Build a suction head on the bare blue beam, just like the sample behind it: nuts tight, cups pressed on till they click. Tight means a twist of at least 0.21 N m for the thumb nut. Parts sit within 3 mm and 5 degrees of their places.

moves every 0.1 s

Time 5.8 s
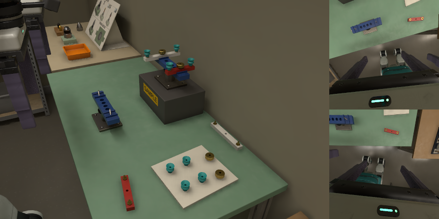C533 R429580372500600500532500405128e430548305 L416580429500600500532500405128e379547485

hold
R500497500 L500497500
R500490500e500491500 L500490500e500491500
R500482500e500482500 L500482500e500482500
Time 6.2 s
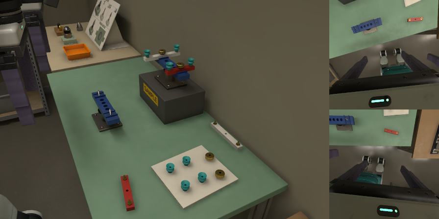C533 R429577372500600500532500405128e430546305 L416577429500600500532500405128e379545485

R500478500e500478500 L500478500e500478500
R500479500e500479500 L500479500e500479500
R500483500e500481499 L500483500e500481501
R500491500e501489499 L500491500e500489501
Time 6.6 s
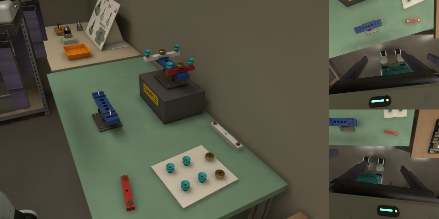C533 R429569372500600500532500405128e430537305 L416568429500600500532500405128e379536485

hold
hold
hold
hold
hold
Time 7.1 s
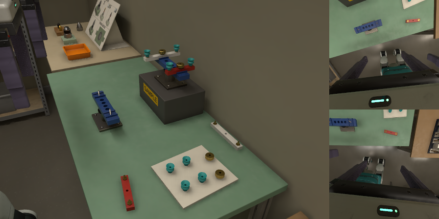C533 R429569372500600500532500405128e431536305 L416569430500600500532500405128e379535485

B500500505
B500500514
B500500526
R500500501 B500500538
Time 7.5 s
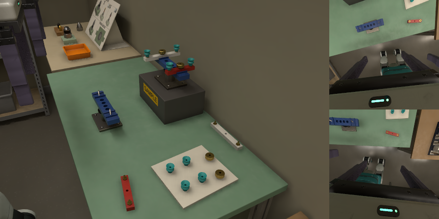C533 R430569375500600500536500407128e434536309 L414568433500600500536500407128e375535487

L499500501 B500500549
R500500501 B500500558
R499500501 B500500565
R499500501 B500500571
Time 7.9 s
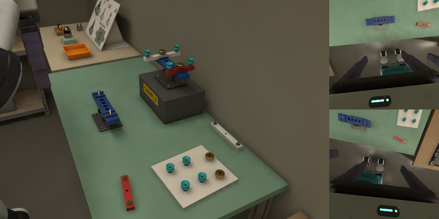C533 R429569391500600500551500414128e444536326 L404569445500600500551500414128e356535492

B500500575
B500500577
B500500577
B500500575
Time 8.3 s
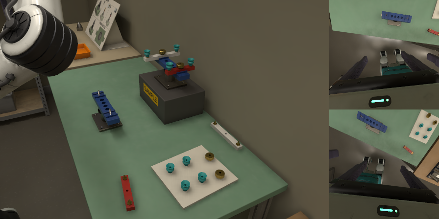C533 R425569410500600500567500426128e454536353 L390569458500600500568500426128e330535493

B500500571
B500500566
B500500559
B500500550
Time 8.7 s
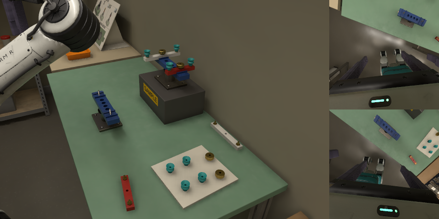C533 R416569430500600500583500444128e457536377 L371569468500600500583500444128e307535490

B500500540
B500500529
R501500499 B500500517
L501500500 B502500505
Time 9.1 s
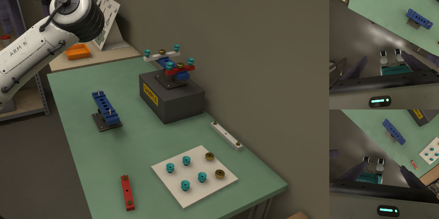C533 R411569436500600500587500451128e457536388 L363569470500600500588500452128e297535486

B511500496
B526500489
L502501502 B541499483
B551499480
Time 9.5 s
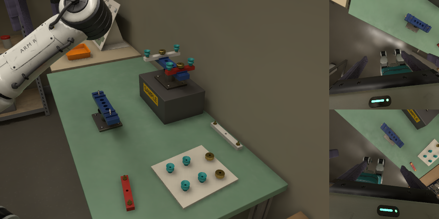C533 R415568441500600501587500450128e462536393 L367568476500600501587500450128e305535496

B556499478
R501500499 B554499479
B545499481
R499500499 B532500486
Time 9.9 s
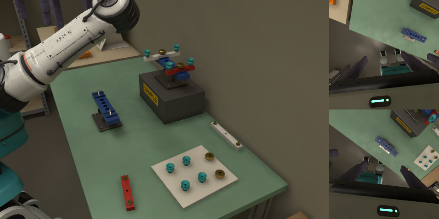C533 R434569458500600500583500444128e475536405 L388569496500600500583500444128e324535518

R498499498 B517500493
hold
hold
hold
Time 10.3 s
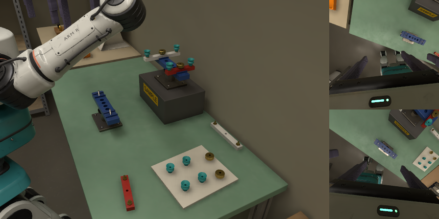C533 R436569460500600500582500443128e477536407 L391568499500600500582500443128e328535522

hold
hold
hold
hold
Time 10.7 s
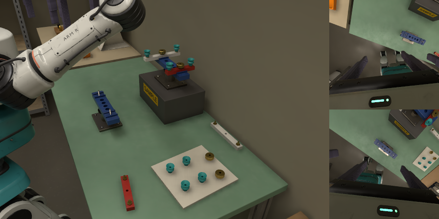C533 R436569460500600500582500443128e477536407 L391568499500600500582500443128e328535521

R501509499500499500500e502500494 L491501499e489496500
R502521497500497500491e504501487 L481501499e476492499
R507532493500494500500e508505479 L470501496e463487496
R513539488500492500483e513514476 L462500493e455485492
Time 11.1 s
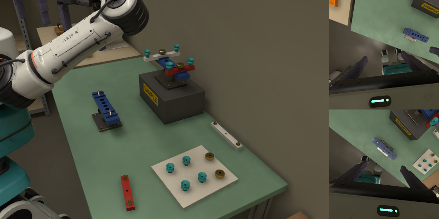C533 R438579458500600500586500448127e479537402 L381569498500600500582500443128e319532521

R520542482500490500500e517525472 L459500494e452487489
R524540477500489500485 L461499497e458495492
R525536475500489500500 L469499497e471501496
R525533474500489500492 L478499497
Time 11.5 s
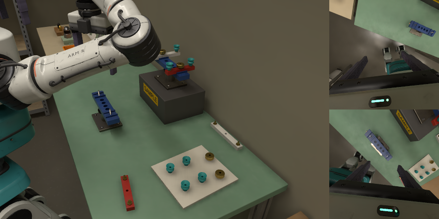C533 R448596448500600500593500463095e486549388 L366569496501600500582500443128e301529518

R525531471500489500500 L489499498
R525530467500489500493
R525529465499489500500
R524529464499489499492 L500500500
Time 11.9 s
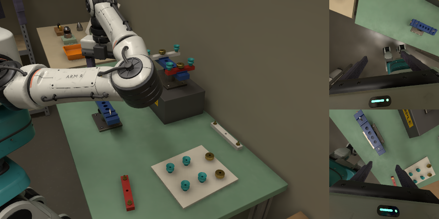C533 R459610433499600500598501479080e487563369 L365569496500600500582500443128e298530518

R521528461500489499500
R519526459500489500492
R516524460499489500500
R514522461499489499492
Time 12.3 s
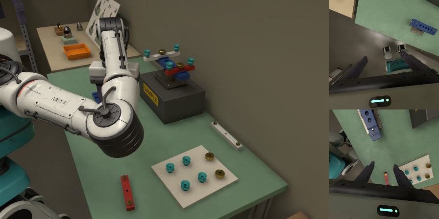C533 R467621416499600501600501496064e478575347 L365569496500600500582500443128e298530518

R514522459499489499500
R514523456499489500491e461526457
R512523455500488500500e454519459
R510522455500488499493e448504460
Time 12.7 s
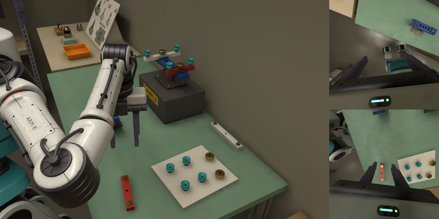C533 R472631397499600501599501513048e461584328 L365569496500600500582500443128e298530518

R509523454499490499500e446491464
R508524456499491499500e448492471
R505524464500493499500e457498482
R501522475500496500500e470501489
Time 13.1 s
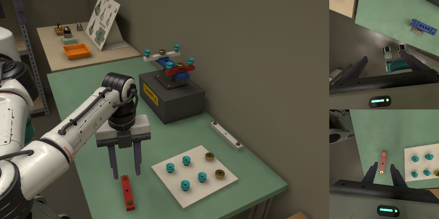C533 R475641380500600501597500525048e438582315 L365568496500600500582500443128e298530518

R500517487499498500500e486501495
R500513496499499499503
R500508501
R500505500
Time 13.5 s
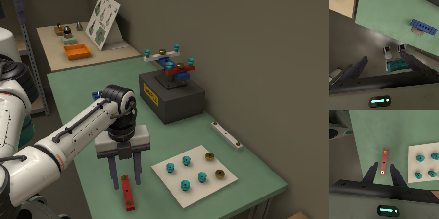C533 R474646378500600500597500526048e434582314 L365569496500600500582500443128e299530518

R500503500
R500502500500500500503
R501501500500500500495
hold
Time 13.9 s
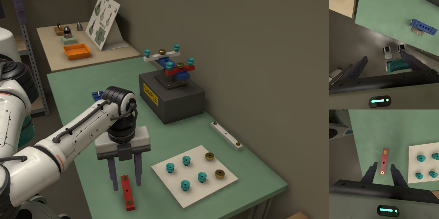C533 R475647377500600500597500526051e434582314 L365569496500600500582500443128e299530518

hold
hold
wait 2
R499504501
R498508501
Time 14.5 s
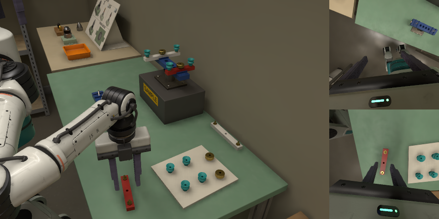C533 R475648378500600500597500526046e434582314 L365569496500600500582500443128e299530518

R499513502
R500515502
R499514501e500504500
R499511500e499504500
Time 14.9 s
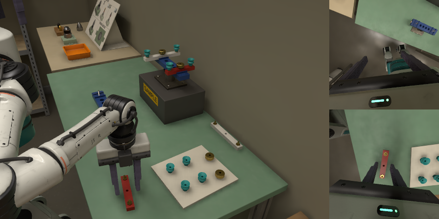C533 R474654378500600500597500526046e435582314 L365569496500600500582500443128e299530518

R500506500
R500503501
hold
hold
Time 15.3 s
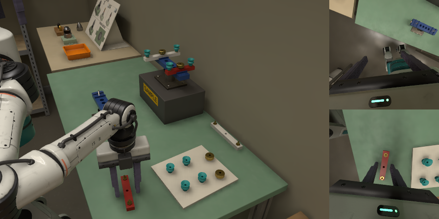C533 R474656379500600500597500526046e435582315 L365569496500600500582500443128e298530518

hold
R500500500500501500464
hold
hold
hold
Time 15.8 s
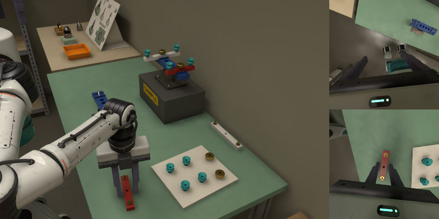C533 R474656379500600500597500525025e435582315 L365569496500600500582500443128e299530518

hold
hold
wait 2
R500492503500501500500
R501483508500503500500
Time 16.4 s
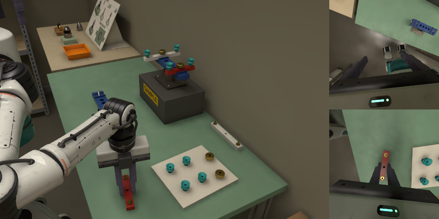C533 R474655379500600500597500525021e436582315 L365569496500600500582500443128e299530518

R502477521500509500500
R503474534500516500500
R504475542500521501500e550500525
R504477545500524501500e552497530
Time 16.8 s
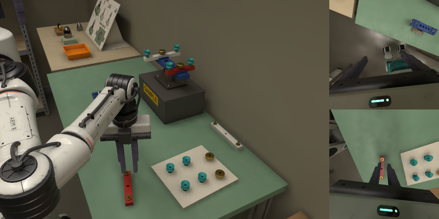C533 R475645389500600500600500508022e451582321 L365569496500600500582500443128e299530518

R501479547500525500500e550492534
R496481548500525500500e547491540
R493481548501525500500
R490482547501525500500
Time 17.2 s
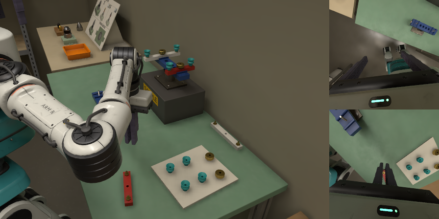C533 R474635413500600500594500467009e472578339 L365569496500600500582500443128e299530518

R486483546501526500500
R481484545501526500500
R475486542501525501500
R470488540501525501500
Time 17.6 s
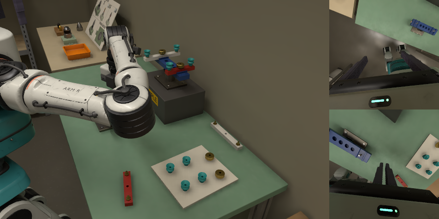C533 R466628432500600500575500434009e485572360 L365569496500600500582500443128e299530518

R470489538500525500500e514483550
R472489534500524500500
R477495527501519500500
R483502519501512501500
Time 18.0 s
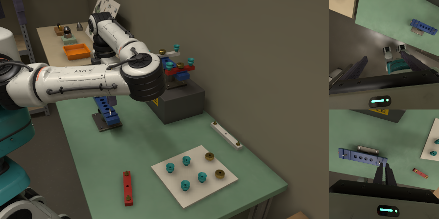C533 R455624447501600499549499413009e489565381 L365569496500600500582500443128e299530518

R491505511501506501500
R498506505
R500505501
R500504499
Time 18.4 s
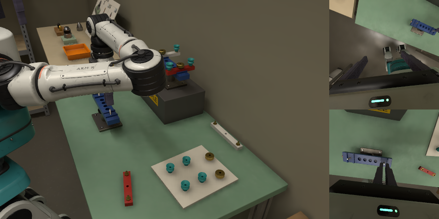C533 R452626450500600500544500410009e490566385 L365569496500600500582500443128e298530518

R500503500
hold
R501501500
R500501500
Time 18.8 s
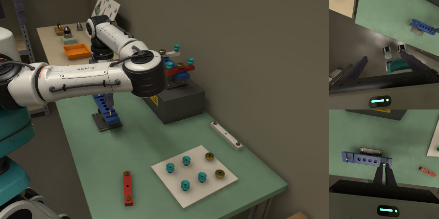C533 R453627450500600500544500410009e490566385 L365569496500600500582500443128e298530518

hold
hold
hold
R504501492500496500506
R508502482500490500508
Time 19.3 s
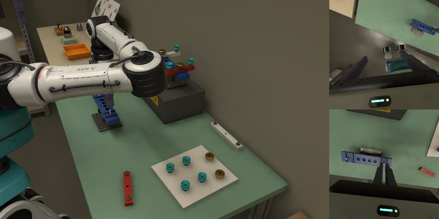C533 R453627449500600500546500411009e490566383 L365569496500600500582500443128e298530518

R514503472500484500500
R519503465500479500513
R524504460500476500500
R528504458499475500506
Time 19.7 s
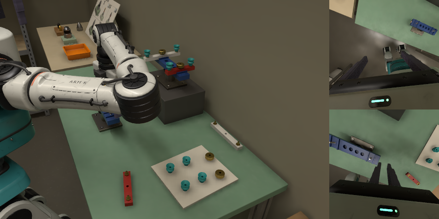C533 R459629437500600501567501425022e486571363 L365569496500600500582500443128e298530518

R529504457499475499500
R527504456499475499505
R523506455499475500500e468514452
R518508454499475500505e465517455
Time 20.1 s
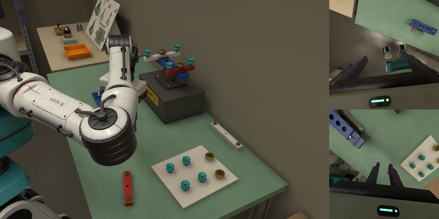C533 R472631415499600501591501459033e474577341 L365569496500600500582500443128e298530518

R512510453500475499500
R506512453500475499506
R498514453499475499500
R493515457499476500500e451502469
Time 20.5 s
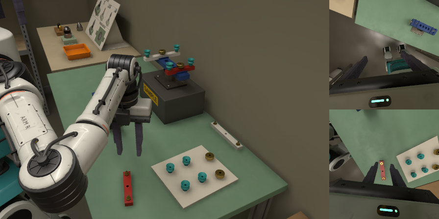C533 R475636394500600501600500495044e454583323 L365569496500600500582500443128e298530518

R492518467499481500500e459498478
R495520478499487499500e470496485
R497517489e484497493
R499513496499498500505e495499497
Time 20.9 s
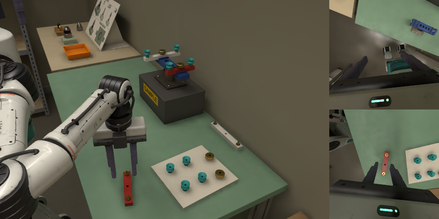C533 R472644384500600500599500516044e440582316 L365569496500600500582500443128e299530518

R501509500e501501500
R502506500
R501502500500500500497
R500501501
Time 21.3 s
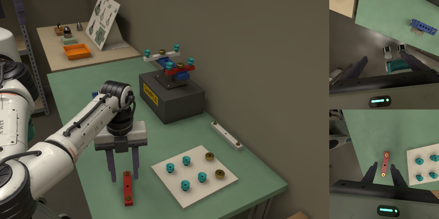C533 R472647384500600500599500517049e440582316 L365569496500600500582500443128e299530518

R500500501
hold
hold
hold
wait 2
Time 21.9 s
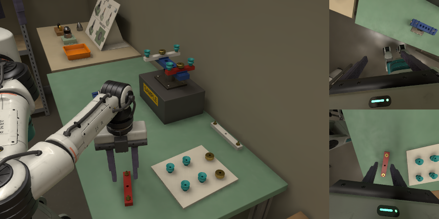C533 R472647384500600500599500517047e440582316 L365569496500600500582500443128e299530518

R501502498
R503504497500501500500
R504506496
R503508496
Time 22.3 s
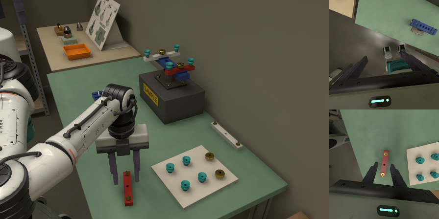C533 R473649383500600500599500516047e440582316 L365569496500600500582500443128e299530518

R502511497
R501513498
R501512499
R500509500
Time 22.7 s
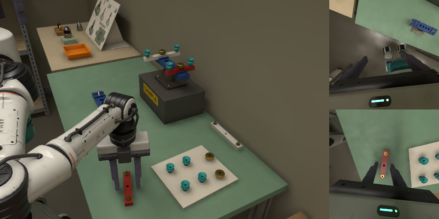C533 R474654382500600500599500516047e439582316 L365569496500600500582500443128e299530518

R500506500
R500504500
R500502500
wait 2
R500500500500500500463
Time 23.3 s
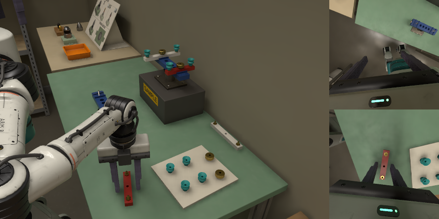C533 R474655382500600500599500516047e439581316 L365569496500600500582500443128e299530518

hold
hold
hold
hold
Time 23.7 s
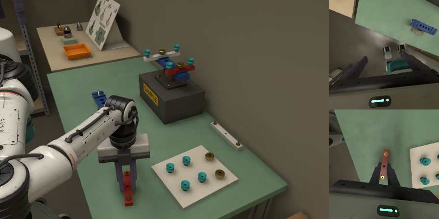C533 R474656382500600500599500516021e439581316 L365569496500600500582500443128e299530518

hold
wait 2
R500491502500501500500e500505500
R500482506500503500500
R501477518500509500500
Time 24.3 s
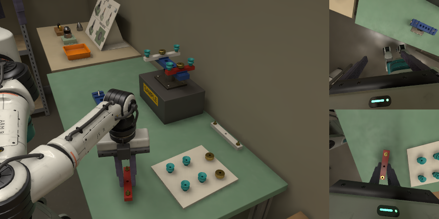C533 R474650384500600500599500512021e440582316 L365569496500600500582500443128e299530518

R502476531500515500500
R502476541500520500500
R501477546500522500500
R499479546500523500500
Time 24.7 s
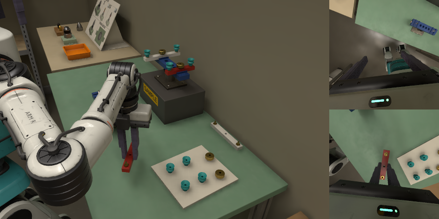C533 R475641399500600500599500486021e459580326 L365569496500600500582500443128e299530518

R497480545501523500500
R493481545501523500500
R489481544501523501500
R484482544501524500500
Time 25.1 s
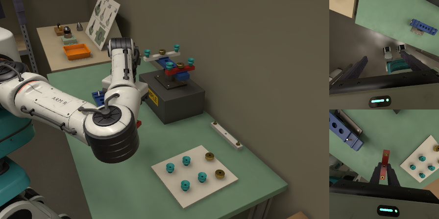C533 R471632421500600500586500449021e477576345 L365569496500600500582500443128e299530518

R480483544501524500500
R477484543501523500500e521483552
R475486541500523501500e517482551
R472488539500523500500e513484551
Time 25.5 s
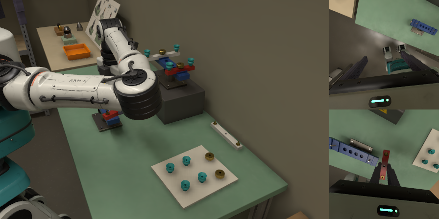C533 R461625440500600499564499423021e487569368 L365568496500600500582500443128e299530518

R470491535501522501500e507486548
R476496526501517500500
R485501516501512500500
R493505507
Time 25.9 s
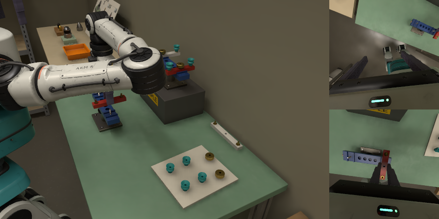C533 R452624449501600500546499411021e489564385 L365569496500600500582500443128e299530518

R498507502
R500506500
R501504500
R500503499
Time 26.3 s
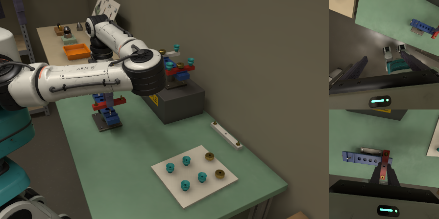C533 R452627450500600500545500410021e490565385 L365569496500600500582500443128e299530518

hold
R500501500
hold
hold
hold
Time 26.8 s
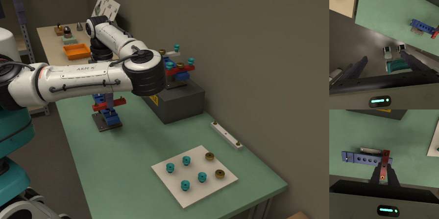C533 R452627450500600500545500411021e490566385 L365569496500600500582500443128e299530518

R500502500
R500505500
R500506500
R500505500
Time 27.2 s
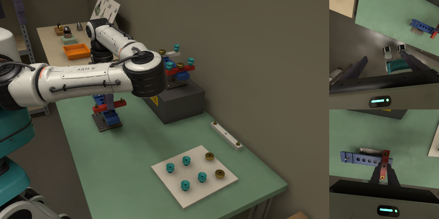C533 R452629450500600500545500411021e490566385 L365569496500600500582500443128e299530518

R499505500
R499506500
hold
R500501500
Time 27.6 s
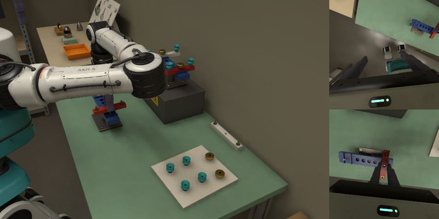C533 R452631450500600500545500411021e490567385 L365569496500600500582500443128e299530518

hold
hold
R500504500
R500509500
R500510500
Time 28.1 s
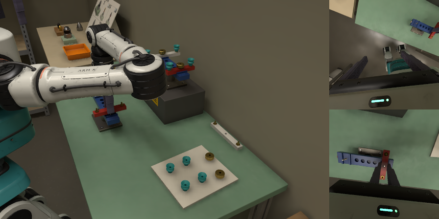C533 R452633450500600500545500411021e490568385 L365569496500600500582500443128e299530518

R500508500
R499505500
R499503500500500500515
R500501501
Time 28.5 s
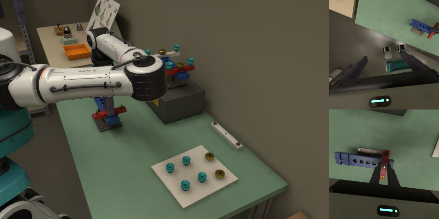C533 R452636450500600500545500411021e490569385 L365569496500600500582500443128e299530518

hold
hold
hold
hold
R500490500
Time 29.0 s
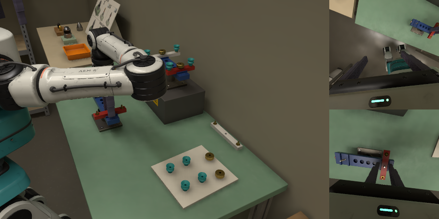C533 R452636450500600500545500411036e490569385 L365569496500600500582500443128e299530518

R502481500
R506478499500499500505
R512480498500496500509
R528486498500489500500
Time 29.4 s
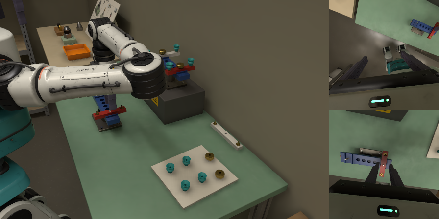C533 R454627450500600500547500412036e490567383 L365569496500600500582500443128e299530518

R542493497500483500518e498501479
R548500494500479500500
R549504493500476500508
R551507493499475500500
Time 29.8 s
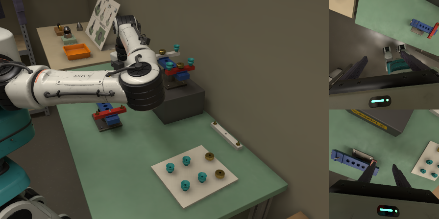C533 R474626447499600501571501430062e489569374 L365569496500600500582500443128e298530518

R552507493500474499509
R552507494500474499500
R553506495500475499509
R552508495500475498500
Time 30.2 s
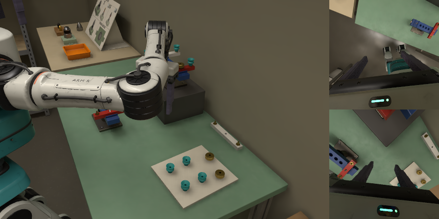C533 R494629445498600500590501457080e488571371 L365569496500600500582500443128e298530518

R551511496500475498509e501501504
R550511495500474499500e501499506
R550509494501474499509
R551510494501475499500
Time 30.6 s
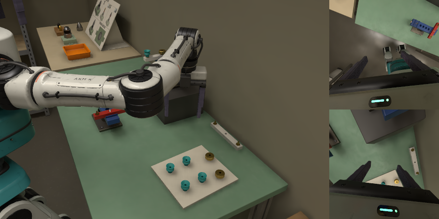C533 R518633441498600500600502499098e489572373 L365569496500600500582500443128e298530518

R551511494500475498507
R549512495500477498500
R544511496500481498504
R535512498500485499500
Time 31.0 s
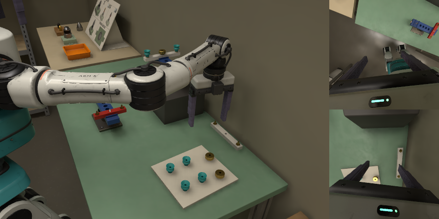C533 R539638438499600500595501532109e490573382 L365569496500600500582500443128e298530518

R526513500500488499500
R517513500500492498500
R510512500500496498500
R504510501
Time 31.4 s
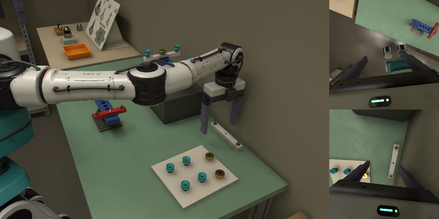C533 R547644437499600500590501543109e490575389 L365569496500600500582500443128e298530518

R501507501
R500506501
R500505500
R500503500
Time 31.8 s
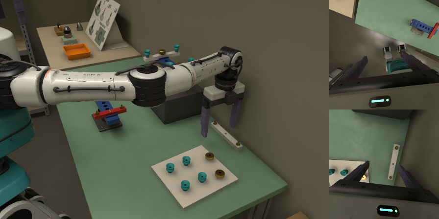C533 R547647438500600500590500544109e490576389 L365569496500600500582500443128e298530518

R500502501
hold
R500500500500499500500
hold
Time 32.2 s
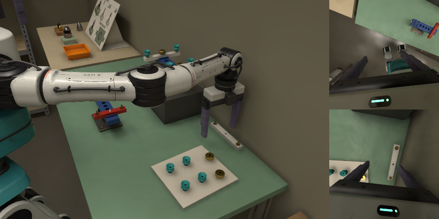C533 R547647438500600500590500544109e490577389 L365569496500600500582500443128e299530518

R500500500
hold
R500504501
R500508502
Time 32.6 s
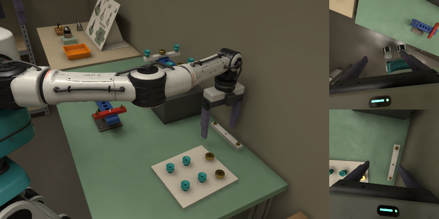C533 R548648438500600500590500544109e490577390 L365569496500600500582500443128e299530518

R501512502
R501514502500499500500e501502506
R501513502
R501510502
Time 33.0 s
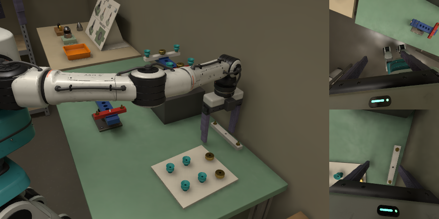C533 R548654439500600500589500545109e490578392 L365569496500600500582500443128e299530518

R500508500
R500505500
R500502500
hold
R500500500500500500460
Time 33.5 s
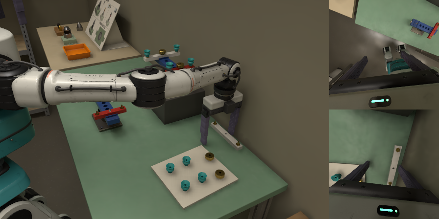C533 R548656439500600500589500545109e490579392 L365569496500600500582500443128e299530518

R500500500500500500460
R500500500500500500460
R500500500500500500460
R500500499500500500460
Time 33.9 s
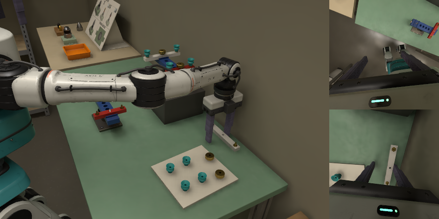C533 R548656439500600500589500545069e490579392 L365569496500600500582500443128e299530518

R500500499500500500460
R500500500500500500460
R500500500500500500460
R500500500500500500479
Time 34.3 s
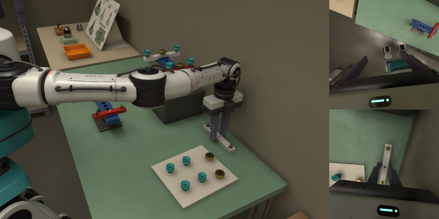C533 R548656439500600500589500545029e490579392 L365569496500600500582500443128e299530518

hold
hold
hold
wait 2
R499491499
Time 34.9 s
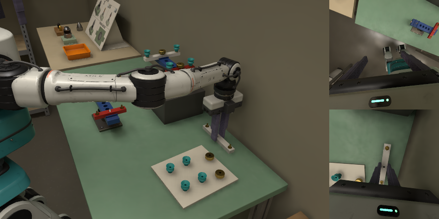C533 R548656439500600500589500545021e490579392 L365569496500600500582500443128e299530518

R498480499500499500500
R492467501500495500500
R483458504500492500500
R474457506500488500500
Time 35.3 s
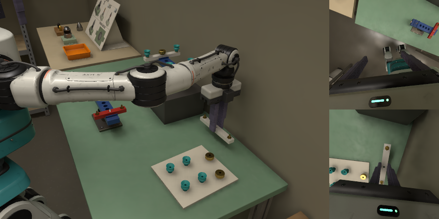C533 R545645439500600500587500549021e490574387 L365569496500600500582500443128e299530518

R468461507500485501500
R463467508500483501500e498487484
R459472509500482501500
R454477509500482501500
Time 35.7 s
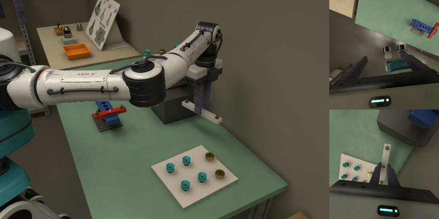C533 R529628443501600500571499570021e489569379 L365569496500600500582500443128e299530518

R451479509500482501500
R451482511500482501500
R451486513499482502500
R451488516499482502500
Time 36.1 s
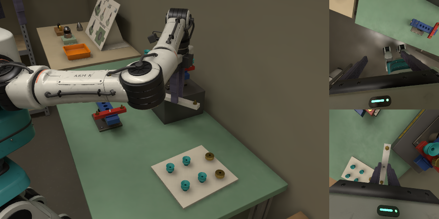C533 R508620447501600500550500587021e489568376 L365569496500600500582500443128e299530518

R451488518500482501500e501493511
R451490517500482501500e500490512
R451492516500482501500e500491515
R452494517500482501500
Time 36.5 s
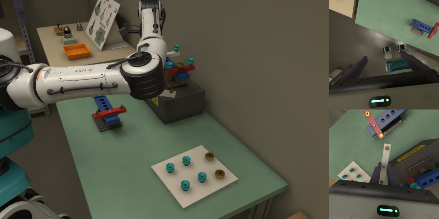C533 R487616455501600500525500597021e489565382 L365569496500600500582500443128e299530518

R453495519500482501500
R453496520500482501500
R454496522500482501500
R453499523500482501500
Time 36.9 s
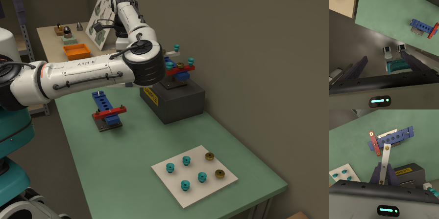C533 R469614462500600500501500600021e489562394 L365569496500600500582500443128e299530518

R453501524500482500500e493491538
R455505524500482500500
R457508524501483501500
R460513524501484501500
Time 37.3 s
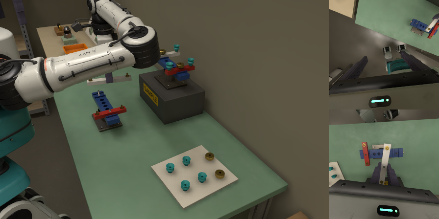C533 R447616474500600500471501596021e485560411 L365569496500600500582500443128e299530518

R464517523500486500500
R474520518500491500500
R486519511501495501500e494506514
R495513506e499503503
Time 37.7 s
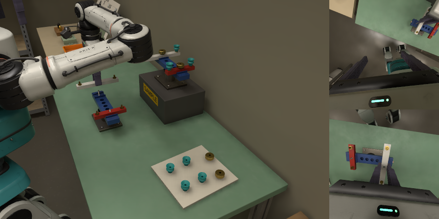C533 R436624482500600499457501590021e481563423 L365569496500600500582500443128e299530518

R499508502501499500500
R500505500
R501503500
R501502500
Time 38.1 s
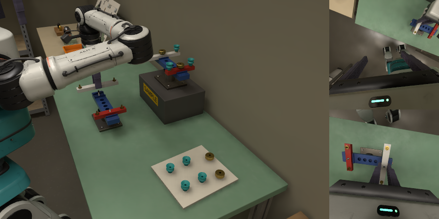C533 R436627483500600500456500590021e481564423 L365569496500600500582500443128e299530518

R501501501
hold
R499500500
hold
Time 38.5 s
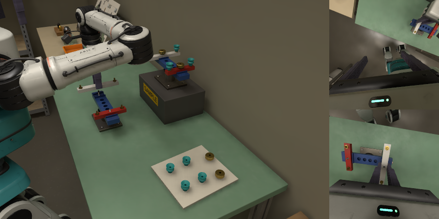C533 R436628483500600500456500590021e481564423 L365569496500600500582500443128e299530518

R500500500
hold
hold
R500502500
R499505500
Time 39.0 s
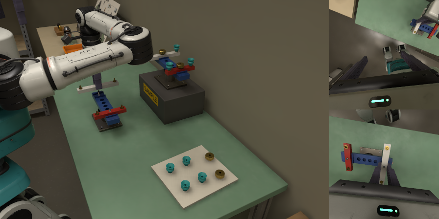C533 R436628483500600500456500590021e481564423 L365569496500600500582500443128e299530518

R499506500
R500505500
R500506500
R500506500
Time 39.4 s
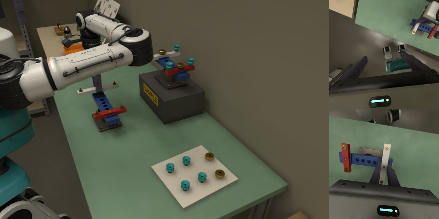C533 R436631483500600500456500590021e481566424 L365569496500600500582500443128e299530518

hold
R500500500
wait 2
R500504500
R500509500
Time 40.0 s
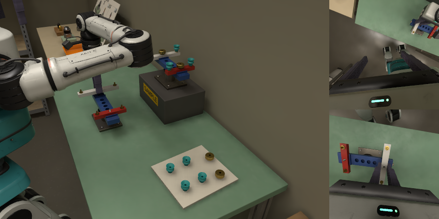C533 R436633483500600500456500590021e481567424 L365569496500600500582500443128e299530518

R500509499
R500507500
R500505500
R500503500500500500515
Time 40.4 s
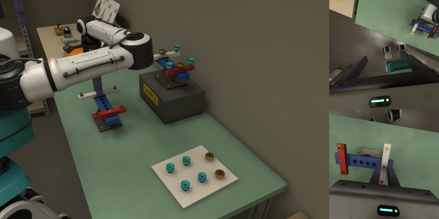C533 R436636483500600500456500590021e482568424 L365569496500600500582500443128e299530518

R500501500
R500501500
hold
hold
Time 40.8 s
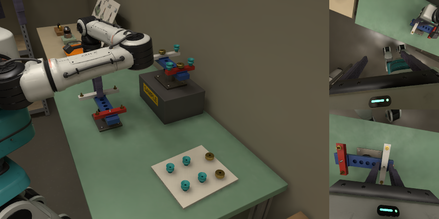C533 R435636483500600500456500590036e482569424 L365569496500600500582500443128e299530518

hold
R499491500
R500482500
R503478498
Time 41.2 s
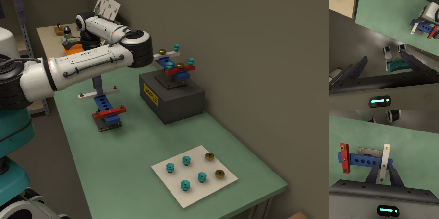C533 R436631483500600500456500590036e481567424 L365569496500600500582500443128e299530518

R508480495
R519486487499502500500
R530493479499504500504e513495468
R538497473500505500500
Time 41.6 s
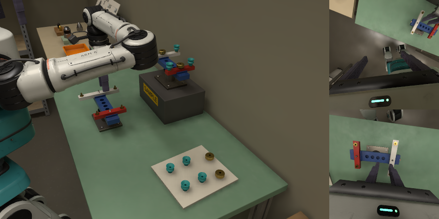C533 R445626476500600500459500591039e485564415 L365569496500600500582500443128e298530518

R541499471500505500500
R543502471500506500500
R543505471499507500500
R542505471499507500500
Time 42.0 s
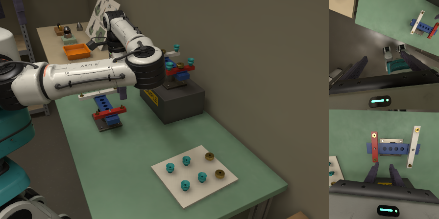C533 R462627465500600500467500594040e490567395 L365569496500600500582500443128e298530518

R541505472500506500500
R541505471500506499500e499503461
R543505469499506499504
R543505470499507500500
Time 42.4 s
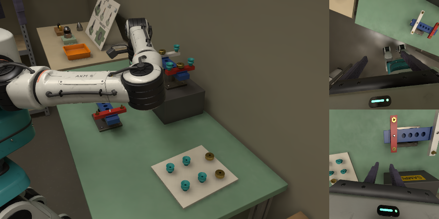C533 R480629452500600500476500597040e489570378 L365569496500600500582500443128e299530518

R542506472500507500500
R541506472500506499500
R540506471500506499503
R539506472499506500500
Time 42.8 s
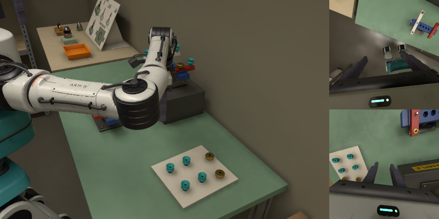C533 R500632437499600500487500599044e487573365 L365569496500600500582500443128e299530518

R540507472499507499500
R541508473500507499500
R541509473500506499500
R540511473500506499505
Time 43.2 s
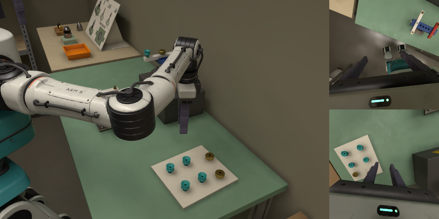C533 R517636425500600500496500600043e484575359 L365569496500600500582500443128e299530518

R538514473500507500503
R537513473500506500500
R534512475500505499500e499499498
R527511480499504499500e500499500
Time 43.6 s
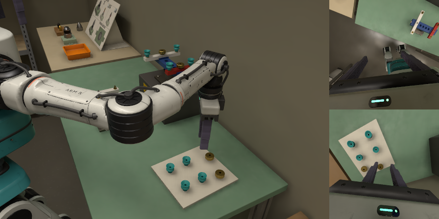C533 R532641414499600500505500600046e484575357 L365568496500600500582500443128e298530518

R520512485e501500501
R511512492500501499500e500502501
R504511498e500501499
R500508500
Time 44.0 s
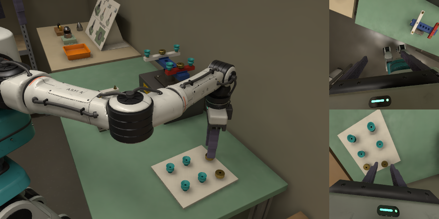C533 R536646411499600500507500600046e484576357 L365569496500600500582500443128e298530518

R500505501
R500503500
R500502499
hold
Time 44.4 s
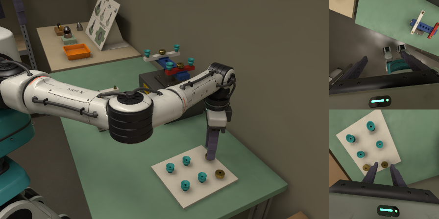C533 R536647411500600500507500600046e484576357 L365569496500600500582500443128e298530518

hold
hold
R501506501
R501511501
R501512501
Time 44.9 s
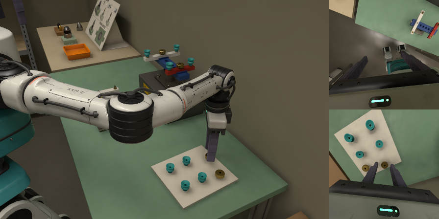C533 R537650411500600500507500600046e484576358 L365569496500600500582500443128e298530518

R501511501
R501507501
R501504500
R501502500
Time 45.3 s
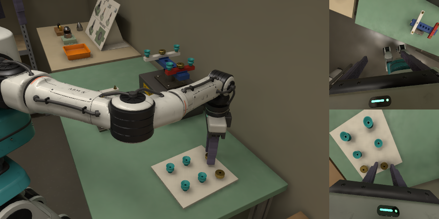C533 R537653411500600500506500600046e484577358 L365569496500600500582500443128e298530518

hold
hold
R500500500500500500474
hold
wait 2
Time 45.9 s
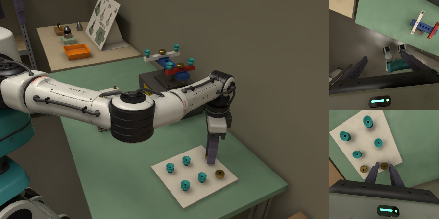C533 R537653411500600500506500600029e484577359 L365569496500600500582500443128e298530518

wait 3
R500500500500500500493
hold
hold
R499492500
R497483501500499500500
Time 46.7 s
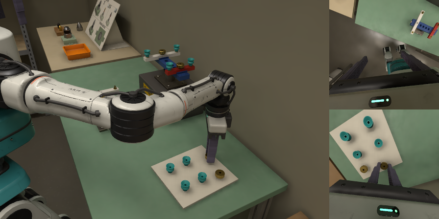C533 R537652411500600500506500600027e484577358 L365569496500600500582500443128e298530518

R488478508500496500500
R477477517500491500500
R468480524499486500500
R463483528500482500500
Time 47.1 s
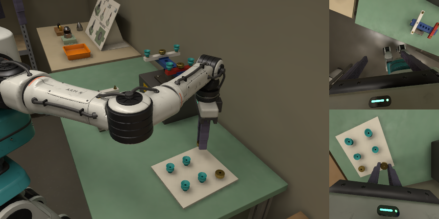C533 R528643418501600500494500600027e484576357 L365569496500600500582500443128e298530518

R461487528500479501500
R459488528500478501500
R457488530500477501500e504495511 Le500500499
R457487531500477501500e505493515
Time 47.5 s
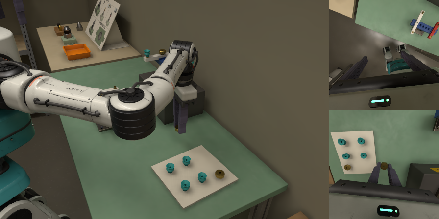C533 R511637430501600500462500592027e485574360 L365569496500600500582500443128e298530518

R457486530500478501500
R456487529500478501500
R457488530500478501500
R458489531500478501500
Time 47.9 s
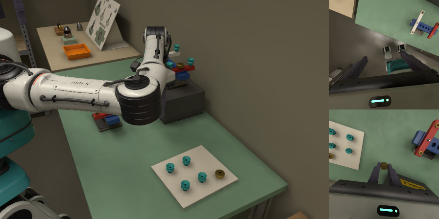C533 R492632444501600500433501574027e488572369 L365569496500600500582500443128e298530517

R458490532500477501500
R458491532500477500500e504490536
R458493532500478500500
R458494532501478501500
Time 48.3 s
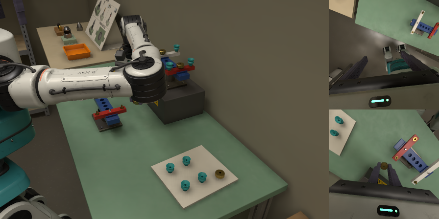C533 R474628458501600499412501547027e490568385 L365569496500600500582500443128e299530517

R457495530501478501500
R456494529500478501500
R455493528500478501500e492491544
R456492528501478500500
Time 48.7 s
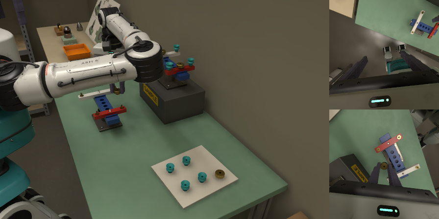C533 R455625471500600499401500515027e488566405 L365569496500600500582500443128e299530517

R460494529501479500500
R463498529500482501500
R471501523500487501500
R479503515501492500500
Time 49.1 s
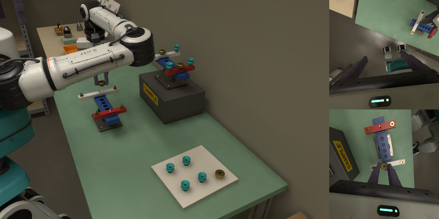C533 R439624483500600499401500488027e482564422 L365569496500600500582500443128e298530518

R489505507
R496507501e500499500
R500506499e501500498
R500504499e500501500
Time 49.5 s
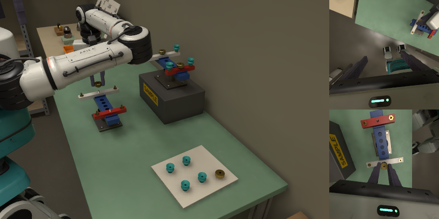C533 R436626484500600500401500486027e481565424 L365569496500600500582500443128e298530518

R500503499
hold
R500501500
hold
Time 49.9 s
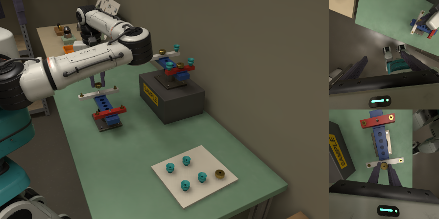C533 R436627484500600500401500486027e481565424 L365569496500600500582500443128e298530518

hold
hold
R499502499
R498504499
R499505499
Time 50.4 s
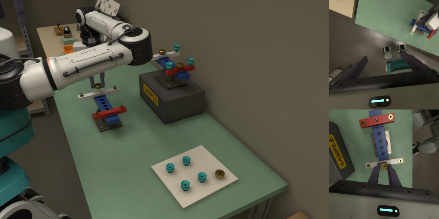C533 R436628484500600500401500486027e481566424 L365569496500600500582500443128e298530518

R500504499
R500504500
R500505500
R500505500
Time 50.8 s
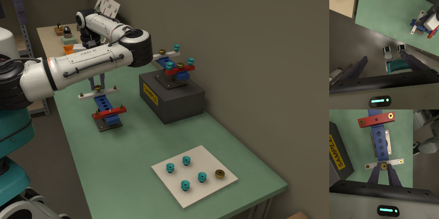C533 R436631484500600500401500486027e481567424 L365569496500600500582500443128e298530518

R500505500
hold
hold
hold
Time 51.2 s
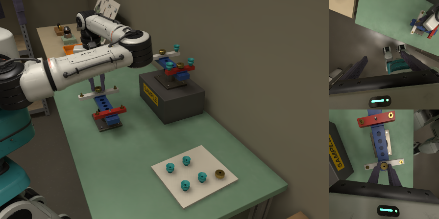C533 R436631484500600500401500486027e481567424 L365569496500600500582500443128e298530518

R500501500500524500500
R500501500500549500500e500496499
R501501500500559500500
R500501500500560500500
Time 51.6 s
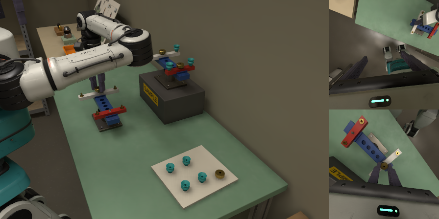C533 R436631484500600500415500552027e481566424 L365569496500600500582500443128e298530518

R500501500500560500500e500496499
R500501500500560500500
R500501500500560500500e500493498
R500502500500560500500
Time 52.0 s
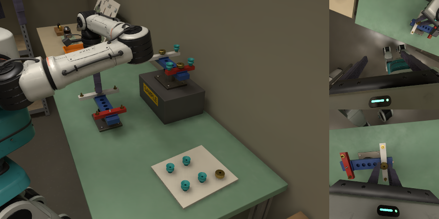C533 R436631483500600500477500597027e481564423 L365569496500600500582500443128e298530518

R500502500500560500500
R500501500500559500500
R499501500500559500500e499495500
R499501500500560500500
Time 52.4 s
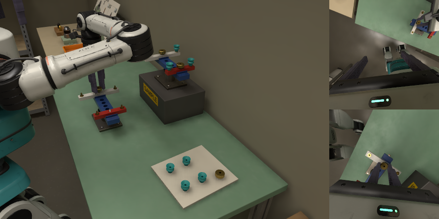C533 R436632483500600500570500572027e481562423 L365569496500600500582500443128e298530518

R499501500500560500500e498492500
R498501500500560500500
R498501500500560500500
R498501500500559500500e498493501
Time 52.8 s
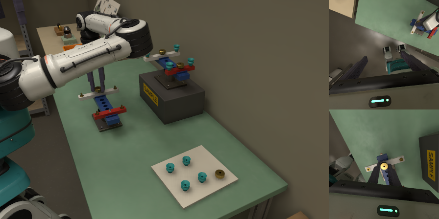C533 R435632483500600500599500489027e480560423 L365569496500600500582500443128e298530517

R498501500500559500500
R499501500500559500500
R499501500500560500500e498493500
R499501501500560500500
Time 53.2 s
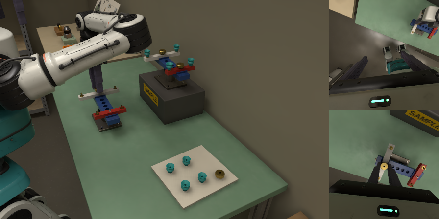C533 R435632483500600500554500416027e480556423 L365569496500600500582500443128e298530518

R499501501500559500500e497491500
R499501501500559500500
R499501501500560501500
R500501501500556501515e497491500
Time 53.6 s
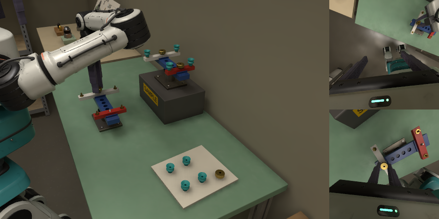C533 R435632484500600500469500405027e478553423 L365569496500600500582500443128e298530517

R500501500500535500508
hold
R499501500500502500500
R500500500500496500500
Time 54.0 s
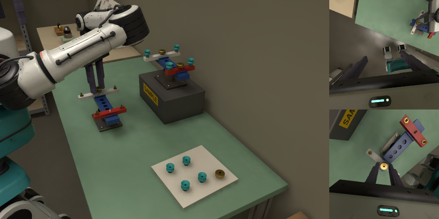C533 R435632484500600500450500413035e478551423 L365569496500600500582500443128e298530518

R501499500500475500500
R501498499500453500500
R501499499500444500500
R501499500500442500500e503507499
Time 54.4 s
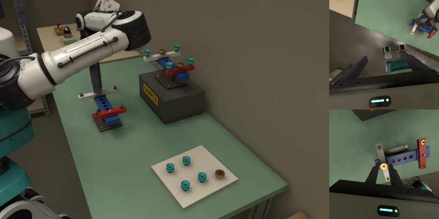C533 R435632483500600500516500401035e479554423 L365569496500600500582500443128e298530518

R500500500500441500500
R500500500500441500500
R501500500500441500500e501506501
R501500500500442500500
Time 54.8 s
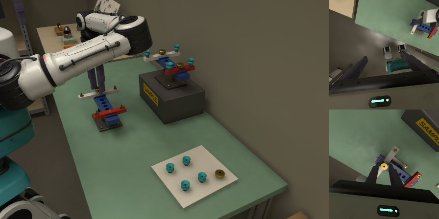C533 R435631483500600500587500450035e480557423 L365569496500600500582500443128e298530518

R500500500500442500500
R500500500500441500500e501506501
R501500500500441499500
R501501500500442499500
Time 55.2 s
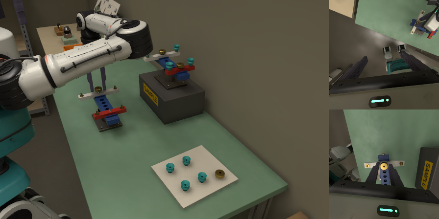C533 R435631483500600500594500535035e481560423 L365569496500600500582500443128e298530518

R500501500500442500500e500504501
R500500501500442500500
R500500501500441500500
R499500500500441500500e500505502
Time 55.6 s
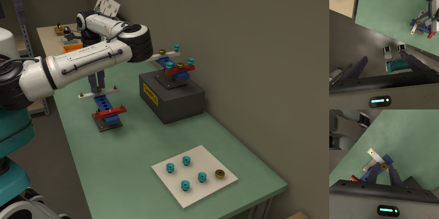C533 R435632483500600500533501595035e481563423 L365569496500600500582500443128e298530517

R499500500500442500500
R499500500500442500500
R500500500500441500500e500504501
R501500500501441500500
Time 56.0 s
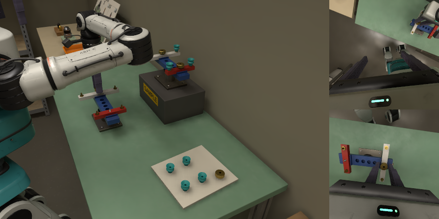C533 R436631483500600499448500585035e481565424 L365569496500600500582500443128e298530518

R501500500501441500500
R500500500500442500500e500504501
R500500500500442500500
R500501500500441500500e501502499
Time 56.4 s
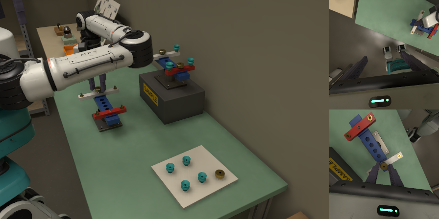C533 R436631483500600500401500514035e481567424 L365569496500600500582500443128e298530518

R500501500500441500500
R500499500500446500485
R500499500500466500500
R500500500500488500500
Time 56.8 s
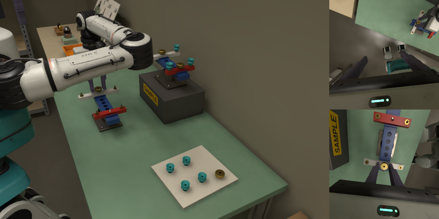C533 R436631483500600500412500453035e481569424 L365569496500600500582500443128e298530518

hold
hold
R500500500
hold
R500500500500500500493
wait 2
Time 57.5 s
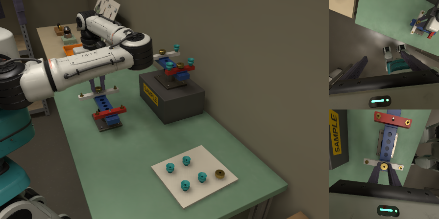C533 R436631483500600500412500453027e481569424 L365569496500600500582500443128e298530518

R500501500500525500500e500495499
R500501500500550500500
R500501500500559500500
R500501500500559500500
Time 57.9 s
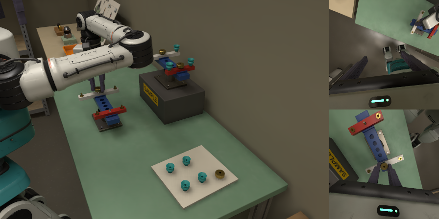C533 R436631483500600500402500520027e481567424 L365569496500600500582500443128e298530518

R499501500500559500500e499494500
R499501500500560500500
R499501500500560500500
R500501500500559500500e500495499
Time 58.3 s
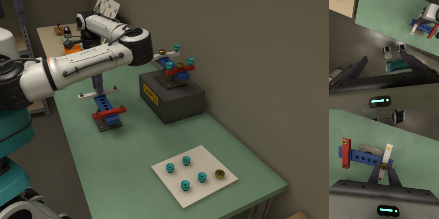C533 R436631483500600500455500589027e481565424 L365569496500600500582500443128e298530517

R499501500500559500500
R499501500500560500500
R499501500500560500500e499495500
R499501500500559500500
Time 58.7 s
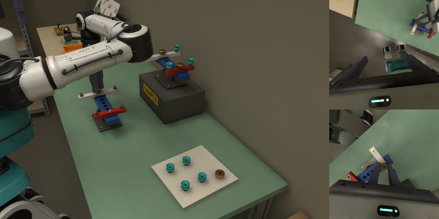C533 R435632483500600500541500591027e481563423 L365569496500600500582500443128e298530518

R499501500500559500500
R500501500500560501500e499494499
R499501500500560500500
R499501500500560500500
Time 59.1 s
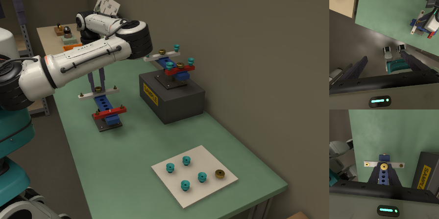C533 R435632483500600500594500535027e480561423 L365569496500600500582500443128e298530517

R499501500500559500500e499493499
R499501500500559500500
R499501500500560501504
R500501500500560500500e499493499
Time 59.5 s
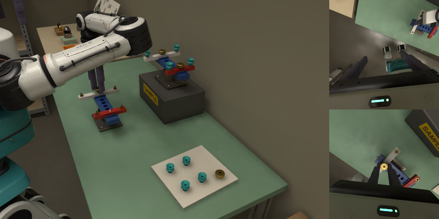C533 R435632483500600500580500439027e480558423 L365569496500600500582500443128e298530517

R500501500500559500500
R500501500500559500500
R500501500500560500500e498492499
R500501500500560500500
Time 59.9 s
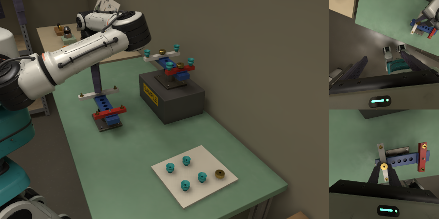C533 R435632483500600500502500400027e479555423 L365569496500600500582500443128e298530518

R500501500500560500500
R500501500500555500515e498492499
R500501500500534500508
R500499500501513500500
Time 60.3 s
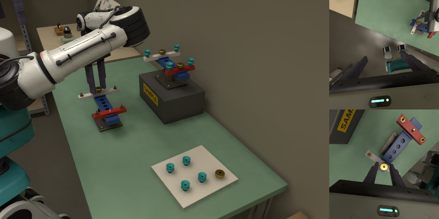C533 R435632483500600500442500418042e478552423 L365569496500600500582500443128e298530518

hold
hold
hold
R500500500500495500500
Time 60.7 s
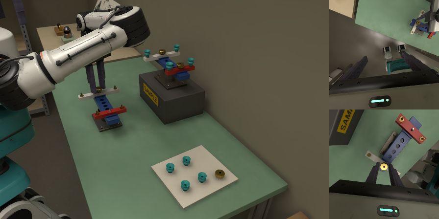C533 R436632483500600501442500418035e478552422 L365569496500600500582500443128e298530518

R500500500500475500500
R500500500500453500500
R500500501500442500500e501506502
R500500500500440499500
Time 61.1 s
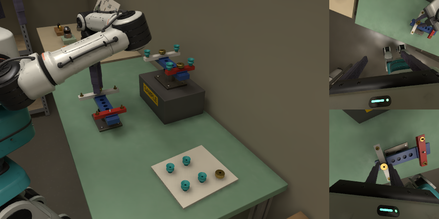C533 R436632484500600500508500400035e479554422 L365569496500600500582500443128e298530518

R499500500500440499500
R500500500500441500500
R501500500500441500500e501506501
R500500500500441500500
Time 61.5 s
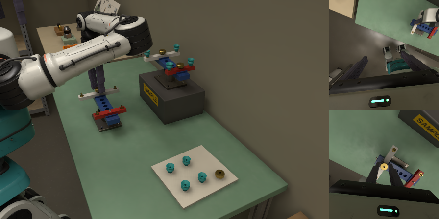C533 R435632483500600501583501444035e480558423 L365569496500600500582500443128e298530518

R500500500500440500500
R501500500500440499500e500506502
R500501500500441499500
R499500500500441500500e500503501
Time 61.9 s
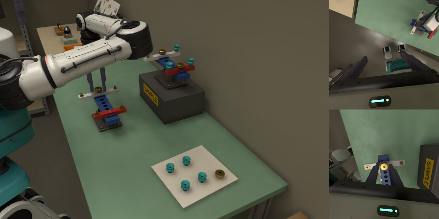C533 R435632483500600500596500529035e481561423 L365569496500600500582500443128e298530518

R500500500500440500500
R500500500500440500500
R500501500500440500500
R500500501500441500500e500503501
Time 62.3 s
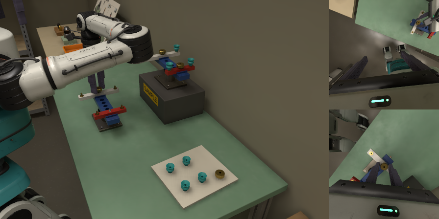C533 R435632483499600500536500593035e481564423 L365569496500600500582500443128e298530517

R500500501500441500500
R500500500500440499500
R500500499501440500500e501503499
R500499500501441500500
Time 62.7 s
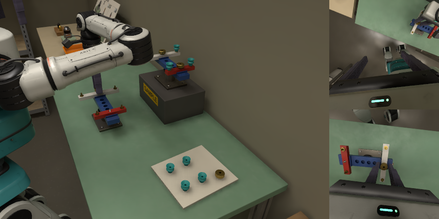C533 R435632483500600500450500587035e481565424 L365569496500600500582500443128e298530517

R501500500500441500500
R500501500500440500500
R500500500500440500500e500504501
R500500499500441500500
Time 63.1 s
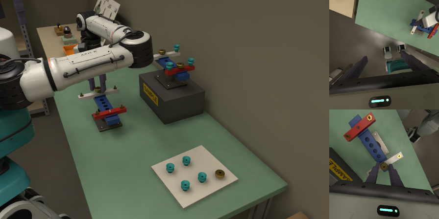C533 R436632483500600500403500526035e481567424 L365569496500600500582500443128e298530518

R500500500500441500500e500500500
R500500500500444500485
R500500500500465500500
R499500500500488500500
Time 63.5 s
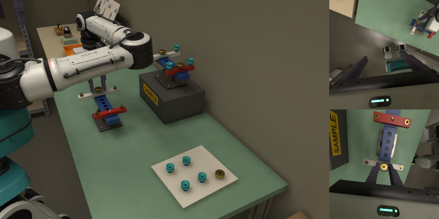C533 R436632483500600500411500454035e481568424 L365569496500600500582500443128e298530518

hold
hold
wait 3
R500500500500525500500
R500500500500550500500
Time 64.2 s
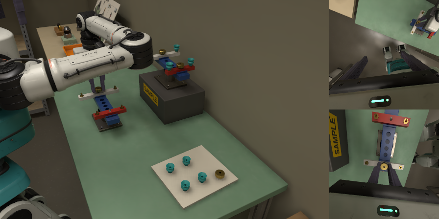C533 R436632483500600500406500466027e481568424 L365569496500600500582500443128e298530518

R500500500500559500500e500495499
R500500500500559500500
R500500500500559500500
R500500499500560500500e499495500
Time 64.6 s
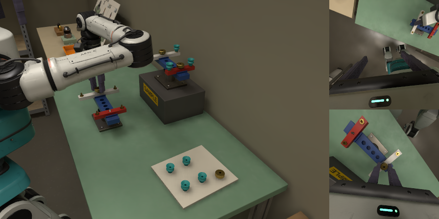C533 R436632483500600500414500551027e481567424 L365569496500600500582500443128e298530518

R500500499500560500500
R500500499500559500500
R500500499500559500500e500493498
R499500499500560500500
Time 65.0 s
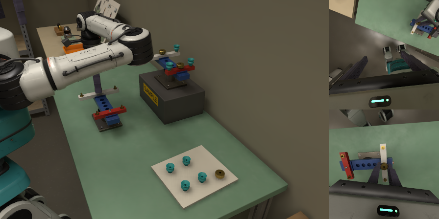C533 R436632483500600500486500599027e481564423 L365569496500600500582500443128e298530518

R499500499500560500500
R499500499500559500500
R499500499500559500500e499492499
R499500499500560500500
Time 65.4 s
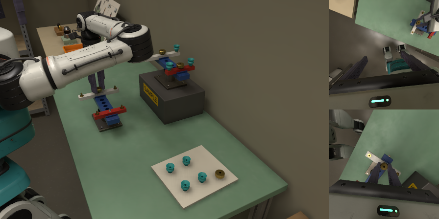C533 R435632483500600500569500573027e481562423 L365569496500600500582500443128e298530518

R499500500500560500500
R500500500500559500500
R500500500500559500500e498492500
R500500500500560500500
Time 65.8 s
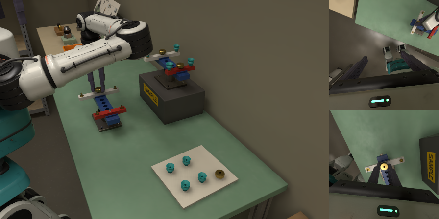C533 R435632483500600500600500492027e480560423 L365569496500600500582500443128e298530517

R500500499500560500500
R500499499500559500500e498493500
R500499500500559500500
R500500500500560500500e498491499
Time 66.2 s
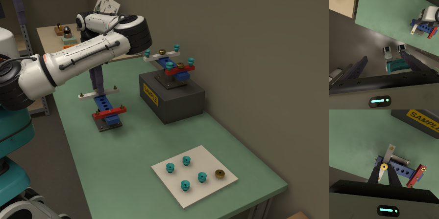C533 R435632483500600500556500417027e480557423 L365569496500600500582500443128e298530518

R500500500500560500500
R500500499500560500500
R500500499500560500500e498491499
R500500499500555500514
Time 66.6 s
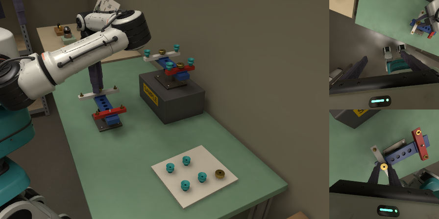C533 R436632483500600500480500402027e479553423 L365569496500600500582500443128e298530518

R500499499500534500508
R500499499500513500500
hold
R500500500500495500500
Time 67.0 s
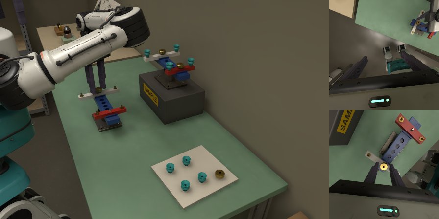C533 R436632483500600500441500419035e478552423 L365569496500600500582500443128e298530518

R500500500500474500500
R500500500500453500500e503507499
R500500501500443500500
R500500501500440500500e501506501
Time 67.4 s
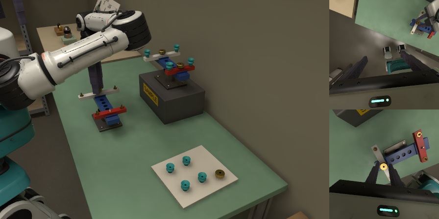C533 R435632483500600500496500400035e479555423 L365569496500600500582500443128e298530518

R500500501500440500500
R500500500500441500500
R500501500500441500500e502506500
R500501500500440500500
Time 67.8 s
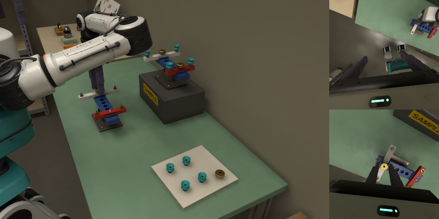C533 R435632483500600501576501435035e480558423 L365569496500600500582500443128e298530517

R500500500500440500500
R500500500500440500500e501506501
R500500500500441499500
R500499500500441499500
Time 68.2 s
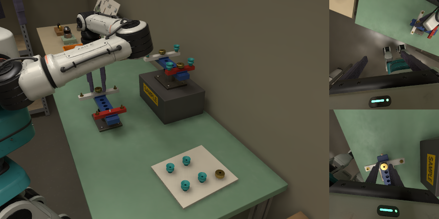C533 R435632483499600500600501508035e481561423 L365569496500600500582500443128e298530518

R500500500500440500500e500504501
R500501501500440500500
R501500500500441500500
R501500500500441500500
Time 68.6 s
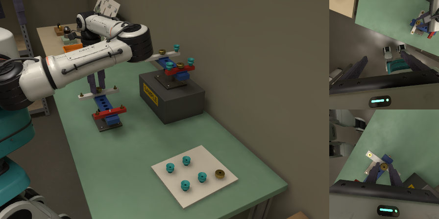C533 R435632483500600500546500589035e481563423 L365569496500600500582500443128e298530518

R500500500500440500500e500503501
R500500500500440500500
R500500500501441500500
R500500500501441500500e501504499
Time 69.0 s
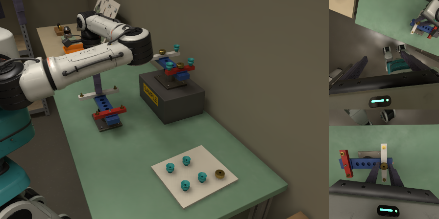C533 R436632483500600500470500595035e481566423 L365569496500600500582500443128e298530517

R500500500500440500500
R500500500500440500500
R500501500500441500500e500503501
R500501500500441500500
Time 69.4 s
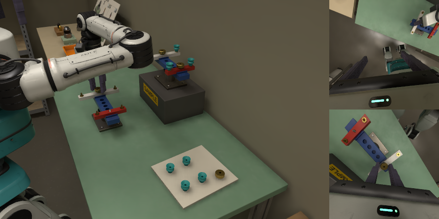C533 R436632483500600500407500536035e481567424 L365569496500600500582500443128e298530517

R500500500500440500500
R500500500500444500485e501503499
R500500500501465500500
R500500500
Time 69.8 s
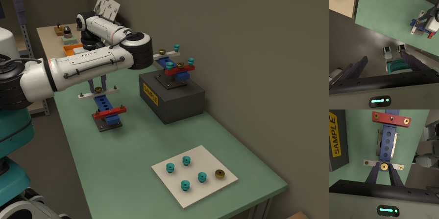C533 R436632483500600500410500456035e481568424 L365569496500600500582500443128e298530518

hold
hold
R500500501500500500500
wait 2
R500500501500525500500
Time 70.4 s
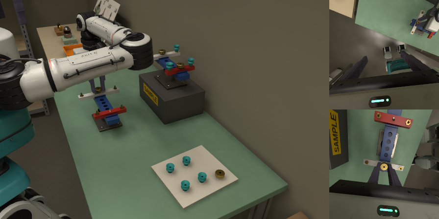C533 R436632483500600500410500456027e481569424 L365569496500600500582500443128e298530517

R500500501500550500500
R500500501500559500500e500494499
R500500501500560500500
R500500501500561500500
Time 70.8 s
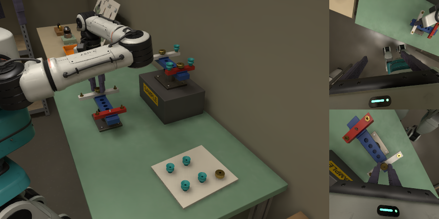C533 R436632483500600500409500541027e481567424 L365569496500600500582500443128e298530517

R500500501500561500500e500495499
R500500501500560500500
R500500500500560500500
R500500500500560500500e499494500
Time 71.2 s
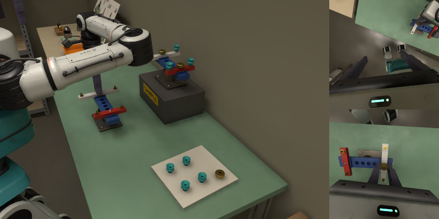C533 R436632483500600500475500597027e481566424 L365569496500600500582500443128e298530518

R500499500500560500500
R500499500500560500500
R500499500500560500500e498494501
R500499500500559500500
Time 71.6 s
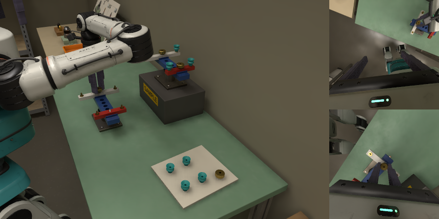C533 R435632483500600500560500580027e481563423 L365569496500600500582500443128e298530518

R500500500500559500500
R500500500500560500500e499492499
R500500500500560500500
R499500500500560500500
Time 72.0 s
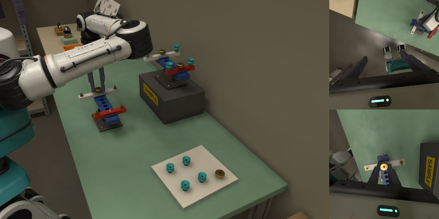C533 R435632483500600500599500514027e480560423 L365569496500600500582500443128e298530518

R499500500500560500500
R499500500500559500500e498492500
R499500500500559500500
R499500500500560500500
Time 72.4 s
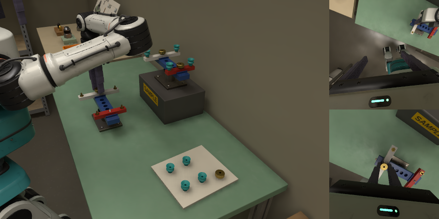C533 R435632483500600500564500423027e480558423 L365569496500600500582500443128e298530518

R500500500500560500500e498492499
R499499500500559501500
R499499500500559500500
R499499500500560500500e498492500
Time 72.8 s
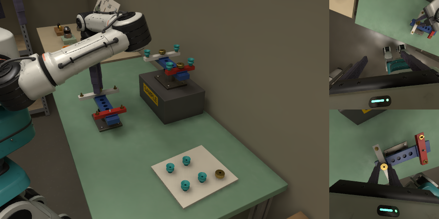C533 R436632483501600500481500402027e479555423 L365569496500600500582500443128e298530517

R499499500500556500515
R499499500500535501509
hold
hold
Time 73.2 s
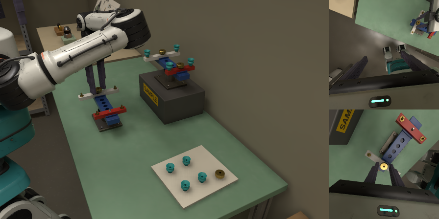C533 R435632483500600500442500419039e479553423 L365569496500600500582500443128e298530518

R500500500500500500500
hold
R501500500500496500500
R501500500500477500500e500500500
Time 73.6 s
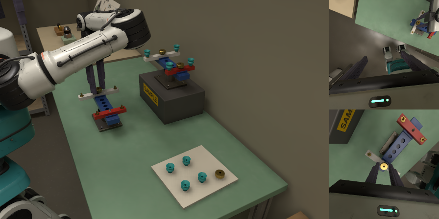C533 R435632483500600500447500415036e479553423 L365569496500600500582500443128e298530518

R500500500500457500500
R500501500500448500500
R500501500500447500500
R500500500500447500500e501506501
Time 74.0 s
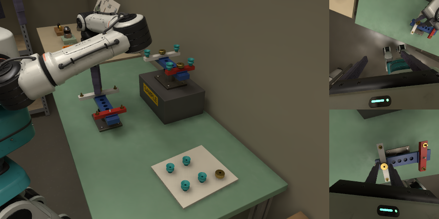C533 R435632483500600500521500402036e479556423 L365569496500600500582500443128e298530518

R501500500500446500500
R500500500500446500500e502504499
R500500499500447500500
R500500499500446500500
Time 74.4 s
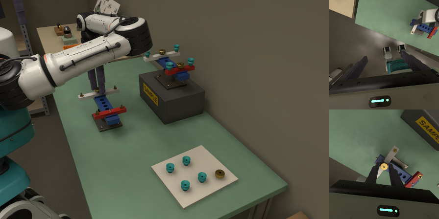C533 R435632483500600500585500448036e480558423 L365569496500600500582500443128e298530518

R500500500500446500500e501505500
R500501500500447500500
R500500501500447500500
R500501500500446500500e501503500
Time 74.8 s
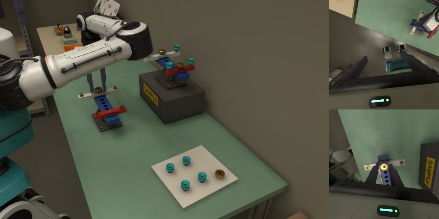C533 R435632483500600500597501525036e481561423 L365569496500600500582500443128e298530517

R500501500500446500500
R500500500501446500500
R500500500501446500500
R501499500500447499500e500503501
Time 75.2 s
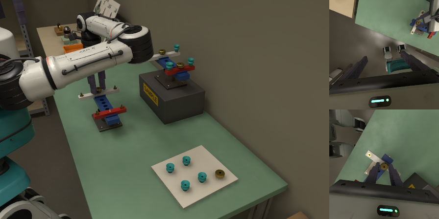C533 R435633483500600500548500588036e481564423 L365569496500600500582500443128e298530518

R500499500500447499500
R499500501500446500500
R500501500500450500484e500504501
R500500500500469500500
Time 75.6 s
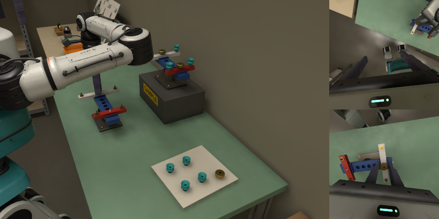C533 R436632483500600500476500597035e481565424 L365569496500600500582500443128e298530517

R500500500500489500500
hold
R500500500500504500500
R500500500500523500500
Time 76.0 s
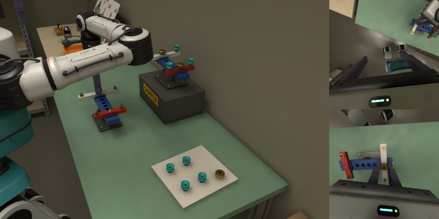C533 R436632483500600500478500598027e481565424 L365569496500600500582500443128e298530518

R500499500500544500504e499495500
R499499500500554500500
R499499500500556500500
R499499500500556500500e499493500
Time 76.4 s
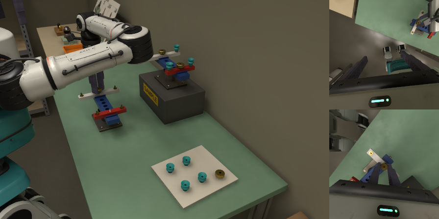C533 R435632483500600500555500584027e481564424 L365569496500600500582500443128e298530517

R499499500500555500500
R499499500500555500500
R500499500500556500500e500495498
R500499499500556500500
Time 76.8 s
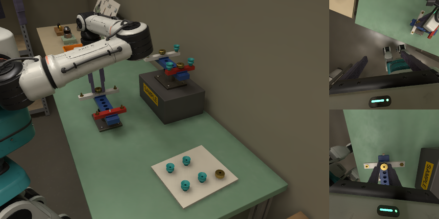C533 R435633483500600500599500515027e480561423 L365569496500600500582500443128e298530518

R500499499500554500500e499494499
R500499499500549500500
R499499499500544500500e499493499
R499499500500541500500
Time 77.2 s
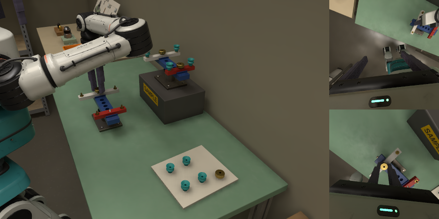C533 R435633483500600500588500453026e480559423 L365569496500600500582500443128e298530517

R500499501500540500500
R500499500500540500500
R500500500500541500500e499494499
R500500500500541500500
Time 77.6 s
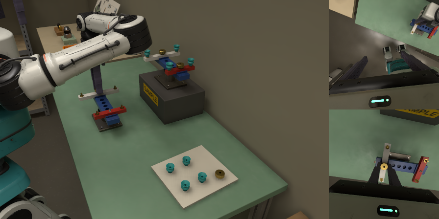C533 R435633483500600500539500408026e480557423 L365569496500600500582500443128e298530518

R500500500500538500500
R500500500500525500500
hold
hold
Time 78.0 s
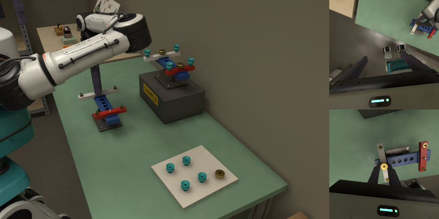C533 R435633483500600500512500401027e479556423 L365569496500600500582500443128e298530518

hold
R500500500500501500514
R500500500500501500511
hold
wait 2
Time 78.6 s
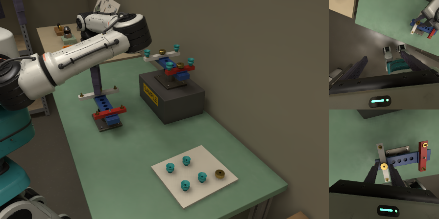C533 R435633483500600500511500401038e479556423 L365569496500600500582500443128e298530518

hold
hold
hold
R499491500
R501483498
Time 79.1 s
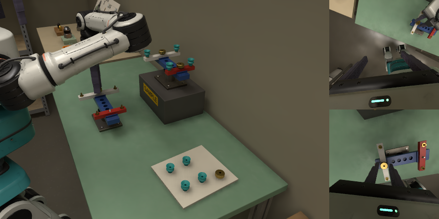C533 R435630483500600500511500401038e479556423 L365569496500600500582500443128e298530518

R510483492500498500500e504491486
R522488483500496500504e510494474
R533492474500494500500
R539495467500491500500
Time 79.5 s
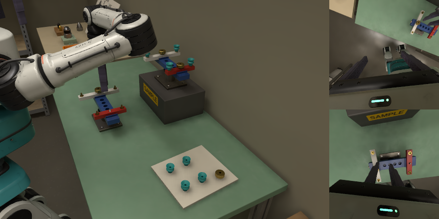C533 R446625475500600501518501402038e483554412 L365569496500600500582500443128e298530518

R541499464500489500500
R541502463500488500503
R542505464499488500500
R542506465499488499500e503511455
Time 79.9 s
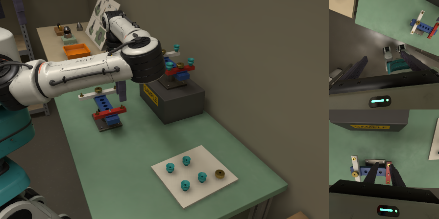C533 R462626461499600501533501406042e489560389 L365569496500600500582500443128e298530518

R541505466499487499500
R538505467499487500500
R538506467499488499500
R539506467499488499505
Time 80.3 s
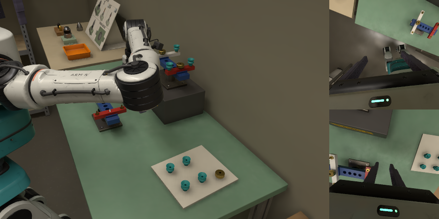C533 R481629444500600501553501415041e488566371 L365569496500600500582500443128e298530518

R541506466500488499500
R542507465500488500500
R543507464499487500497
R542507465499487499500
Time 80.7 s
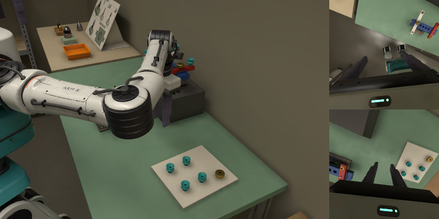C533 R499632428499600501568501426046e483572356 L365569496500600500582500443128e298530518

R542507466500488499500
R542507466500488499508
R541508466499487499500
R541509467499487499503
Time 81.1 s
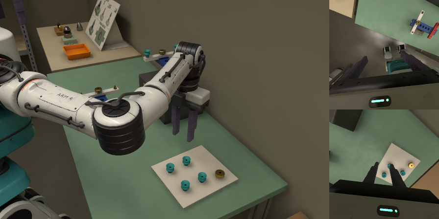C533 R517635413499600500580501440043e480575349 L365569496500600500582500443128e298530518

R540508466500488499500
R541508466500488499500
R541509467500489499500
R539511470499490499500
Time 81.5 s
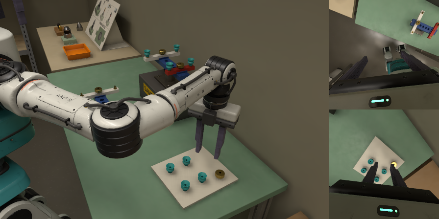C533 R532638400499600501588502453046e479576348 L365569496500600500582500443128e298530518

R531512477499493498500
R521514484500496499500
R511513493500498499500
R504512498
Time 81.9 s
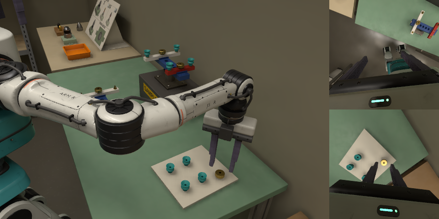C533 R542645392499600500592501460046e480576350 L365569496500600500582500443128e298530518

R501509501
R500507500
R500504500
R500502501
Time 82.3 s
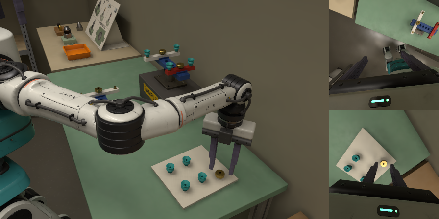C533 R542647392500600500592500460046e480576350 L365569496500600500582500443128e298530518

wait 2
R500500500
hold
R500501500
R500506500
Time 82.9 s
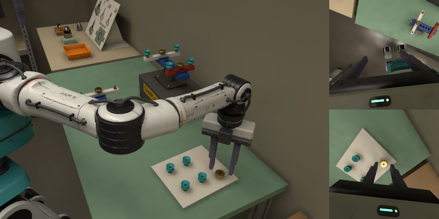C533 R542648392500600500592500460046e480576350 L365569496500600500582500443128e298530518

R499511500
R499513500
R499511501
R500507501
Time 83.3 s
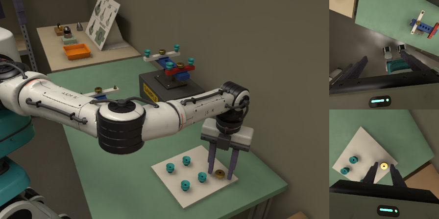C533 R542653393500600500592500460046e480576350 L365569496500600500582500443128e298530518

R500504500
hold
hold
R500500500500500500472
hold
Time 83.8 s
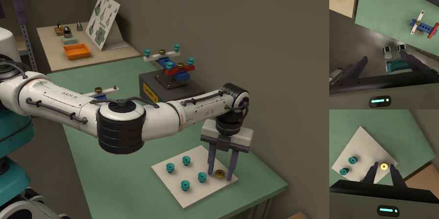C533 R542653392500600500592500460046e480576350 L365569496500600500582500443128e298530518

hold
hold
hold
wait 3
R500492501
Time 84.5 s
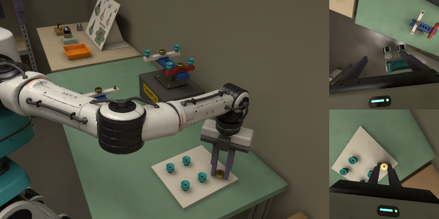C533 R542653392500600500592500460027e480576350 L365569496500600500582500443128e298530518

R498484503500498500500
R489480508500490500500
R477479514500481500500
R467479519500469500500
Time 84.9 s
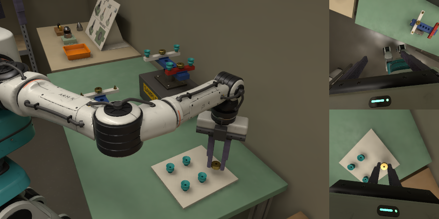C533 R538647395500600500595500469027e479576348 L365569496500600500582500443128e298530518

R461481523500459501500
R460484525500453501500
R461486525500451501500
R459487524500451501500
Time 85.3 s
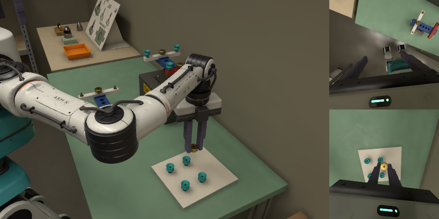C533 R520638406501600500592499540027e477576345 L365569496500600500582500443128e298530518

R457488525500451501500
R457488526500451501500
R458488528500451501500
R459489528500451501500
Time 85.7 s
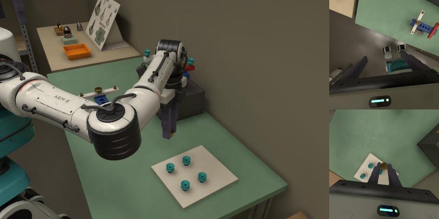C533 R504633416501600500549500587027e478575347 L365569496500600500582500443128e298530518

R459491527500451501500
R459491526500451501500
R459490526500451501500e511491523 Le501500500
R459491527500451501500
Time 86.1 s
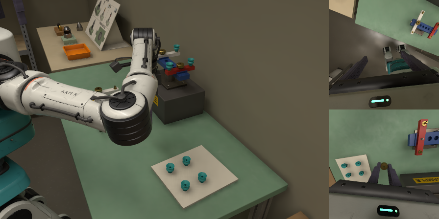C533 R486629428500600500477501597027e483573356 L365569496500600500582500443128e298530518

R460491527500451501500
R458494526500451501500
R456494526501451501500
R458495525501454501500e507488537
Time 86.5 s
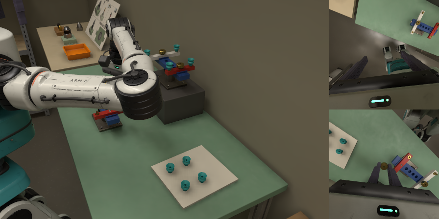C533 R466625441501600500412501547027e488569371 L365569496500600500582500443128e298530518

R463495523500459501500
R472499518500470500500
R480503512501481501500
R489505506501491501500
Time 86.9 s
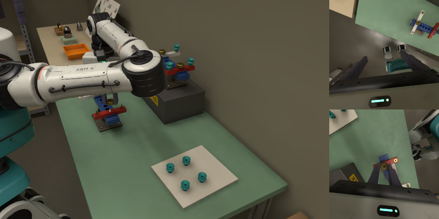C533 R453625449500600500400500502027e490566384 L365569496500600500582500443128e298530518

R496506501
R500505500500500500500
R501503500
R501502500
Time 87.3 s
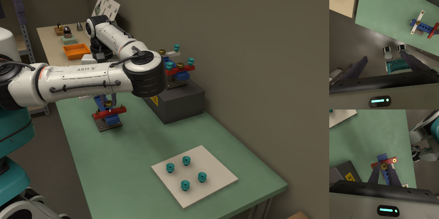C533 R452627450500600500400500499027e490566385 L365569496500600500582500443128e298530518

R500502500
hold
R500501501
R500500501
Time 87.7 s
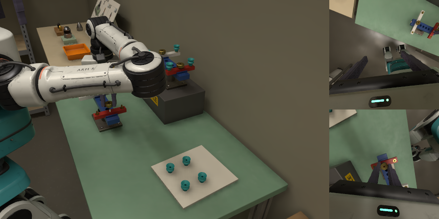C533 R452628450500600500400500499027e490567385 L365569496500600500582500443128e298530518

hold
hold
R500502500
R500505501
R500507500
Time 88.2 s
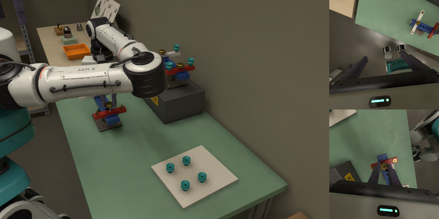C533 R452628450500600500400500499027e490567385 L365569496500600500582500443128e298530518

R500506500
R500506500
R500506500
hold
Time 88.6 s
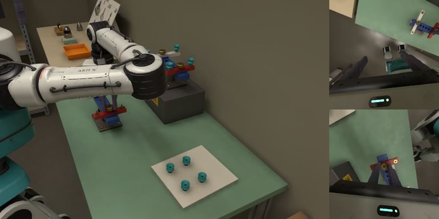C533 R452631450500600500400500499027e490568385 L365569496500600500582500443128e298530518

hold
R500502501500525500500
R500502500500550500500e500498499
R500502500500559500500
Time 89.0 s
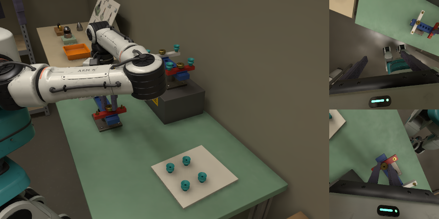C533 R453631450500600500406500535027e490568385 L365569496500600500582500443128e298530518

R499502500500560500500
R499502501500560500500e500496500
R499501501500560500500
R499501500500560500500
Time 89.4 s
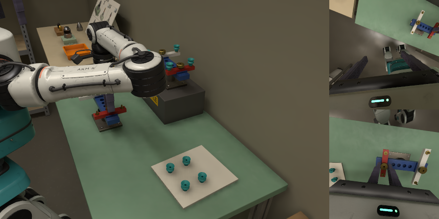C533 R453631450500600500468500595027e490566385 L365569496500600500582500443128e298530518

R499502500500560500500
R499502500500560500500e500496499
R499502500500560500500
R499502500500560500500
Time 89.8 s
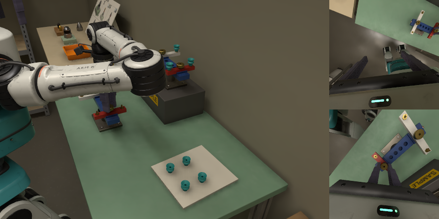C533 R452631449500600500544500590027e490565385 L365568496500600500582500443128e298530518

R499502500500561500500
R499501500501561500500e499496499
R499501501501560500500
R499502501500560500500
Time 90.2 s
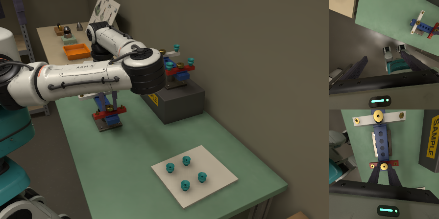C533 R452631450500600500600500510027e489564384 L365569496500600500582500443128e298530518

R499502501500560500500e500497500
R499502501500560500500
R499501501500559500500
R499501501500559500500
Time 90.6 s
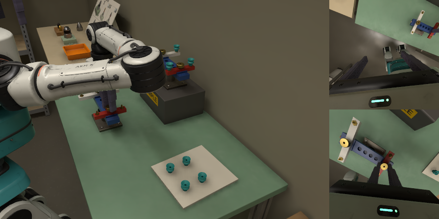C533 R452632450500600500570500428027e489564385 L365569496500600500582500443128e298530518

R499501501500560500500e500495499
R499501501500560500500
R499502500500560500500
R499501500501560500500
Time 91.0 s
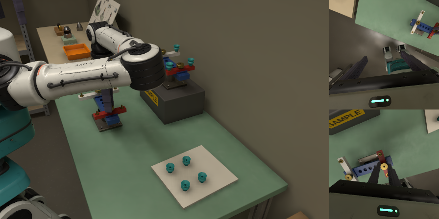C533 R452632450500600500487500401027e489562385 L365569496500600500582500443128e298530518

R499502500500556500515e500497499
R499502500500535500508
hold
hold
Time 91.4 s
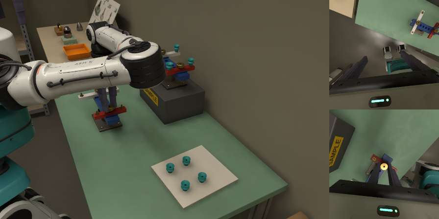C533 R452632450501600500438500421033e489561385 L365569496500600500582500443128e298530518

hold
hold
R500499500501496500500
R500498500500476500500
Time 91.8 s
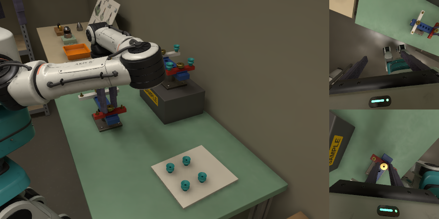C533 R452632450501600500440500420035e489561385 L365569496500600500582500443128e298530518

R501498500500454500500
R501499500500443500500e500501499
R501500500500441500500
R500500500500441500500
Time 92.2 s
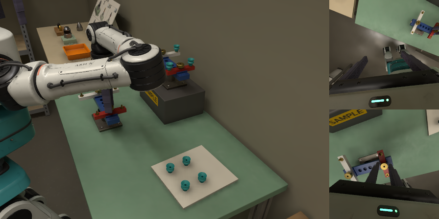C533 R452631450500600501514501401035e489562384 L365569496500600500582500443128e298530518

R501500500499442500500
R501500500500441500500e499500502
R500500501500441500500
R499500500500442500500
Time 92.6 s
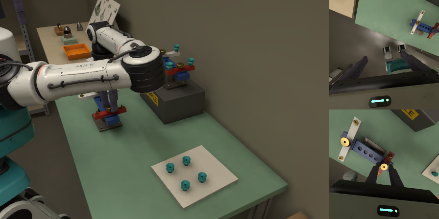C533 R452631450500600500585500448035e489563384 L365569496500600500582500443128e298530518

R500500500500442500500
R501501500500441500500e500501500
R500501500500441500500
R499500500500441499500
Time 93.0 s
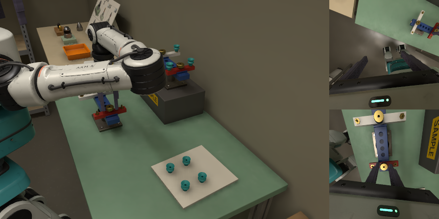C533 R452632450499600500595501532035e489565384 L365569496500600500582500443128e298530518

R500499499500441499500
R500500499500442500500e500500499
R500500500500442500500
R500500500500441500500
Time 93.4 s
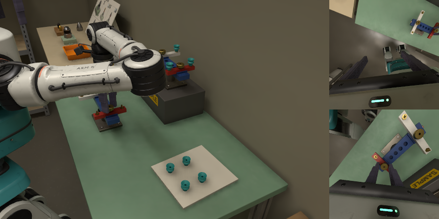C533 R452632449500600500545500589035e490566385 L365569496500600500582500443128e298530518

R501500500500441500500
R501500500500442500500e501501497
R500499500500442500500
R499499500500441500500
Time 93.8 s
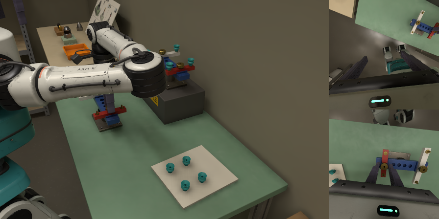C533 R453631449500600500460500592035e490567385 L365569496500600500582500443128e298530518

R500500500500441500500
R500501500500441500500e500501500
R500501500500441500500
R499501500500442500500
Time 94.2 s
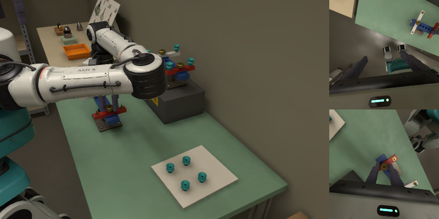C533 R453631450500600500404501527035e490568385 L365569496500600500582500443128e298530518

R500500501500446500483
R500500500500466500500e500498499
R500500500500488500500
hold
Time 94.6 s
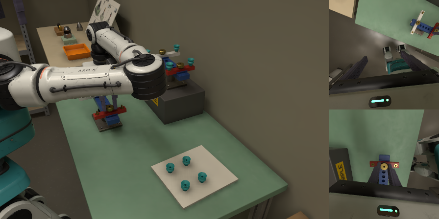C533 R452632450501600500406501465027e490568385 L365569496500600500582500443128e298530518

hold
hold
R500500500500525500500
R499500500500549501500
R499500500500559500500
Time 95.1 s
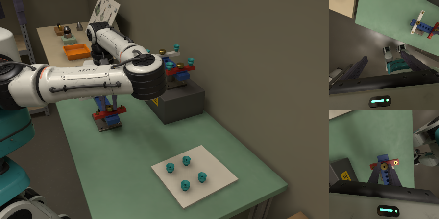C533 R452632450500600500400500500027e490568385 L365569496500600500582500443128e298530518

R499500500500559500500e500498500
R499500499500559501500
R499500499500560500500e500496498
R499500500500560500500
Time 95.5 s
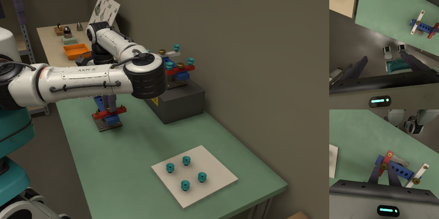C533 R452632450500600500437500578027e490567385 L365569496500600500582500443128e298530518

R499499500500560500500
R499499500500560500500e500496499
R499499500500559500500
R499499500500559500500
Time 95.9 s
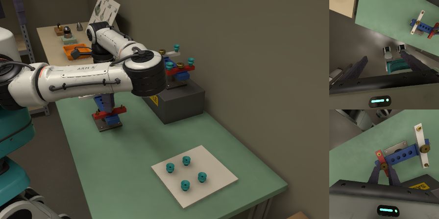C533 R452632450500600500511500599027e490566385 L365569496500600500582500443128e298530518

R499499500501560500500
R499499500501560500500e499496499
R499500500500559500500
R499500500500559500500
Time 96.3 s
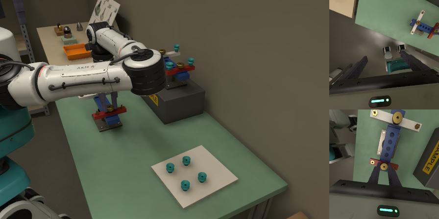C533 R452632450500600500584500554027e490565385 L365569496500600500582500443128e298530518

R500500501500560500500e500496499
R500500501500560500500
R500500501500560500500
R500500501500560500500
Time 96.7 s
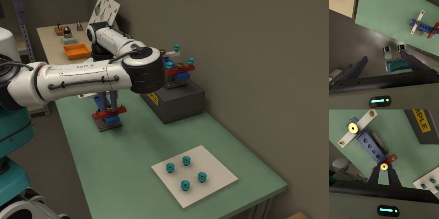C533 R452632450500600500590500457027e489564385 L365569496500600500582500443128e298530518

R500500501500559500500e499495500
R500500500500559500500
R500500500500560500500
R500500500500560500500
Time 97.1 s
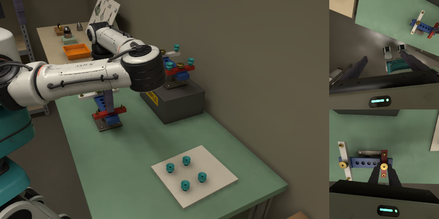C533 R452632450500600500534500406027e489563384 L365569496500600500582500443128e298530518

R500500500500560500500e499496500
R500500500500560500500
R500500500500555500515
R500500500500534500509
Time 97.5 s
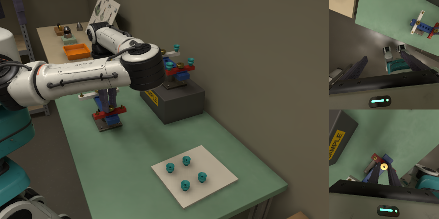C533 R452632450500600500440500420027e489562384 L365569496500600500582500443128e298530518

R500500500500513500500
hold
hold
hold
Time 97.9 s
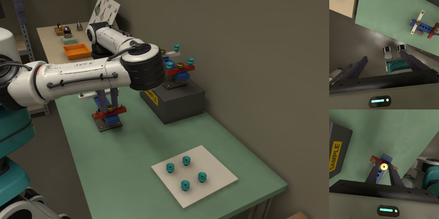C533 R452632450500600500431500427036e489562384 L365569496500600500582500443128e298530518

R500500500500495500500
R500500500500475500500e500498499
R500500500500453500500
R499500499500442500500
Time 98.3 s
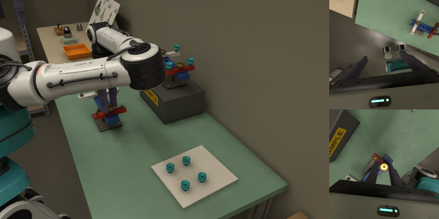C533 R452632450500600500452500412036e489562384 L365569496500600500582500443128e298530518

R500501499500440500500
R500501499500440500500e500501500
R499500500500441500500
R499499500500441500500
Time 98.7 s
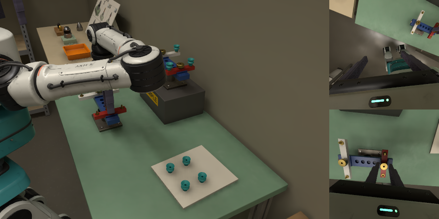C533 R452632450500600500549500413036e489563384 L365569496500600500582500443128e298530518

R500500501500440500500
R501500501500440500500e501502500
R501500500500441499500
R500500500500441499500e501500499
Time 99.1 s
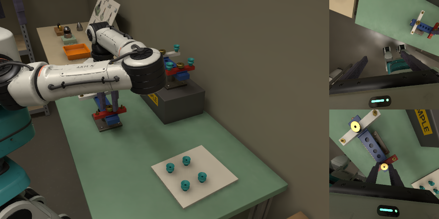C533 R452632450500600500599500483036e489565384 L365569496500600500582500443128e298530518

R500500500500440500500
R500500500500440500500
R500500500500441500500e500501500
R500500500500441500500
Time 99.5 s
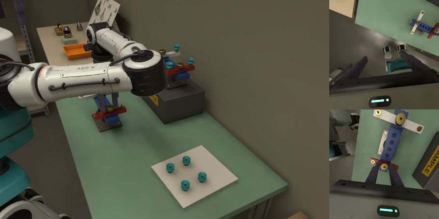C533 R452632449500600500575500567036e490565384 L365569496500600500582500443128e298530518

R500500500500440500500
R501500500500440500500
R501500500500441500500e500500500
R501500500500441500500
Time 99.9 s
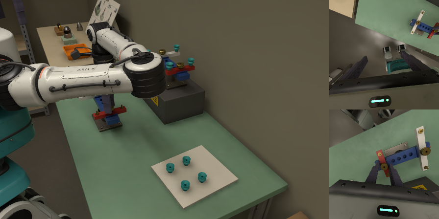C533 R452632449500600499495501600036e490567385 L365569496500600500582500443128e298530518

R500500500501440500500
R500500500501440500500
R500500499500440500500e500499499
R500499500500441500500
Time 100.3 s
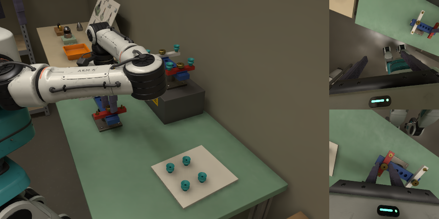C533 R453632449500600500425500566036e490567384 L365569496500600500582500443128e298530518

R499499501500441500500
R499500500500440500500
R500500500500444500482
R500501500500465500500
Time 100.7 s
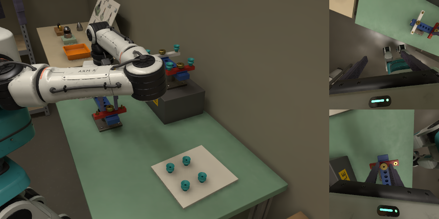C533 R452632450500600500403500474036e490569385 L365569496500600500582500443128e298530518

hold
hold
hold
hold
R499500500500525500500e500496499
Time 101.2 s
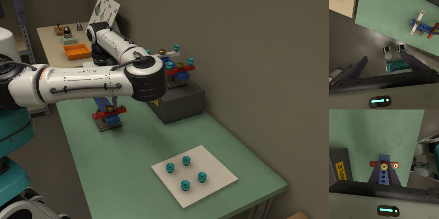C533 R452632450500600500407500464026e490569385 L365569496500600500582500443128e298530518

R500500500500550500500
R500500500500559500500
R500500500500559500500e500497499
R500500500500559500500
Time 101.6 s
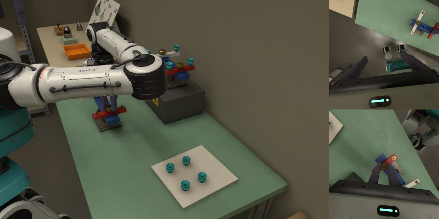C533 R452632450500600500410500543026e490568385 L365569496500600500582500443128e298530518

R499500500500560500500
R499500500500560500500e500496499
R499500500500560500500
R500500500500560500500
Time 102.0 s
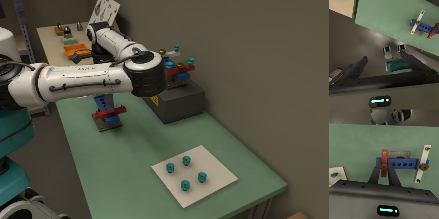C533 R452632450500600500477500597026e490566385 L365569496500600500582500443128e298530518

R500500500500559500500
R499500500500559500500e500497499
R499501500500560500500
R499500500500560500500
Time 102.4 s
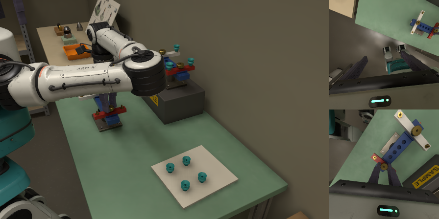C533 R452632450500600500562500579026e490566385 L365569496500600500582500443128e298530518

R499500499500560500500e499495499
R499501499500559500500
R499501499500559500500
R499501500500560500500
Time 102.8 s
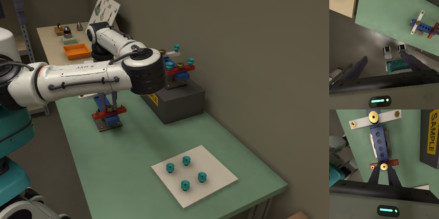C533 R452632450500600500600500501026e489565384 L365569496500600500582500443128e298530518

R499501500500560500500e500496499
R499501500500560500500
R499501499500559500500
R499501499500559500500
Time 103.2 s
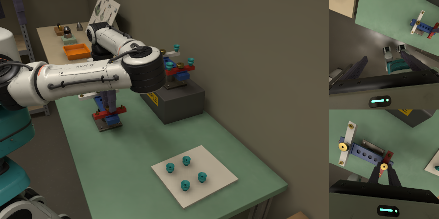C533 R452632450500600500563500422026e489564384 L365569496500600500582500443128e298530518

R499501500500560500500e500496499
R499501500500560500500
R500501500500559500500
R500501500500559501500e499497499
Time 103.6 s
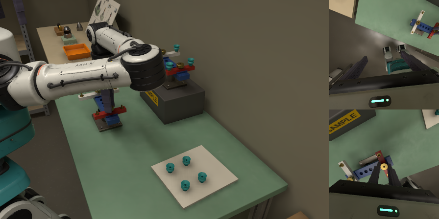C533 R452632450501600500479500402026e489562384 L365569496500600500582500443128e298530518

R500500500500556501515
R500500500500535500509
R500500500500513500500
hold
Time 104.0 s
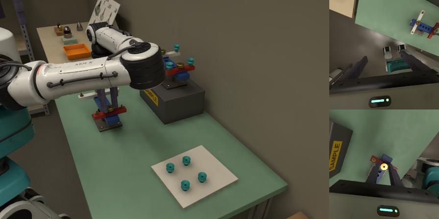C533 R452632450500600500432500427041e489561384 L365569496500600500582500443128e298530518

R500500500500496500500
R499500500500475500500
R499500500500452500500
R500501500500442500500e500501500
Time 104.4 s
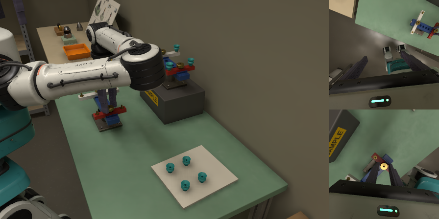C533 R452632450500600500452500412035e489562384 L365569496500600500582500443128e298530518

R501501500500441500500
R500500500500440500500
R500500500500440500500
R500500500500440500500e500501501
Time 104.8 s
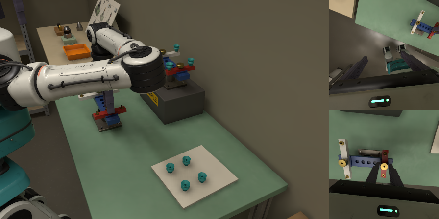C533 R452632450500600500549500413035e489564384 L365569496500600500582500443128e298530518

R500500500500441500500
R500500500500441500500
R500500500500440500500
R500500500500440500500e500500501
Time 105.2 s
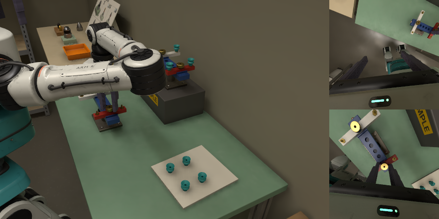C533 R452632450499600500596501472035e489565384 L365569496500600500582500443128e298530518

R500500500500441499500
R500499500500441499500
R501500500500440500500
R501500500500440500500e500501499
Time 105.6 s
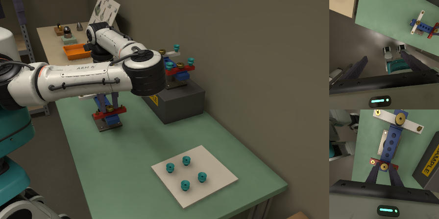C533 R452632450500600500575500567035e490566385 L365569496500600500582500443128e298530518

R500500500500441500500
R499500500500441500500
R500500500500440500500e500500500
R500500500500440500500
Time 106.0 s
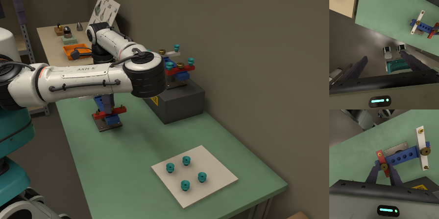C533 R452632449500600500494500600035e490566385 L365569496500600500582500443128e298530518

R500500500500440500500
R500500500500441500500
R500500500501441500500e500501498
R500500500500440500500
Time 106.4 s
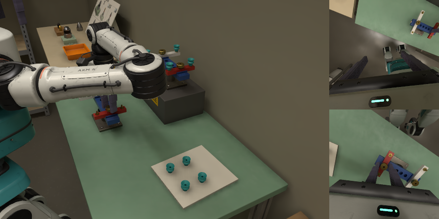C533 R452632450500600500419500558035e490567385 L365569496500600500582500443128e298530518

R500500500500440500500
R500501500500441500500
R500501499500445500483e500501499
R500500499500465500500
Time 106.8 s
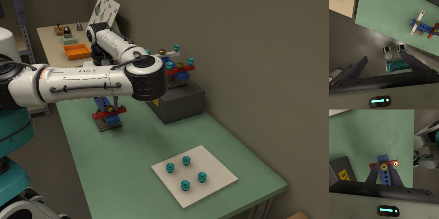C533 R452632450500600500401500484035e490569385 L365569496500600500582500443128e298530518

hold
R500500500500498500500
hold
hold
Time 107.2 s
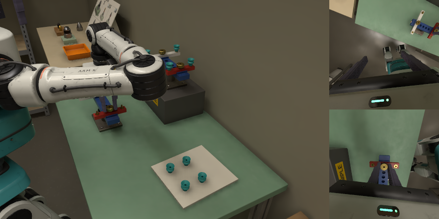C533 R453632450501600500407501464027e490568385 L365569496500600500582500443128e298530518

hold
hold
R499500500500525501500
R499500500500550501500
R499500500500559500500e500497500
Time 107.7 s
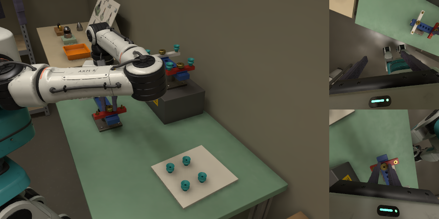C533 R452632450500600500400500500027e490569385 L365569496500600500582500443128e298530518

R499500501500559500500
R500500501500560500500
R500500500500560500500e500497499
R500500500500560500500
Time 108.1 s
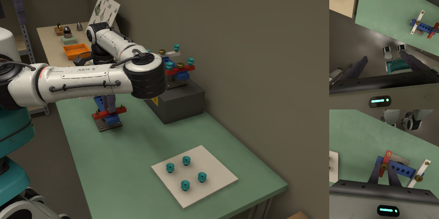C533 R452632449500600500447500585027e490567385 L365569496500600500582500443128e298530518

R500500500500559500500
R500500500500559500500e500497499
R500500500500560500500
R500500500500560500500
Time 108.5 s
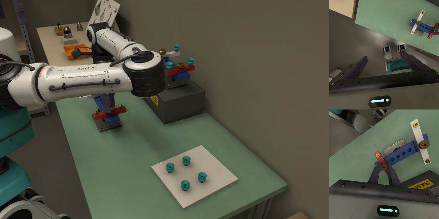C533 R452632450500600500533500595027e490566385 L365569496500600500582500443128e298530518

R500499500500560500500e500496498
R500499499500560500500
R500500499500559500500
R500500499500559500500
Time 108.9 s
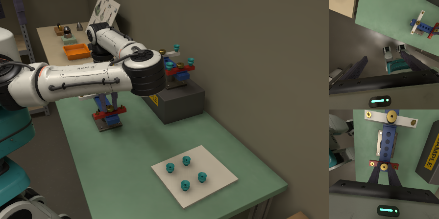C533 R452632450500600500594500534027e490566384 L365569496500600500582500443128e298530518

R500500499500560500500e499494499
R500500499500560500500
R500500499500559500500
R499500499500559500500
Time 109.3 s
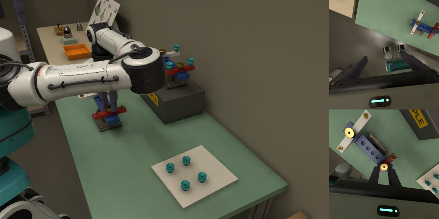C533 R452632450500600501585500448026e489564384 L365569496500600500582500443128e298530518

R499500500500560500500
R499500500500560501500e499496501
R499500500500560501500
R499500500500560501500
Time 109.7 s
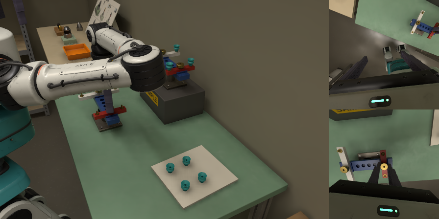C533 R452632450501600500523500403026e489563384 L365569496500600500582500443128e298530518

R499500500500559501500e499496499
R499500500500559500500
R499500500500556500514
R499500499500535500509
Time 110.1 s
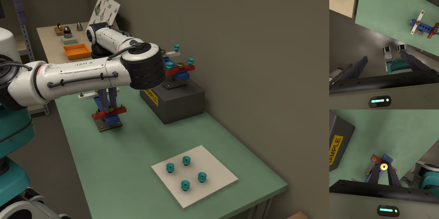C533 R452632450500600500435500424026e489562385 L365569496500600500582500443128e298530518

hold
R500499500501502500500
hold
R500500500
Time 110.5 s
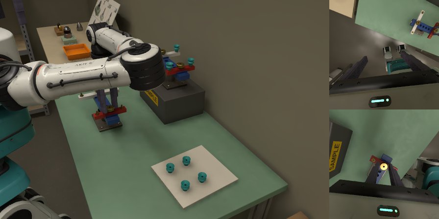C533 R452632450500600500431501427035e489562384 L365569496500600500582500443128e298530518

R500500500500496500500
R500500500500477500500
R500501500500457500500e500500500
R500501500499448500500
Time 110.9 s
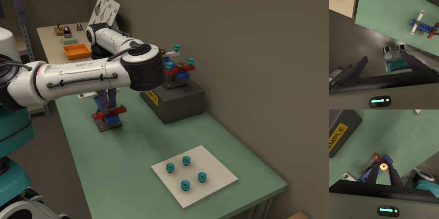C533 R452632450500600501459501409035e489562384 L365569496500600500582500443128e298530518

R500500501500447500500
R500500501500446500500
R501500500500446500500
R501499500500446500500e500501500
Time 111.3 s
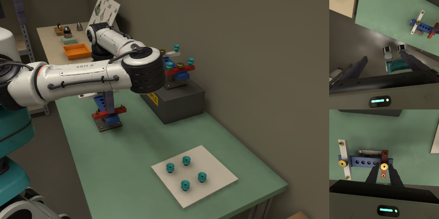C533 R452632450500600500547500412035e489564384 L365569496500600500582500443128e298530518

R501500500500447500500
R500500500500447500500
R500501500500446500500e500500501
R500501500500446499500
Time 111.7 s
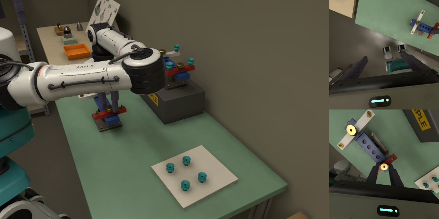C533 R452632450499600500593501463035e489564384 L365569496500600500582500443128e298530518

R500500500500446499500
R500500500500446500500
R500500499500447500500
R500500499500447500500e500501499
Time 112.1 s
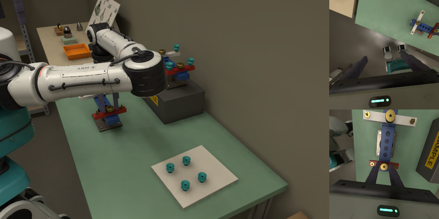C533 R452632449500600500586500551035e490566384 L365569496500600500582500443128e298530518

R499500500500446500500
R499499501500446500500
R500500500500446500500e500501501
R501500500500447500500
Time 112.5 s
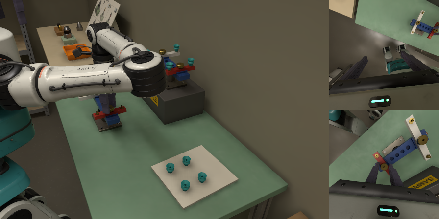C533 R452632449500600500523500597035e490566385 L365569496500600500582500443128e298530518

R500500500500450500483
R500500500500469500500
R500500500500489500500
hold
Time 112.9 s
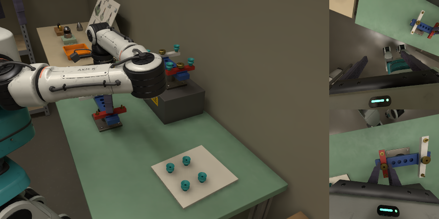C533 R452632449500600499485501599027e490567385 L365569496500600500582500443128e298530518

R500500500501504500500
R500500500501524500500e499496498
R500500500500544500500
R500500500500553500500
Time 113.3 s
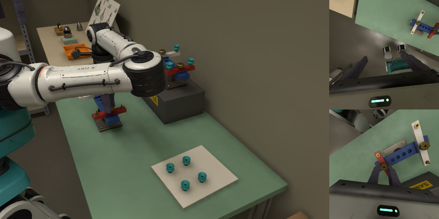C533 R452632450500600500519500598027e490566385 L365569496500600500582500443128e298530518

R500500500500555500500
R500500500500556500500e499496501
R500499499500556500500
R500500499500555500500
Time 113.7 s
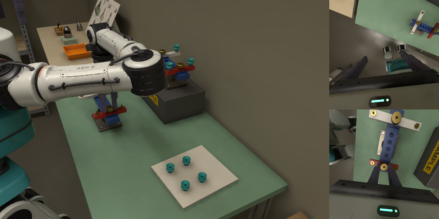C533 R452632450500600500590500543027e490565384 L365569496500600500582500443128e298530518

R500500499500555500500e500497498
R500500499500556500500
R500500499500555500500
R500500499500549500500
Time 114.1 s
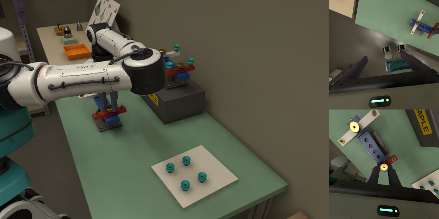C533 R452632450500600501596500472027e489565384 L365569496500600500582500443128e298530518

R499500499500543500500e499496501
R499500499500541500500
R499500499500541501500
R499500499500541501500
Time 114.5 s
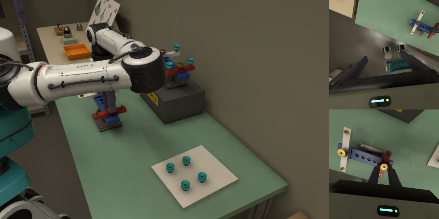C533 R452632450500600501554500416027e489564384 L365569496500600500582500443128e298530518

R499499499500541501500
R500499500500541500500e499495500
R501499500500538500500
R501499500500524500500
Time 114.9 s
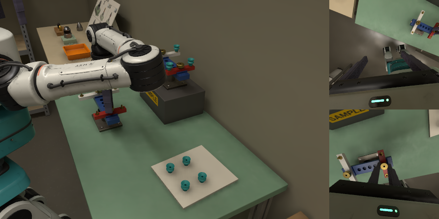C533 R452632450500600500507500400026e489563384 L365569496500600500582500443128e298530518

R501499499500510500500
hold
hold
R501499499500501500514
R501499499499501500512
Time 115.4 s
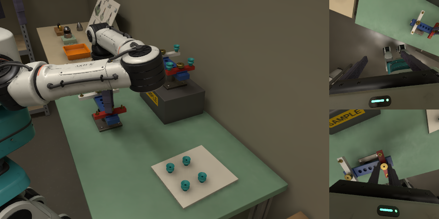C533 R452632450500600501499501400026e489563384 L365569496500600500582500443128e298530518

hold
hold
hold
hold
R499492501
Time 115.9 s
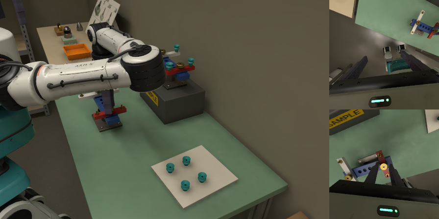C533 R452632450500600500498500400038e489563384 L365569496500600500582500443128e298530518

R500484500
R508482494
R517486485500500500505
R525495475
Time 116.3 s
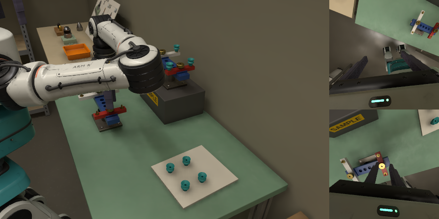C533 R456626447500600500498500400038e488562379 L365569496500600500582500443128e298530518

R531503468500500500503
R535506465
R537507464
R537509464
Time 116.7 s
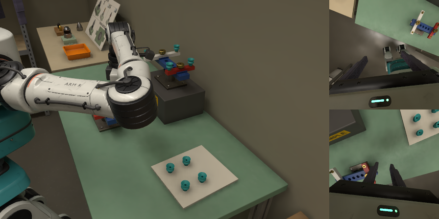C533 R470627432499600501498501400043e484571358 L365569496500600500582500443128e298530518

R536511464
R536512465
R536512465500500499504
R536514466
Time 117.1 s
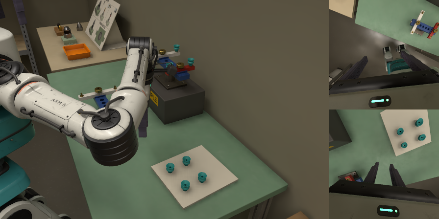C533 R486632416499600501498501400041e475578342 L365569496500600500582500443128e298530518

R535516467e482513479
R534518469e486512485
R532519472
R526518477
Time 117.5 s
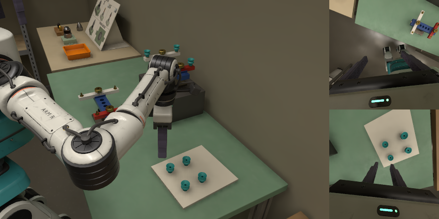C533 R500640403499600501498501400045e468582335 L365569496500600500582500443128e298530518

R518516483
R509512491
R503509497
R500507501
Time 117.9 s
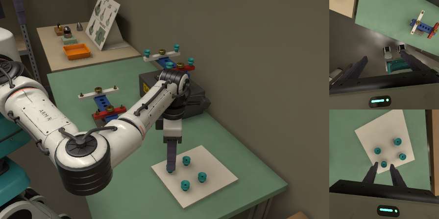C533 R505645398500600501498501400045e467582333 L365569496500600500582500443128e298530518

R499505501
R499503500
R499502499
hold
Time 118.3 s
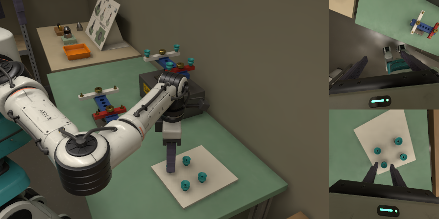C533 R505647398500600501498501400045e466582333 L365569496500600500582500443128e298530518

hold
hold
R500506500
R500512500
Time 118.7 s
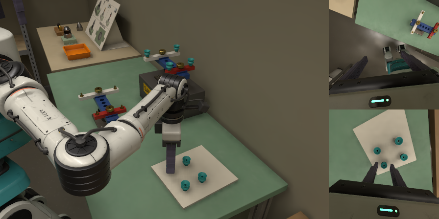C533 R505649398500600501498501400045e466582333 L365569496500600500582500443128e298530518

R500513500
R500511500
R500508500
R500504501
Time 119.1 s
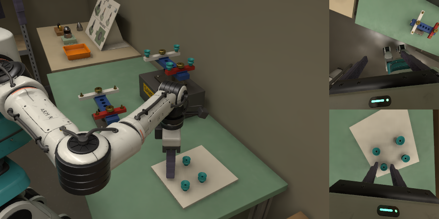C533 R505654398500600500498500400045e466582333 L365569496500600500582500443128e298530518

hold
R500500500
R500500500500500500468
hold
hold
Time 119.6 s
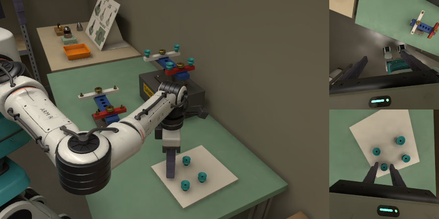C533 R505654398500600500498500400033e467582333 L365569496500600500582500443128e298530518

hold
hold
hold
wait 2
R500491500
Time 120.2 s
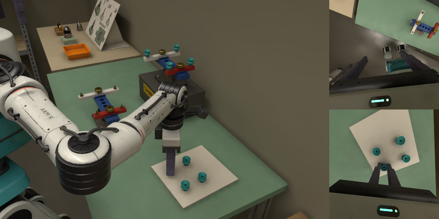C533 R505653398500600500498500400023e467582333 L365569496500600500582500443128e298530518

R500483503e502503503
R494479512
R487479523
R480479532
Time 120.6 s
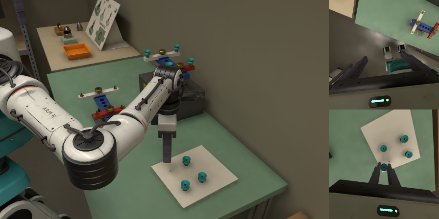C533 R501644405500600500498500400023e469582335 L365569496500600500582500443128e298530518

R475481538
R474483540
R475486541
R475487542
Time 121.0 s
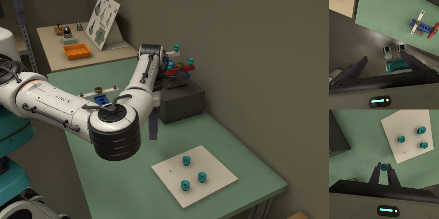C533 R490637423501600500498500400023e478576347 L365569496500600500582500443128e298530518

R473489542
R472489543
R472489543e515482543
R474489544e512479546
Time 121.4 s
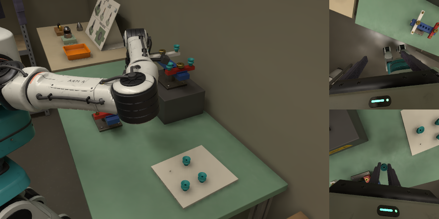C533 R478632441500600500498500400023e486569364 L365569496500600500582500443128e298530518

R476487544
R476486544
R477487543
R477489543
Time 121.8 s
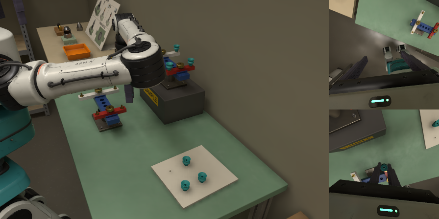C533 R468627461500600500498500400023e489561386 L365569496500600500582500443128e298530518

R475492543e494485548
R473494543
R474494543
R475495542
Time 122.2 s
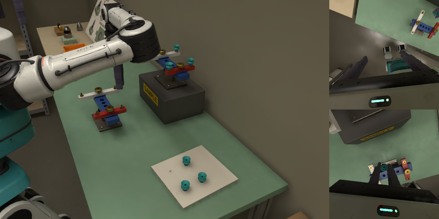C533 R457624479500600500498500400023e485556407 L365569496500600500582500443128e298530518

R477497540
R483501532
R490504521
R496505510
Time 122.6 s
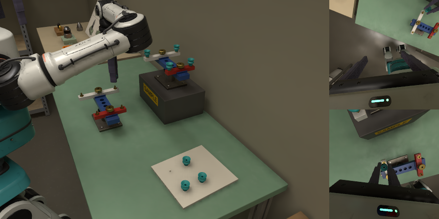C533 R451624492500600500498500400023e480556422 L365569496500600500582500443128e298530518

R500505503
R501504499
R501504498
R500503498
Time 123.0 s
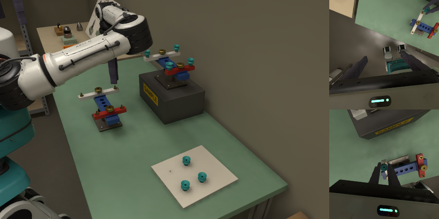C533 R451626491500600501498501400023e480557422 L365569496500600500582500443128e298530518

hold
hold
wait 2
R500503500e499497500
R499506499
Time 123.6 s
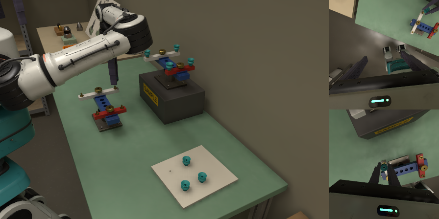C533 R451627491500600500498500400023e480556422 L365569496500600500582500443128e298530518

R499507499
R500506500
R500506500
R499505500
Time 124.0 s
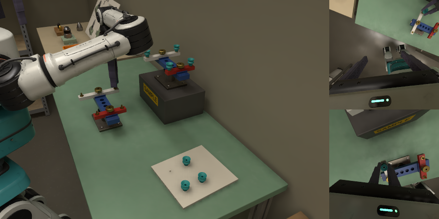C533 R451630491500600500498500400023e480557422 L365569496500600500582500443128e298530518

R499503500
R499502500
hold
hold
R499503500
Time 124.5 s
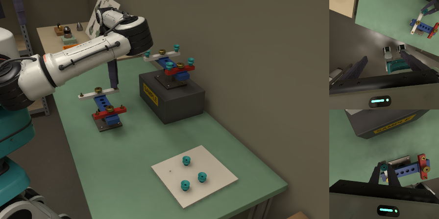C533 R451630491500600501498501400023e480557422 L365569496500600500582500443128e298530518

R499506500
R499507500
R499505500
hold
hold
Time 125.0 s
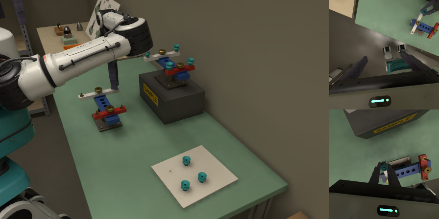C533 R451632491500600500498500400023e480558422 L365569496500600500582500443128e298530518

R499500500
R499497500
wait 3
R499499500
R500501500
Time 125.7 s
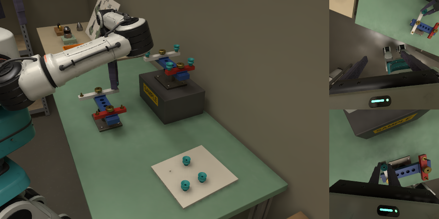C533 R451632491500600500498500400023e480558422 L365569496500600500582500443128e298530518

hold
R500502500500500500514
hold
hold
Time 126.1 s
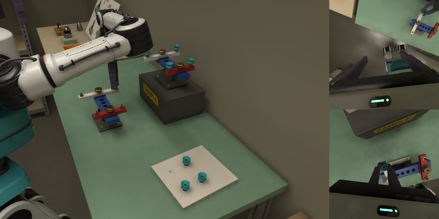C533 R451632491500600500498500400027e480558422 L365569496500600500582500443128e298530518

hold
hold
hold
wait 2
R500491500
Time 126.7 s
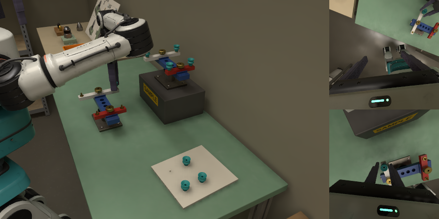C533 R451632491500600500498500400037e480559422 L365569496500600500582500443128e298530518

R501482499
R504479496
R509481490
R517486479
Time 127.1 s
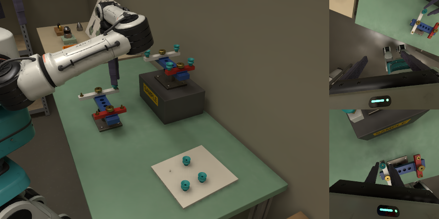C533 R453624489500600500498500400037e481556419 L365569496500600500582500443128e298530518

R525492468500500500505e513497464
R530497461
R531500458499500500503
R533502458
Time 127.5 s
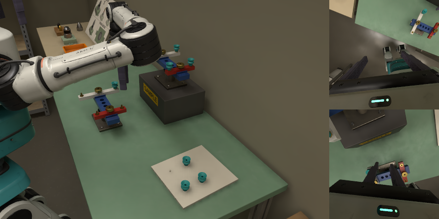C533 R465622473500600501498501400042e487557401 L365569496500600500582500443128e298530518

R534503458
R533506458
R532508458
R531510459499500500503e497511456
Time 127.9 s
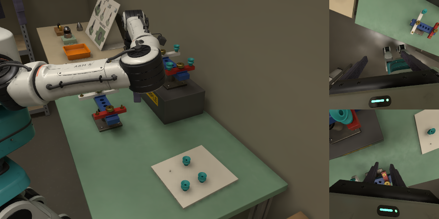C533 R479625455500600501498501400042e489563380 L365569496500600500582500443128e298530518

R531511460
R531510461500500500503
R533510462
R534509461
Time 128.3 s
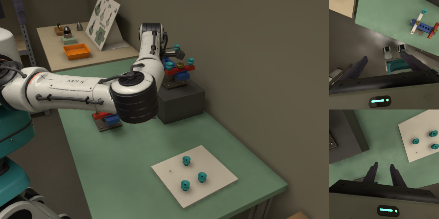C533 R491629439499600501498501400045e485569362 L365569496500600500582500443128e298530518

R533509458
R531512458
R530514459
R531516460
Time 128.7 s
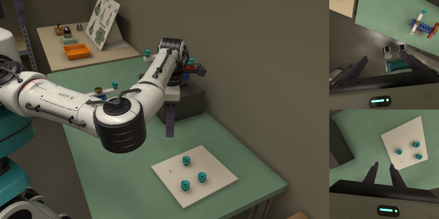C533 R506634419499600501498501400043e479576349 L365569496500600500582500443128e298530518

R531518463499500499503
R525520470
R518520479
R509517489
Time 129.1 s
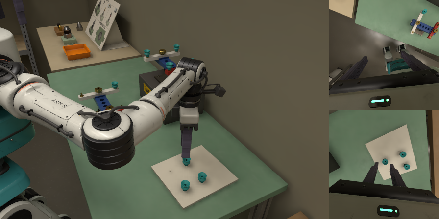C533 R517643406500600501498501400043e475578343 L365569496500600500582500443128e298530518

R503512497
R500508500
R500505501
R499503501
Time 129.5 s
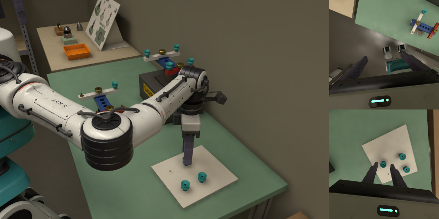C533 R518647405500600500498500400046e475578342 L365569496500600500582500443128e298530518

R499502501
hold
hold
hold
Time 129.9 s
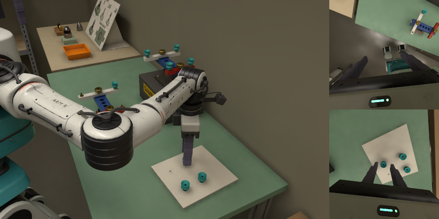C533 R517647405500600500498500400046e475578343 L365569496500600500582500443128e299530518

R500506501
R500512502
R500514502
R501511501
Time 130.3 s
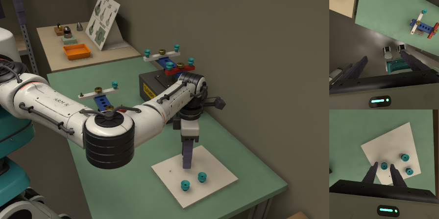C533 R517651406500600500498500400046e476578343 L365569496500600500582500443128e299530518

R500508500
R500505500
hold
hold
R500500500500500500467
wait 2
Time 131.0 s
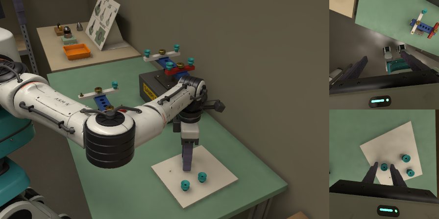C533 R518654406500600500498500400046e476578343 L365569496500600500582500443128e299530518

hold
hold
hold
hold
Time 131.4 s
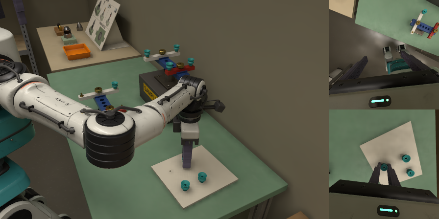C533 R518654406500600500498500400023e476578343 L365569496500600500582500443128e298530518

hold
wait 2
R500491501
R498481503
R489475510
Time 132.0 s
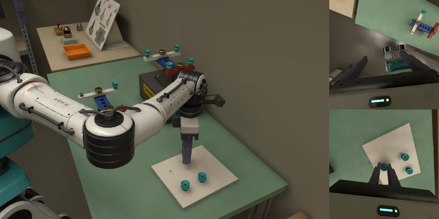C533 R517650406500600500498500400023e476578343 L365569496500600500582500443128e299530518

R478473518500499500500
R469475524500497500500
R464478526500496501500
R462481527500496501500
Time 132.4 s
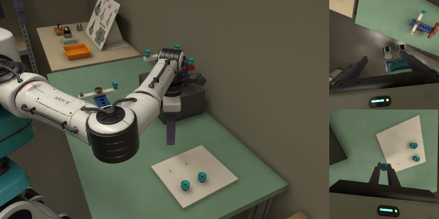C533 R505639416501600500502500400023e477577346 L365569496500600500582500443128e299530518

R461482527500496501500
R460485527500496501500
R460488527500496501500e510489521
R461488528500496501500e512485525 Le499498500
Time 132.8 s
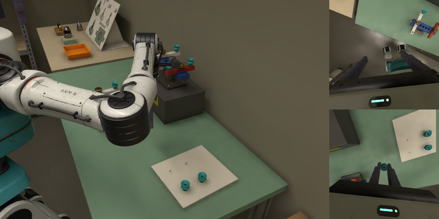C533 R488632428501600500508500400023e482573353 L365569496500600500582500443128e298529518

R462487530500496501500e512484529
R461488530500496501500e511483533
R459489530500496501500
R458489530501496501500
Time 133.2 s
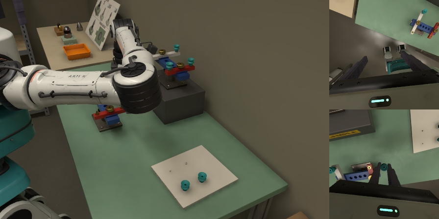C533 R469626442500600499514499401023e487566368 L365569496500600500582500443128e298530517

R457490529501496501500
R457491529501496501500
R459493529500496500500e499480546
R459493529500496501500e495480547
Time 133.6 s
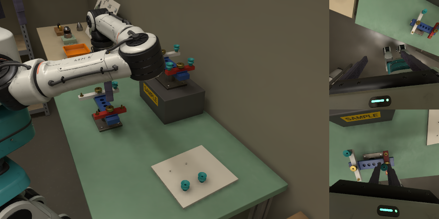C533 R453623454501600500520500402023e488558388 L365569496500600500582500443128e298530517

R459493529501496501500e491482547
R458495530501496501500
R458497531501496500500
R459500531501496500500
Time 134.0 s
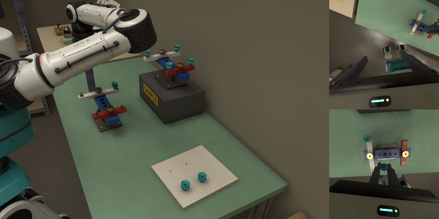C533 R432621469501600500526499403023e483551410 L365569496500600500582500443128e298529517

R461502529501497501500
R470506521500498501500
R481509512
R491510505501499501500e495500508
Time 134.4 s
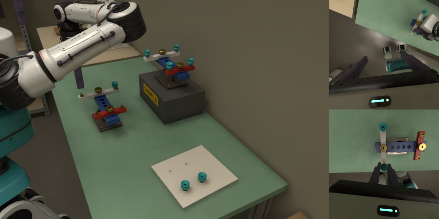C533 R421624477500600499529499404023e476550425 L365569496500600500582500443128e298529517

R498508502e499500501
R500505500e501503500
R500504499e500502501
R500503499e500501500
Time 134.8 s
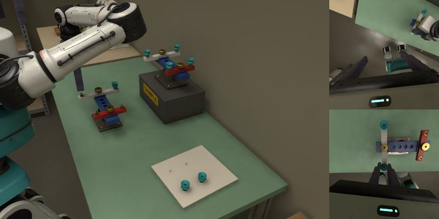C533 R421626477500600500529500404023e476550426 L365569496500600500582500443128e298529517

R500502499
hold
R499500500
hold
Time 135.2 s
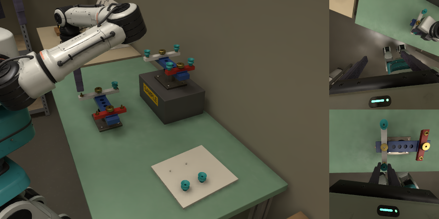C533 R420626476500600500529500404023e476551426 L365569496500600500582500443128e298530517

hold
hold
R501503499
R501506498
R501506498
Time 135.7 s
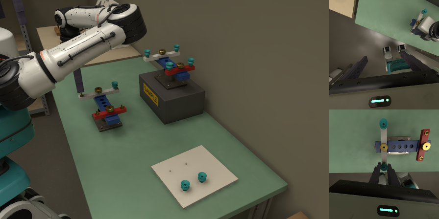C533 R420628476500600500529500404023e476551426 L365569496500600500582500443128e298530517

R500505500
R500506500
R500506500
hold
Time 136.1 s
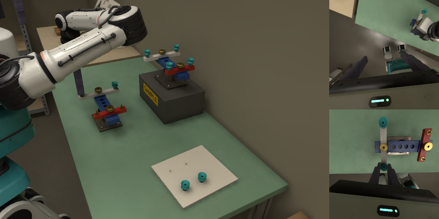C533 R421630476500600500529500404023e476552426 L365569496500600500582500443128e298530517

hold
hold
R500503500
R500506499
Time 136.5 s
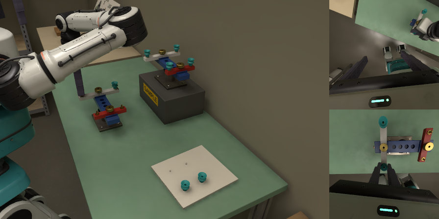C533 R421631476500600500529500404023e476553426 L365569496500600500582500443128e298530517

R500506499
R500505500
hold
hold
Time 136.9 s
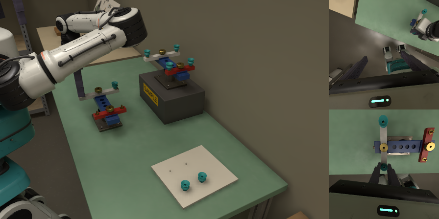C533 R421632476500600500529500404023e476553427 L365569496500600500582500443128e298530517

R499499499500500500500
R499497499
R499496499
hold
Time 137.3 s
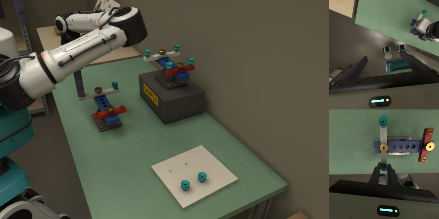C533 R420631476500600500529500404023e476553427 L365569496500600500582500443128e298530517

hold
hold
R499498500
R500497500
R499496500
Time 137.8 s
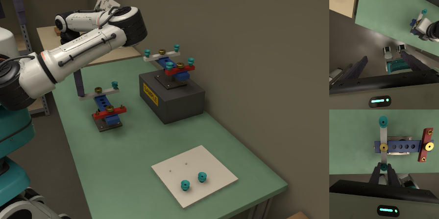C533 R420631476500600500529500404023e476553427 L365569496500600500582500443128e298530517

hold
hold
hold
R499503500
R499506500
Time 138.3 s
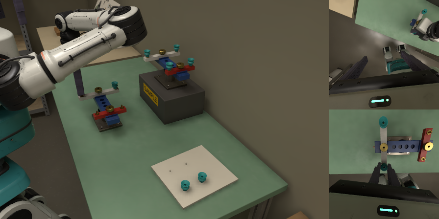C533 R420631476500600500529500404023e476553427 L365569496500600500582500443128e298530517

R500508500
R500507500
R500505500
hold
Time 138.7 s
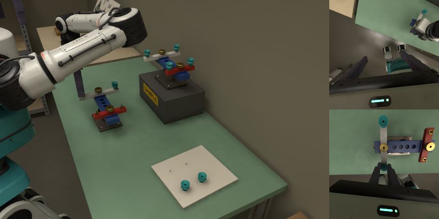C533 R421632476500600500529500404023e476554427 L365569496500600500582500443128e298530517

hold
R499501500
R499498499
R499497499
hold
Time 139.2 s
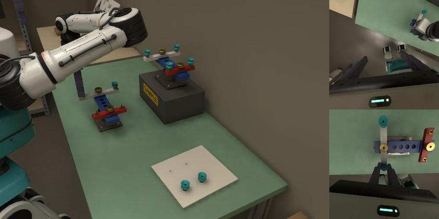C533 R421632476500600500529500404023e476554427 L365569496500600500582500443128e298530517

hold
hold
R500498500
R500496500
R500496500
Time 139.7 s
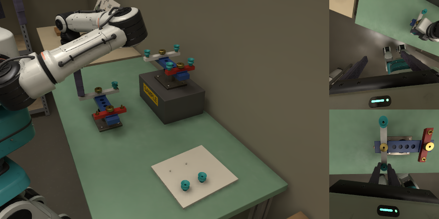C533 R420631476500600500529500404023e476553427 L365569496500600500582500443128e298530517

R500497500
hold
hold
hold
R500504500
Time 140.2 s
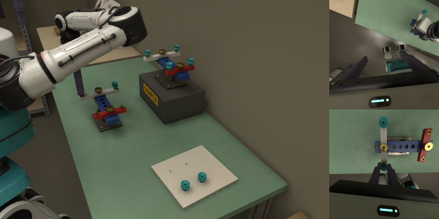C533 R420630476500600500529500404023e476553426 L365569496500600500582500443128e298530517

R500507500
R500509500
R501508500
hold
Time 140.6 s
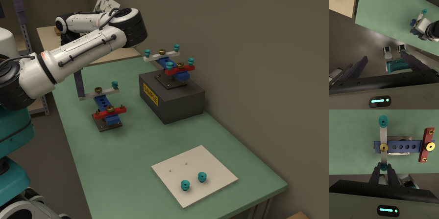C533 R421632476500600500529500404023e476554427 L365568496500600500582500443128e298530517

hold
hold
R501502500
R500498499
hold
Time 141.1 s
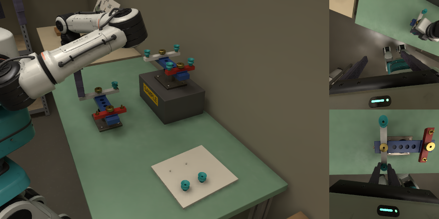C533 R421632476500600500529500404023e477554427 L365569496500600500582500443128e298530517

hold
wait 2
R500499500
R500501500
R499501500
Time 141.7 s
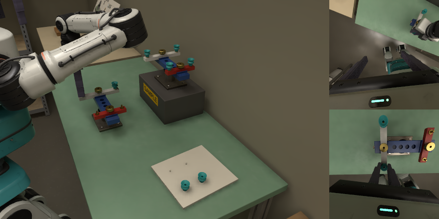C533 R421632476500600500529500404023e477554427 L365569496500600500582500443128e298530517

R499502500500500500514
hold
hold
hold
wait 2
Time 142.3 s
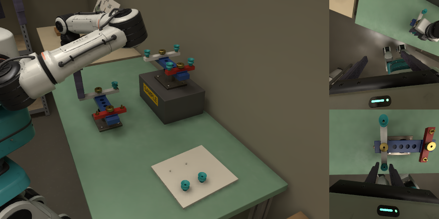C533 R420633476500600500529500404037e476554427 L365569496500600500582500443128e298530517

R501490500e499492497
R503480500
R505479497
R509483491
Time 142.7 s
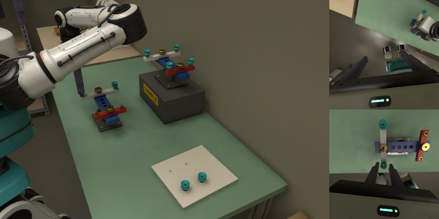C533 R421627476500600500529500404037e477551425 L365569496500600500582500443128e298530517

R520489479
R530494468500500500504
R536497463
R537500462e518509445
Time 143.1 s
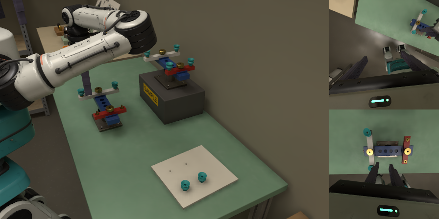C533 R433623463500600501529501404037e484552408 L365569496500600500582500443128e298530517

R538503462e514511442
R538504462
R538506462
R538509463
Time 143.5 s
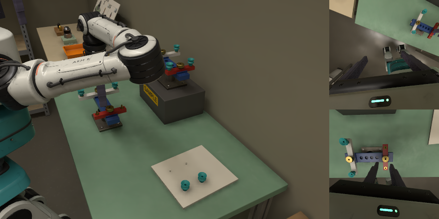C533 R449624447500600501529501404041e488559382 L365569496500600500582500443128e298530518

R538510463
R538509463
R537507463
R537506463
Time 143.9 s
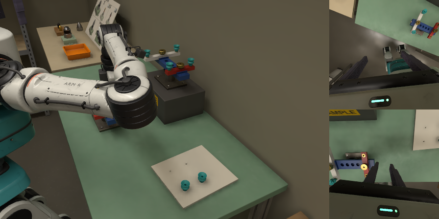C533 R465628431499600501529501404041e484570358 L365569496500600500582500443128e298530517

R538506464
R538507463499500499505
R539508462
R540509461499500499503e477518472
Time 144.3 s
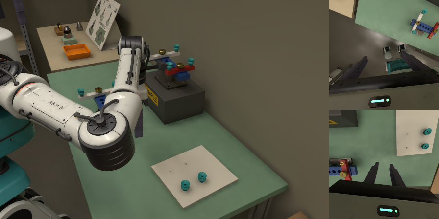C533 R481631415499600501529501404041e474579341 L365569496500600500582500443128e298530517

R540509461e479518477
R539508462e482514483
R538511462e484510486
R538513463
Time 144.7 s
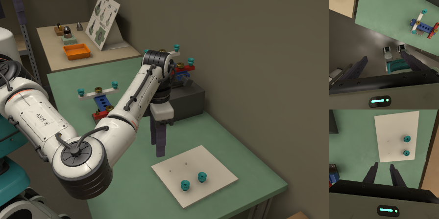C533 R497635398499600501529501404044e465585332 L365569496500600500582500443128e298530517

R537514463
R536514465
R530514472e496502497
R523514480499500499505e499504500
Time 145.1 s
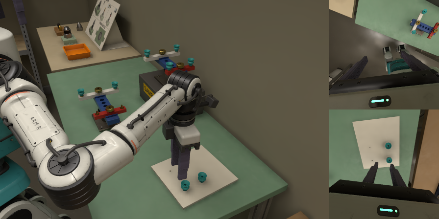C533 R510640385499600501529501404044e461586329 L365569496500600500582500443128e298530517

R514513490e500501500
R506511496
R501508499
R500505500500500499497
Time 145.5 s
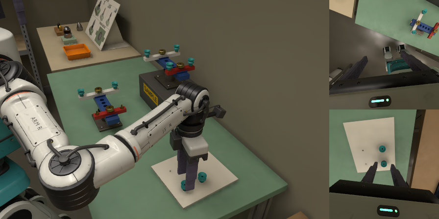C533 R515646381500600500529500404049e461587329 L365569496500600500582500443128e298530517

R500503500
hold
hold
hold
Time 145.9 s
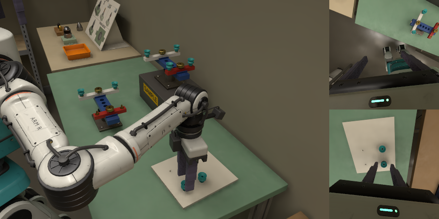C533 R515647381500600500529500404046e461587328 L365569496500600500582500443128e298530517

hold
hold
R500507500
R500513501
R500515500
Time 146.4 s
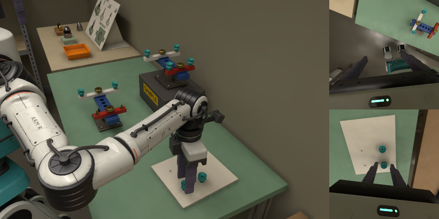C533 R515650381500600500529500404046e461587328 L365569496500600500582500443128e298530517

R500513500
R499509500
R499504501
hold
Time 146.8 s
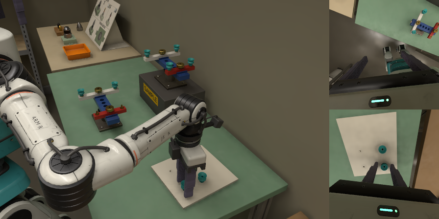C533 R515654381500600500529500404046e461586328 L365569496500600500582500443128e298530517

hold
R501500500500500500467
hold
hold
hold
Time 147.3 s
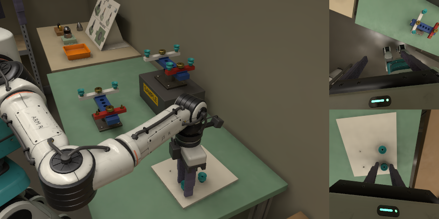C533 R515654381500600500529500404041e461586328 L365569496500600500582500443128e298530517

hold
hold
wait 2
R499492501
R497483504
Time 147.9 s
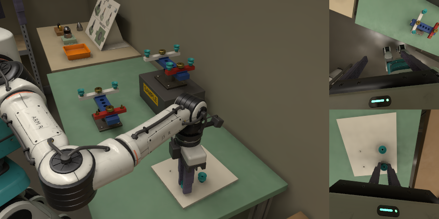C533 R515652381500600500529500404023e461586328 L365569496500600500582500443128e298530517

R489478513e503502503
R481477524
R475479532
R471482536
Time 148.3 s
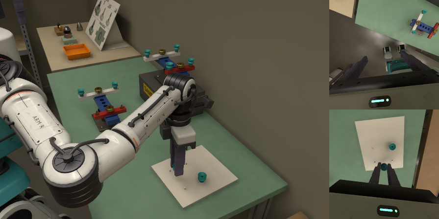C533 R508643390501600500529500404023e463586330 L365569496500600500582500443128e298530517

R470483539
R470482540
R470483543
R470483544
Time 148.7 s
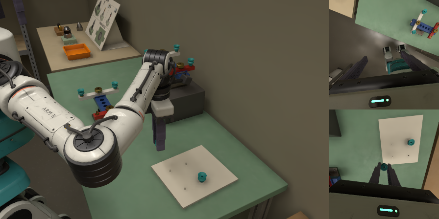C533 R495635408501600500529499404023e471581338 L365569496500600500582500443128e298530517

R471484543
R471485541
R470486541
R469488541e518479539
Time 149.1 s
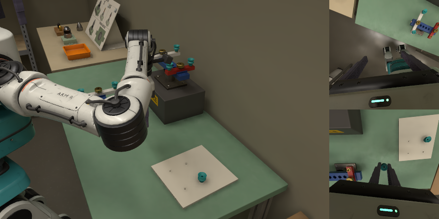C533 R484629424501600499529499404023e481573353 L365569496500600500582500443128e298530517

R468489541e516477541
R469489541e513477543
R470492541e509477545
R474494539e505480545
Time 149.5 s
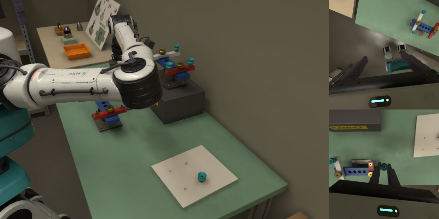C533 R468624444501600499529499404023e488563372 L365569496500600500582500443128e298530517

R480498531
R486504521501500501500
R492506510
R497506503
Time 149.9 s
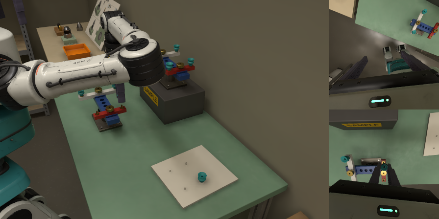C533 R462625454500600500529500404023e488559384 L365569496500600500582500443128e298530517

R500505500
R501504500
hold
R500501500
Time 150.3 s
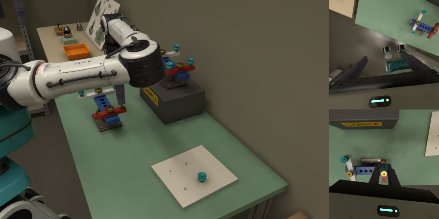C533 R462627454500600500529500404023e489560384 L365569496500600500582500443128e298530517

R500501500
hold
R500501500
hold
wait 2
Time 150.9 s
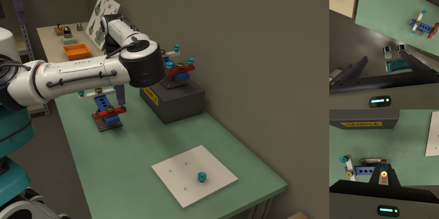C533 R462627454500600500529500404023e489560384 L365569496500600500582500443128e298530517

R500502501
R501505501
R501506500
R500505500
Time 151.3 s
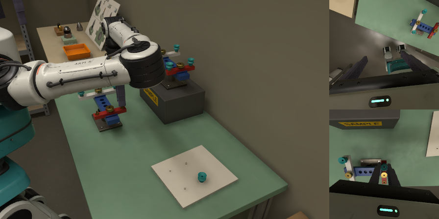C533 R462629455500600500529500404023e489561384 L365569496500600500582500443128e298530517

R499505500
R499505500
hold
hold
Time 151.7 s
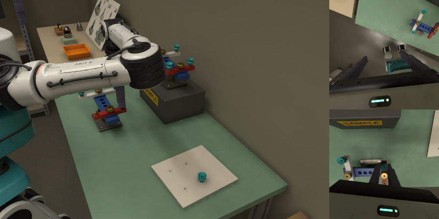C533 R462630455500600500529500404023e489561384 L365569496500600500582500443128e298530517

hold
R500503499
R500505500
R500507500
R500506499
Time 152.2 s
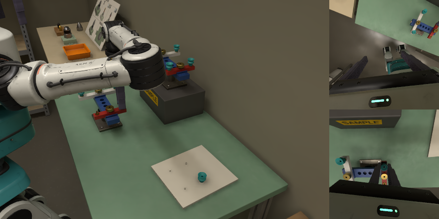C533 R462632455500600500529500404023e489562384 L365569496500600500582500443128e298530517

R500504499
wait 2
R500501499
R500499500
R500498500
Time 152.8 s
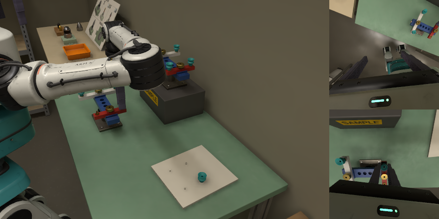C533 R462632455500600500529500404023e489562384 L365569496500600500582500443128e298530517

hold
hold
R500500500
R500502500
hold
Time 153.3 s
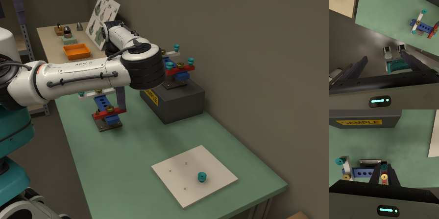C533 R462632455500600500529500404023e489562385 L365569496500600500582500443128e298530517

R500503499500500500515
R500503499500500500514
hold
hold
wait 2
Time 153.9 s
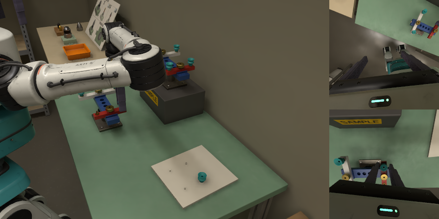C533 R462633455500600500529500404037e489562385 L365569496500600500582500443128e298530517

hold
hold
R501490501
R502480501
R504478497
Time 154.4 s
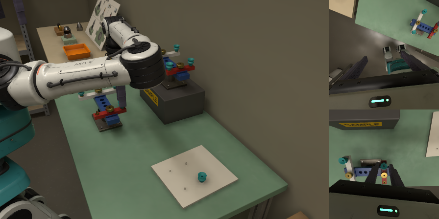C533 R463627455500600500529500404037e489561384 L365569496500600500582500443128e298530517

R508481492500500500504
R518488482
R528496472
R533502466
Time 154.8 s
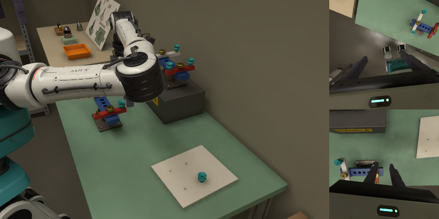C533 R472623445500600501529501404041e488563374 L365569496500600500582500443128e298530517

R535505464
R535507463
R536507463
R535508463
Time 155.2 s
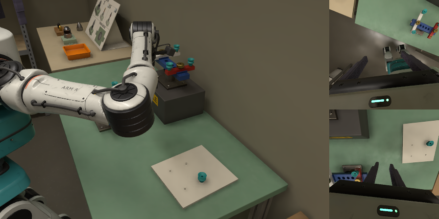C533 R487626429500600501529501404041e483571357 L365569496500600500582500443128e298530517

R534509463499500500505
R534510463
R535510463499500499503
R536511463
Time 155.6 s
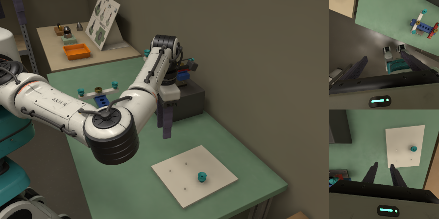C533 R500630415499600500529501404046e477577345 L365569496500600500582500443128e298530517

R537512464e488512484 Le499500500
R537513465
R536513467
R535516467
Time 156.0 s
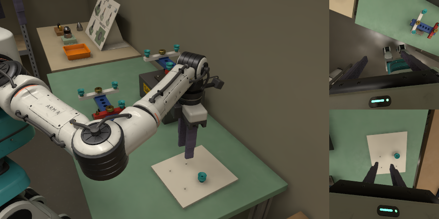C533 R516635399499600500529501404044e472580339 L365569496500600500582500443128e298530517

R533519469
R526519476500500499505
R519516484
R511513493
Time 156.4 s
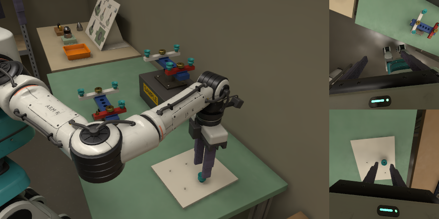C533 R527644388499600500529501404044e471581338 L365569496500600500582500443128e298530517

R504511499
R501508501500501499505
R500506501500501499497
R499504500500500500500
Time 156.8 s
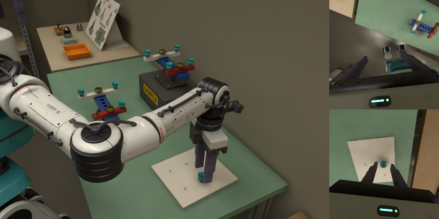C533 R528647388500600500529500404046e472580338 L365569496500600500582500443128e298530517

hold
hold
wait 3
R500506501
R500512501
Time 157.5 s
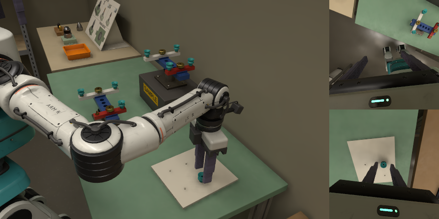C533 R528648388500600500529500404046e472580338 L365569496500600500582500443128e298530517

R500514501
R500512501
R500508501
R500504501
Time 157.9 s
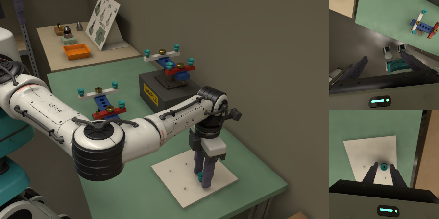C533 R528653388500600500529500404046e472580339 L365569496500600500582500443128e298530517

hold
hold
R500500500500500500467
Re499504500
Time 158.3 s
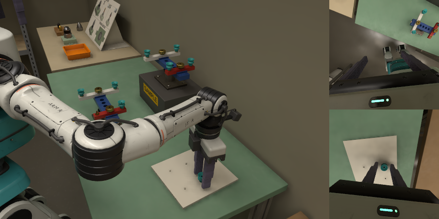C533 R528654389500600500529500404046e472580339 L365569496500600500582500443128e298530517

hold
hold
hold
hold
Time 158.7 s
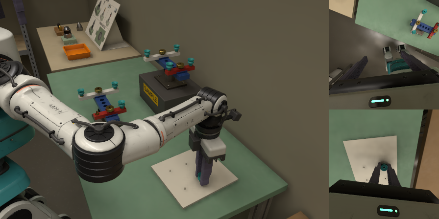C533 R528654389500600500529500404023e472581339 L365569496500600500582500443128e298530517

hold
hold
R499491501
R496482504
R487477510
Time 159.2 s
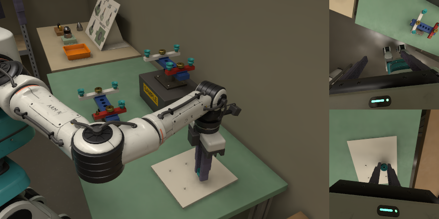C533 R527650389500600500529500404023e472581338 L365569496500600500582500443128e298530517

R477476516
R468477524
R462480529
R459483530
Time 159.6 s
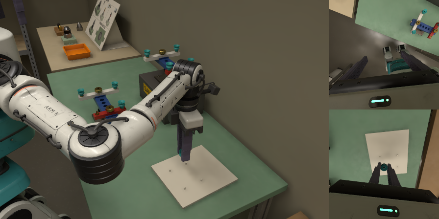C533 R514640399501600500529500404023e471581338 L365569496500600500582500443128e298530517

R458484529
R458485527
R457487526
R457487527
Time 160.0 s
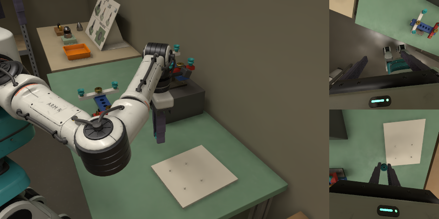C533 R496633411501600500529500404023e474579340 L365569496500600500582500443128e298530517

R456486528
R455488528
R454490527
R454491528
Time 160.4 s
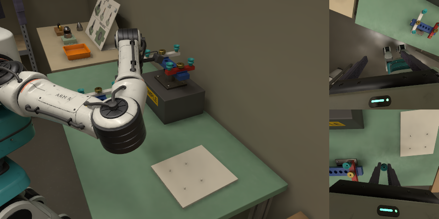C533 R475628424501600500529500404023e480574349 L365569496500600500582500443128e298529517

R454491529e515478534
R453492528
R454492527
R454493527
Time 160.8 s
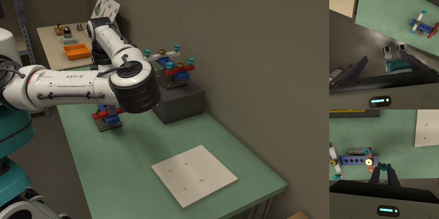C533 R455624436501600500529499404023e486564366 L365569496500600500582500443128e298530517

R458494526
R467498521
R477503515
R488506508
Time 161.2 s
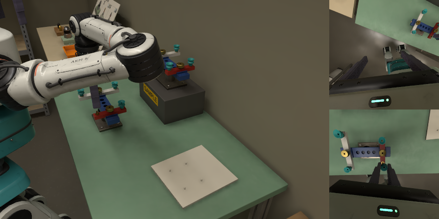C533 R442624444500600500529500404023e488557384 L365569496500600500582500443128e298530517

R497506504
R500505502
R500504501
hold
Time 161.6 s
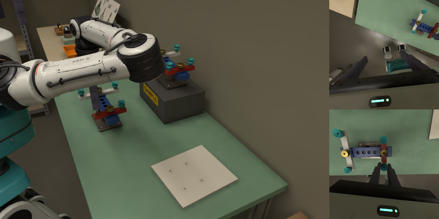C533 R442626445500600500529500404023e488557385 L365569496500600500582500443128e298530517

R500501500
R500501500
hold
R500501500
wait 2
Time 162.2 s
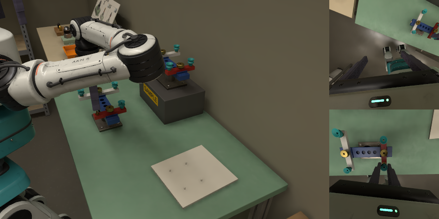C533 R442627445500600500529500404023e488557385 L365569496500600500582500443128e298530517

hold
R500502500
R500504500
R501506500
R501507500
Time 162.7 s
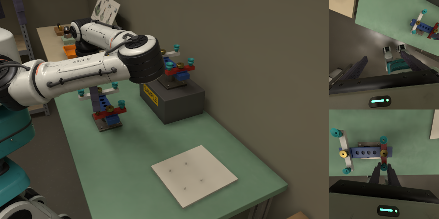C533 R442628445500600500529500404023e488558385 L365569496500600500582500443128e298530517

R500507499
R500505499
R501503500
R501502500
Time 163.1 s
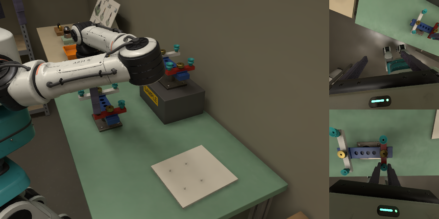C533 R442630445500600501529501404023e488559385 L365569496500600500582500443128e298530517

hold
hold
R501503500
R500506500
R500507500
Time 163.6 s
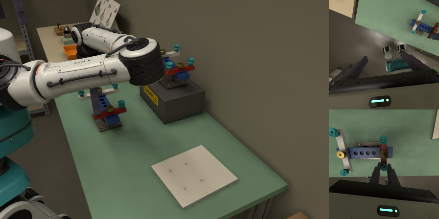C533 R442631445500600500529500404023e488560385 L365569496500600500582500443128e298530517

R500506500
hold
hold
hold
R500501500
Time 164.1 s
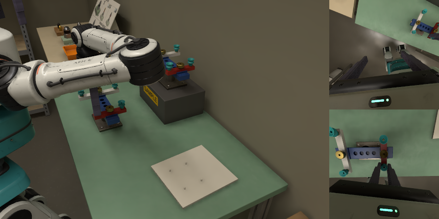C533 R442632445500600500529500404023e489560386 L364569496500600500582500443128e298530517

R500499500
R499498500
hold
hold
R500500500
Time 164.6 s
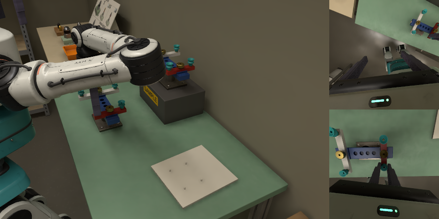C533 R442632445500600500529500404023e489560386 L365569496500600500582500443128e298530517

R500502500
hold
R500503500500500500515
R500503500500500500514
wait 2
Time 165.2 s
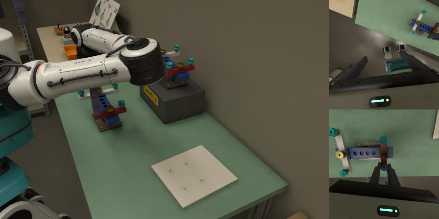C533 R442632445500600500529500404023e489560386 L365569496500600500582500443128e298530517

hold
hold
hold
hold
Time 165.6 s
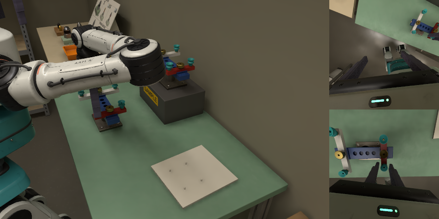C533 R442633445500600500529500404037e489560386 L365569496500600500582500443128e298530517

R500491500
R500481500500500500510e498489497
R502470498
R506463496500500500533
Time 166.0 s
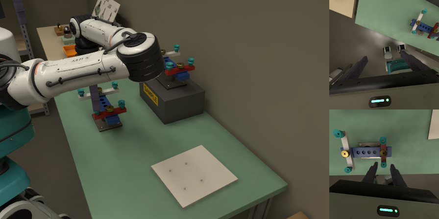C533 R443623444500600500529500404057e488556384 L365569496500600500582500443128e298529517

R514461493
R520462490500500500525
R524467487
R525472486499500500519
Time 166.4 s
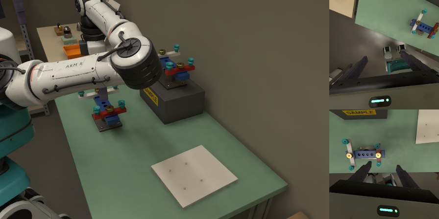C533 R451607440500600501529501404104e486556375 L365569496500600500582500443128e298530517

R521479488
R515486491
R508493495
hold
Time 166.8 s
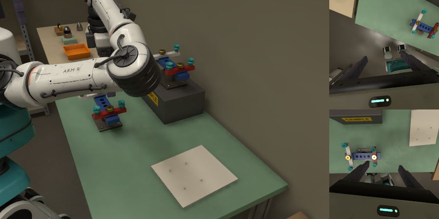C533 R457602436500600501529501404110e486557370 L365569496500600500582500443128e298530517

hold
hold
hold
hold
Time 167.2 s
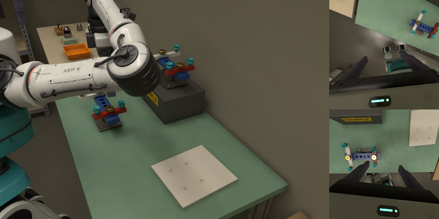C533 R457602436500600500529500404110e486557370 L365569496500600500582500443128e298530517

hold
hold
hold
hold
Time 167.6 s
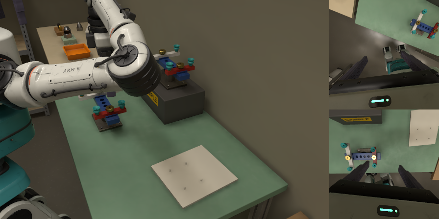C533 R457602436500600500529500404110e486557370 L365569496500600500582500443128e298530517

done
